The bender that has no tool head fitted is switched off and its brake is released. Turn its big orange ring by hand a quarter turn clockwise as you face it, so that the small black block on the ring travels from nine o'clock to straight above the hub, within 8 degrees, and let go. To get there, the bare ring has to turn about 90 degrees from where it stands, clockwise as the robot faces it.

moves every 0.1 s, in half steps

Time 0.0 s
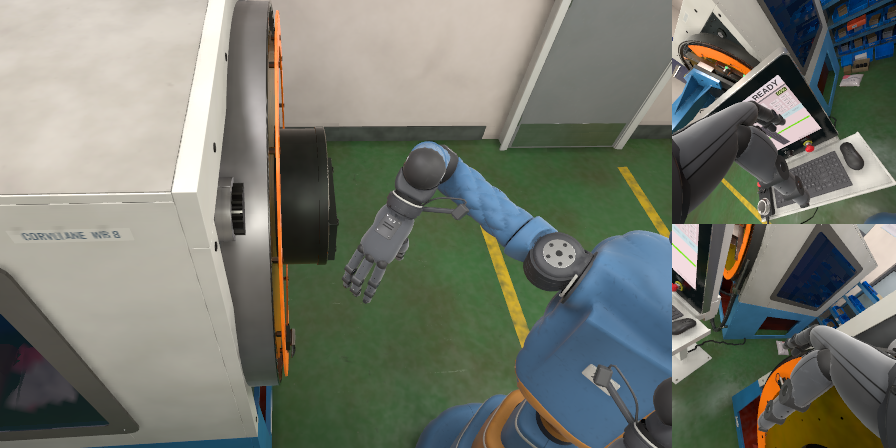C550 R532691378500600500435500424096t517487622i529606624m506607625r482607621e571689453 L598694285500600500565500576096t517513622i529394624m506393625r482393621e681651261

R504496500 L504498500
R504498500
R504500500501498503500
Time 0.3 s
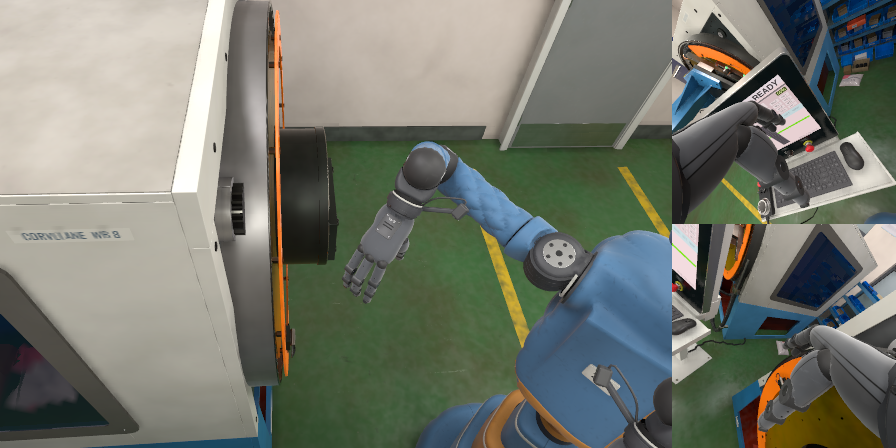C550 R532691378500600500435500424096t517487622i529606624m506607625r482607621e571689453 L598694285500600500565500576096t517513622i529394624m506393625r482393621e681651261

R503504499502498505500
R503508499502498505500
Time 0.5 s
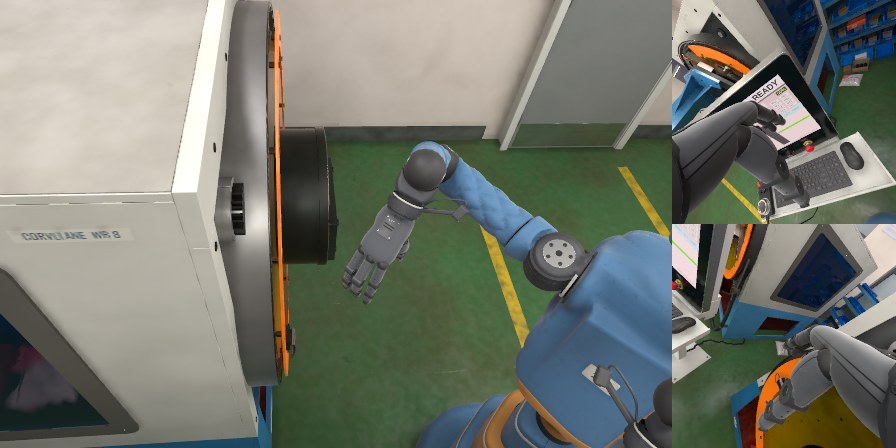C550 R532692377498600501436499423096t517487622i529606624m506607625r482607621e571689454 L598694285500600500565500576096t517513622i529394624m506393625r482393621e681651261

R502512501504496506500
R500516500505494509500
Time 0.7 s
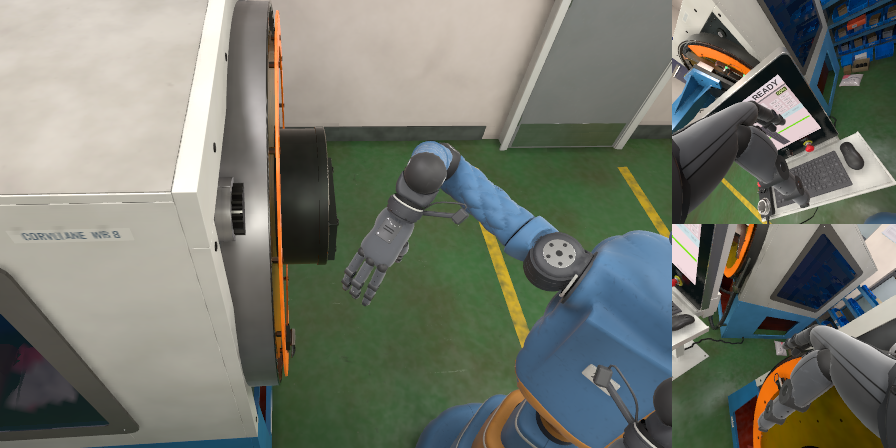C550 R531693378496600502437499423096t517487622i529606624m506607625r482607621e572689455 L598694285500600500565500576096t517513622i529394624m506393625r482393621e681651261

R496520498506494511500
R494524499507494514500
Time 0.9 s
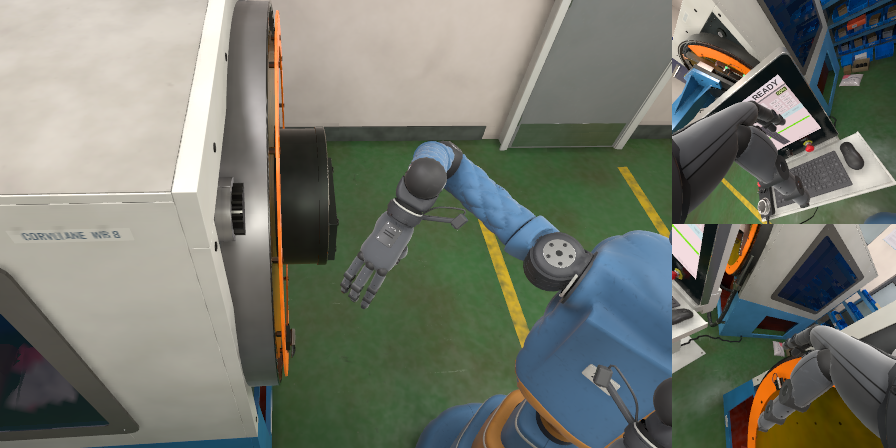C550 R530696377492600504438498421096t517487622i529606623m506607625r482607621e574688456 L598694285500600500565500576096t517513622i529394624m506393625r482393621e681651261

R494528499506492516500
R494532499508490517500
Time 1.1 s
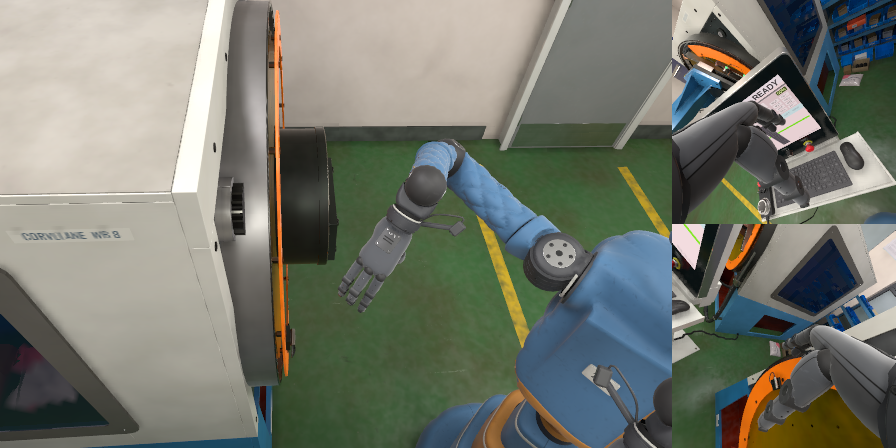C550 R529699377486599506441497419096t517487622i529606623m506607625r482607621e576688458 L598694285500600500565500576096t517513622i529394624m506393625r482393621e681651261

R495534497510490518500
R493536497509490519500
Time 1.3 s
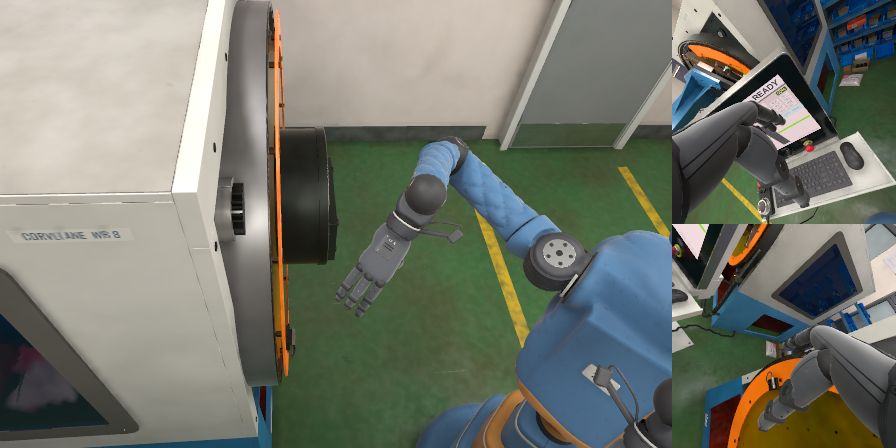C550 R528703377479597509444496417096t517487622i529606623m506607625r482607621e578687459 L598694285500600500565500576096t517513622i529394624m506393625r482393621e681651261

R491540496508488521500
R491544496510488522500
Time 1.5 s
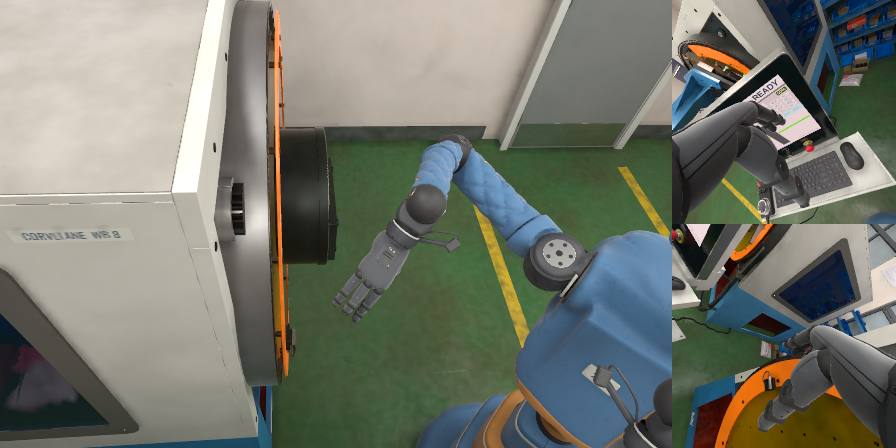C550 R526708377471595511448495415096t517487622i529606623m506607625r482607621e580687460 L598694285500600500565500576096t517513622i529394624m506393625r482393621e681651261

R493548497511488523500
R493550497511486523500
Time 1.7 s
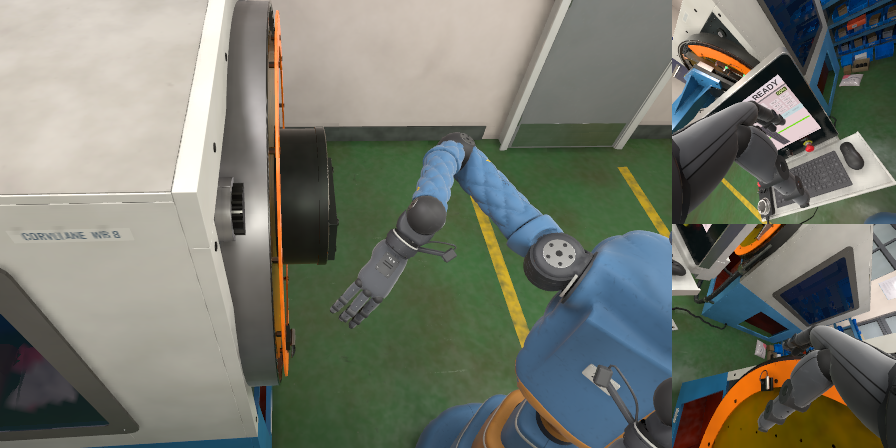C550 R524713376463592514453494412096t517487622i529606623m506607625r482607621e582686461 L598694285500600500565500576096t517513622i529394624m506393625r482393621e681651261

R490550498511486523500
R490548498511486525500
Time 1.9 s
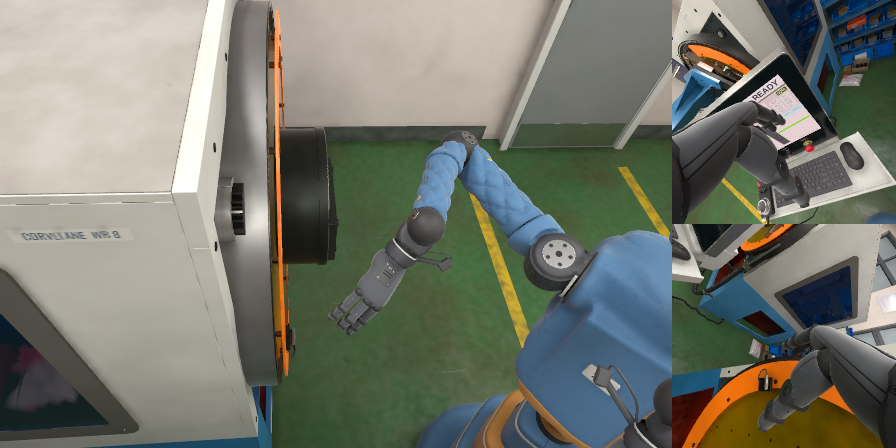C550 R523719376454588516458494409096t517487622i529606623m506607625r482607621e583685462 L598694285500600500565500576096t517513622i529394624m506393625r482393621e681651261

R490550498512486526500
R490550498512486526500
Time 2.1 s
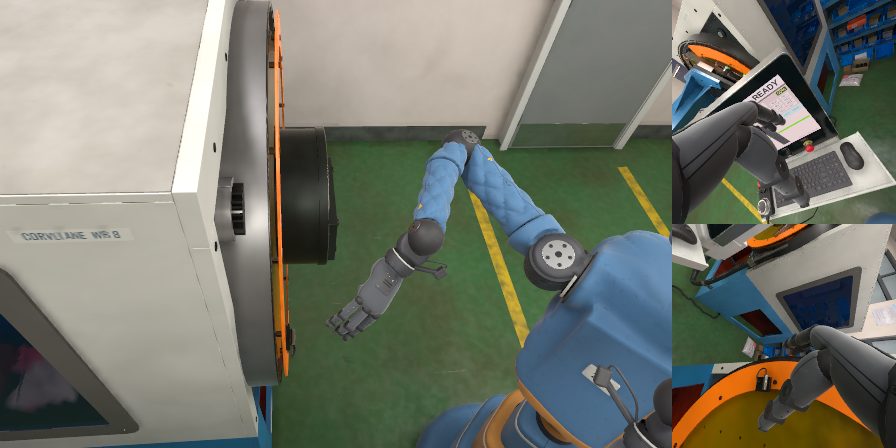C550 R521725376445582517464495407096t517487622i529606623m506607625r482607621e584685462 L598694285500600500565500576096t517513622i529394624m506393625r482393621e681651261

R488550497512486526500
R488552497512486526500
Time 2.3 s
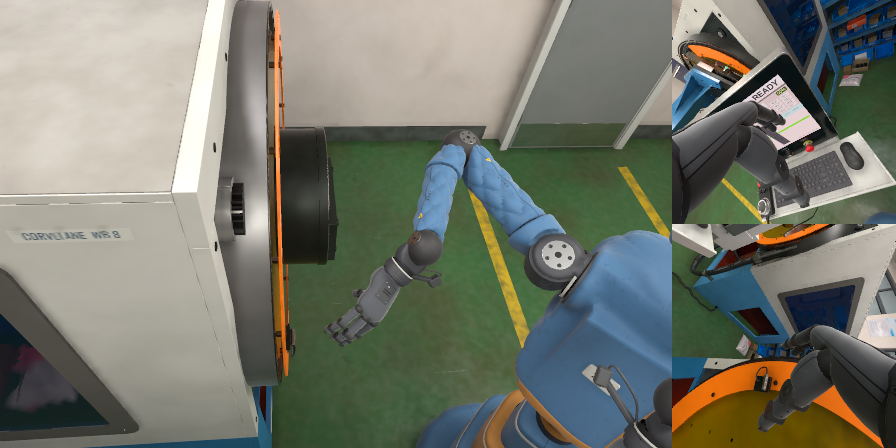C550 R519730376437576518469496405096t517487622i529606623m506607625r482607621e583685462 L598694285500600500565500576096t517513622i529394624m506393625r482393621e681651261

R488554497512484527500e490518498
R485556500513484528500e486524496
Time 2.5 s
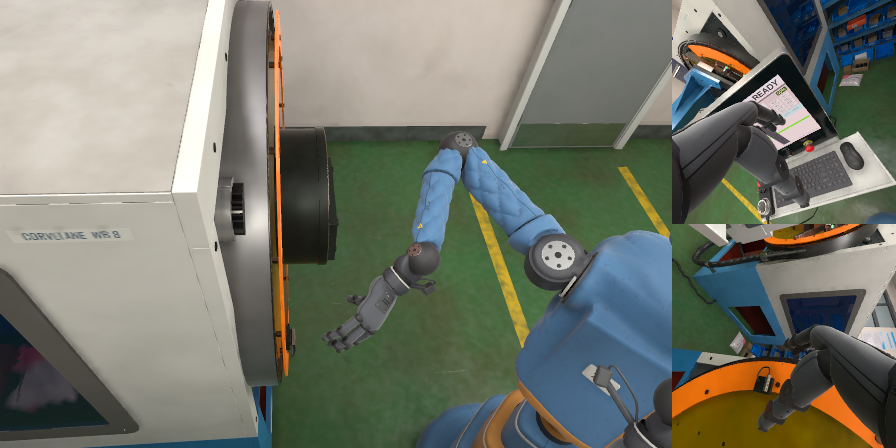C550 R517736375429568517475498403096t517487622i529606623m506607625r482607621e582687462 L598694285500600500565500576096t517513622i529394624m506393625r482393621e681651261

R484556501514486526500
R487554500512486526500
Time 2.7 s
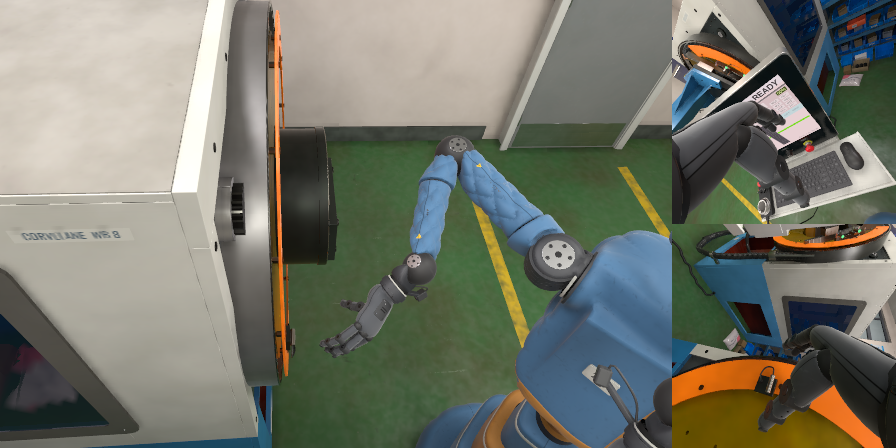C550 R515743375422560516480501402096t517487622i529606623m506607625r482607621e581689461 L598694285500600500565500576096t517513622i529394624m506393625r482393621e681651261

R487552499512484527500
R486552496512484526500
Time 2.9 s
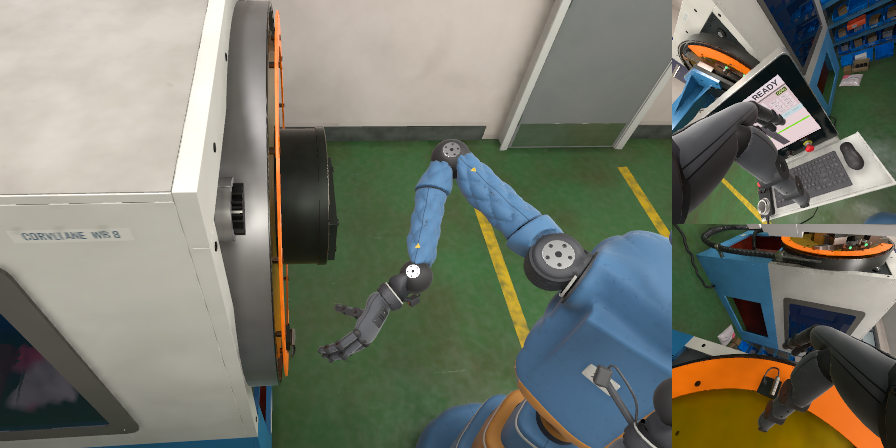C550 R513749375415551514486503401096t517487622i529606623m506607625r482607621e579692460 L598694285500600500565500576096t517513622i529394624m506393625r482393621e681651261

R486552498512486526500
R489550499512488526500
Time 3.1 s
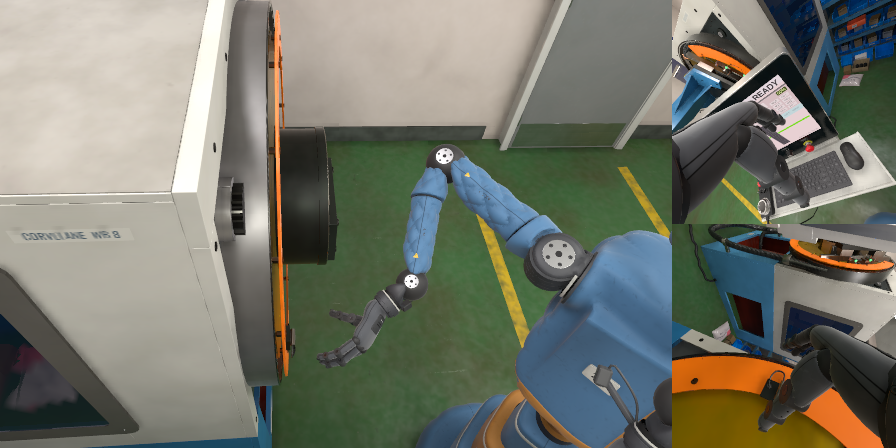C550 R510755375410542512490507401096t517487622i529606623m506607625r482607621e576694459 L598694285500600500565500576096t517513622i529394624m506393625r482393621e681651261

R489548499511488523500
R489548499511486523500
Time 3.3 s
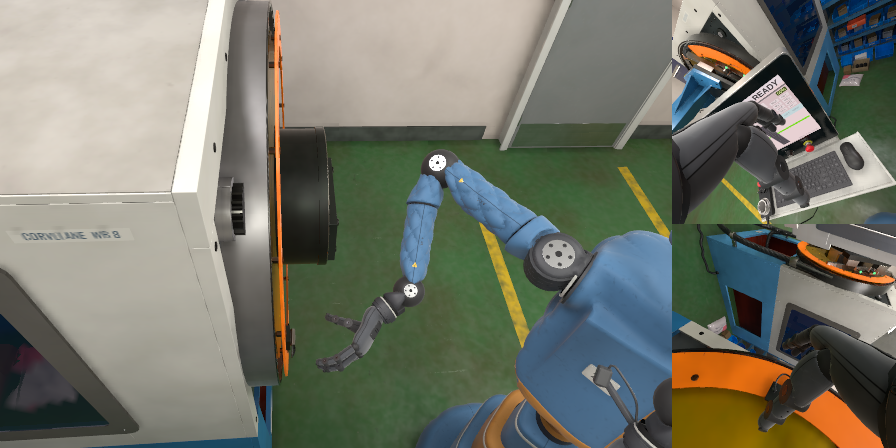C550 R509760374406534509494511401096t517487622i529606623m506607625r482607621e573697456 L598694285500600500565500576096t517513622i529394624m506393625r482393621e681651261

R489546499511488523500
R490542498511488520500
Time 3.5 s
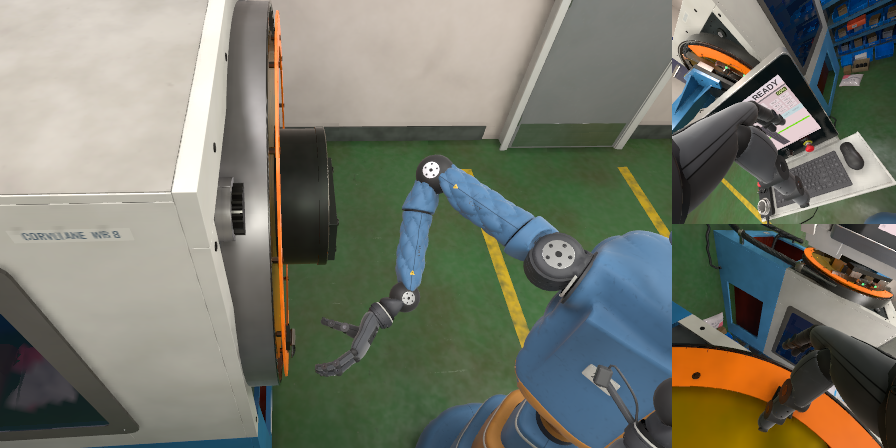C550 R507765374403525506498514401096t517487622i529606623m506607625r482607621e570699454 L598694285500600500565500576096t517513622i529394624m506393625r482393621e681651261

R489538499509488519500
R490534502509490519500
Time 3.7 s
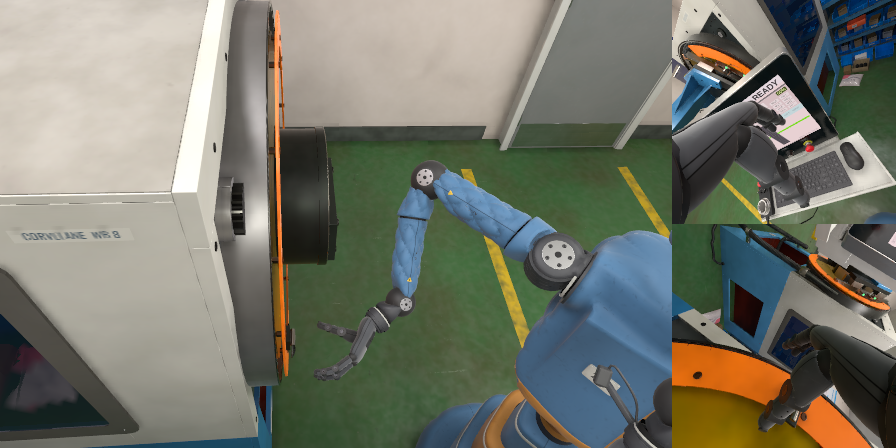C550 R506770374402518502501518402096t517487622i529606623m506607625r482607621e567701451 L598694285500600500565500576096t517513622i529394624m506393625r482393621e681651261

R493532501508492517500
R494532499509492515500
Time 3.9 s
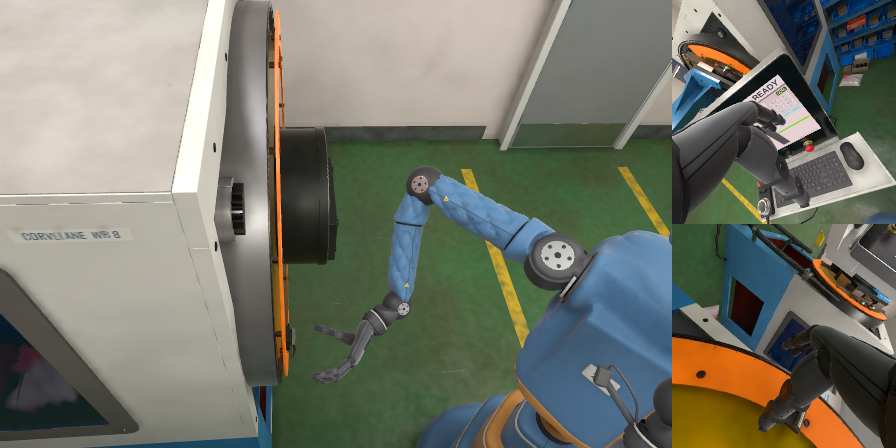C550 R504773374401512499503521402096t517487622i529606623m506607625r482607621e565703448 L598694285500600500565500576096t517513622i529394624m506393625r482393621e681651261

R494528499508492512500
R496522500506494511500
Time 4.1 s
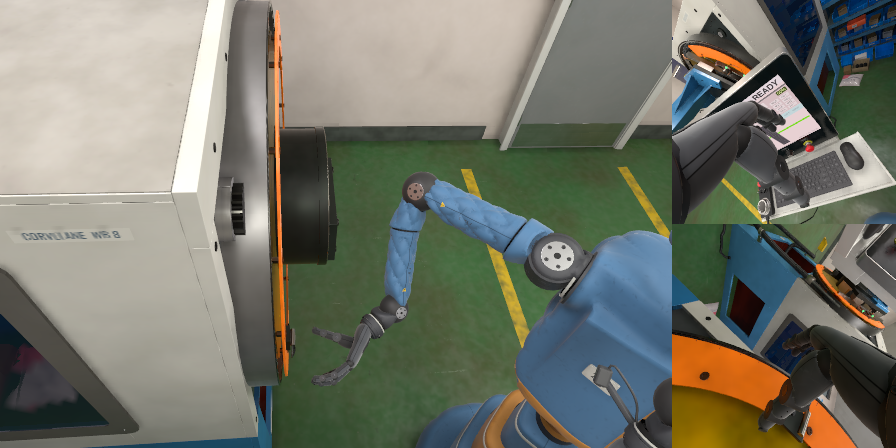C550 R503777374400507496505524403096t517487622i529606623m506607625r482607621e563705446 L598694285500600500565500576096t517513622i529394624m506393625r482393621e681651261

R498516499505494509500
R500512500505496509500
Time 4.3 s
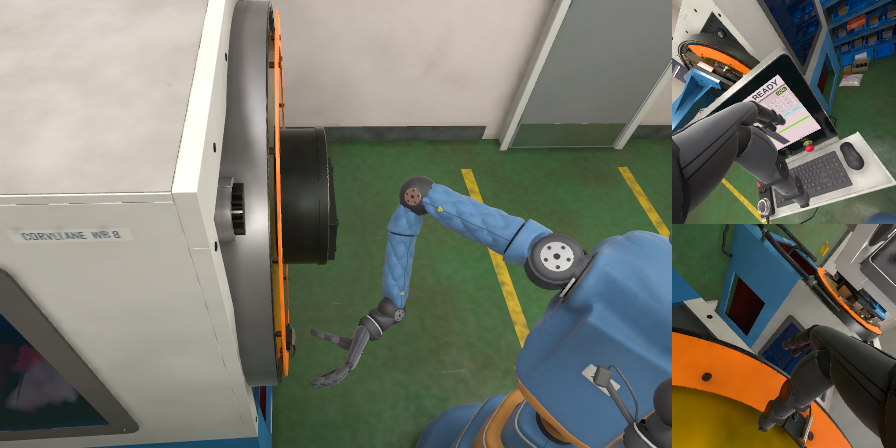C550 R503779374400503494507526404096t517487622i529606623m506607625r482607621e561706444 L598694285500600500565500576096t517513622i529394624m506393625r482393621e681651261

R499508502504498506500
R497506501501498503500
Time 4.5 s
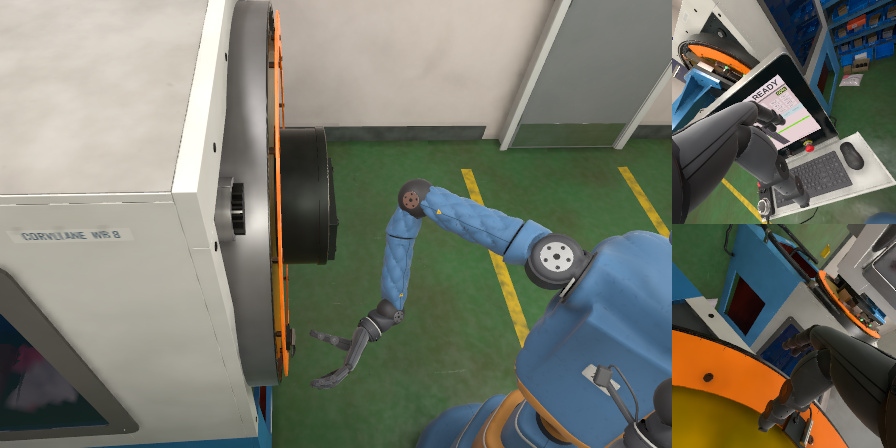C550 R502780374400501493507527404096t517487622i529606623m506607625r482607621e560707443 L598694285500600500565500576096t517513622i529394624m506393625r482393621e681651261

hold
hold
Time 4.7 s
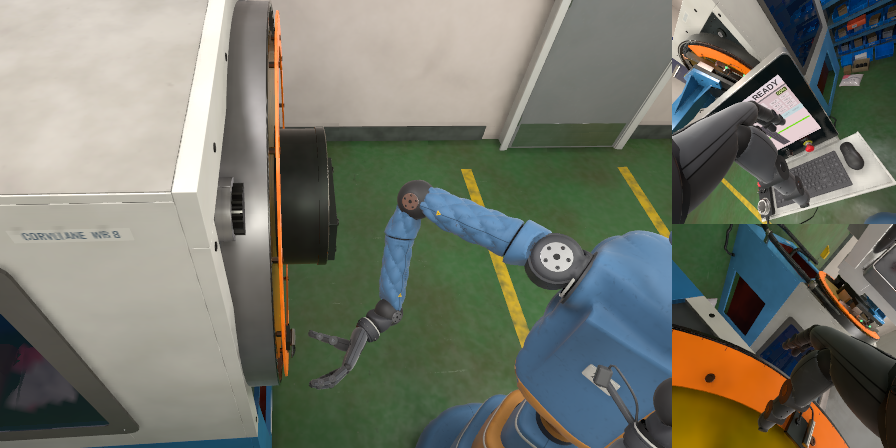C550 R502781374400500493507527404096t517487622i529606623m506607625r482607621e560707442 L598694285500600500565500576096t517513622i529394624m506393625r482393621e681651261

R504496502502500501500
hold
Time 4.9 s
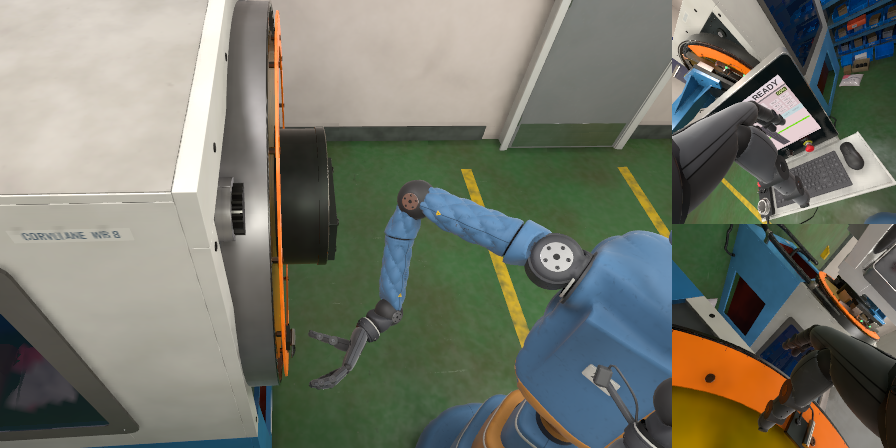C550 R502781374400500493507528404096t517487622i529606623m506607625r482607621e560707442 L598694285500600500565500576096t517513622i529394624m506393625r482393621e681651261

R503496499
R500498500
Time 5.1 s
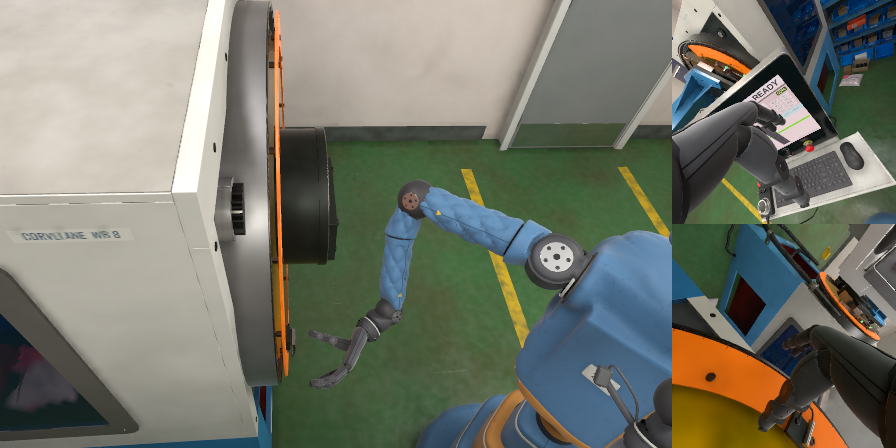C550 R502781374400500493507528404096t517487622i529606623m506607625r482607621e560707442 L598694285500600500565500576096t517513622i529394624m506393625r482393621e681651261

R496498500
R494496499
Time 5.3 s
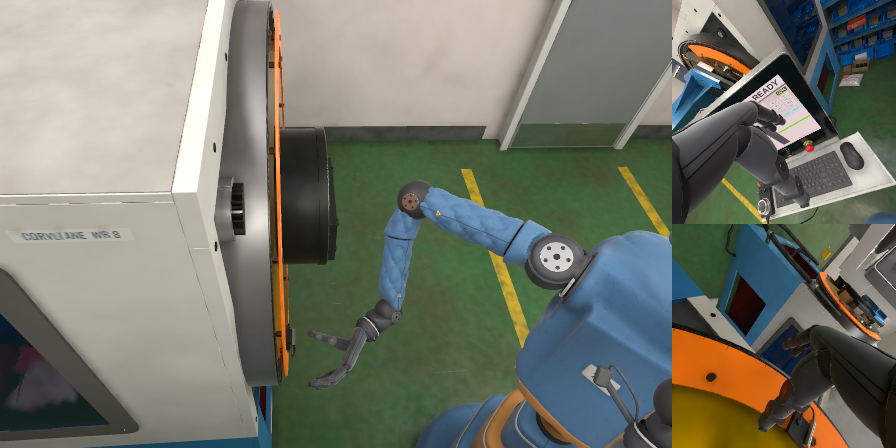C550 R501781374400500493507528404096t517487622i529606623m506607625r482607621e560707442 L598694285500600500565500576096t517513622i529394624m506393625r482393621e681651261

R489494499
R487496500
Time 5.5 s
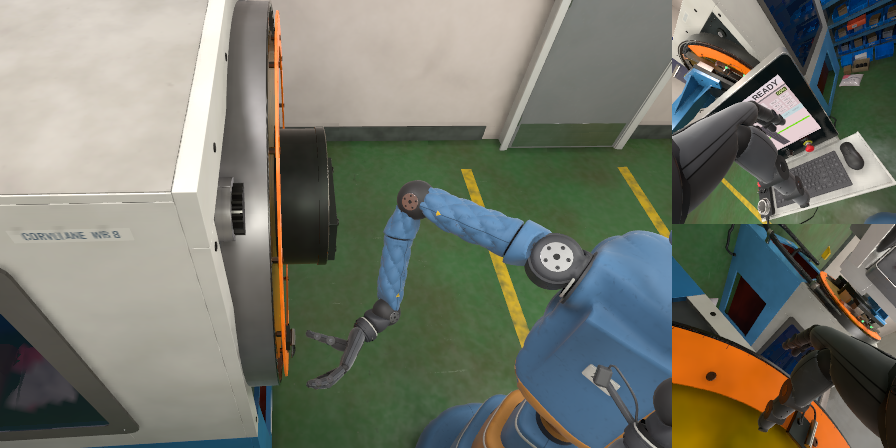C550 R500781374400500493507528404096t517487622i529606623m506607625r482607621e560707442 L598694285500600500565500576096t517513622i529394624m506393625r482393621e681651261

R485496500502500501500
R483496499
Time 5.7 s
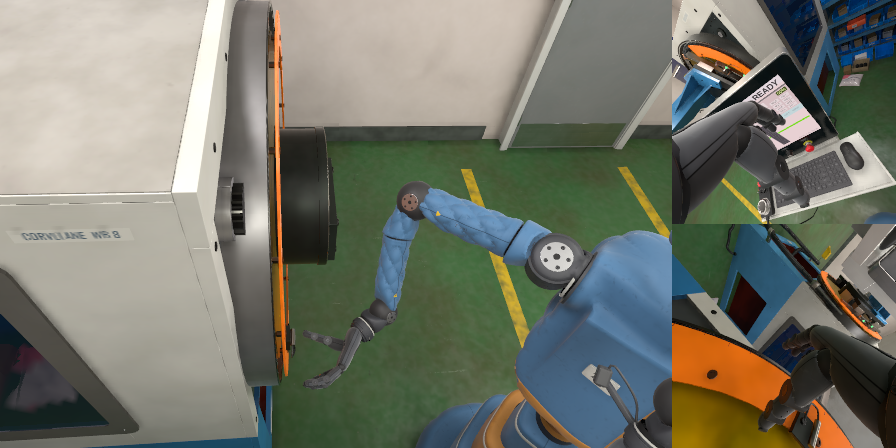C550 R498781374400500492507529404096t517487622i529606623m506607625r482607621e560708441 L598694285500600500565500576096t517513622i529394624m506393625r482393621e681651261

R480494500
R478496499
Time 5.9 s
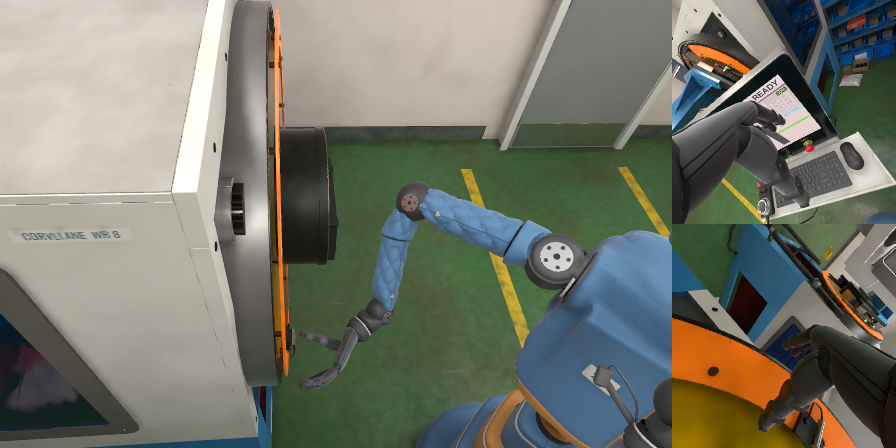C550 R495781373400500493507529405096t517487622i529606623m506607625r482607621e559708441 L598694285500600500565500576096t517513622i529394624m506393625r482393621e681651261

R477496498502500501500
R478496499
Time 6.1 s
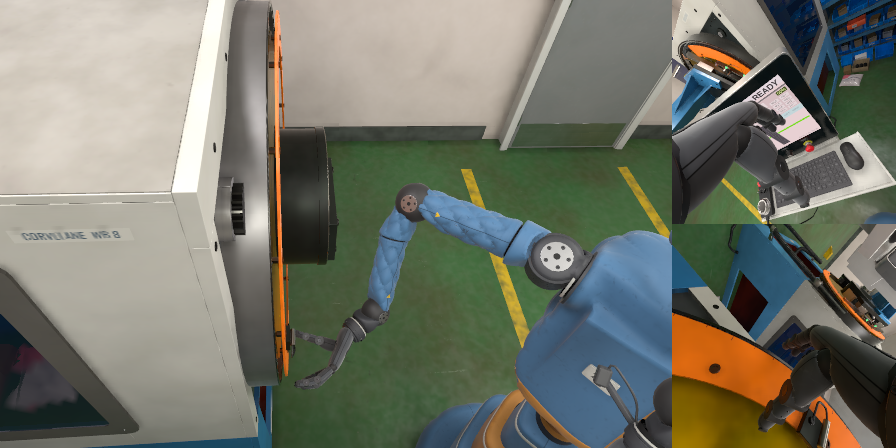C550 R492781373400500493507529405096t517487622i529606623m506607625r482607621e559708440 L598694285500600500565500576096t517513622i529394624m506393625r482393621e681651261

R480496500
R482498501502500501500
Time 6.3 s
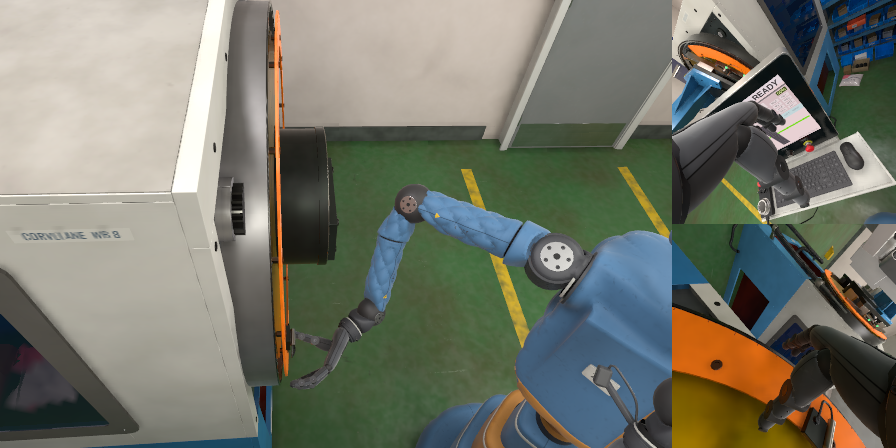C550 R490781373400500493507530405096t517487622i529606623m506607625r482607621e559708440 L598694285500600500565500576096t517513622i529394624m506393625r482393621e681651261

R483498499
R485496500
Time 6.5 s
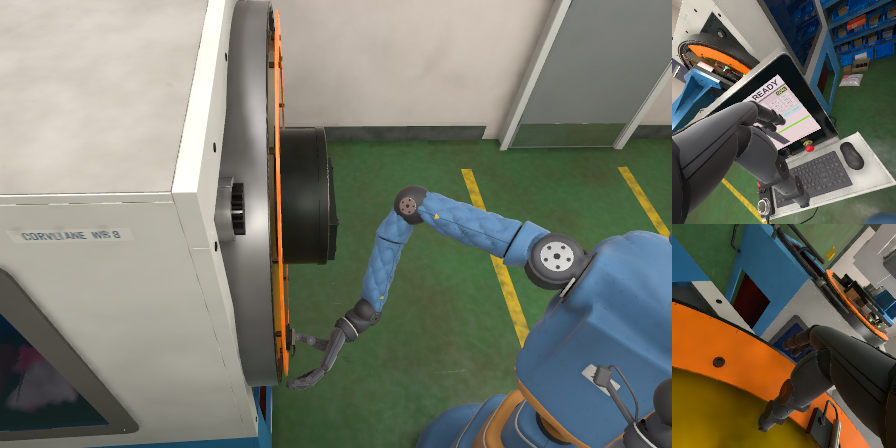C550 R488781373400500492507530405096t517487622i529606623m506607625r482607621e558709439 L598694285500600500565500576096t517513622i529394624m506393625r482393621e681651261

R489494499
R495496502
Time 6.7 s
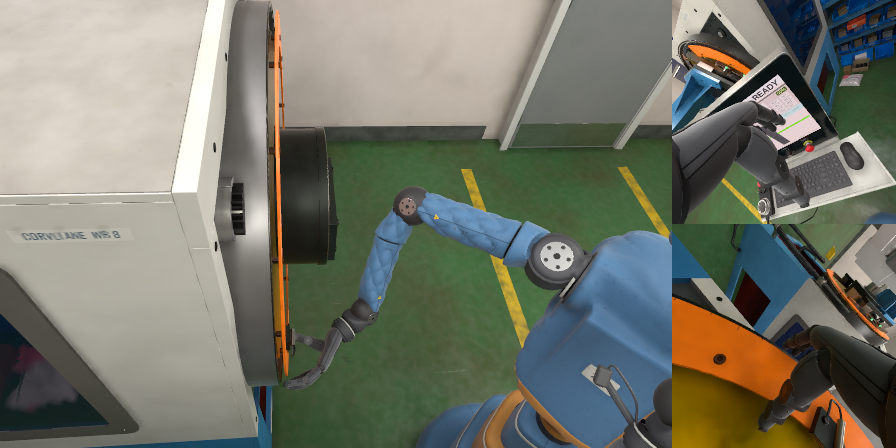C550 R486781373400500492507531405096t517487622i529606623m506607625r482607621e558709438 L598694285500600500565500576096t517513622i529394624m506393625r482393621e681651261

R497496501
hold
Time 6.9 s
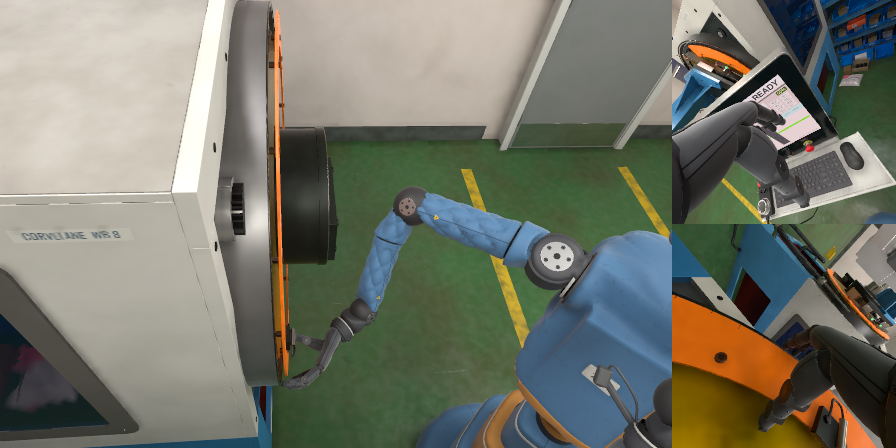C550 R485781373400500492507531405096t517487622i529606623m506607625r482607621e558709438 L598694285500600500565500576096t517513622i529394624m506393625r482393621e681651261

hold
R504496500
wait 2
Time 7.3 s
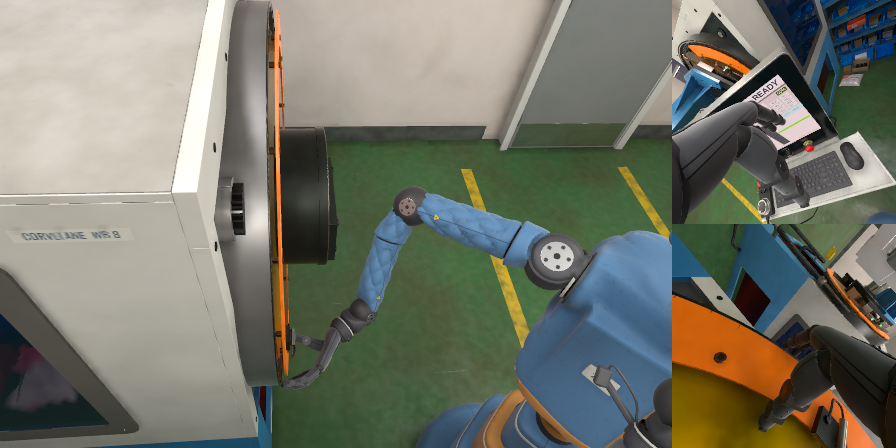C550 R485781373400500492507530405096t517487622i529606623m506607625r482607621e558709438 L598694285500600500565500576096t517513622i529394624m506393625r482393621e681651261

R506494501
R506492501
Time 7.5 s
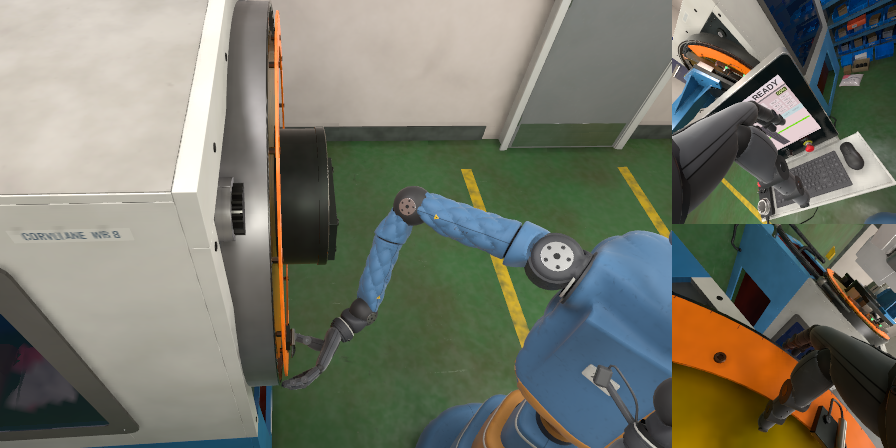C550 R486780373400500492507531405096t517487622i529606623m506607625r482607621e558709439 L598694285500600500565500576096t517513622i529394624m506393625r482393621e681651261

hold
R504496500
hold
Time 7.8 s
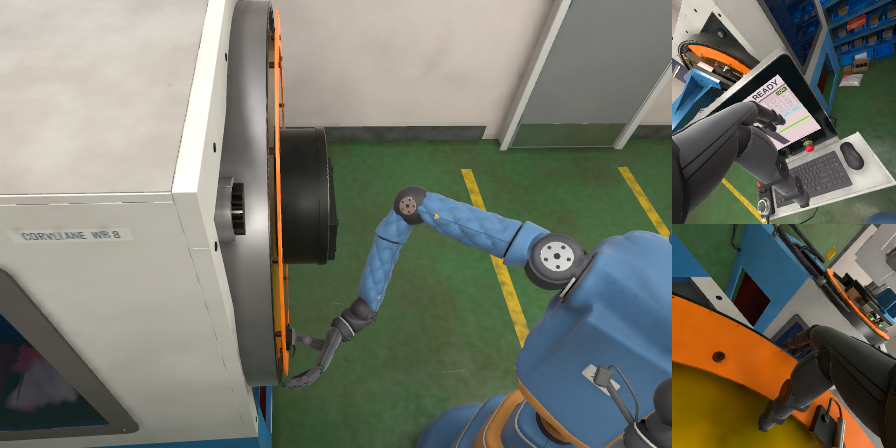C550 R486780373400500493507530405096t517487622i529606623m506607625r482607621e558709439 L598694285500600500565500576096t517513622i529394624m506393625r482393621e681651261

hold
R501496498t500504501i500496501m500495500r500495500
R500496496
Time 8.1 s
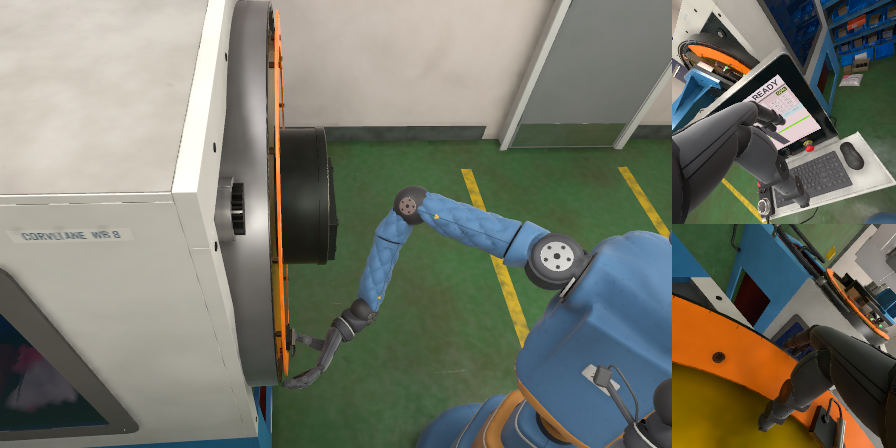C550 R486780373400500493507531405096t517488622i529605624m506606625r482606621e558709439 L598694285500600500565500576096t517513622i529394624m506393625r482393621e681651261

R501496494i500496501m500495500r500495500
Rt500506501i499494500m500495500r500495500
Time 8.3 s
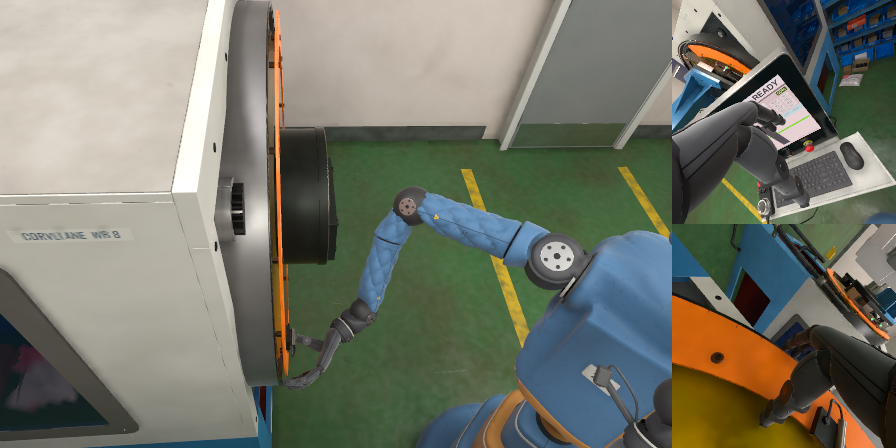C550 R485780372400500493507530405094t517491623i529602625m506602625r482602621e558709438 L598694285500600500565500576096t517513622i529394624m506393625r482393621e681651261

Rt500508501m500495500r500495500
Ri500495500m500495500r500495500
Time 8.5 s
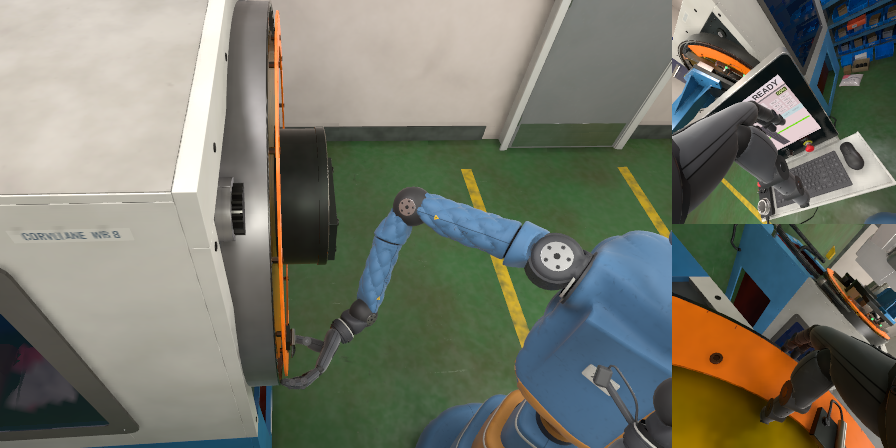C550 R485780372400500493507530405086t517495624i528597625m506599625r483598621e558709438 L598694285500600500565500576096t517513622i529394624m506393625r482393621e681651261

Rt499500500i500495500m500495500r500495500
Rt500499500i499495500m500495500r500495500
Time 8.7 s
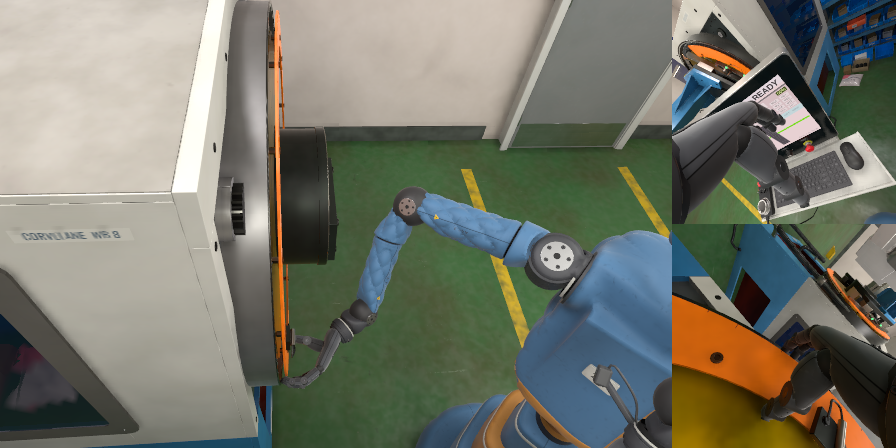C550 R485780372400500493507530405083t517496624i528595625m506596625r483595621e558709438 L598694285500600500565500576096t517513622i529394624m506393625r482393621e681651261

Rt500499500i500495500m500495500r500495500
Ri500495500m500495500r500495500
Ri500495500m500495500r500495500
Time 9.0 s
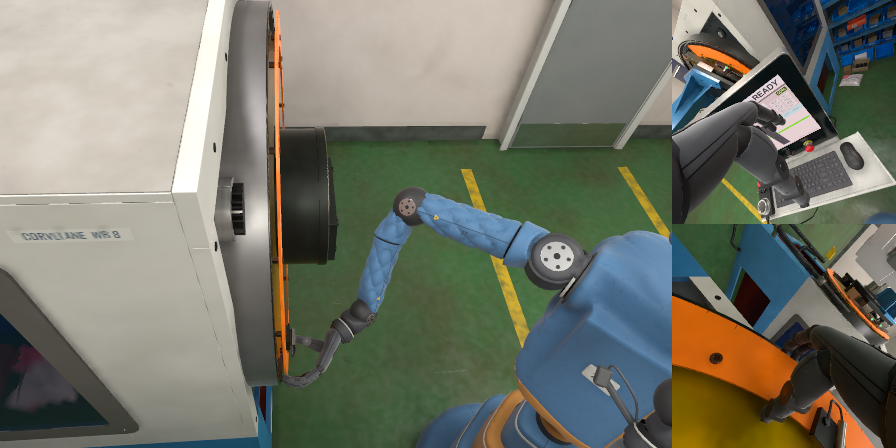C550 R485780372400500492507530405079t517495623i527590625m506590625r484590621e558709438 L598694285500600500565500576096t517513622i529394624m506393625r482393621e681651261

Ri500499500m500495500r500495500
Ri500501500m500499500r500499500
Rt500517502i499491500m500497500r500498500
Rt501533501i499482499m500492499r500496500
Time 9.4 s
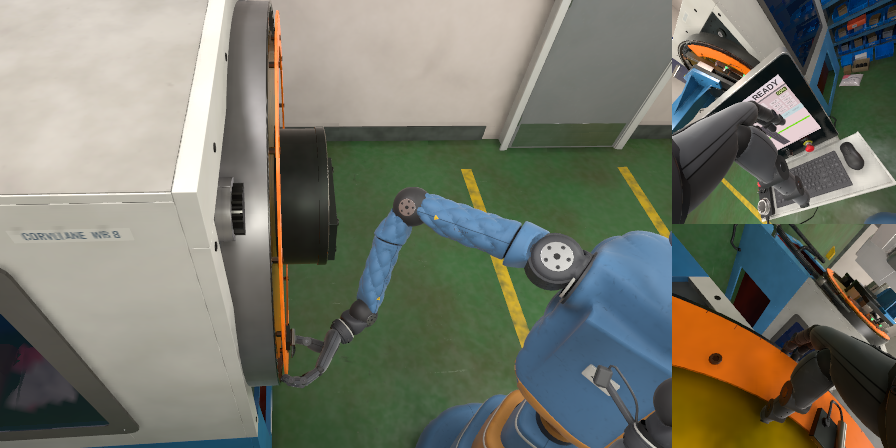C550 R485780372400500493507531405077t517496624i527589625m506589625r484589621e558709438 L598694285500600500565500576096t517513622i529394624m506393625r482393621e681651261

Rt502544498i498476498m500488499r500494500
Rm500488498
Rt502542497i498476498m500487498r500493500
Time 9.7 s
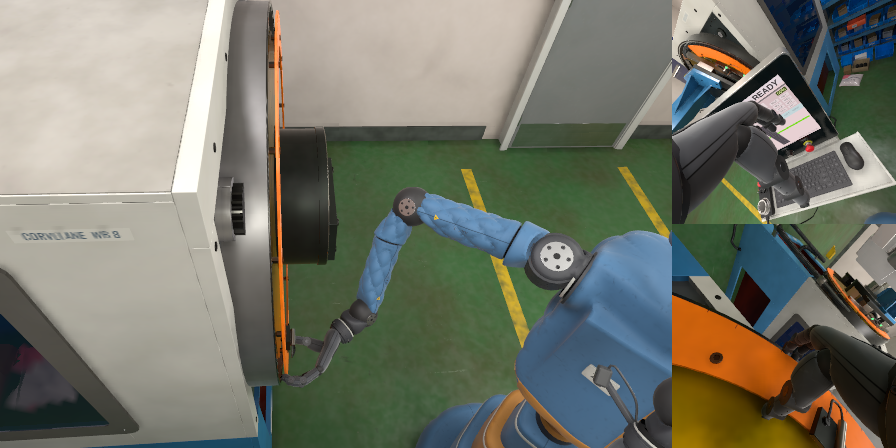C550 R485780372400499493507530405074t517498624i527588625m506588625r484589621e558709438 L598694285500600500565500576096t517513622i529394624m506393625r482393621e681651261

R503494499
R503490499
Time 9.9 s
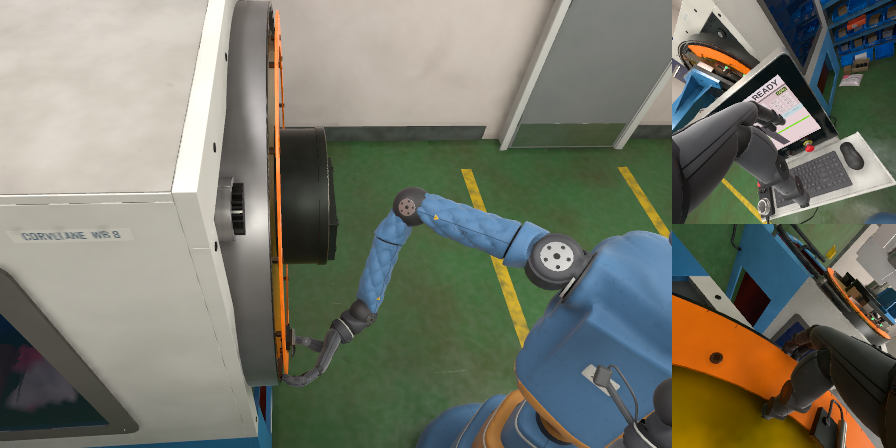C550 R485780372400500493507531405073t517498624i527588625m506588624r484589621e558709438 L598694285500600500565500576096t517513622i529394624m506393625r482393621e681651261

R503486497498500499500
R504480495
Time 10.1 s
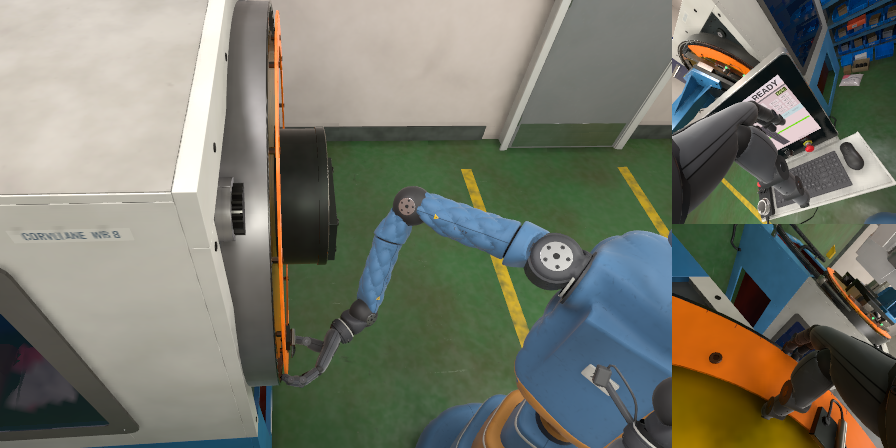C550 R485780372400500493506530405073t517498624i527588625m506588624r484589621e558709438 L597694285500600500565500576096t517513622i529394624m506393625r482393621e681651261

R504474495496498500500
R504468491493498501500
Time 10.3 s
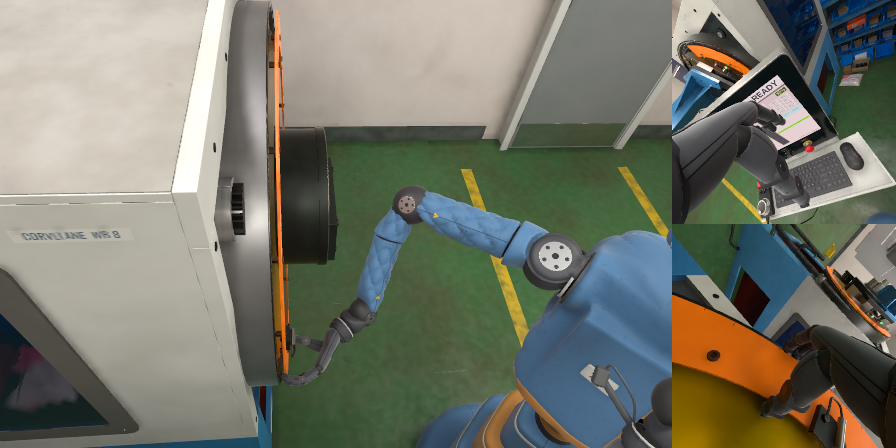C550 R485778372400500493506529405072t519500624i527588625m506587625r484589621e558708439 L597694285500600500565500576096t517513622i529394624m506393625r482393621e681651261

R507464490493498501500
R512462488491498500500t499539497 L508496502
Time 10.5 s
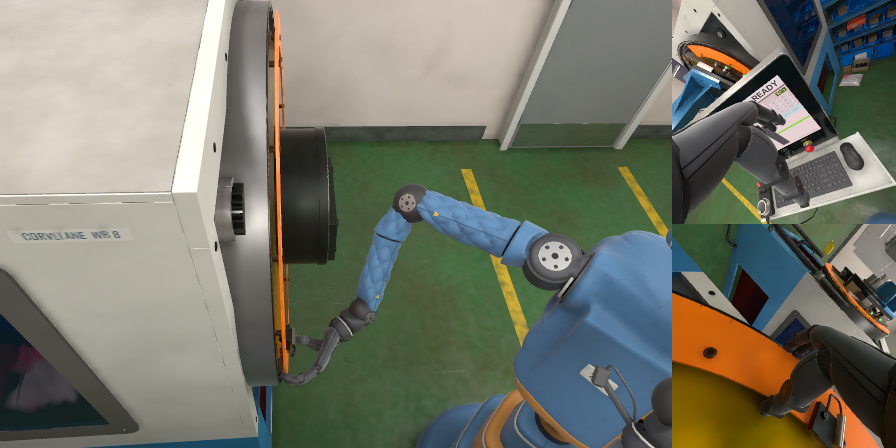C550 R484776371400500494506527404070t519500624i527588625m506586624r484589621e558708440 L597694285500600500565500576096t517513622i529394624m506393625r482393621e682651261

R514458489491496500500t500540497m500490499r500494500
R517458488491496500500
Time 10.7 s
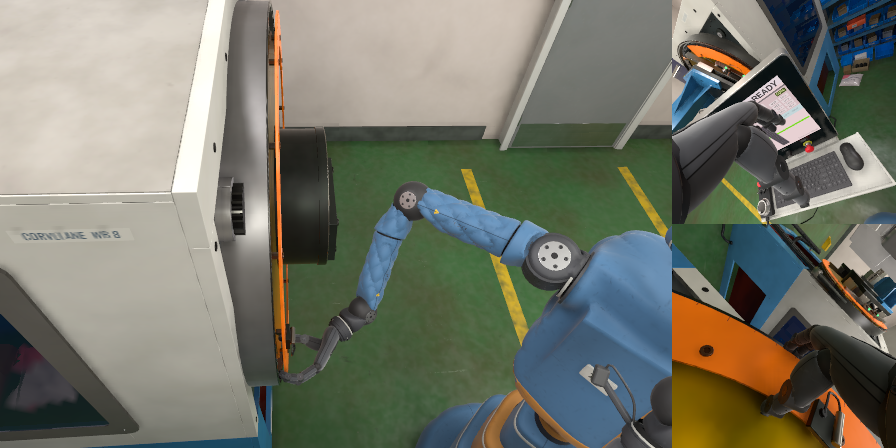C550 R484774371400501495506525403070t520501624i527588625m506586625r484588621e559707441 L597694285500600500565500576096t517513622i529394624m506393625r482393621e682651261

R517454488490496502500
R517454488488494501500
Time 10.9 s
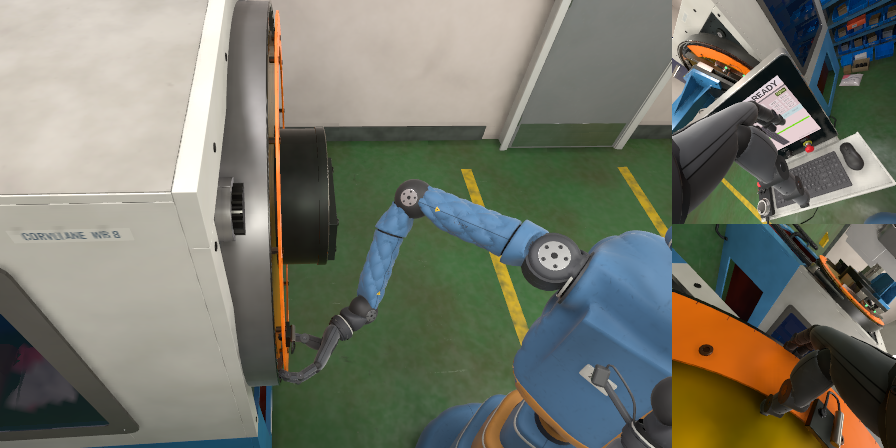C550 R484771370400500495505522403070t520501625i527588625m506586625r484588621e560706442 L597694285500600500565500576096t517513622i529394624m506393625r482393621e682651261

R516454490488494501500
R516454490489496499500
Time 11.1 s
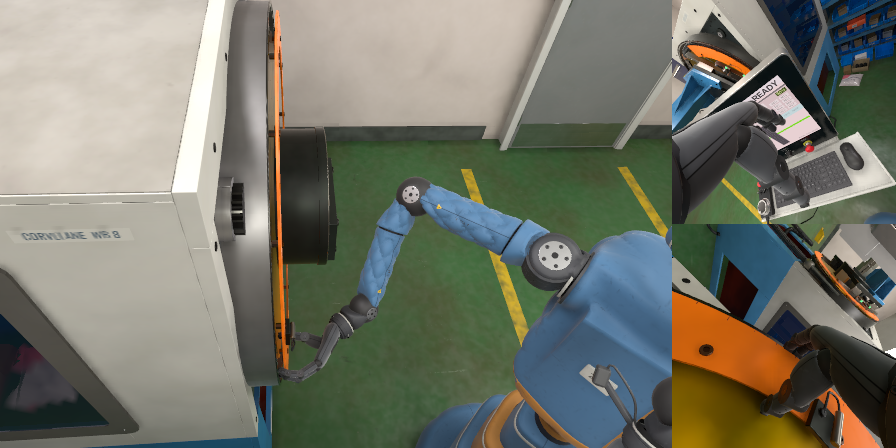C550 R484767369400500495505519402070t520501625i527588625m506586625r484589621e560705443 L597694285500600500565500576096t517513622i529394624m506393625r482393621e682651261

R515458491489496499500
R515458491489494499500
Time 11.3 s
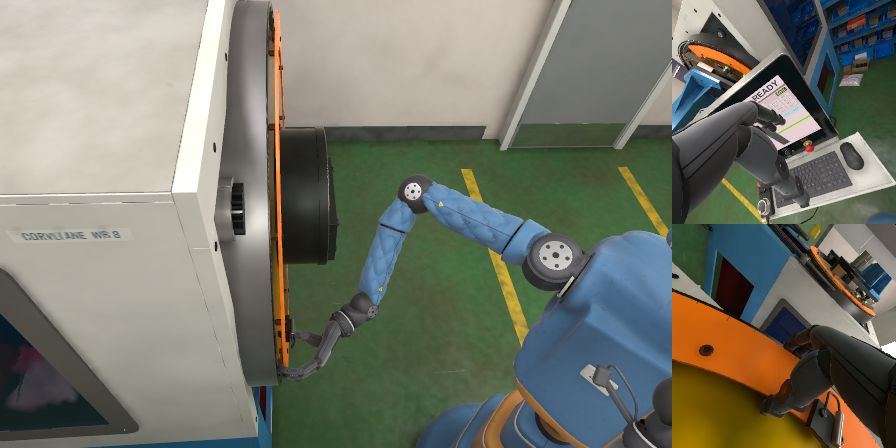C550 R484763369400500495505515401070t520501624i527588625m506586625r484589621e561704444 L597694285500600500565500576096t517513622i529394624m506393625r482393621e682651261

R515458491491494500500
R515458491491496500500
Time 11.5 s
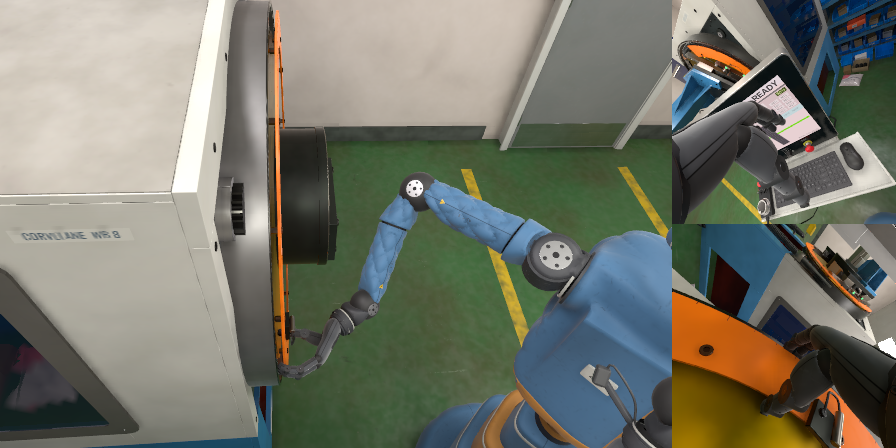C550 R484760368400501495505512401070t520501624i527588625m506586625r484589621e562703445 L597694285500600500565500576096t517513622i529394624m506393625r482393621e682651261

R513456491488496501500
R513454491488494501500
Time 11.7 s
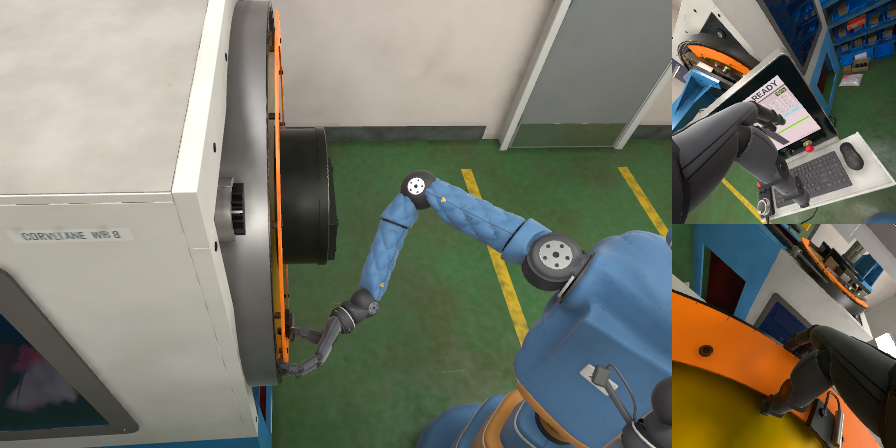C550 R484757368400501495505509401069t520501624i527588625m506586625r484589621e563703446 L597694285500600500565500576096t517513622i529394624m506393625r482393621e682651261

R515454491490494502500
R515454491490496502500
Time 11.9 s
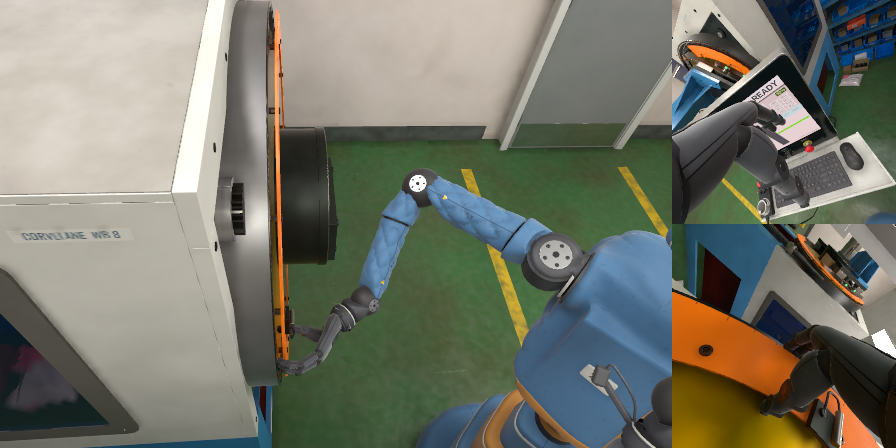C550 R484754368400500495505506400069t520501624i527588625m506586625r484589621e564702447 L597694285500600500565500576096t517513622i529394624m506393625r482393621e682651261

R515456491491496500500
R515458491491494500500e510500511 Le491502505
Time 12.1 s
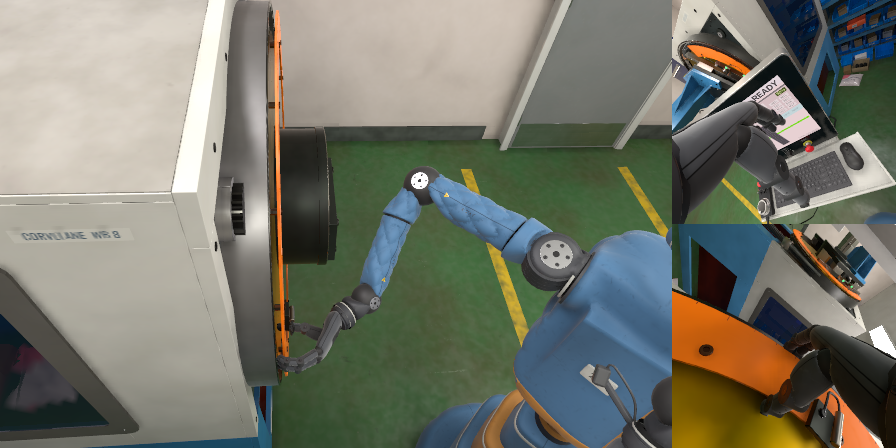C550 R484750368400501495505503400069t520501624i527588625m506585625r484588621e565701448 L597694285500600500565500576096t517513622i529394624m506393625r482393621e682651261

R517462492491494500500e510502511
R517466492493496501500
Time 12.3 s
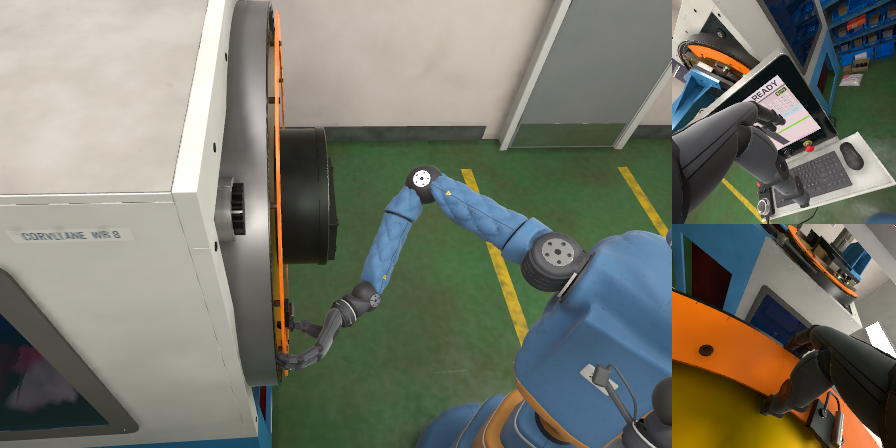C550 R484747368400500495505501400069t520501624i527588625m506585625r484588621e566701449 L597694285500600500565500576096t517513622i529394624m506393625r482393621e682651261

R516470494495496502500
R516474494496494500500
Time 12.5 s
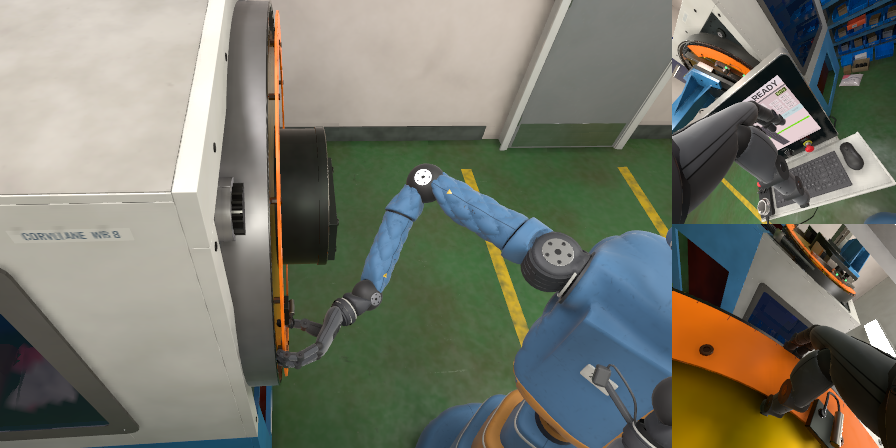C550 R484745368400500495505499400069t520501624i527588625m506585625r484588621e566701450 L597694285500600500565500576096t517513622i529394624m506393625r482393621e682651261

R516480494496494500500
R516484494
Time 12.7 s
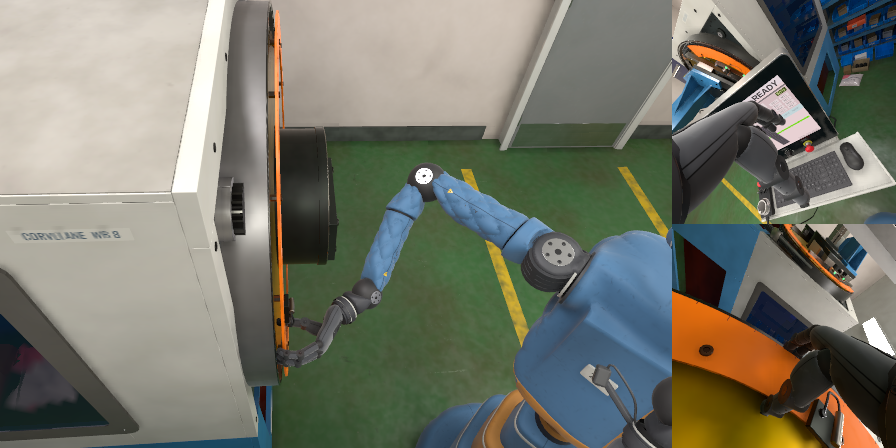C550 R484744368400500495505497400069t520501624i527588625m506585625r484588621e567701451 L597694285500600500565500576096t517513622i529394624m506393625r482393621e682651261

R516486494497496501500
hold
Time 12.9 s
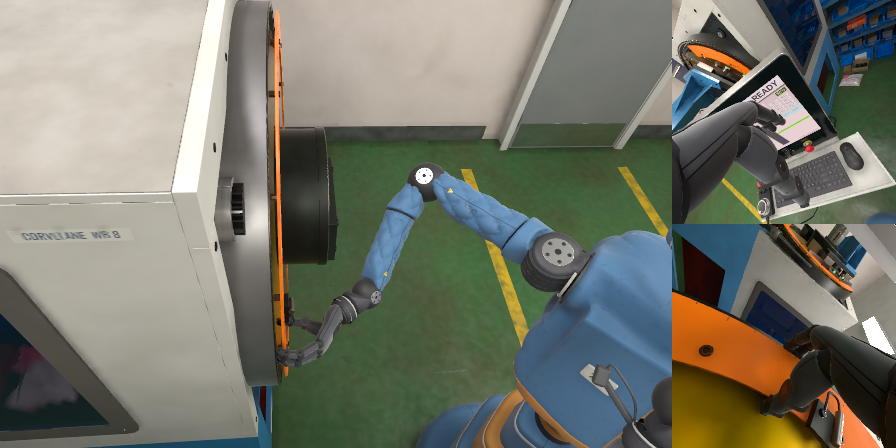C550 R484744368400501495505497400069t520501624i527588625m506585625r484588621e567701451 L597694285500600500565500576096t517513622i529394624m506393625r482393621e682651261

hold
R515488496
R515484496
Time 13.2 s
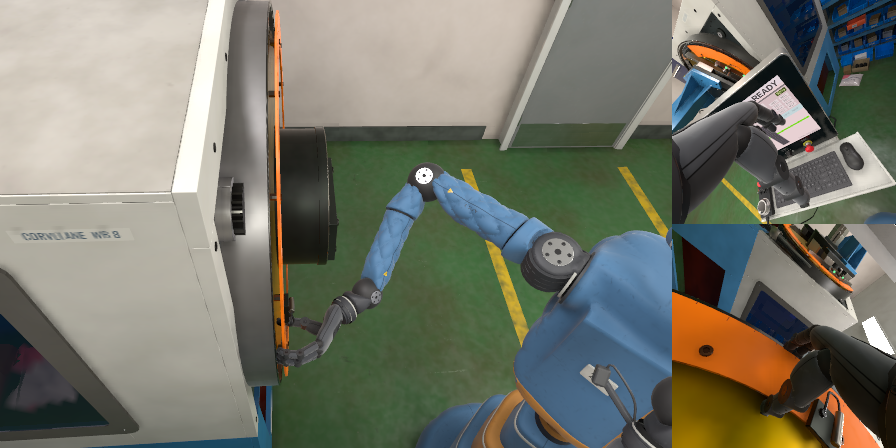C550 R484744368400501495505497400069t520501624i527588625m506585625r484588621e567701451 L597694285500600500565500576096t517513622i529394624m506393625r482393621e682651261

R515480496497496501500
R514476498495496502500
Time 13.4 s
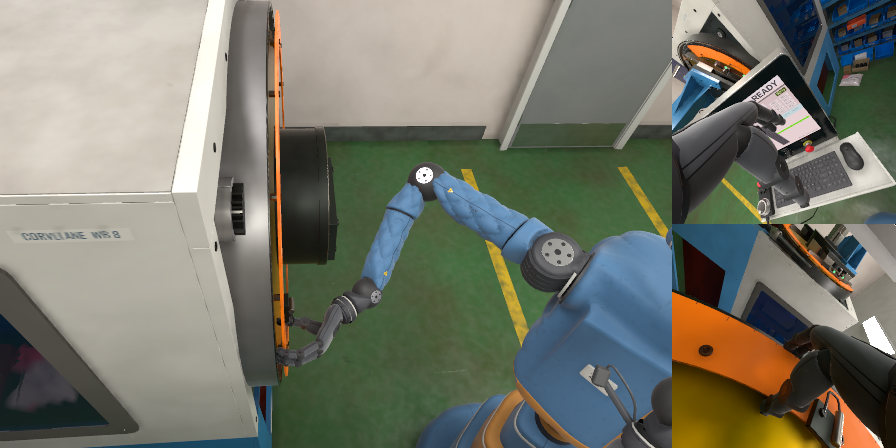C550 R484744368400501495505497400069t520501624i527588625m506585625r484588621e567701451 L597694285500600500565500576096t517513622i529394624m506393625r482393621e682651261

R514470498494496504500
R516464499492496503500
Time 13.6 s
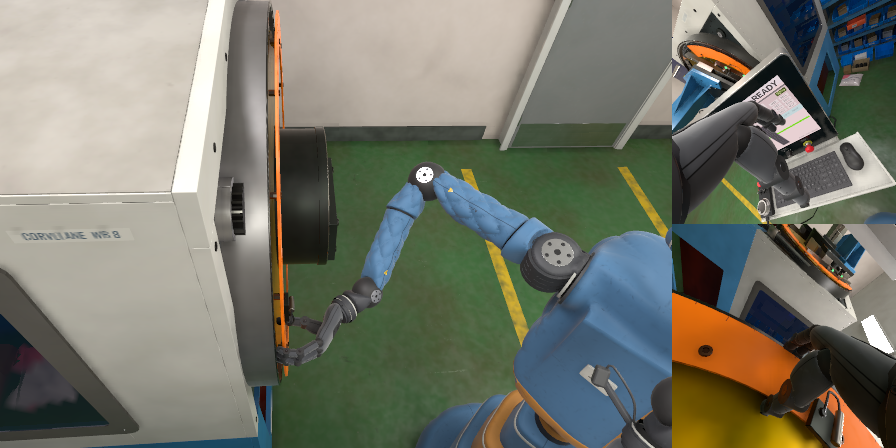C550 R484743368400501495505496400069t520501624i527588625m506585625r484588621e568701451 L597694285500600500565500576096t517513622i529394624m506393625r482393621e682651261

R516458499490496502500
R516454499490494502500
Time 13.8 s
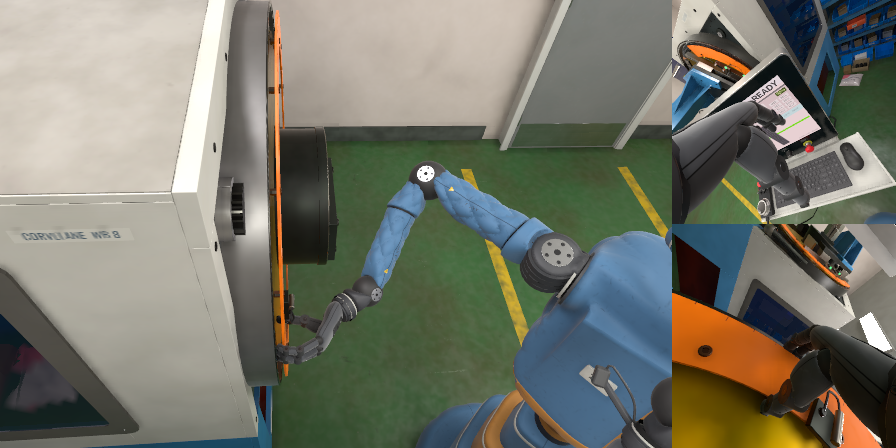C550 R484740368400501495505493400069t520501624i527588625m506585625r484589621e568700452 L597694285500600500565500576096t517513622i529394624m506393625r482393621e682651261

R517450501490494502500
R517448501490496502500
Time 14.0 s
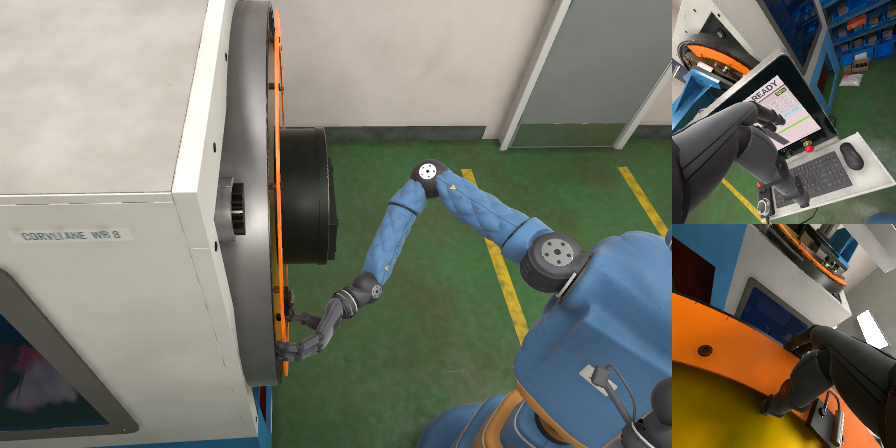C550 R484737368400501494506491401069t520501625i527588625m506586625r484589621e570700453 L597694285500600500565500576096t517513622i529394624m506393625r482393621e682651261

R516450503488496503500
R515452505488496503500
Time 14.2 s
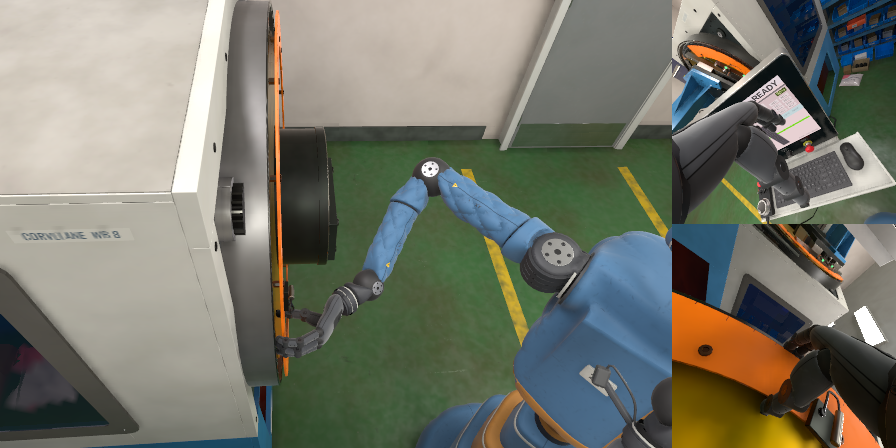C550 R484733368400501495505487401069t520501625i527588625m506585625r484589621e571699454 L597694285500600500565500576096t517513622i529394624m506393625r482393621e682651261

R515452505490496502500
R515454505490496502500
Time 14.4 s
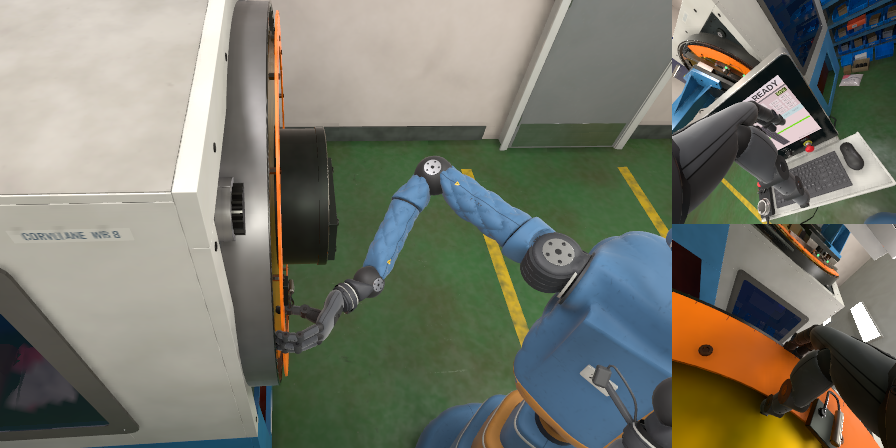C550 R484730369400501495505484401069t520501625i527588625m506585625r484589621e572699455 L597694285500600500565500576096t517513622i529394624m506393625r482393621e682651261

R515454505490494502500
R516454503490494502500
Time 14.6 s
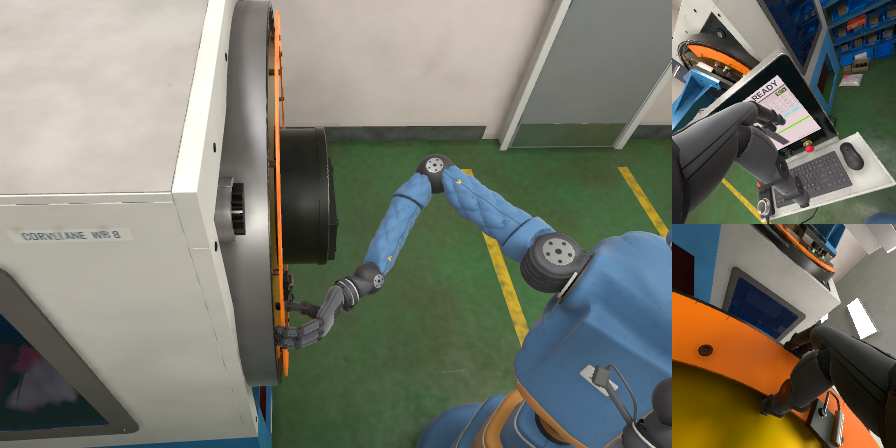C550 R484726370400501494505481402069t520501625i527588625m506585625r484589621e573699456 L597694285500600500565500576096t517513622i529394624m506393625r482393621e682651261

R516454503490496502500
R516454503490496502500e509506509
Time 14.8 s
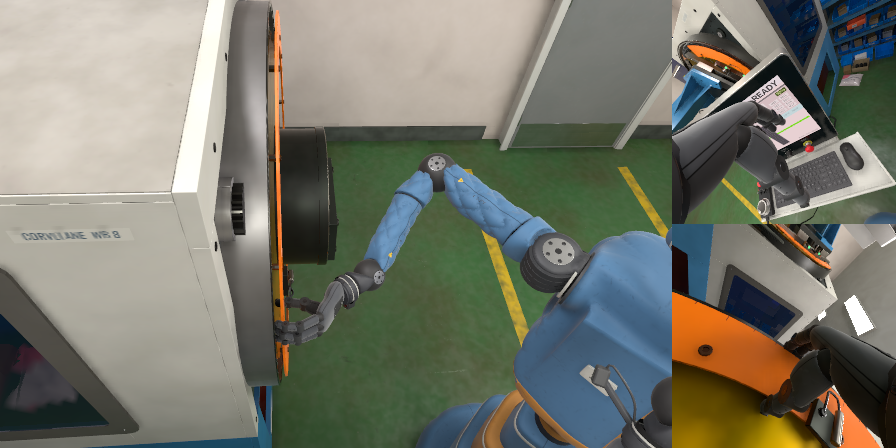C550 R484723370400501494505478403069t520501624i527588625m506585625r484588621e574698457 L597694285500600500565500576096t517513622i529394624m506393625r482393621e682651261

R515454505490496502500
R516456508489496504500
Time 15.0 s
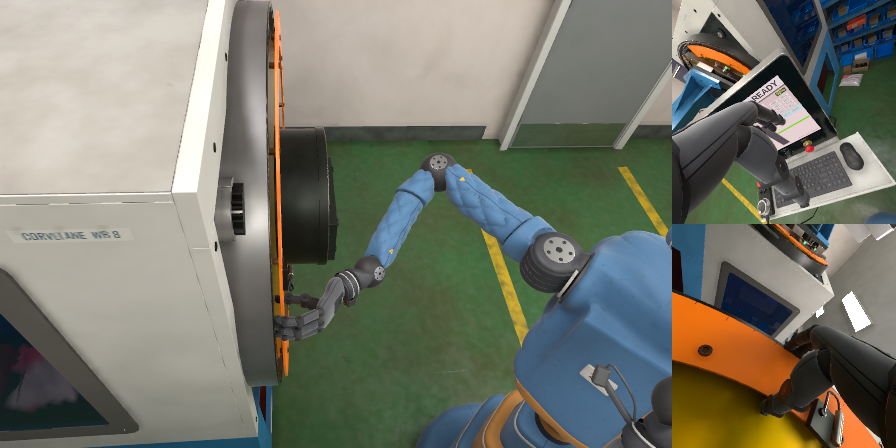C550 R484720371400502495505475403069t520501624i527588625m506585625r484588621e575699458 L597694285500600500565500576096t517513622i529394624m506393625r482393621e682651261

R516454508489496504500
R516454508490496502500
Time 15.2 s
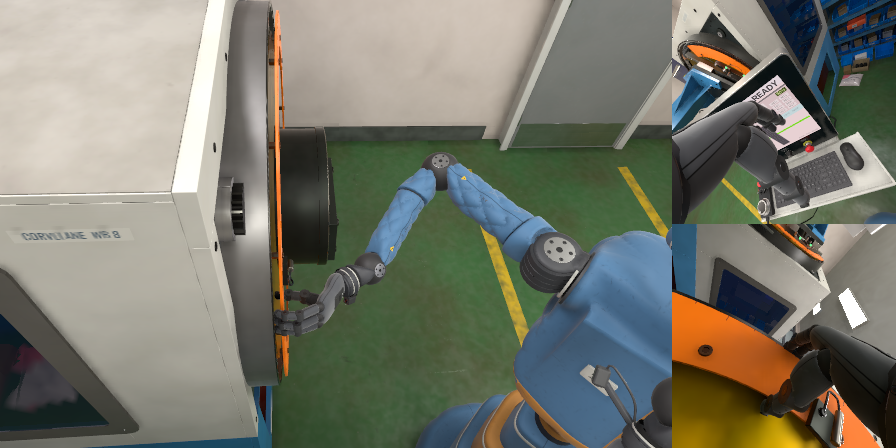C550 R484717372400501495505472404069t520501624i527588625m506585625r484589621e576699459 L597694285500600500565500576096t517513622i529394624m506393625r482393621e682651261

R516452508490496502500
R516452508489496504500
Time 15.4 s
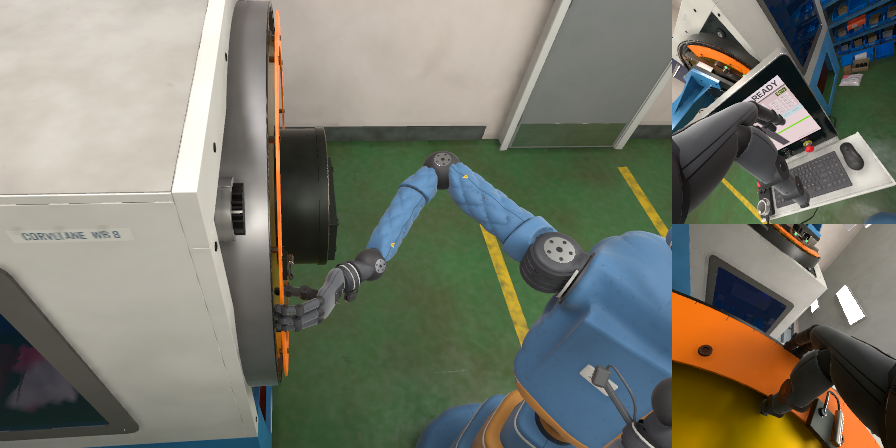C550 R484714373400502494505469405069t520501624i527588625m506585625r484588621e577699459 L597694285500600500565500576096t517513622i529394624m506393625r482393621e682651261

R516452509489496504500
R515452511489496504500
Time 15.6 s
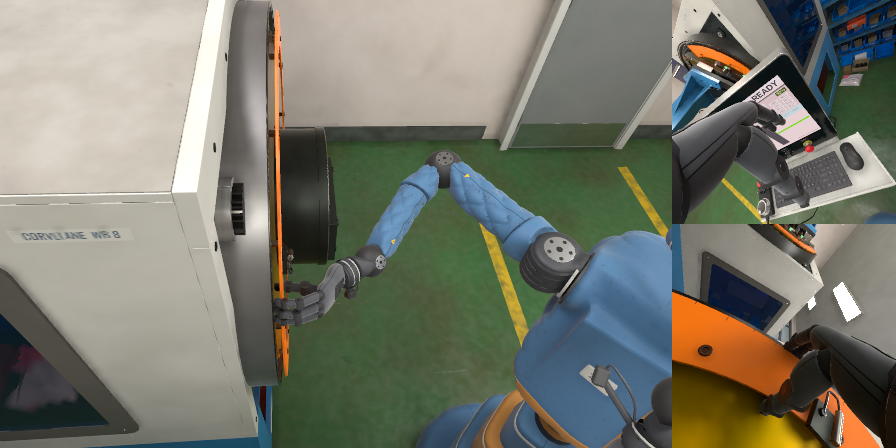C550 R484711374400501494505466406069t520501624i527588625m506585625r484588621e578699460 L597694285500600500565500576096t517513622i529394624m506393625r482393621e682651261

R515452511488496503500
R514454513489496504500
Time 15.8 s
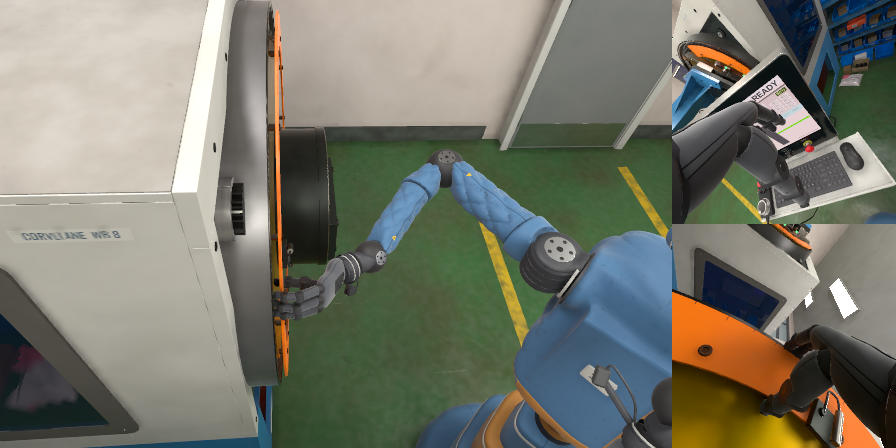C550 R484708375400501494505463407069t520501624i527588625m506585625r484589621e579699461 L597694285500600500565500576096t517513622i529394624m506393625r482393621e682651261

R514454513490496502500
R514456513490496502500
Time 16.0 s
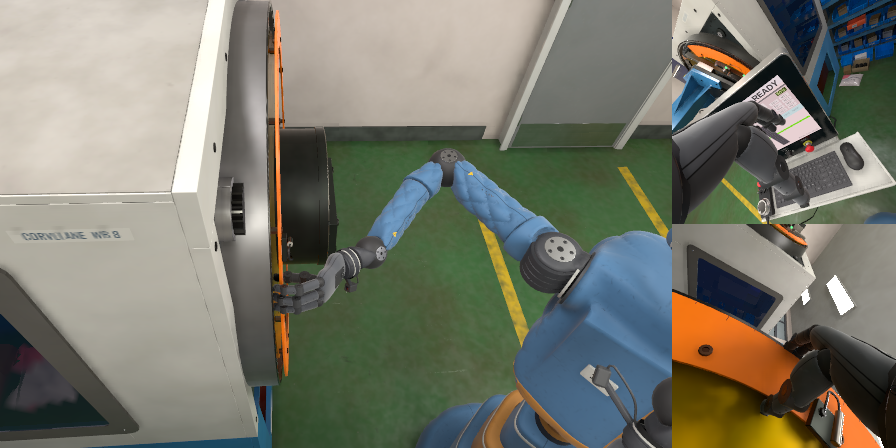C550 R484704376400502494505460408069t520501624i527588625m506585625r484588621e580699462 L597694285500600500565500576096t517513622i529394624m506393625r482393621e682651261

R514456513489498504500
R514454513489498504500
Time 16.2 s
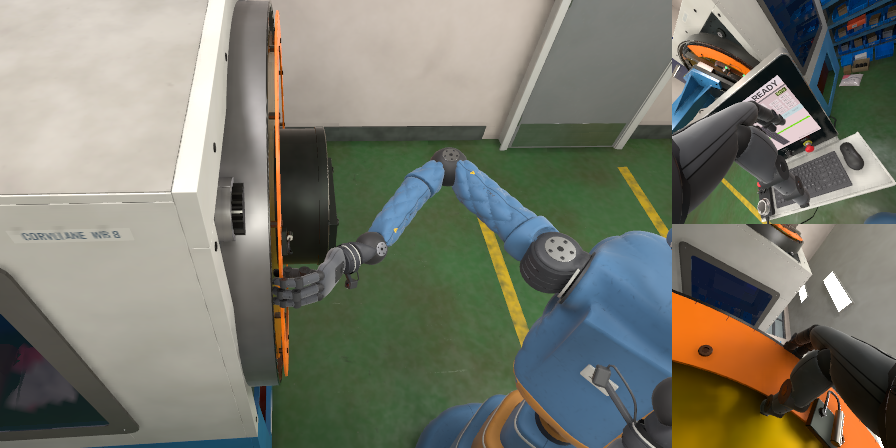C550 R483701378400502494505457410069t520501624i527588625m506585625r484589621e581698462 L597694285500600500565500576096t517513622i529394624m506393625r482393621e682651261

R515454516489496504500
R515452516489496504500
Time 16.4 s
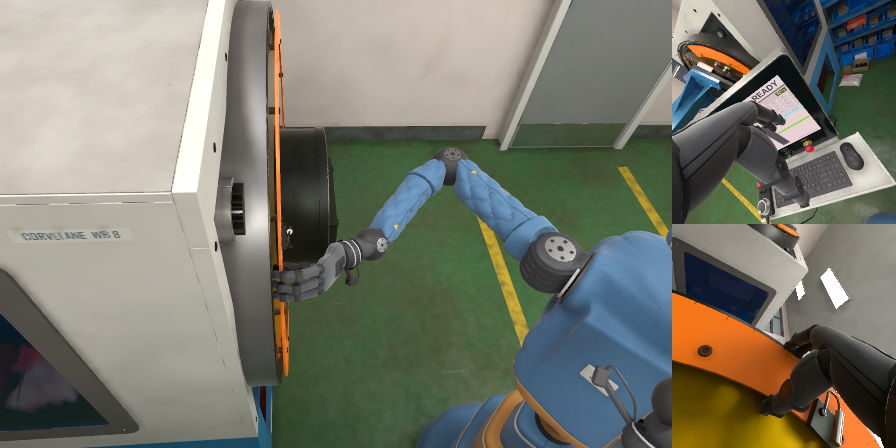C550 R483699379400502494505455411069t520501624i527588625m506585625r484589621e582699463 L597694285500600500565500576096t517513622i529394624m506393625r482393621e682651261

R514454517489498504500
R514454517489498504500
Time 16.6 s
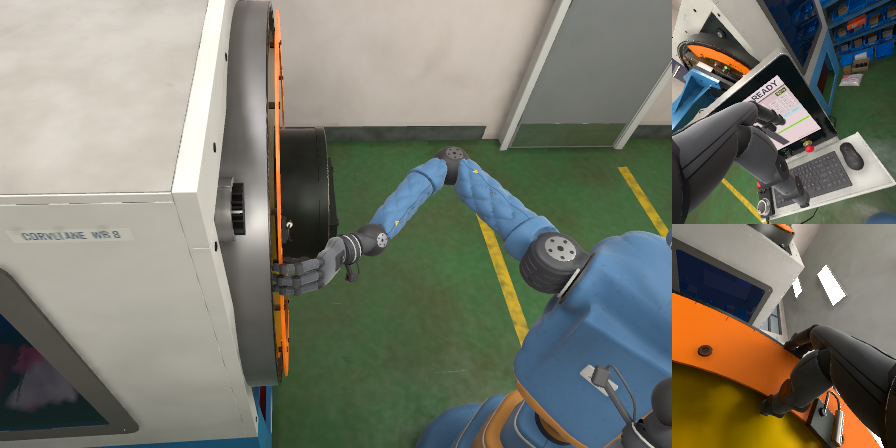C550 R483696380400502494504452412069t520501624i527588625m506585625r484588621e583699463 L597694285500600500565500576096t517513622i529394624m506393625r482393621e682651261

R516454518489498504500
R515456520488496503500
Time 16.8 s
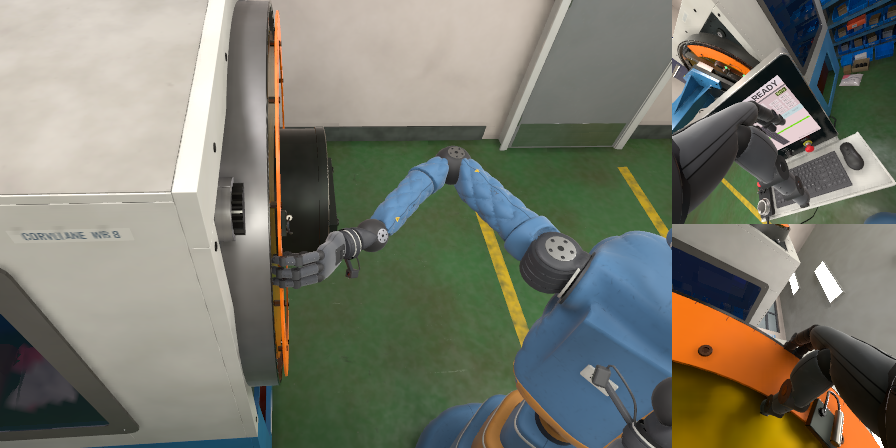C550 R483693382400502494504449414069t520501624i527588625m506585625r484588621e584699464 L597694285500600500565500576096t517513622i529394624m506393625r482393621e682651261

R515456520488496503500
R515456520489498504500
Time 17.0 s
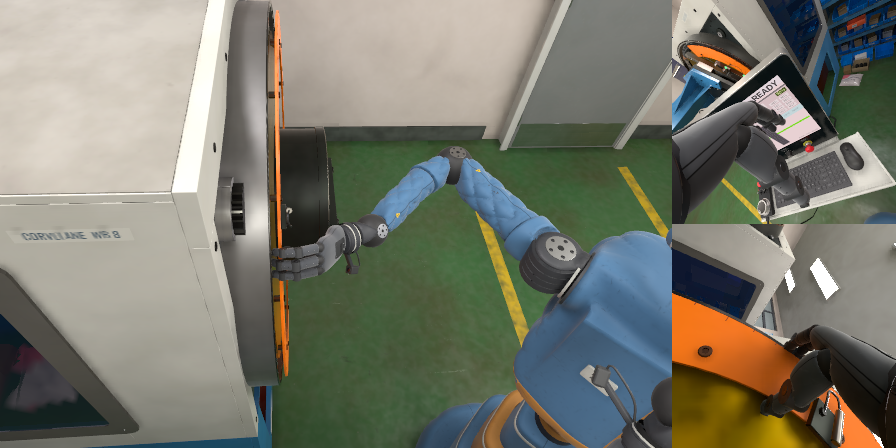C550 R483690384400502493504446416069t520501624i527588625m506585625r484589621e585699465 L597694285500600500565500576096t517513622i529394624m506393625r482393621e682651261

R515458520489498504500
R515458520489498504500
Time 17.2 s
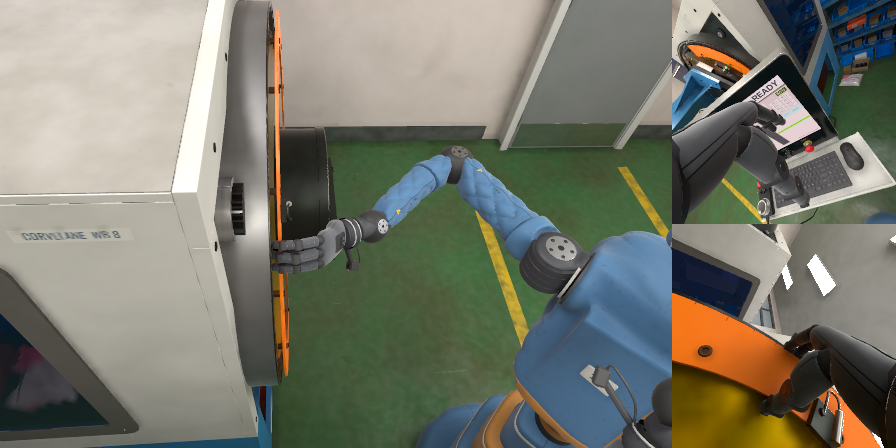C550 R483687386400502494504444417069t520501624i527588625m506585625r484589621e586699465 L597694285500600500565500576096t517513622i529394624m506393625r482393621e682651261

R512458521489498504500
R512458521489498504500
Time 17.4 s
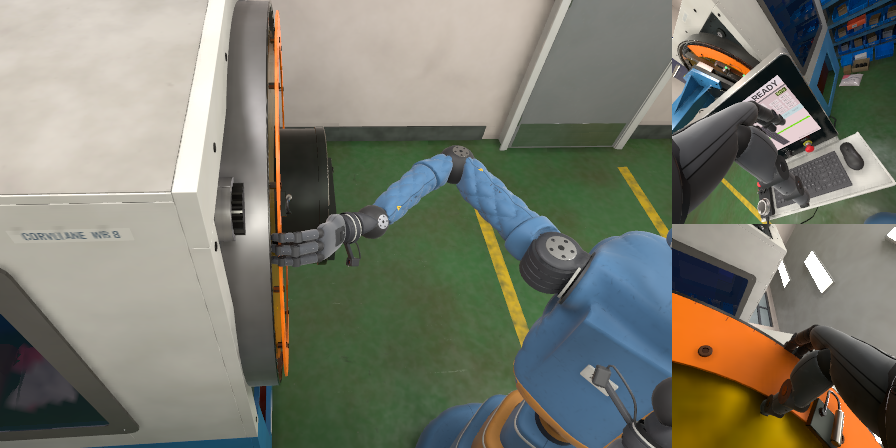C550 R483684387400502494504442419069t520501624i527588625m506585625r484589621e586699465 L597694285500600500565500576096t517513622i529394624m506393625r482393621e682651261

R514458522489498504500
R515456525489498506500
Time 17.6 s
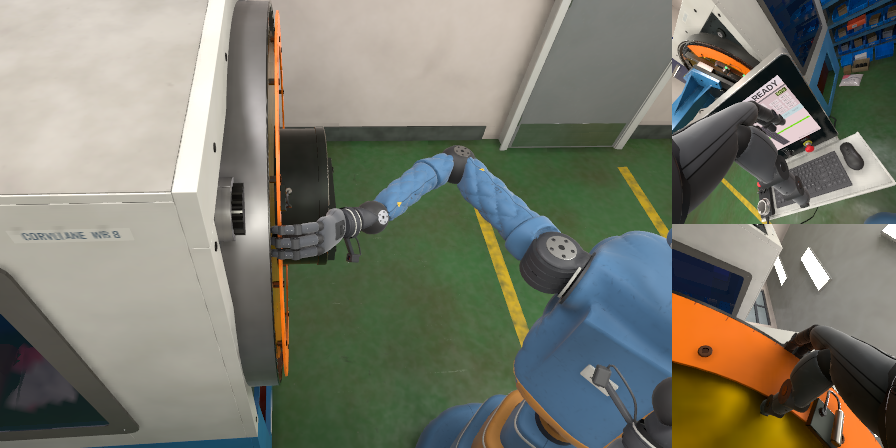C550 R483682389400502494504439421069t520501624i527588625m506585625r484589621e587700466 L597694285500600500565500576096t517513622i529394624m506393625r482393621e682651261

R514456526489498506500
R513454528488498503500
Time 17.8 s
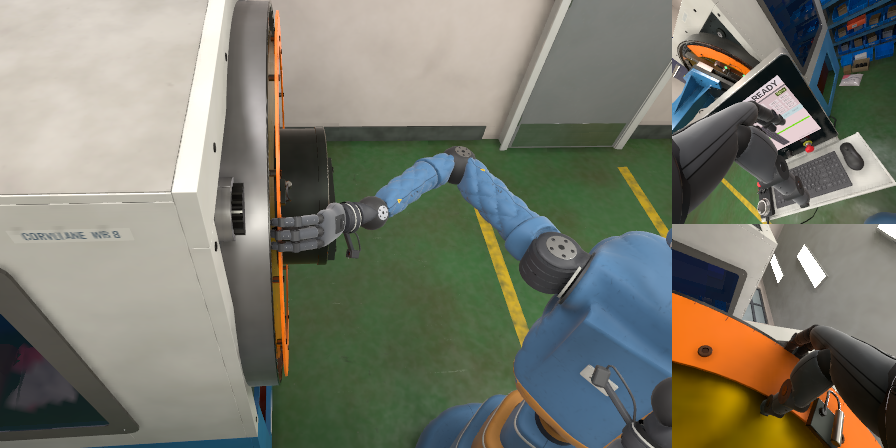C550 R482679391400502493504437423069t520501624i527588625m506585625r484589621e588701466 L597694285500600500565500576096t517513622i529394624m506393625r482393621e682651261

R514458526489498504500
R513460524489498504500
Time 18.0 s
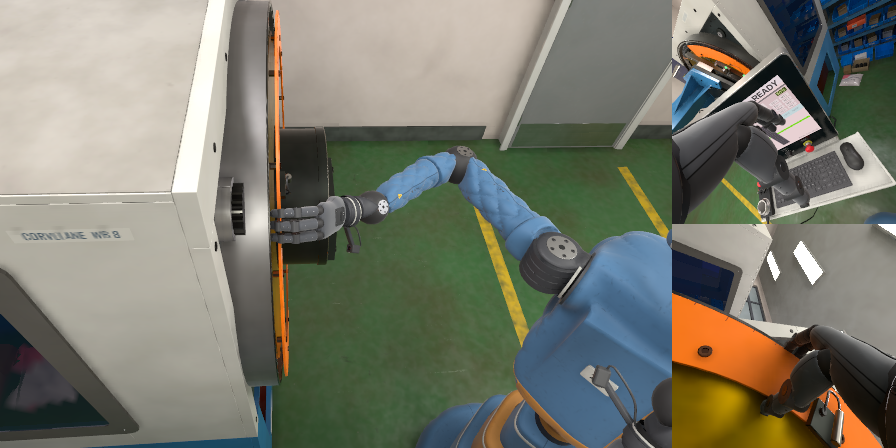C550 R482677393400502493504435425069t520501624i527588625m506585625r484589621e588701466 L597694285500600500565500576096t517513622i529394624m506393625r482393621e682651261

R514466522491498505500
R516470518491498505500
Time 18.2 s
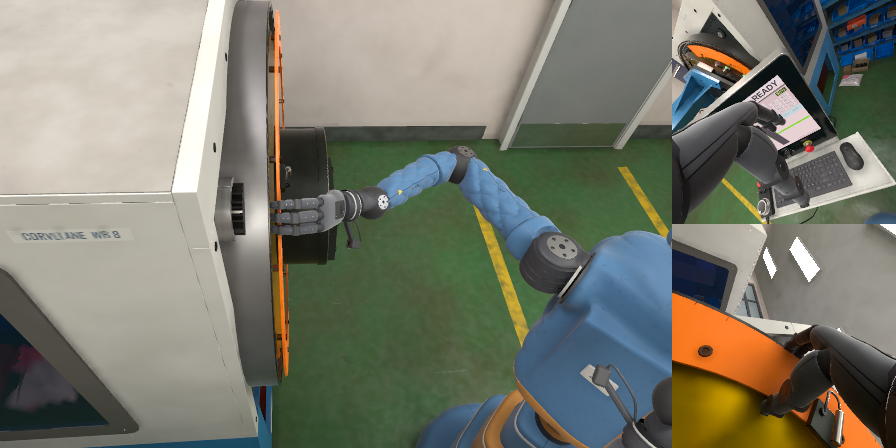C550 R482674396400502493504432426069t520501624i527588625m506585625r484589621e589701467 L597694285500600500565500576096t517513622i529394624m506393625r482393621e682651261

R516474514
R515478511496498505500t501540496
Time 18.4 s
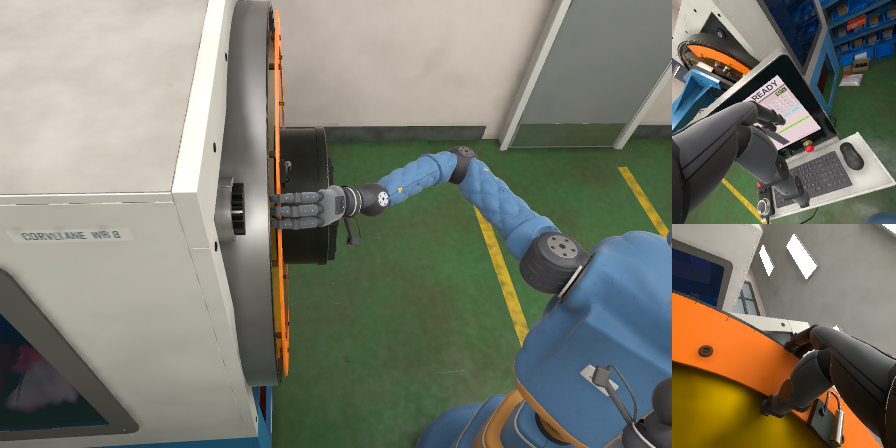C550 R482673397400502494503431428069t520501624i527588625m506585625r484589621e589701467 L597694285500600500565500576096t517513622i529394624m506393625r482393621e682651261

R516480508496498505500
R515484505
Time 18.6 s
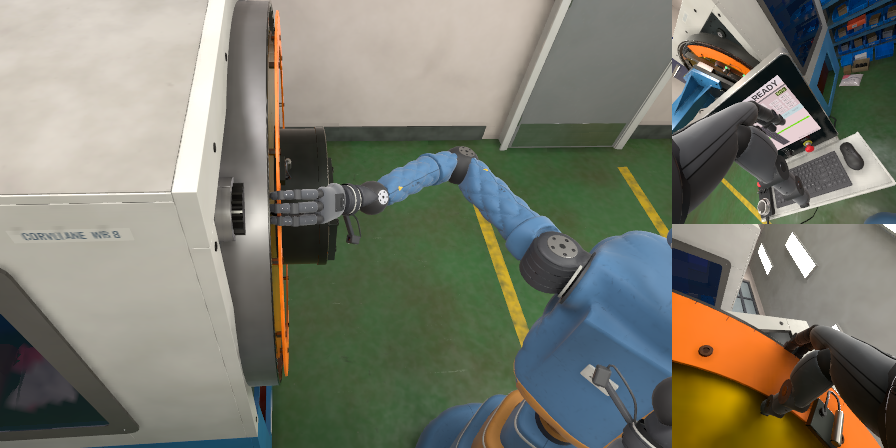C550 R482672398400502494503430429069t520501624i527588625m506585625r484589621e589701467 L597694285500600500565500576096t517513622i529394624m506393625r482393621e682651261

hold
R516486503
hold
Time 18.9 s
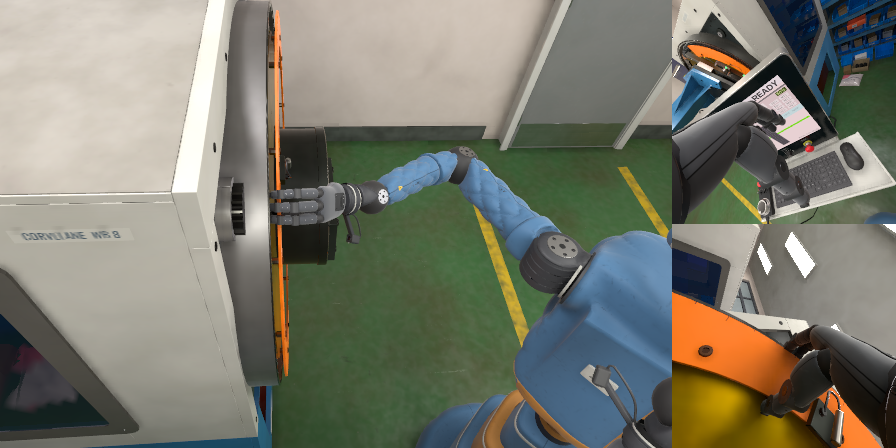C550 R482672398400502493503430429069t520501624i527588625m506585625r484589621e589702467 L597694285500600500565500576096t517513622i529394624m506393625r482393621e682651261

hold
R515484505
R517482506496498505500
R516480509
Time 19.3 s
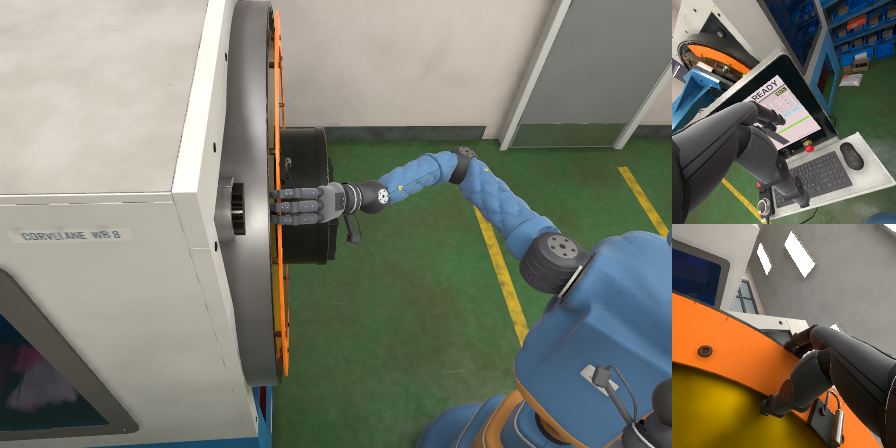C550 R482672398400502493503429429069t520501624i527588625m506585625r484589621e589702467 L597694285500600500565500576096t517513622i529394624m506393625r482393621e682651261

R516476514496498505500
R517470516494500504500
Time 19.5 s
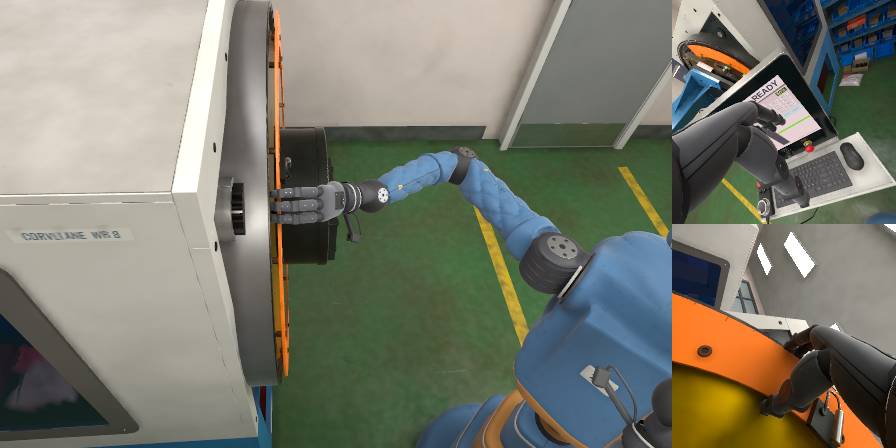C550 R482671398400502493503429429069t520501624i527588625m506585625r484588621e589702467 L597694285500600500565500576096t517513622i529394624m506393625r482393621e682651261

R517466521491500505500
R515464525490498507500t498540496
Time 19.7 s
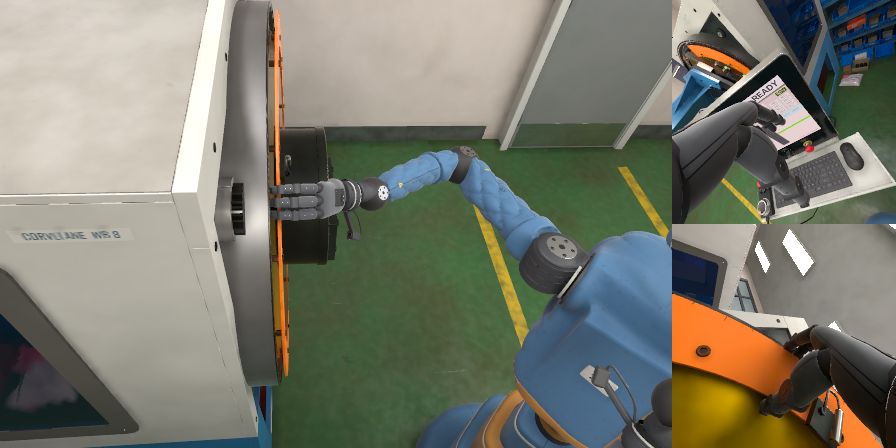C550 R482670399400503493503428431069t521501624i527588625m506585625r484588621e590701467 L597694285500600500565500576096t517513622i529394624m506393625r482393621e682651261

R514462526489498506500
R516460532489500506500
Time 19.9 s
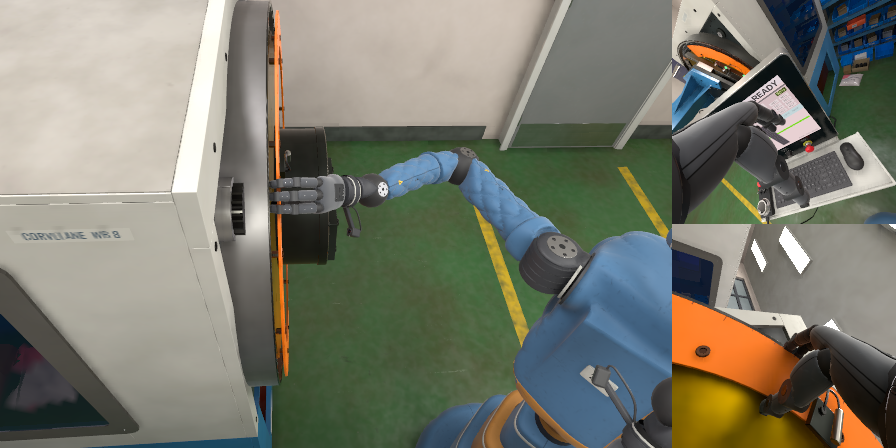C550 R482668401400503493503426433069t521501624i527588625m506585625r484588621e590702467 L597694285500600500565500576096t517513622i529394624m506393625r482393621e682651261

R517460534489500506500
R517460534489500506500
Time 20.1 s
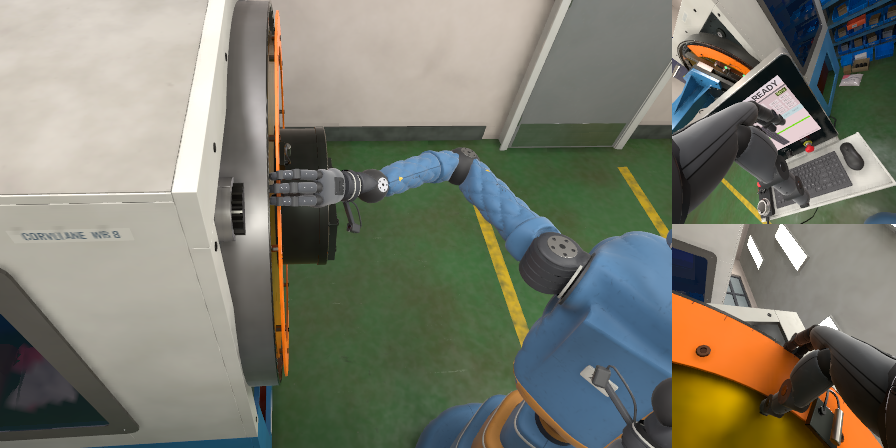C550 R481666404400502493503424435069t521501624i527588625m506585625r484588621e590703467 L597694285500600500565500576096t517513622i529394624m506393625r482393621e682651261

R517460534489500506500
R517462534489498506500
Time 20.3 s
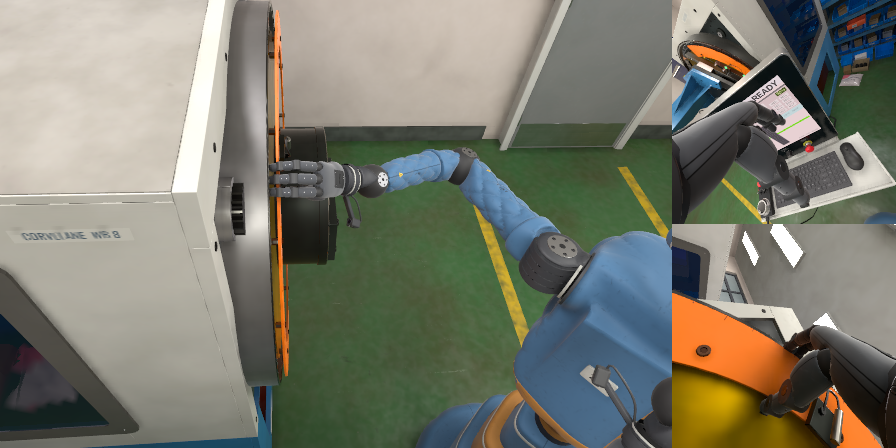C550 R481664407400502493503422437069t521501624i527588625m506585625r484588621e591703468 L597694285500600500565500576096t517513622i529394624m506393625r482393621e682651261

R516464532489498504500
R515464534489500504500
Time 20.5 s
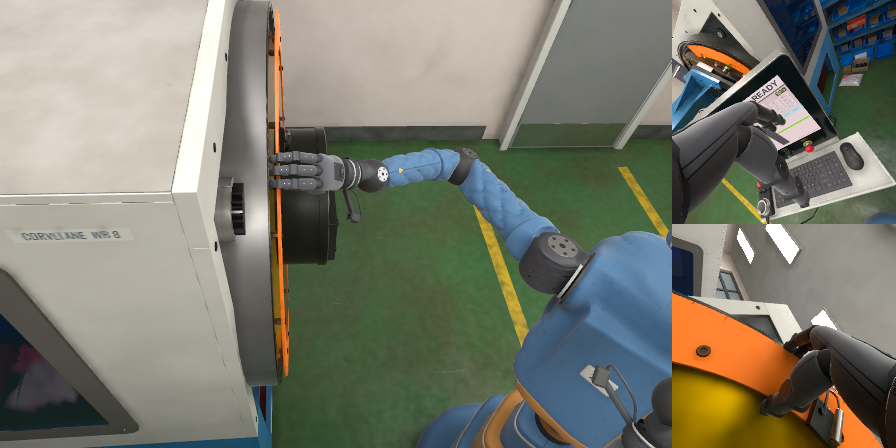C550 R481661409400503493502420440069t520501624i527588625m506585625r484588621e591703468 L597694285500600500565500576096t517513622i529394624m506393625r482393621e682651261

R515466534490500507500
R515466535490500507500
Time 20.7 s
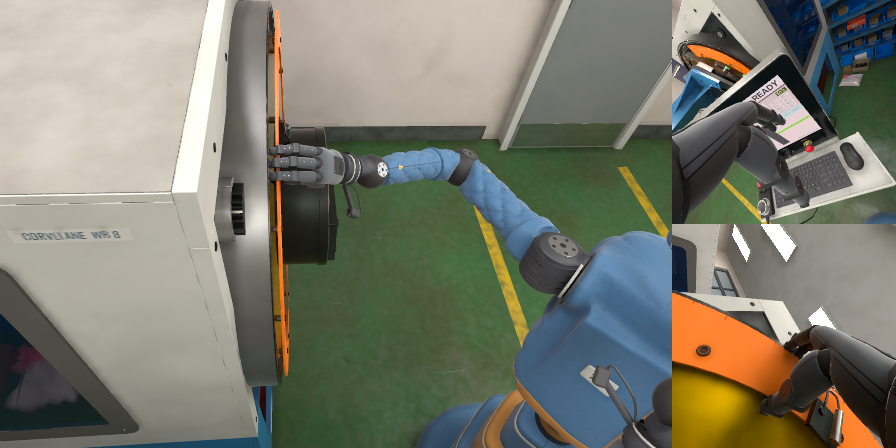C550 R481660412400502493502419442069t521501624i527588625m506585625r484588621e591704468 L597694285500600500565500576096t517513622i529394624m506393625r482393621e682651261

R513466534489500504500
R513466534489500504500
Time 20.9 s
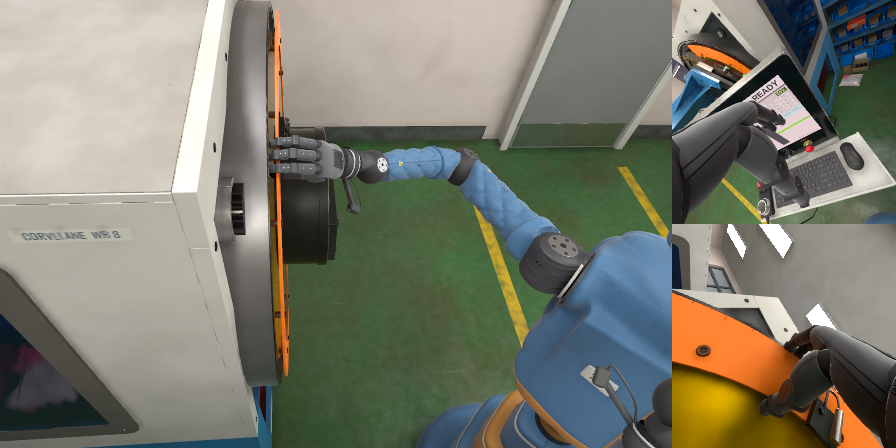C550 R481658414400503493502417444069t520501624i527587625m506585625r484588621e591704468 L597694285500600500565500576096t517513622i529394624m506393625r482393621e682651261

R515466534490500507500
R515466534490500507500
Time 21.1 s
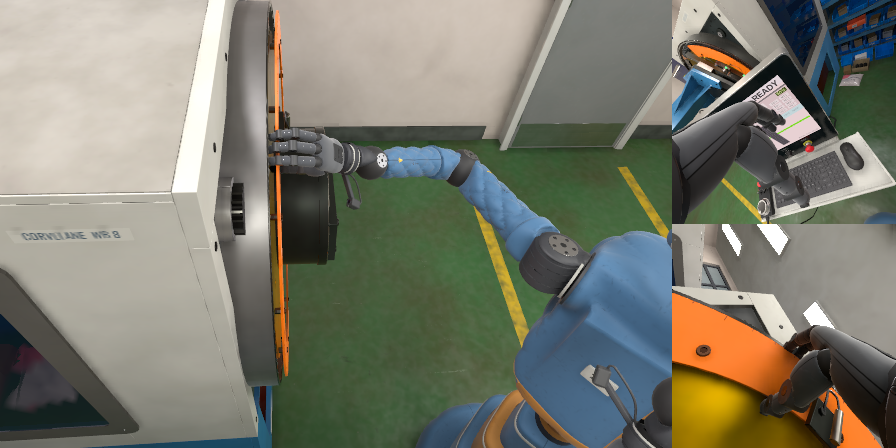C550 R480656417400502493502415447069t520501624i527587625m506585625r484588621e591705468 L597694285500600500565500576096t517513622i529394624m506393625r482393621e682651261

R515468534489500504500
R515468535489500504500
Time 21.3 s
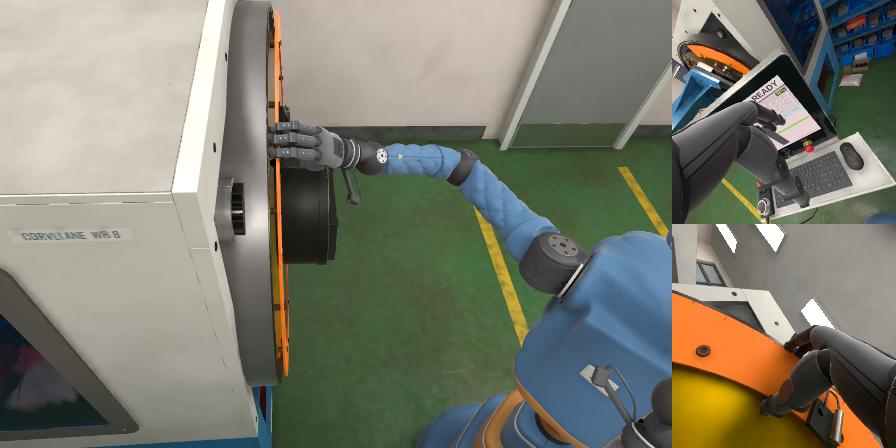C550 R480654419400503493501414449069t520501624i527587625m506585625r484588621e591704468 L597694285500600500565500576096t517513622i529394624m506393625r482393621e682651261

R514470537490500507500
R514470537490500507500
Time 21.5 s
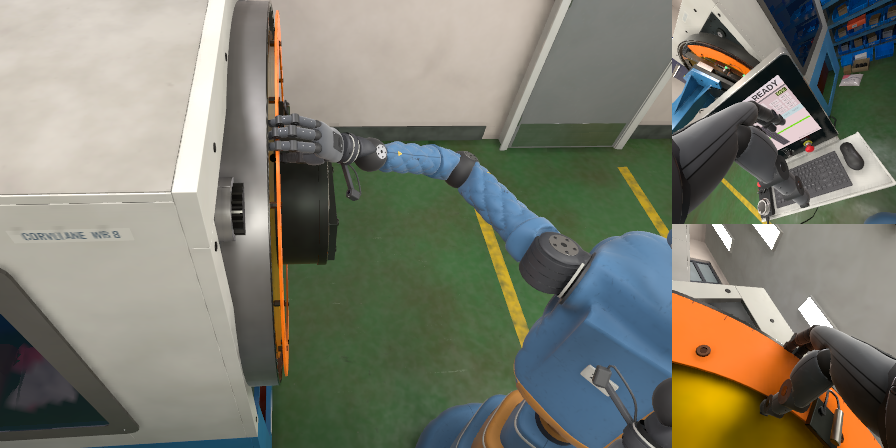C550 R480653422400502493502413451069t520501624i527587625m506585625r484588621e591706468 L597694285500600500565500576096t517513622i529394624m506393625r482393621e682651261

R513470539489500504500
R513470539489500504500
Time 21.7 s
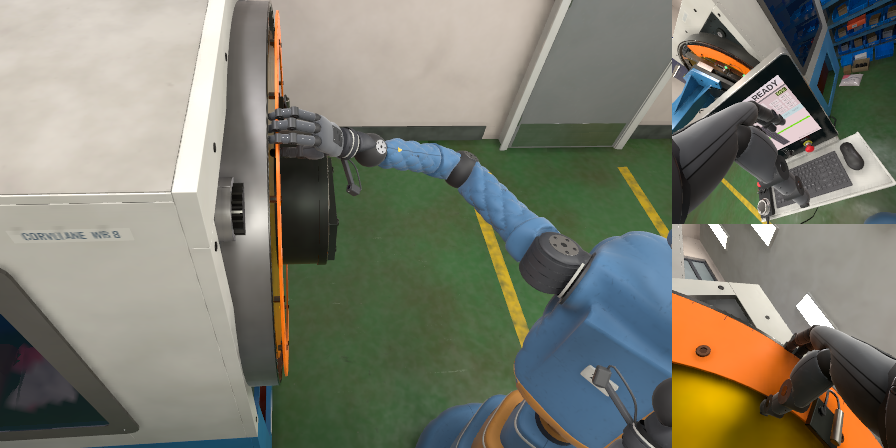C550 R480651424400503493501411454069t520501624i527587625m506585625r484588621e591706468 L597694285500600500565500576096t517513622i529394624m506393625r482393621e682651261

R513470539489500506500
R513472539489500506500
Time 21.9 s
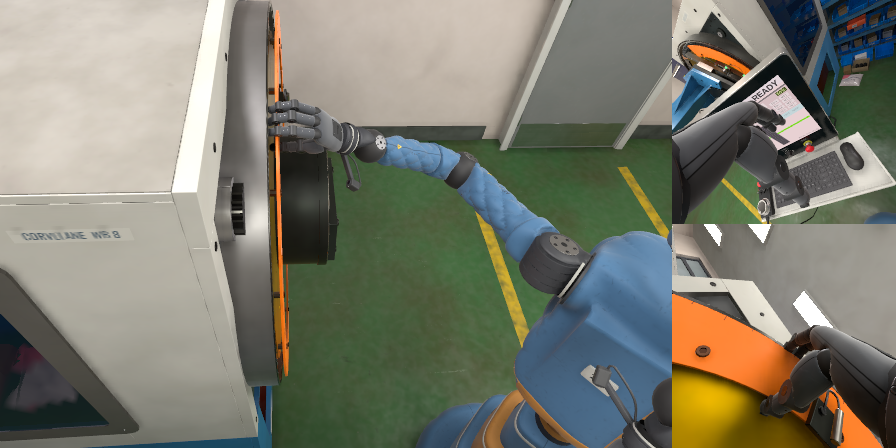C550 R480650427400502492501410457069t520500624i527587625m506584625r484588621e591706467 L597694285500600500565500576096t517513622i529394624m506393625r482393621e682651261

R513472539489500506500
R513472539489500504500t500540496
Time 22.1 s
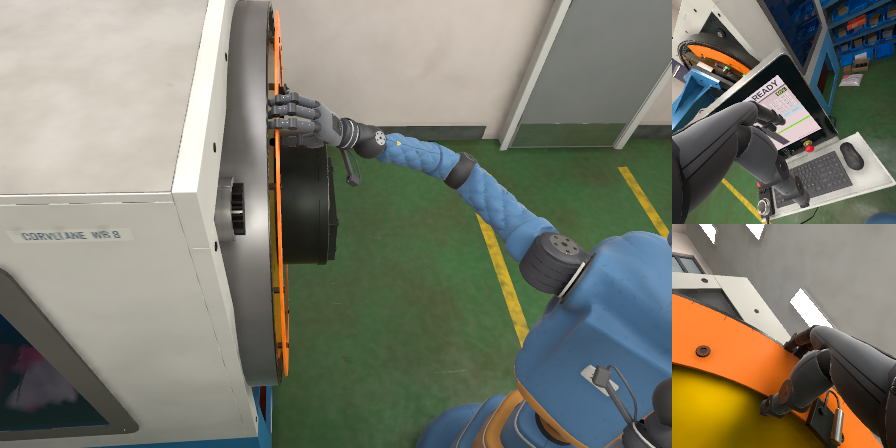C550 R479649430400502492501409460069t520500624i527587625m506584625r484588621e591707467 L597694285500600500565500576096t517513622i529394624m506393625r482393621e682651261

R514472542489500504500
R514472542490502507500
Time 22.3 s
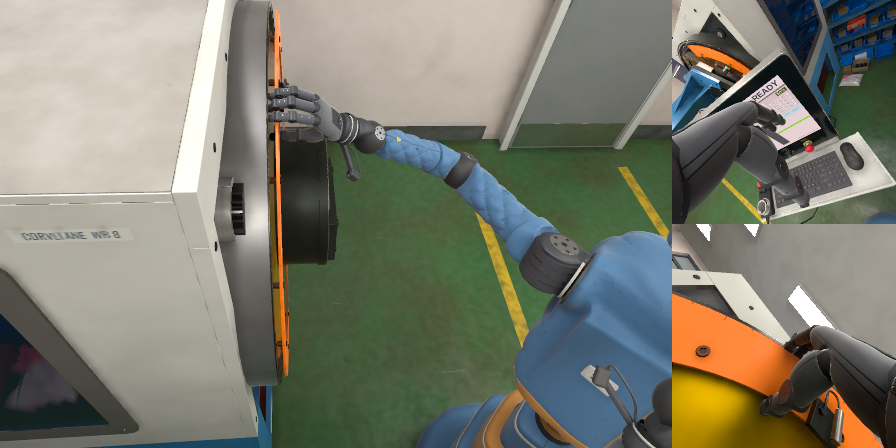C550 R479647433400503492501408462069t521500624i527587625m506584625r484588621e591706467 L597694285500600500565500576096t517513622i529394624m506393625r482393621e682651261

R514472542489502506500
R513474543489500506500
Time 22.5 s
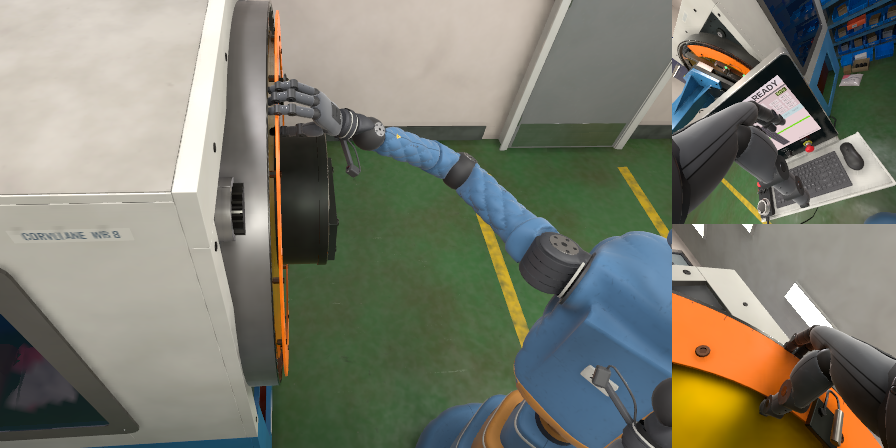C550 R479646436400502492500406465069t521500624i527587625m506584625r484588621e591707467 L597694285500600500565500576096t517513622i529394624m506393625r482393621e682651261

R515474544489500506500
R516476542489502504500
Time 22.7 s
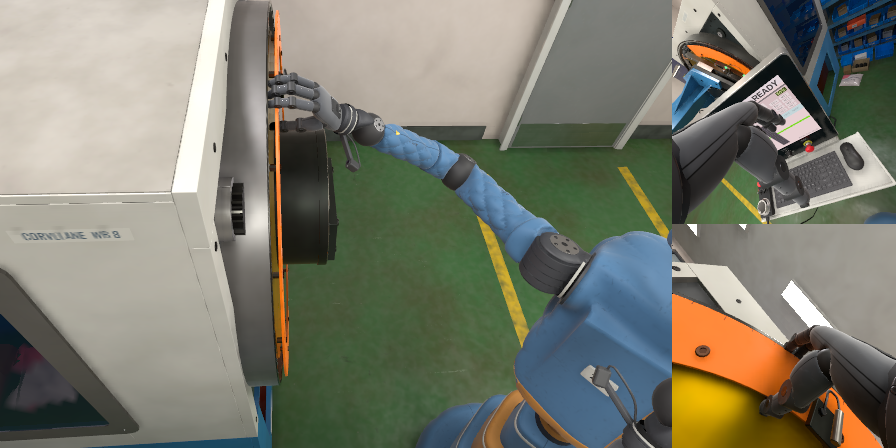C550 R479645439400502492500406467069t521500624i527587625m506584625r484588621e590707467 L597694285500600500565500576096t517513622i529394624m506393625r482393621e682651261

R516478542489502504500
R516476542489500506500
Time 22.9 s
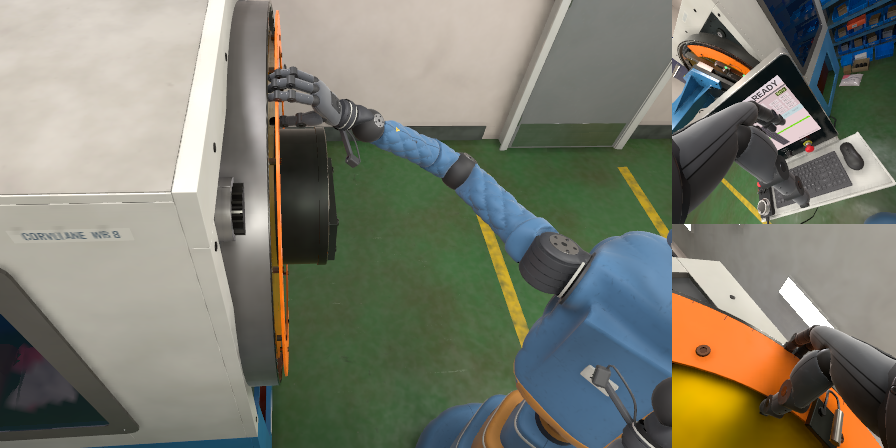C550 R478644442400503492500405470069t521500624i527587625m506584625r484588621e590707467 L597694285500600500565500576096t517513622i529394624m506393625r482393621e682651261

R516476542489500506500
R517478541489502506500
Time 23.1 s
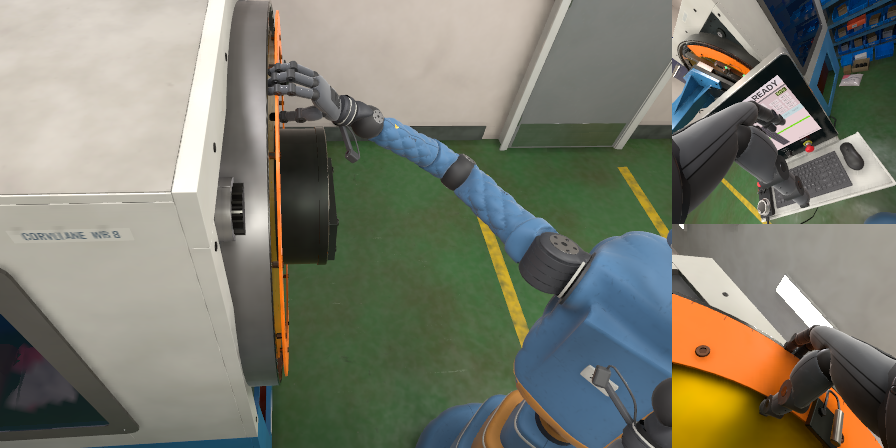C550 R478643445400502492500404473069t521500624i527587625m506584625r484588621e590707467 L597694285500600500565500576096t517513622i529394624m506393625r482393621e682651261

R516480538491502505500
R516480536491502505500
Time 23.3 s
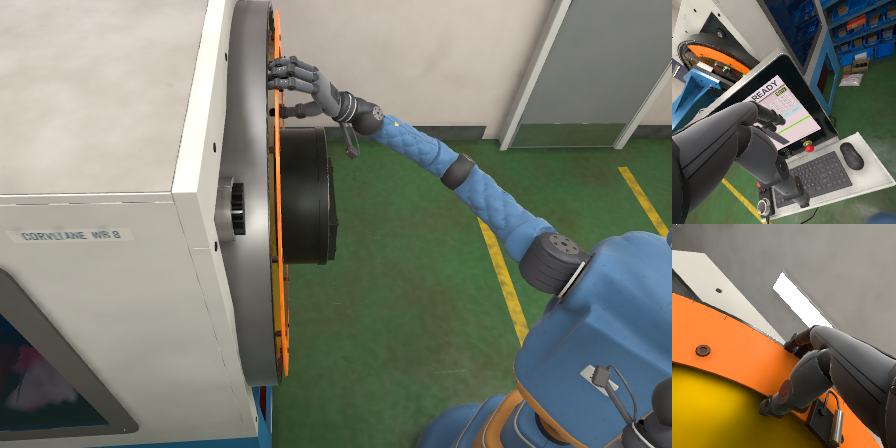C550 R478642448400502493500403475069t521500624i527587625m506584625r484588621e590707467 L597694285500600500565500576096t517513622i529394624m506393625r482393621e682651261

R516482532491500505500
R516484527493500506500
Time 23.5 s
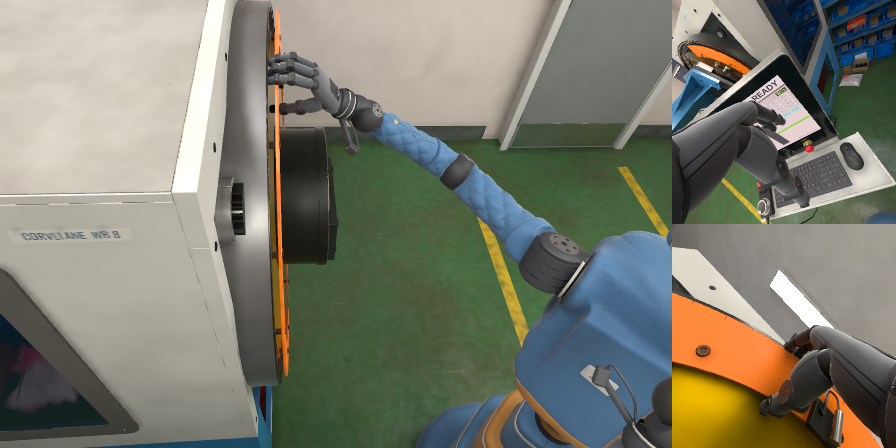C550 R478642450400502492500403477069t521500624i527587625m506584625r484588621e589707467 L597694285500600500565500576096t517513622i529394624m506393625r482393621e682651261

R518486524
R518486519496502505500
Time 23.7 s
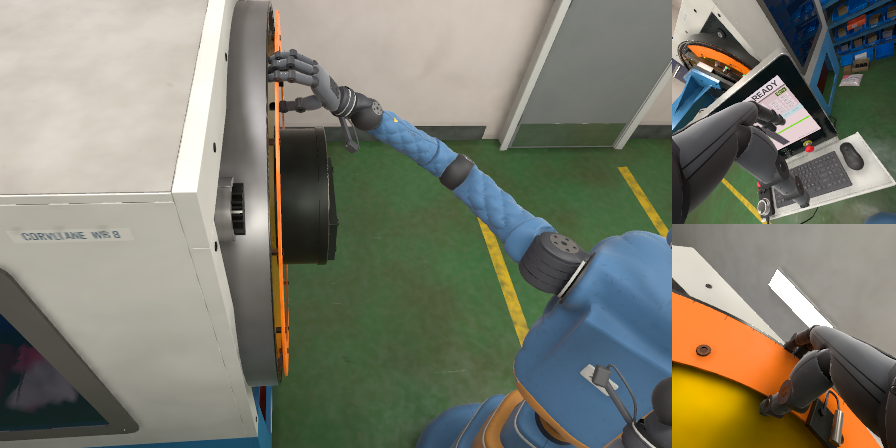C550 R478641451400502492500402478069t521500624i527587625m506584625r484588621e589707466 L597694285500600500565500576096t517513622i529394624m506393625r482393621e682651261

R519488515
hold
R519488511
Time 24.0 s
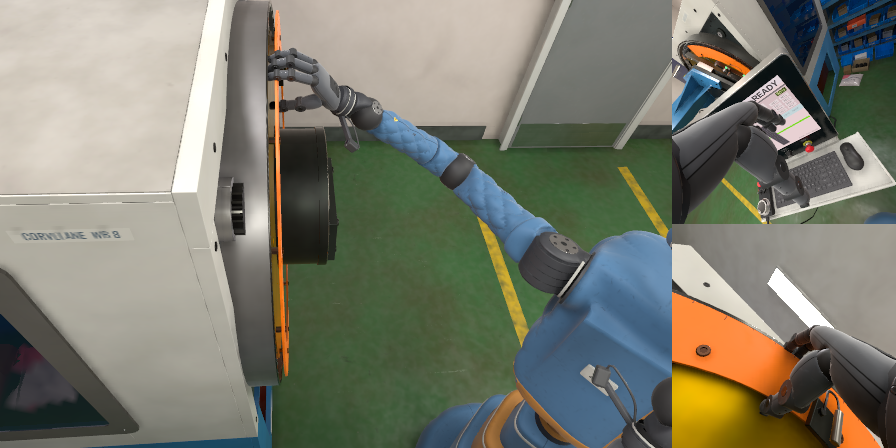C550 R478641452400502493499402479069t521500624i527587625m506584625r484588621e589707467 L597694285500600500565500576096t517513622i529394624m506393625r482393621e682651261

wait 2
Rt500520501i499489500m500496500r500497500
Rt500499500i500499500m500499500r500499500
Ri500501500m500501500r500501500
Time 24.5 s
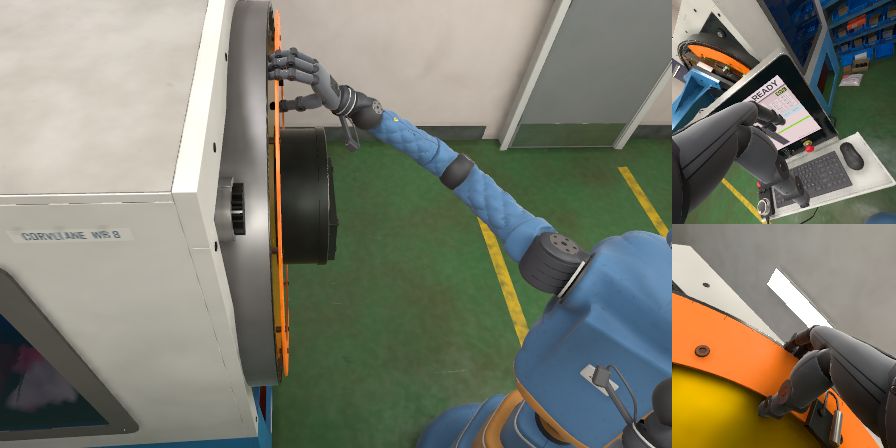C550 R478641452400502493500402479073t521497624i527588625m506585625r484588621e589707467 L597694285500600500565500576096t517513622i529394624m506393625r482393621e682651261

Rt499500500i500501500m500502499r500502500
R515494507498500504500t499501501i500502500m500502500r500503500
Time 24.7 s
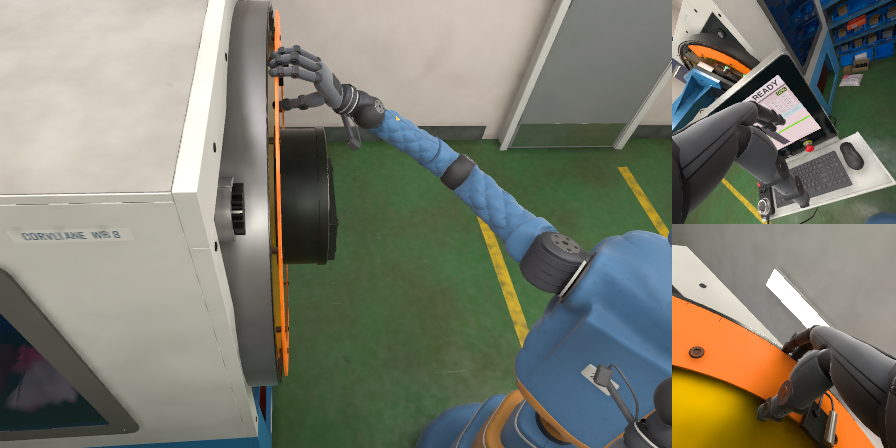C550 R479640453400501493501402479078t521494623i527589625m506589625r484589621e589707467 L598694285500600500565500576096t517513622i529394624m506393625r482393621e682651261

Rt499501501i500502500m500500499r500503500
Rt498496499i501511500m500510499r499511500
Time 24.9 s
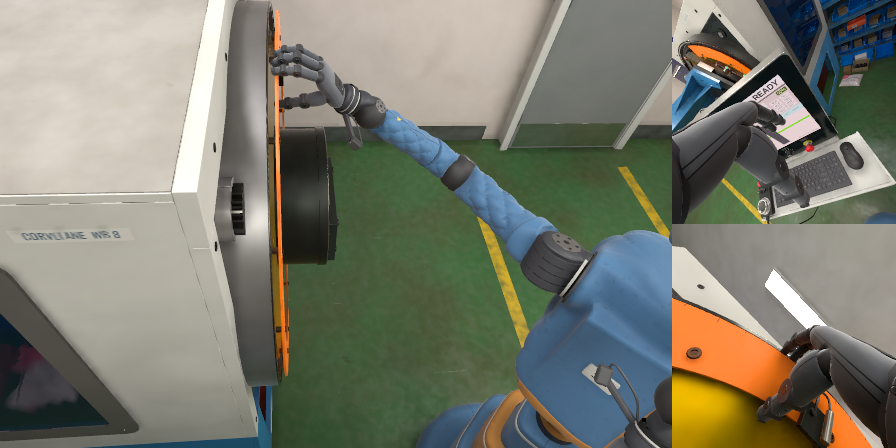C550 R480640453400500493501402480080t521493624i528590625m506590625r483592621e589708466 L598694285500600500565500576096t517513622i529394624m506393625r482393621e681651261

Rt497493498i501513500m500519499r499512500
Rt496492497i501510499m500520499r499513500
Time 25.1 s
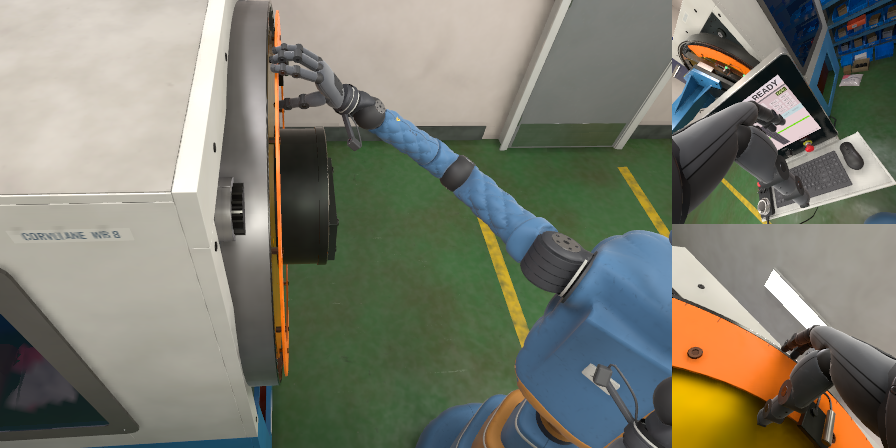C550 R480640453400500493502402480096t519489622i529602625m506603625r483601622e589708466 L598694285500600500565500576096t517513622i529394624m506393625r482393621e681651261

Rt498496499i501506499m500510500
Ri500503499m500501500
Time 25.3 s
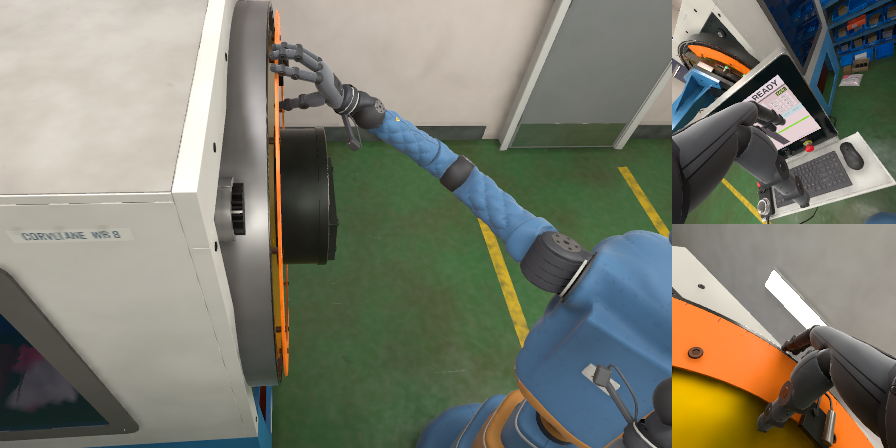C550 R480640453400500493502402480096t517486621i529602625m506609624r482606621e589708466 L598694285500600500565500576096t517513622i529394624m506393625r482393621e681651261

hold
hold
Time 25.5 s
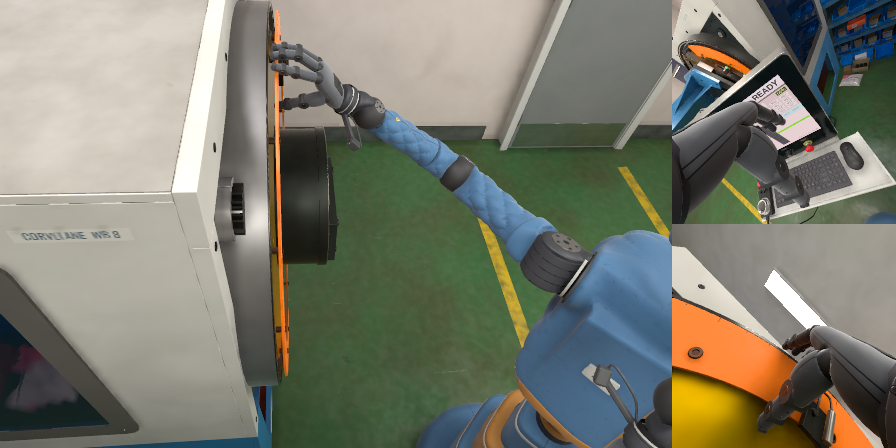C550 R480640453400500493502402480096t517486622i529605624m506608624r482607621e589708466 L598694285500600500565500576096t517513622i529394624m506393625r482393621e681651261

Rt500501500m500499500
hold
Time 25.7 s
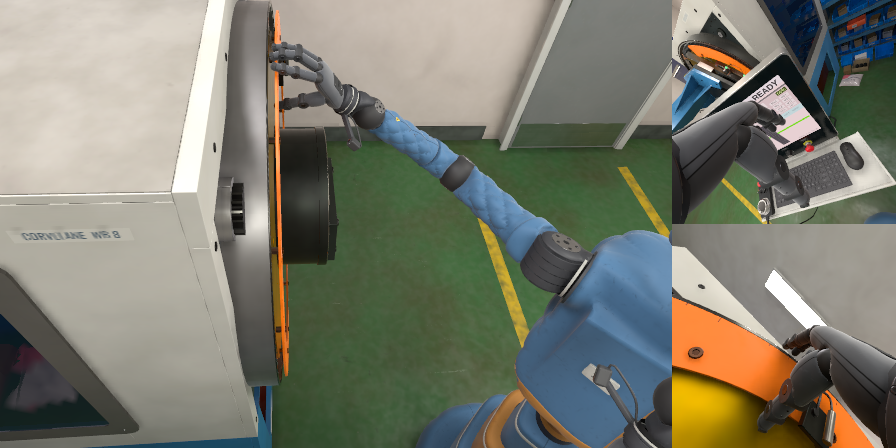C550 R480640453400500493502402480096t517487622i529606624m506607624r482607621e589708466 L598694285500600500565500576096t517513622i529394624m506393625r482393621e681651261

hold
R504496500
hold
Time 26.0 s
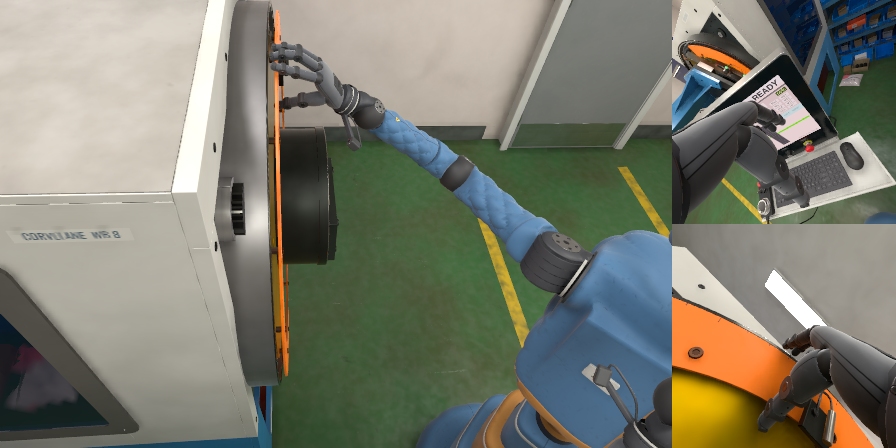C550 R479640453400500493502402480096t517487622i529606624m506607624r482607621e588708466 L598694285500600500565500576096t517513622i529394624m506393625r482393621e681651261

hold
R506496501
R509496500
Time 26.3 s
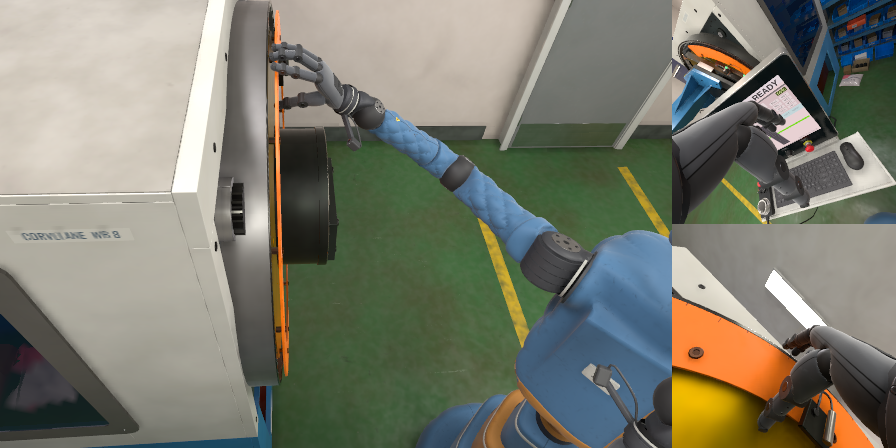C550 R480640453400500493502402480096t517487622i529606624m506607624r482607621e589708466 L598694285500600500565500576096t517513622i529394624m506393625r482393621e681651261

hold
R508496502
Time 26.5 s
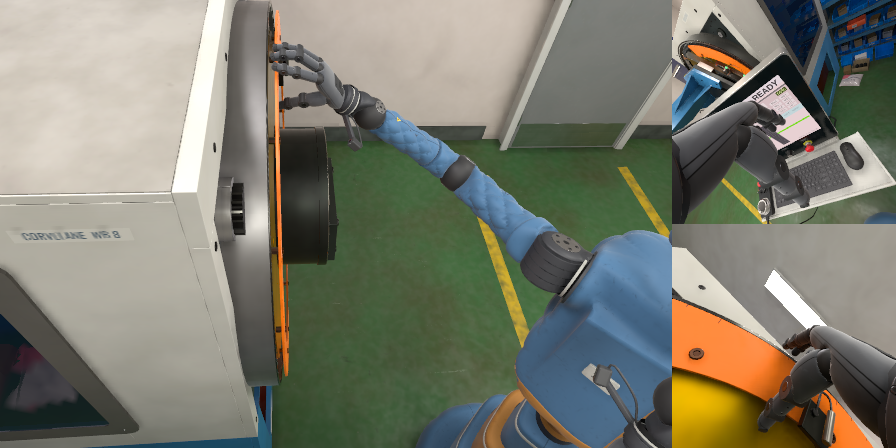C550 R480640453400500493502402480096t517487622i529606624m506607624r482607621e589708466 L598694285500600500565500576096t517513622i529394624m506393625r482393621e681651261

R509496500
hold
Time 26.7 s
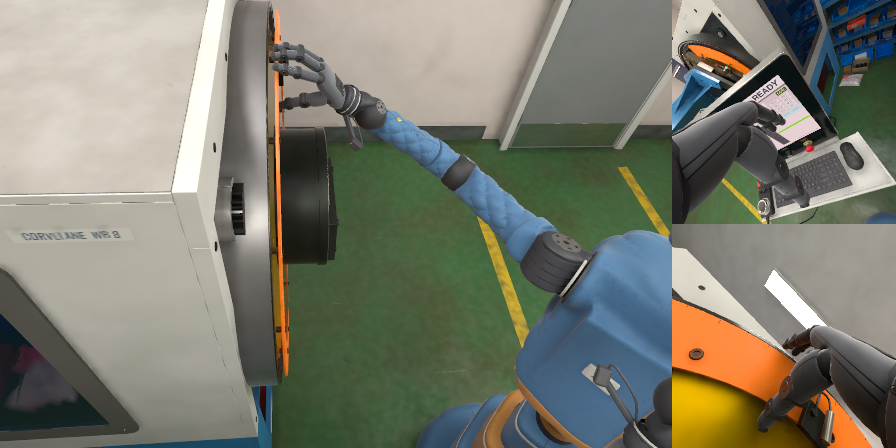C550 R480640453400500493501402480096t517487622i529606624m506607624r482607621e589708467 L598694285500600500565500576096t517513622i529394624m506393625r482393621e681651261

hold
hold
R509496500
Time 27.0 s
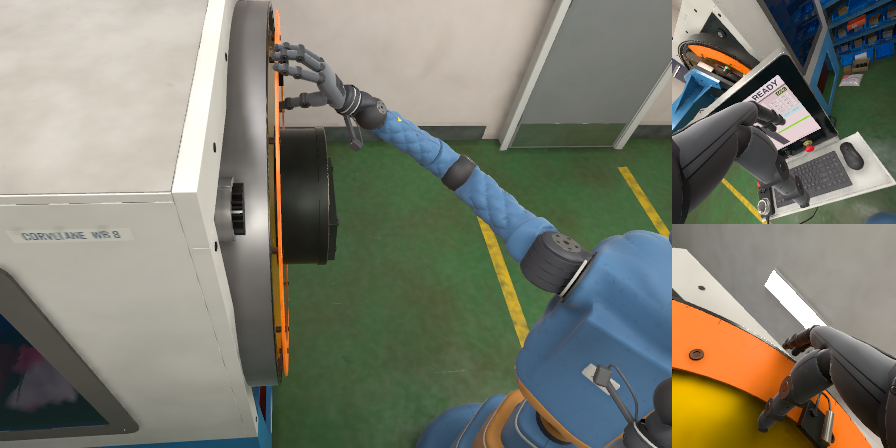C550 R481640453400500493501402480096t517487622i529606624m506607624r482607621e590708467 L598694285500600500565500576096t517513622i529394624m506393625r482393621e681651261

R511496501
R517496501
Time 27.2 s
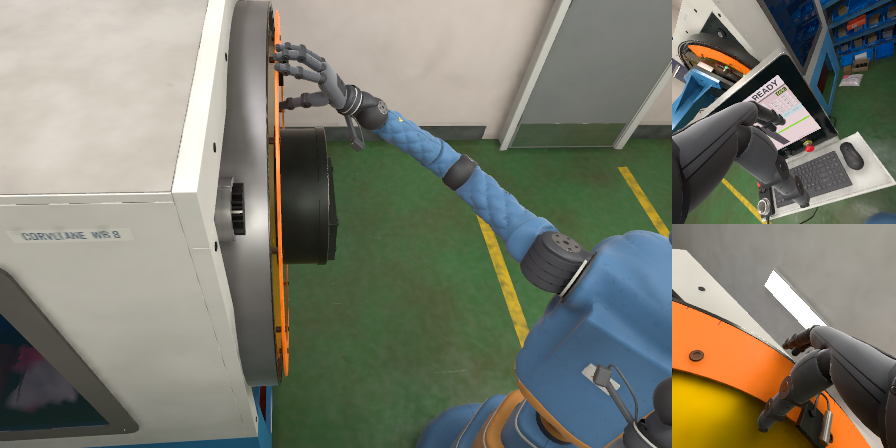C550 R481640453400500493502402480096t517487622i529606624m506607624r482607621e590708467 L598694285500600500565500576096t517513622i529394624m506393625r482393621e681651261

R522496501
R530496503
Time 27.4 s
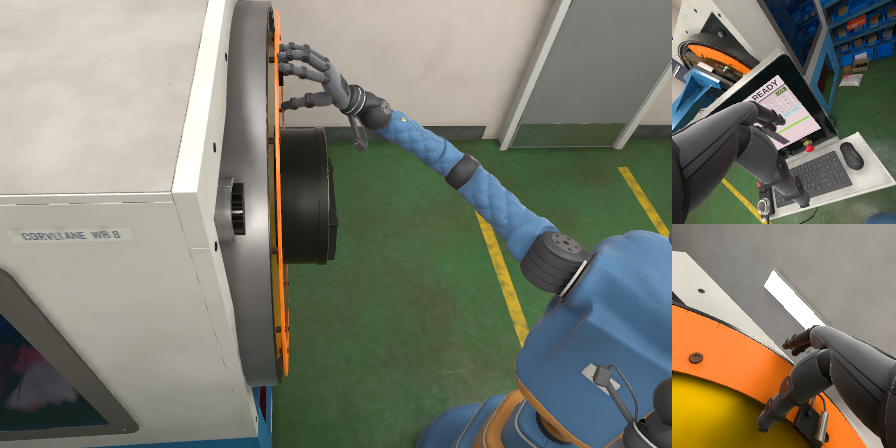C550 R484640453400500493502402480096t517487622i529606624m506607624r482607621e592708468 L598694285500600500565500576096t517513622i529394624m506393625r482393621e681651261

R535496501
R536498503
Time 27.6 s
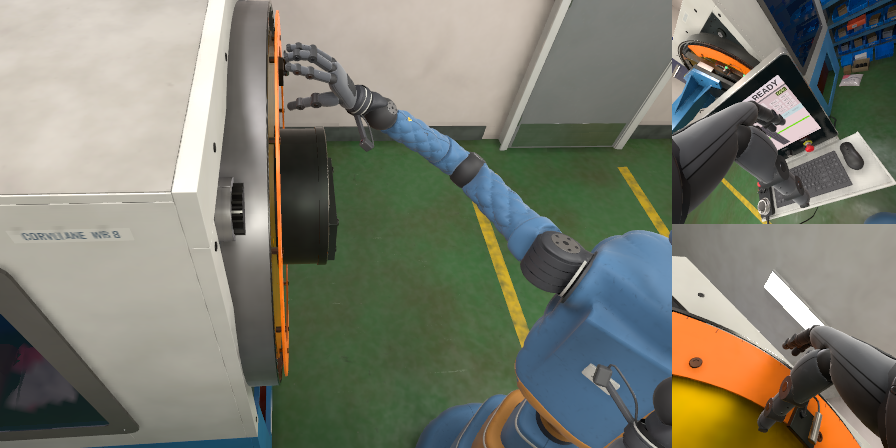C550 R487640453400500493502402480096t517487622i529606624m506607624r482607621e595708469 L598694285500600500565500576096t517513622i529394624m506393625r482393621e681651261

R538498504
R542496504
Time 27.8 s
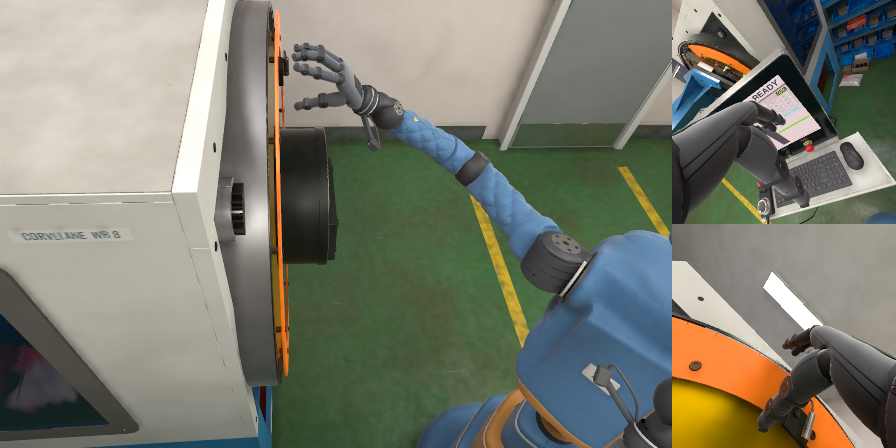C550 R491640454400500493502402480096t517487622i529606624m506607624r482607621e599708471 L598694285500600500565500576096t517513622i529394624m506393625r482393621e681651261

R543496502
R546496501
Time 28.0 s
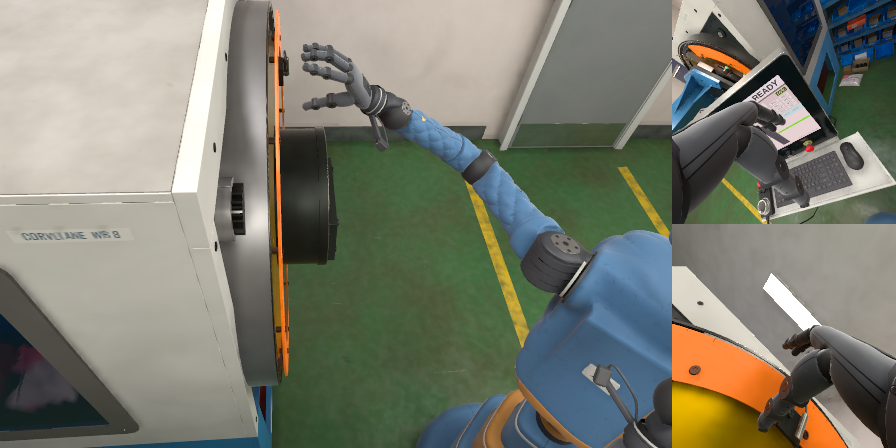C550 R495640454400500493502402480096t517487622i529606624m506607624r482607621e603708472 L598694285500600500565500576096t517513622i529394624m506393625r482393621e681651261

R546496501
R545496503
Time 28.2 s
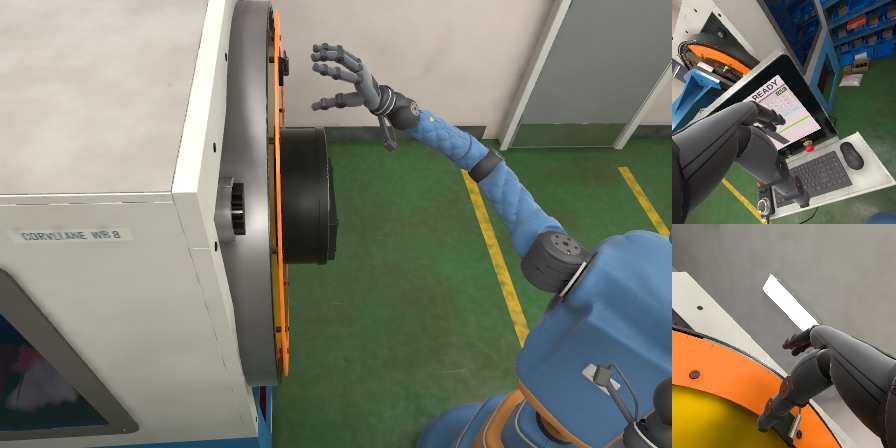C550 R500640454400500493501402480096t517487622i529606624m506607624r482607621e608708473 L598694285500600500565500576096t517513622i529394624m506393625r482393621e681651261

R544496505
R544496505
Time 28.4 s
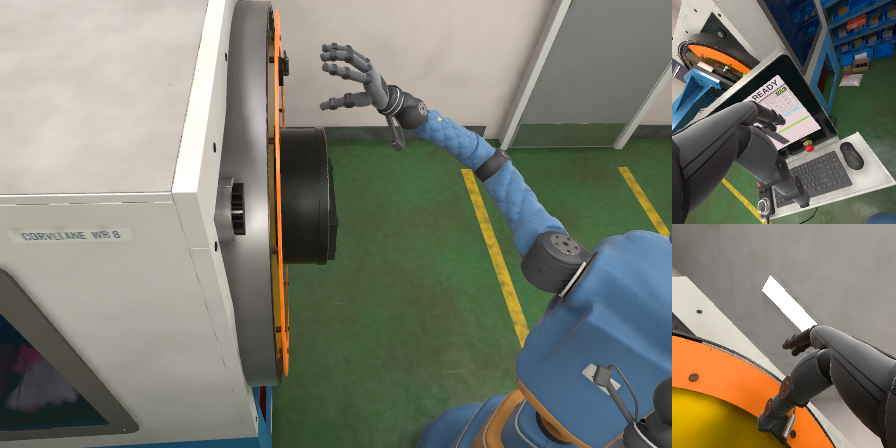C550 R504640454400500493502402480096t517487622i529606624m506607624r482607621e612708474 L598694285500600500565500576096t517513622i529394624m506393625r482393621e681651261

R543498502
R539498501
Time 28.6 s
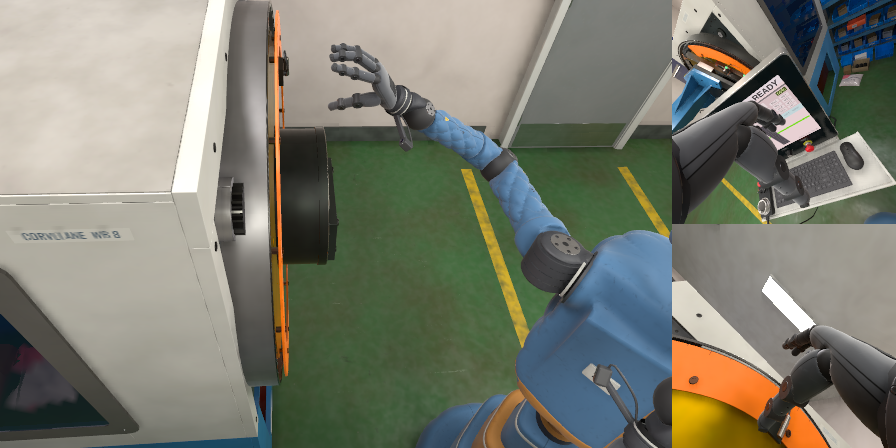C550 R508640455400500493502402480096t517487622i529606624m506607624r482607621e616708474 L598694285500600500565500576096t517513622i529394624m506393625r482393621e681651261

R534498502
R530498503
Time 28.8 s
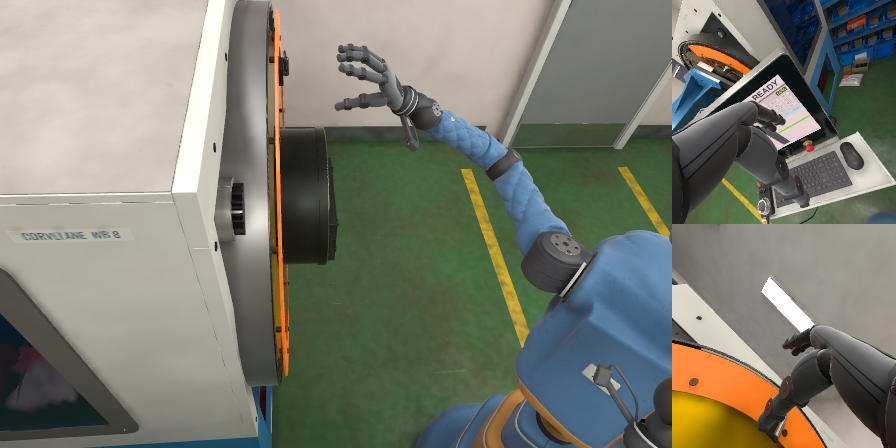C550 R512640455400500493501402480096t517487622i529606624m506607624r482607621e620708475 L598694285500600500565500576096t517513622i529394624m506393625r482393621e681651261

R525498503
R519496502
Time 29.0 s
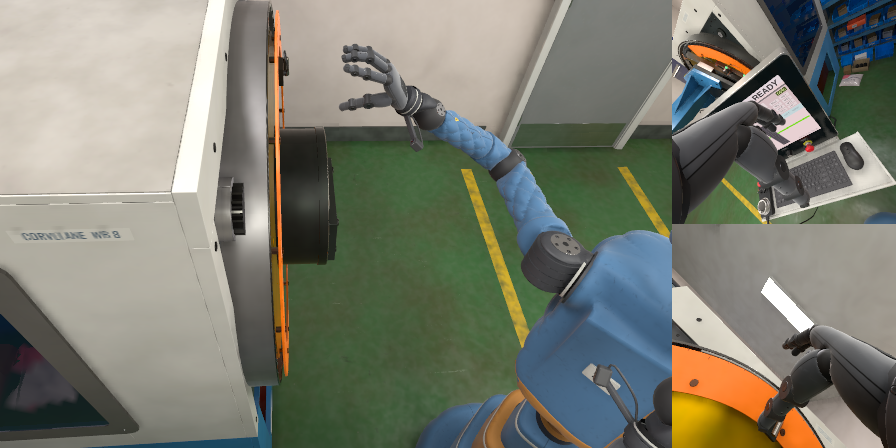C550 R514641455400500493501402480096t517487622i529606624m506607624r482607621e622708475 L598694285500600500565500576096t517513622i529394624m506393625r482393621e681651261

R513494501
R509496500
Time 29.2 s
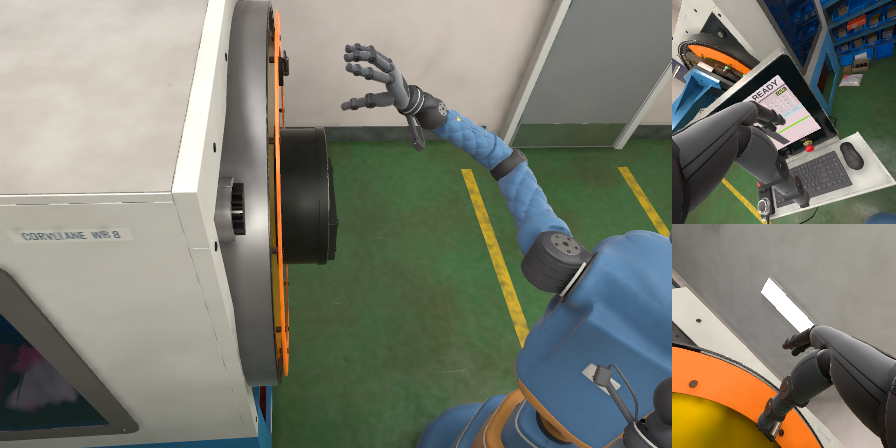C550 R514640455400500493502402480096t517487622i529606624m506607624r482607621e623708475 L598694285500600500565500576096t517513622i529394624m506393625r482393621e681651261

hold
hold
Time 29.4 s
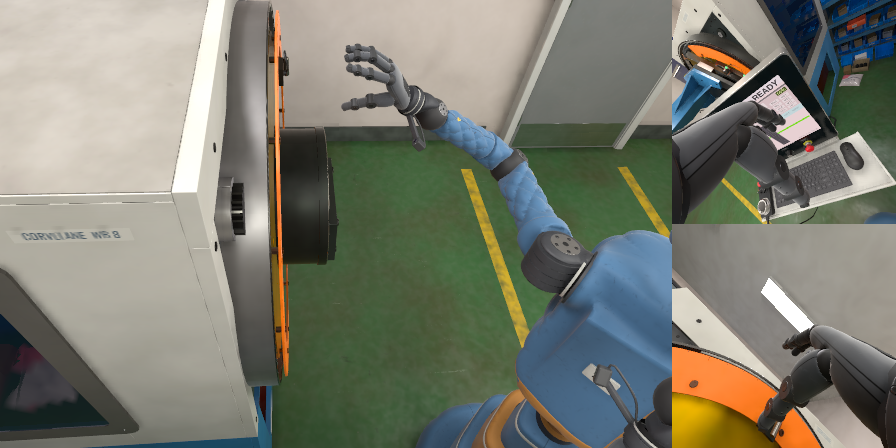C550 R514640455400500493502402480096t517487622i529606624m506607624r482607621e623708475 L598694285500600500565500576096t517513622i529394624m506393625r482393621e681651261

hold
hold
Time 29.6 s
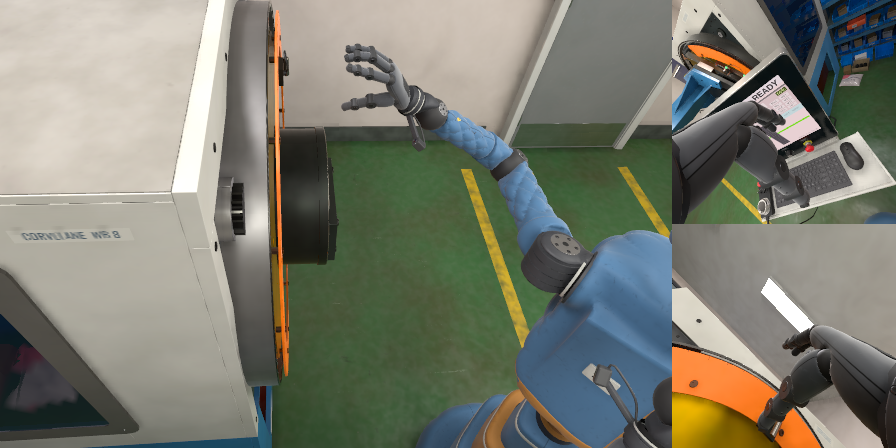C550 R514640455400500493501402480096t517487622i529606624m506607624r482607621e623708475 L598694285500600500565500576096t517513622i529394624m506393625r482393621e681651261

hold
hold
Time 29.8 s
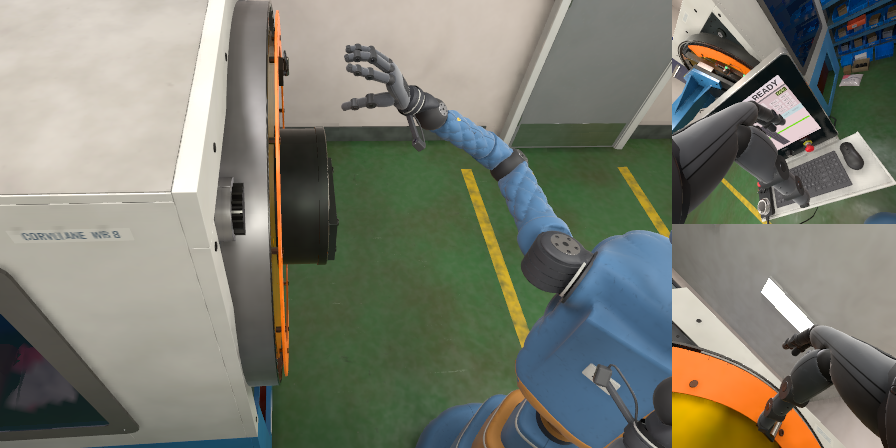C550 R514640455400500493502402480096t517487622i529606624m506607624r482607621e623708475 L598694285500600500565500576096t517513622i529394624m506393625r482393621e681651261

hold
hold
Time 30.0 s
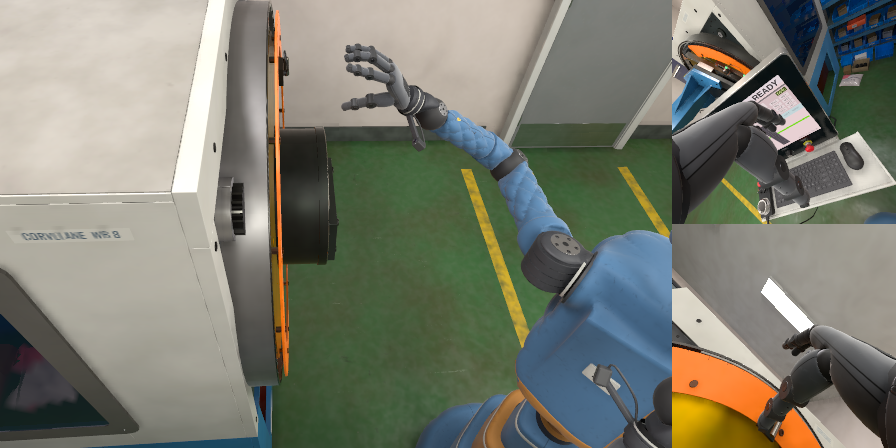C550 R514640455400500493502402480096t517487622i529606624m506607624r482607621e623708475 L598694285500600500565500576096t517513622i529394624m506393625r482393621e681651261

done
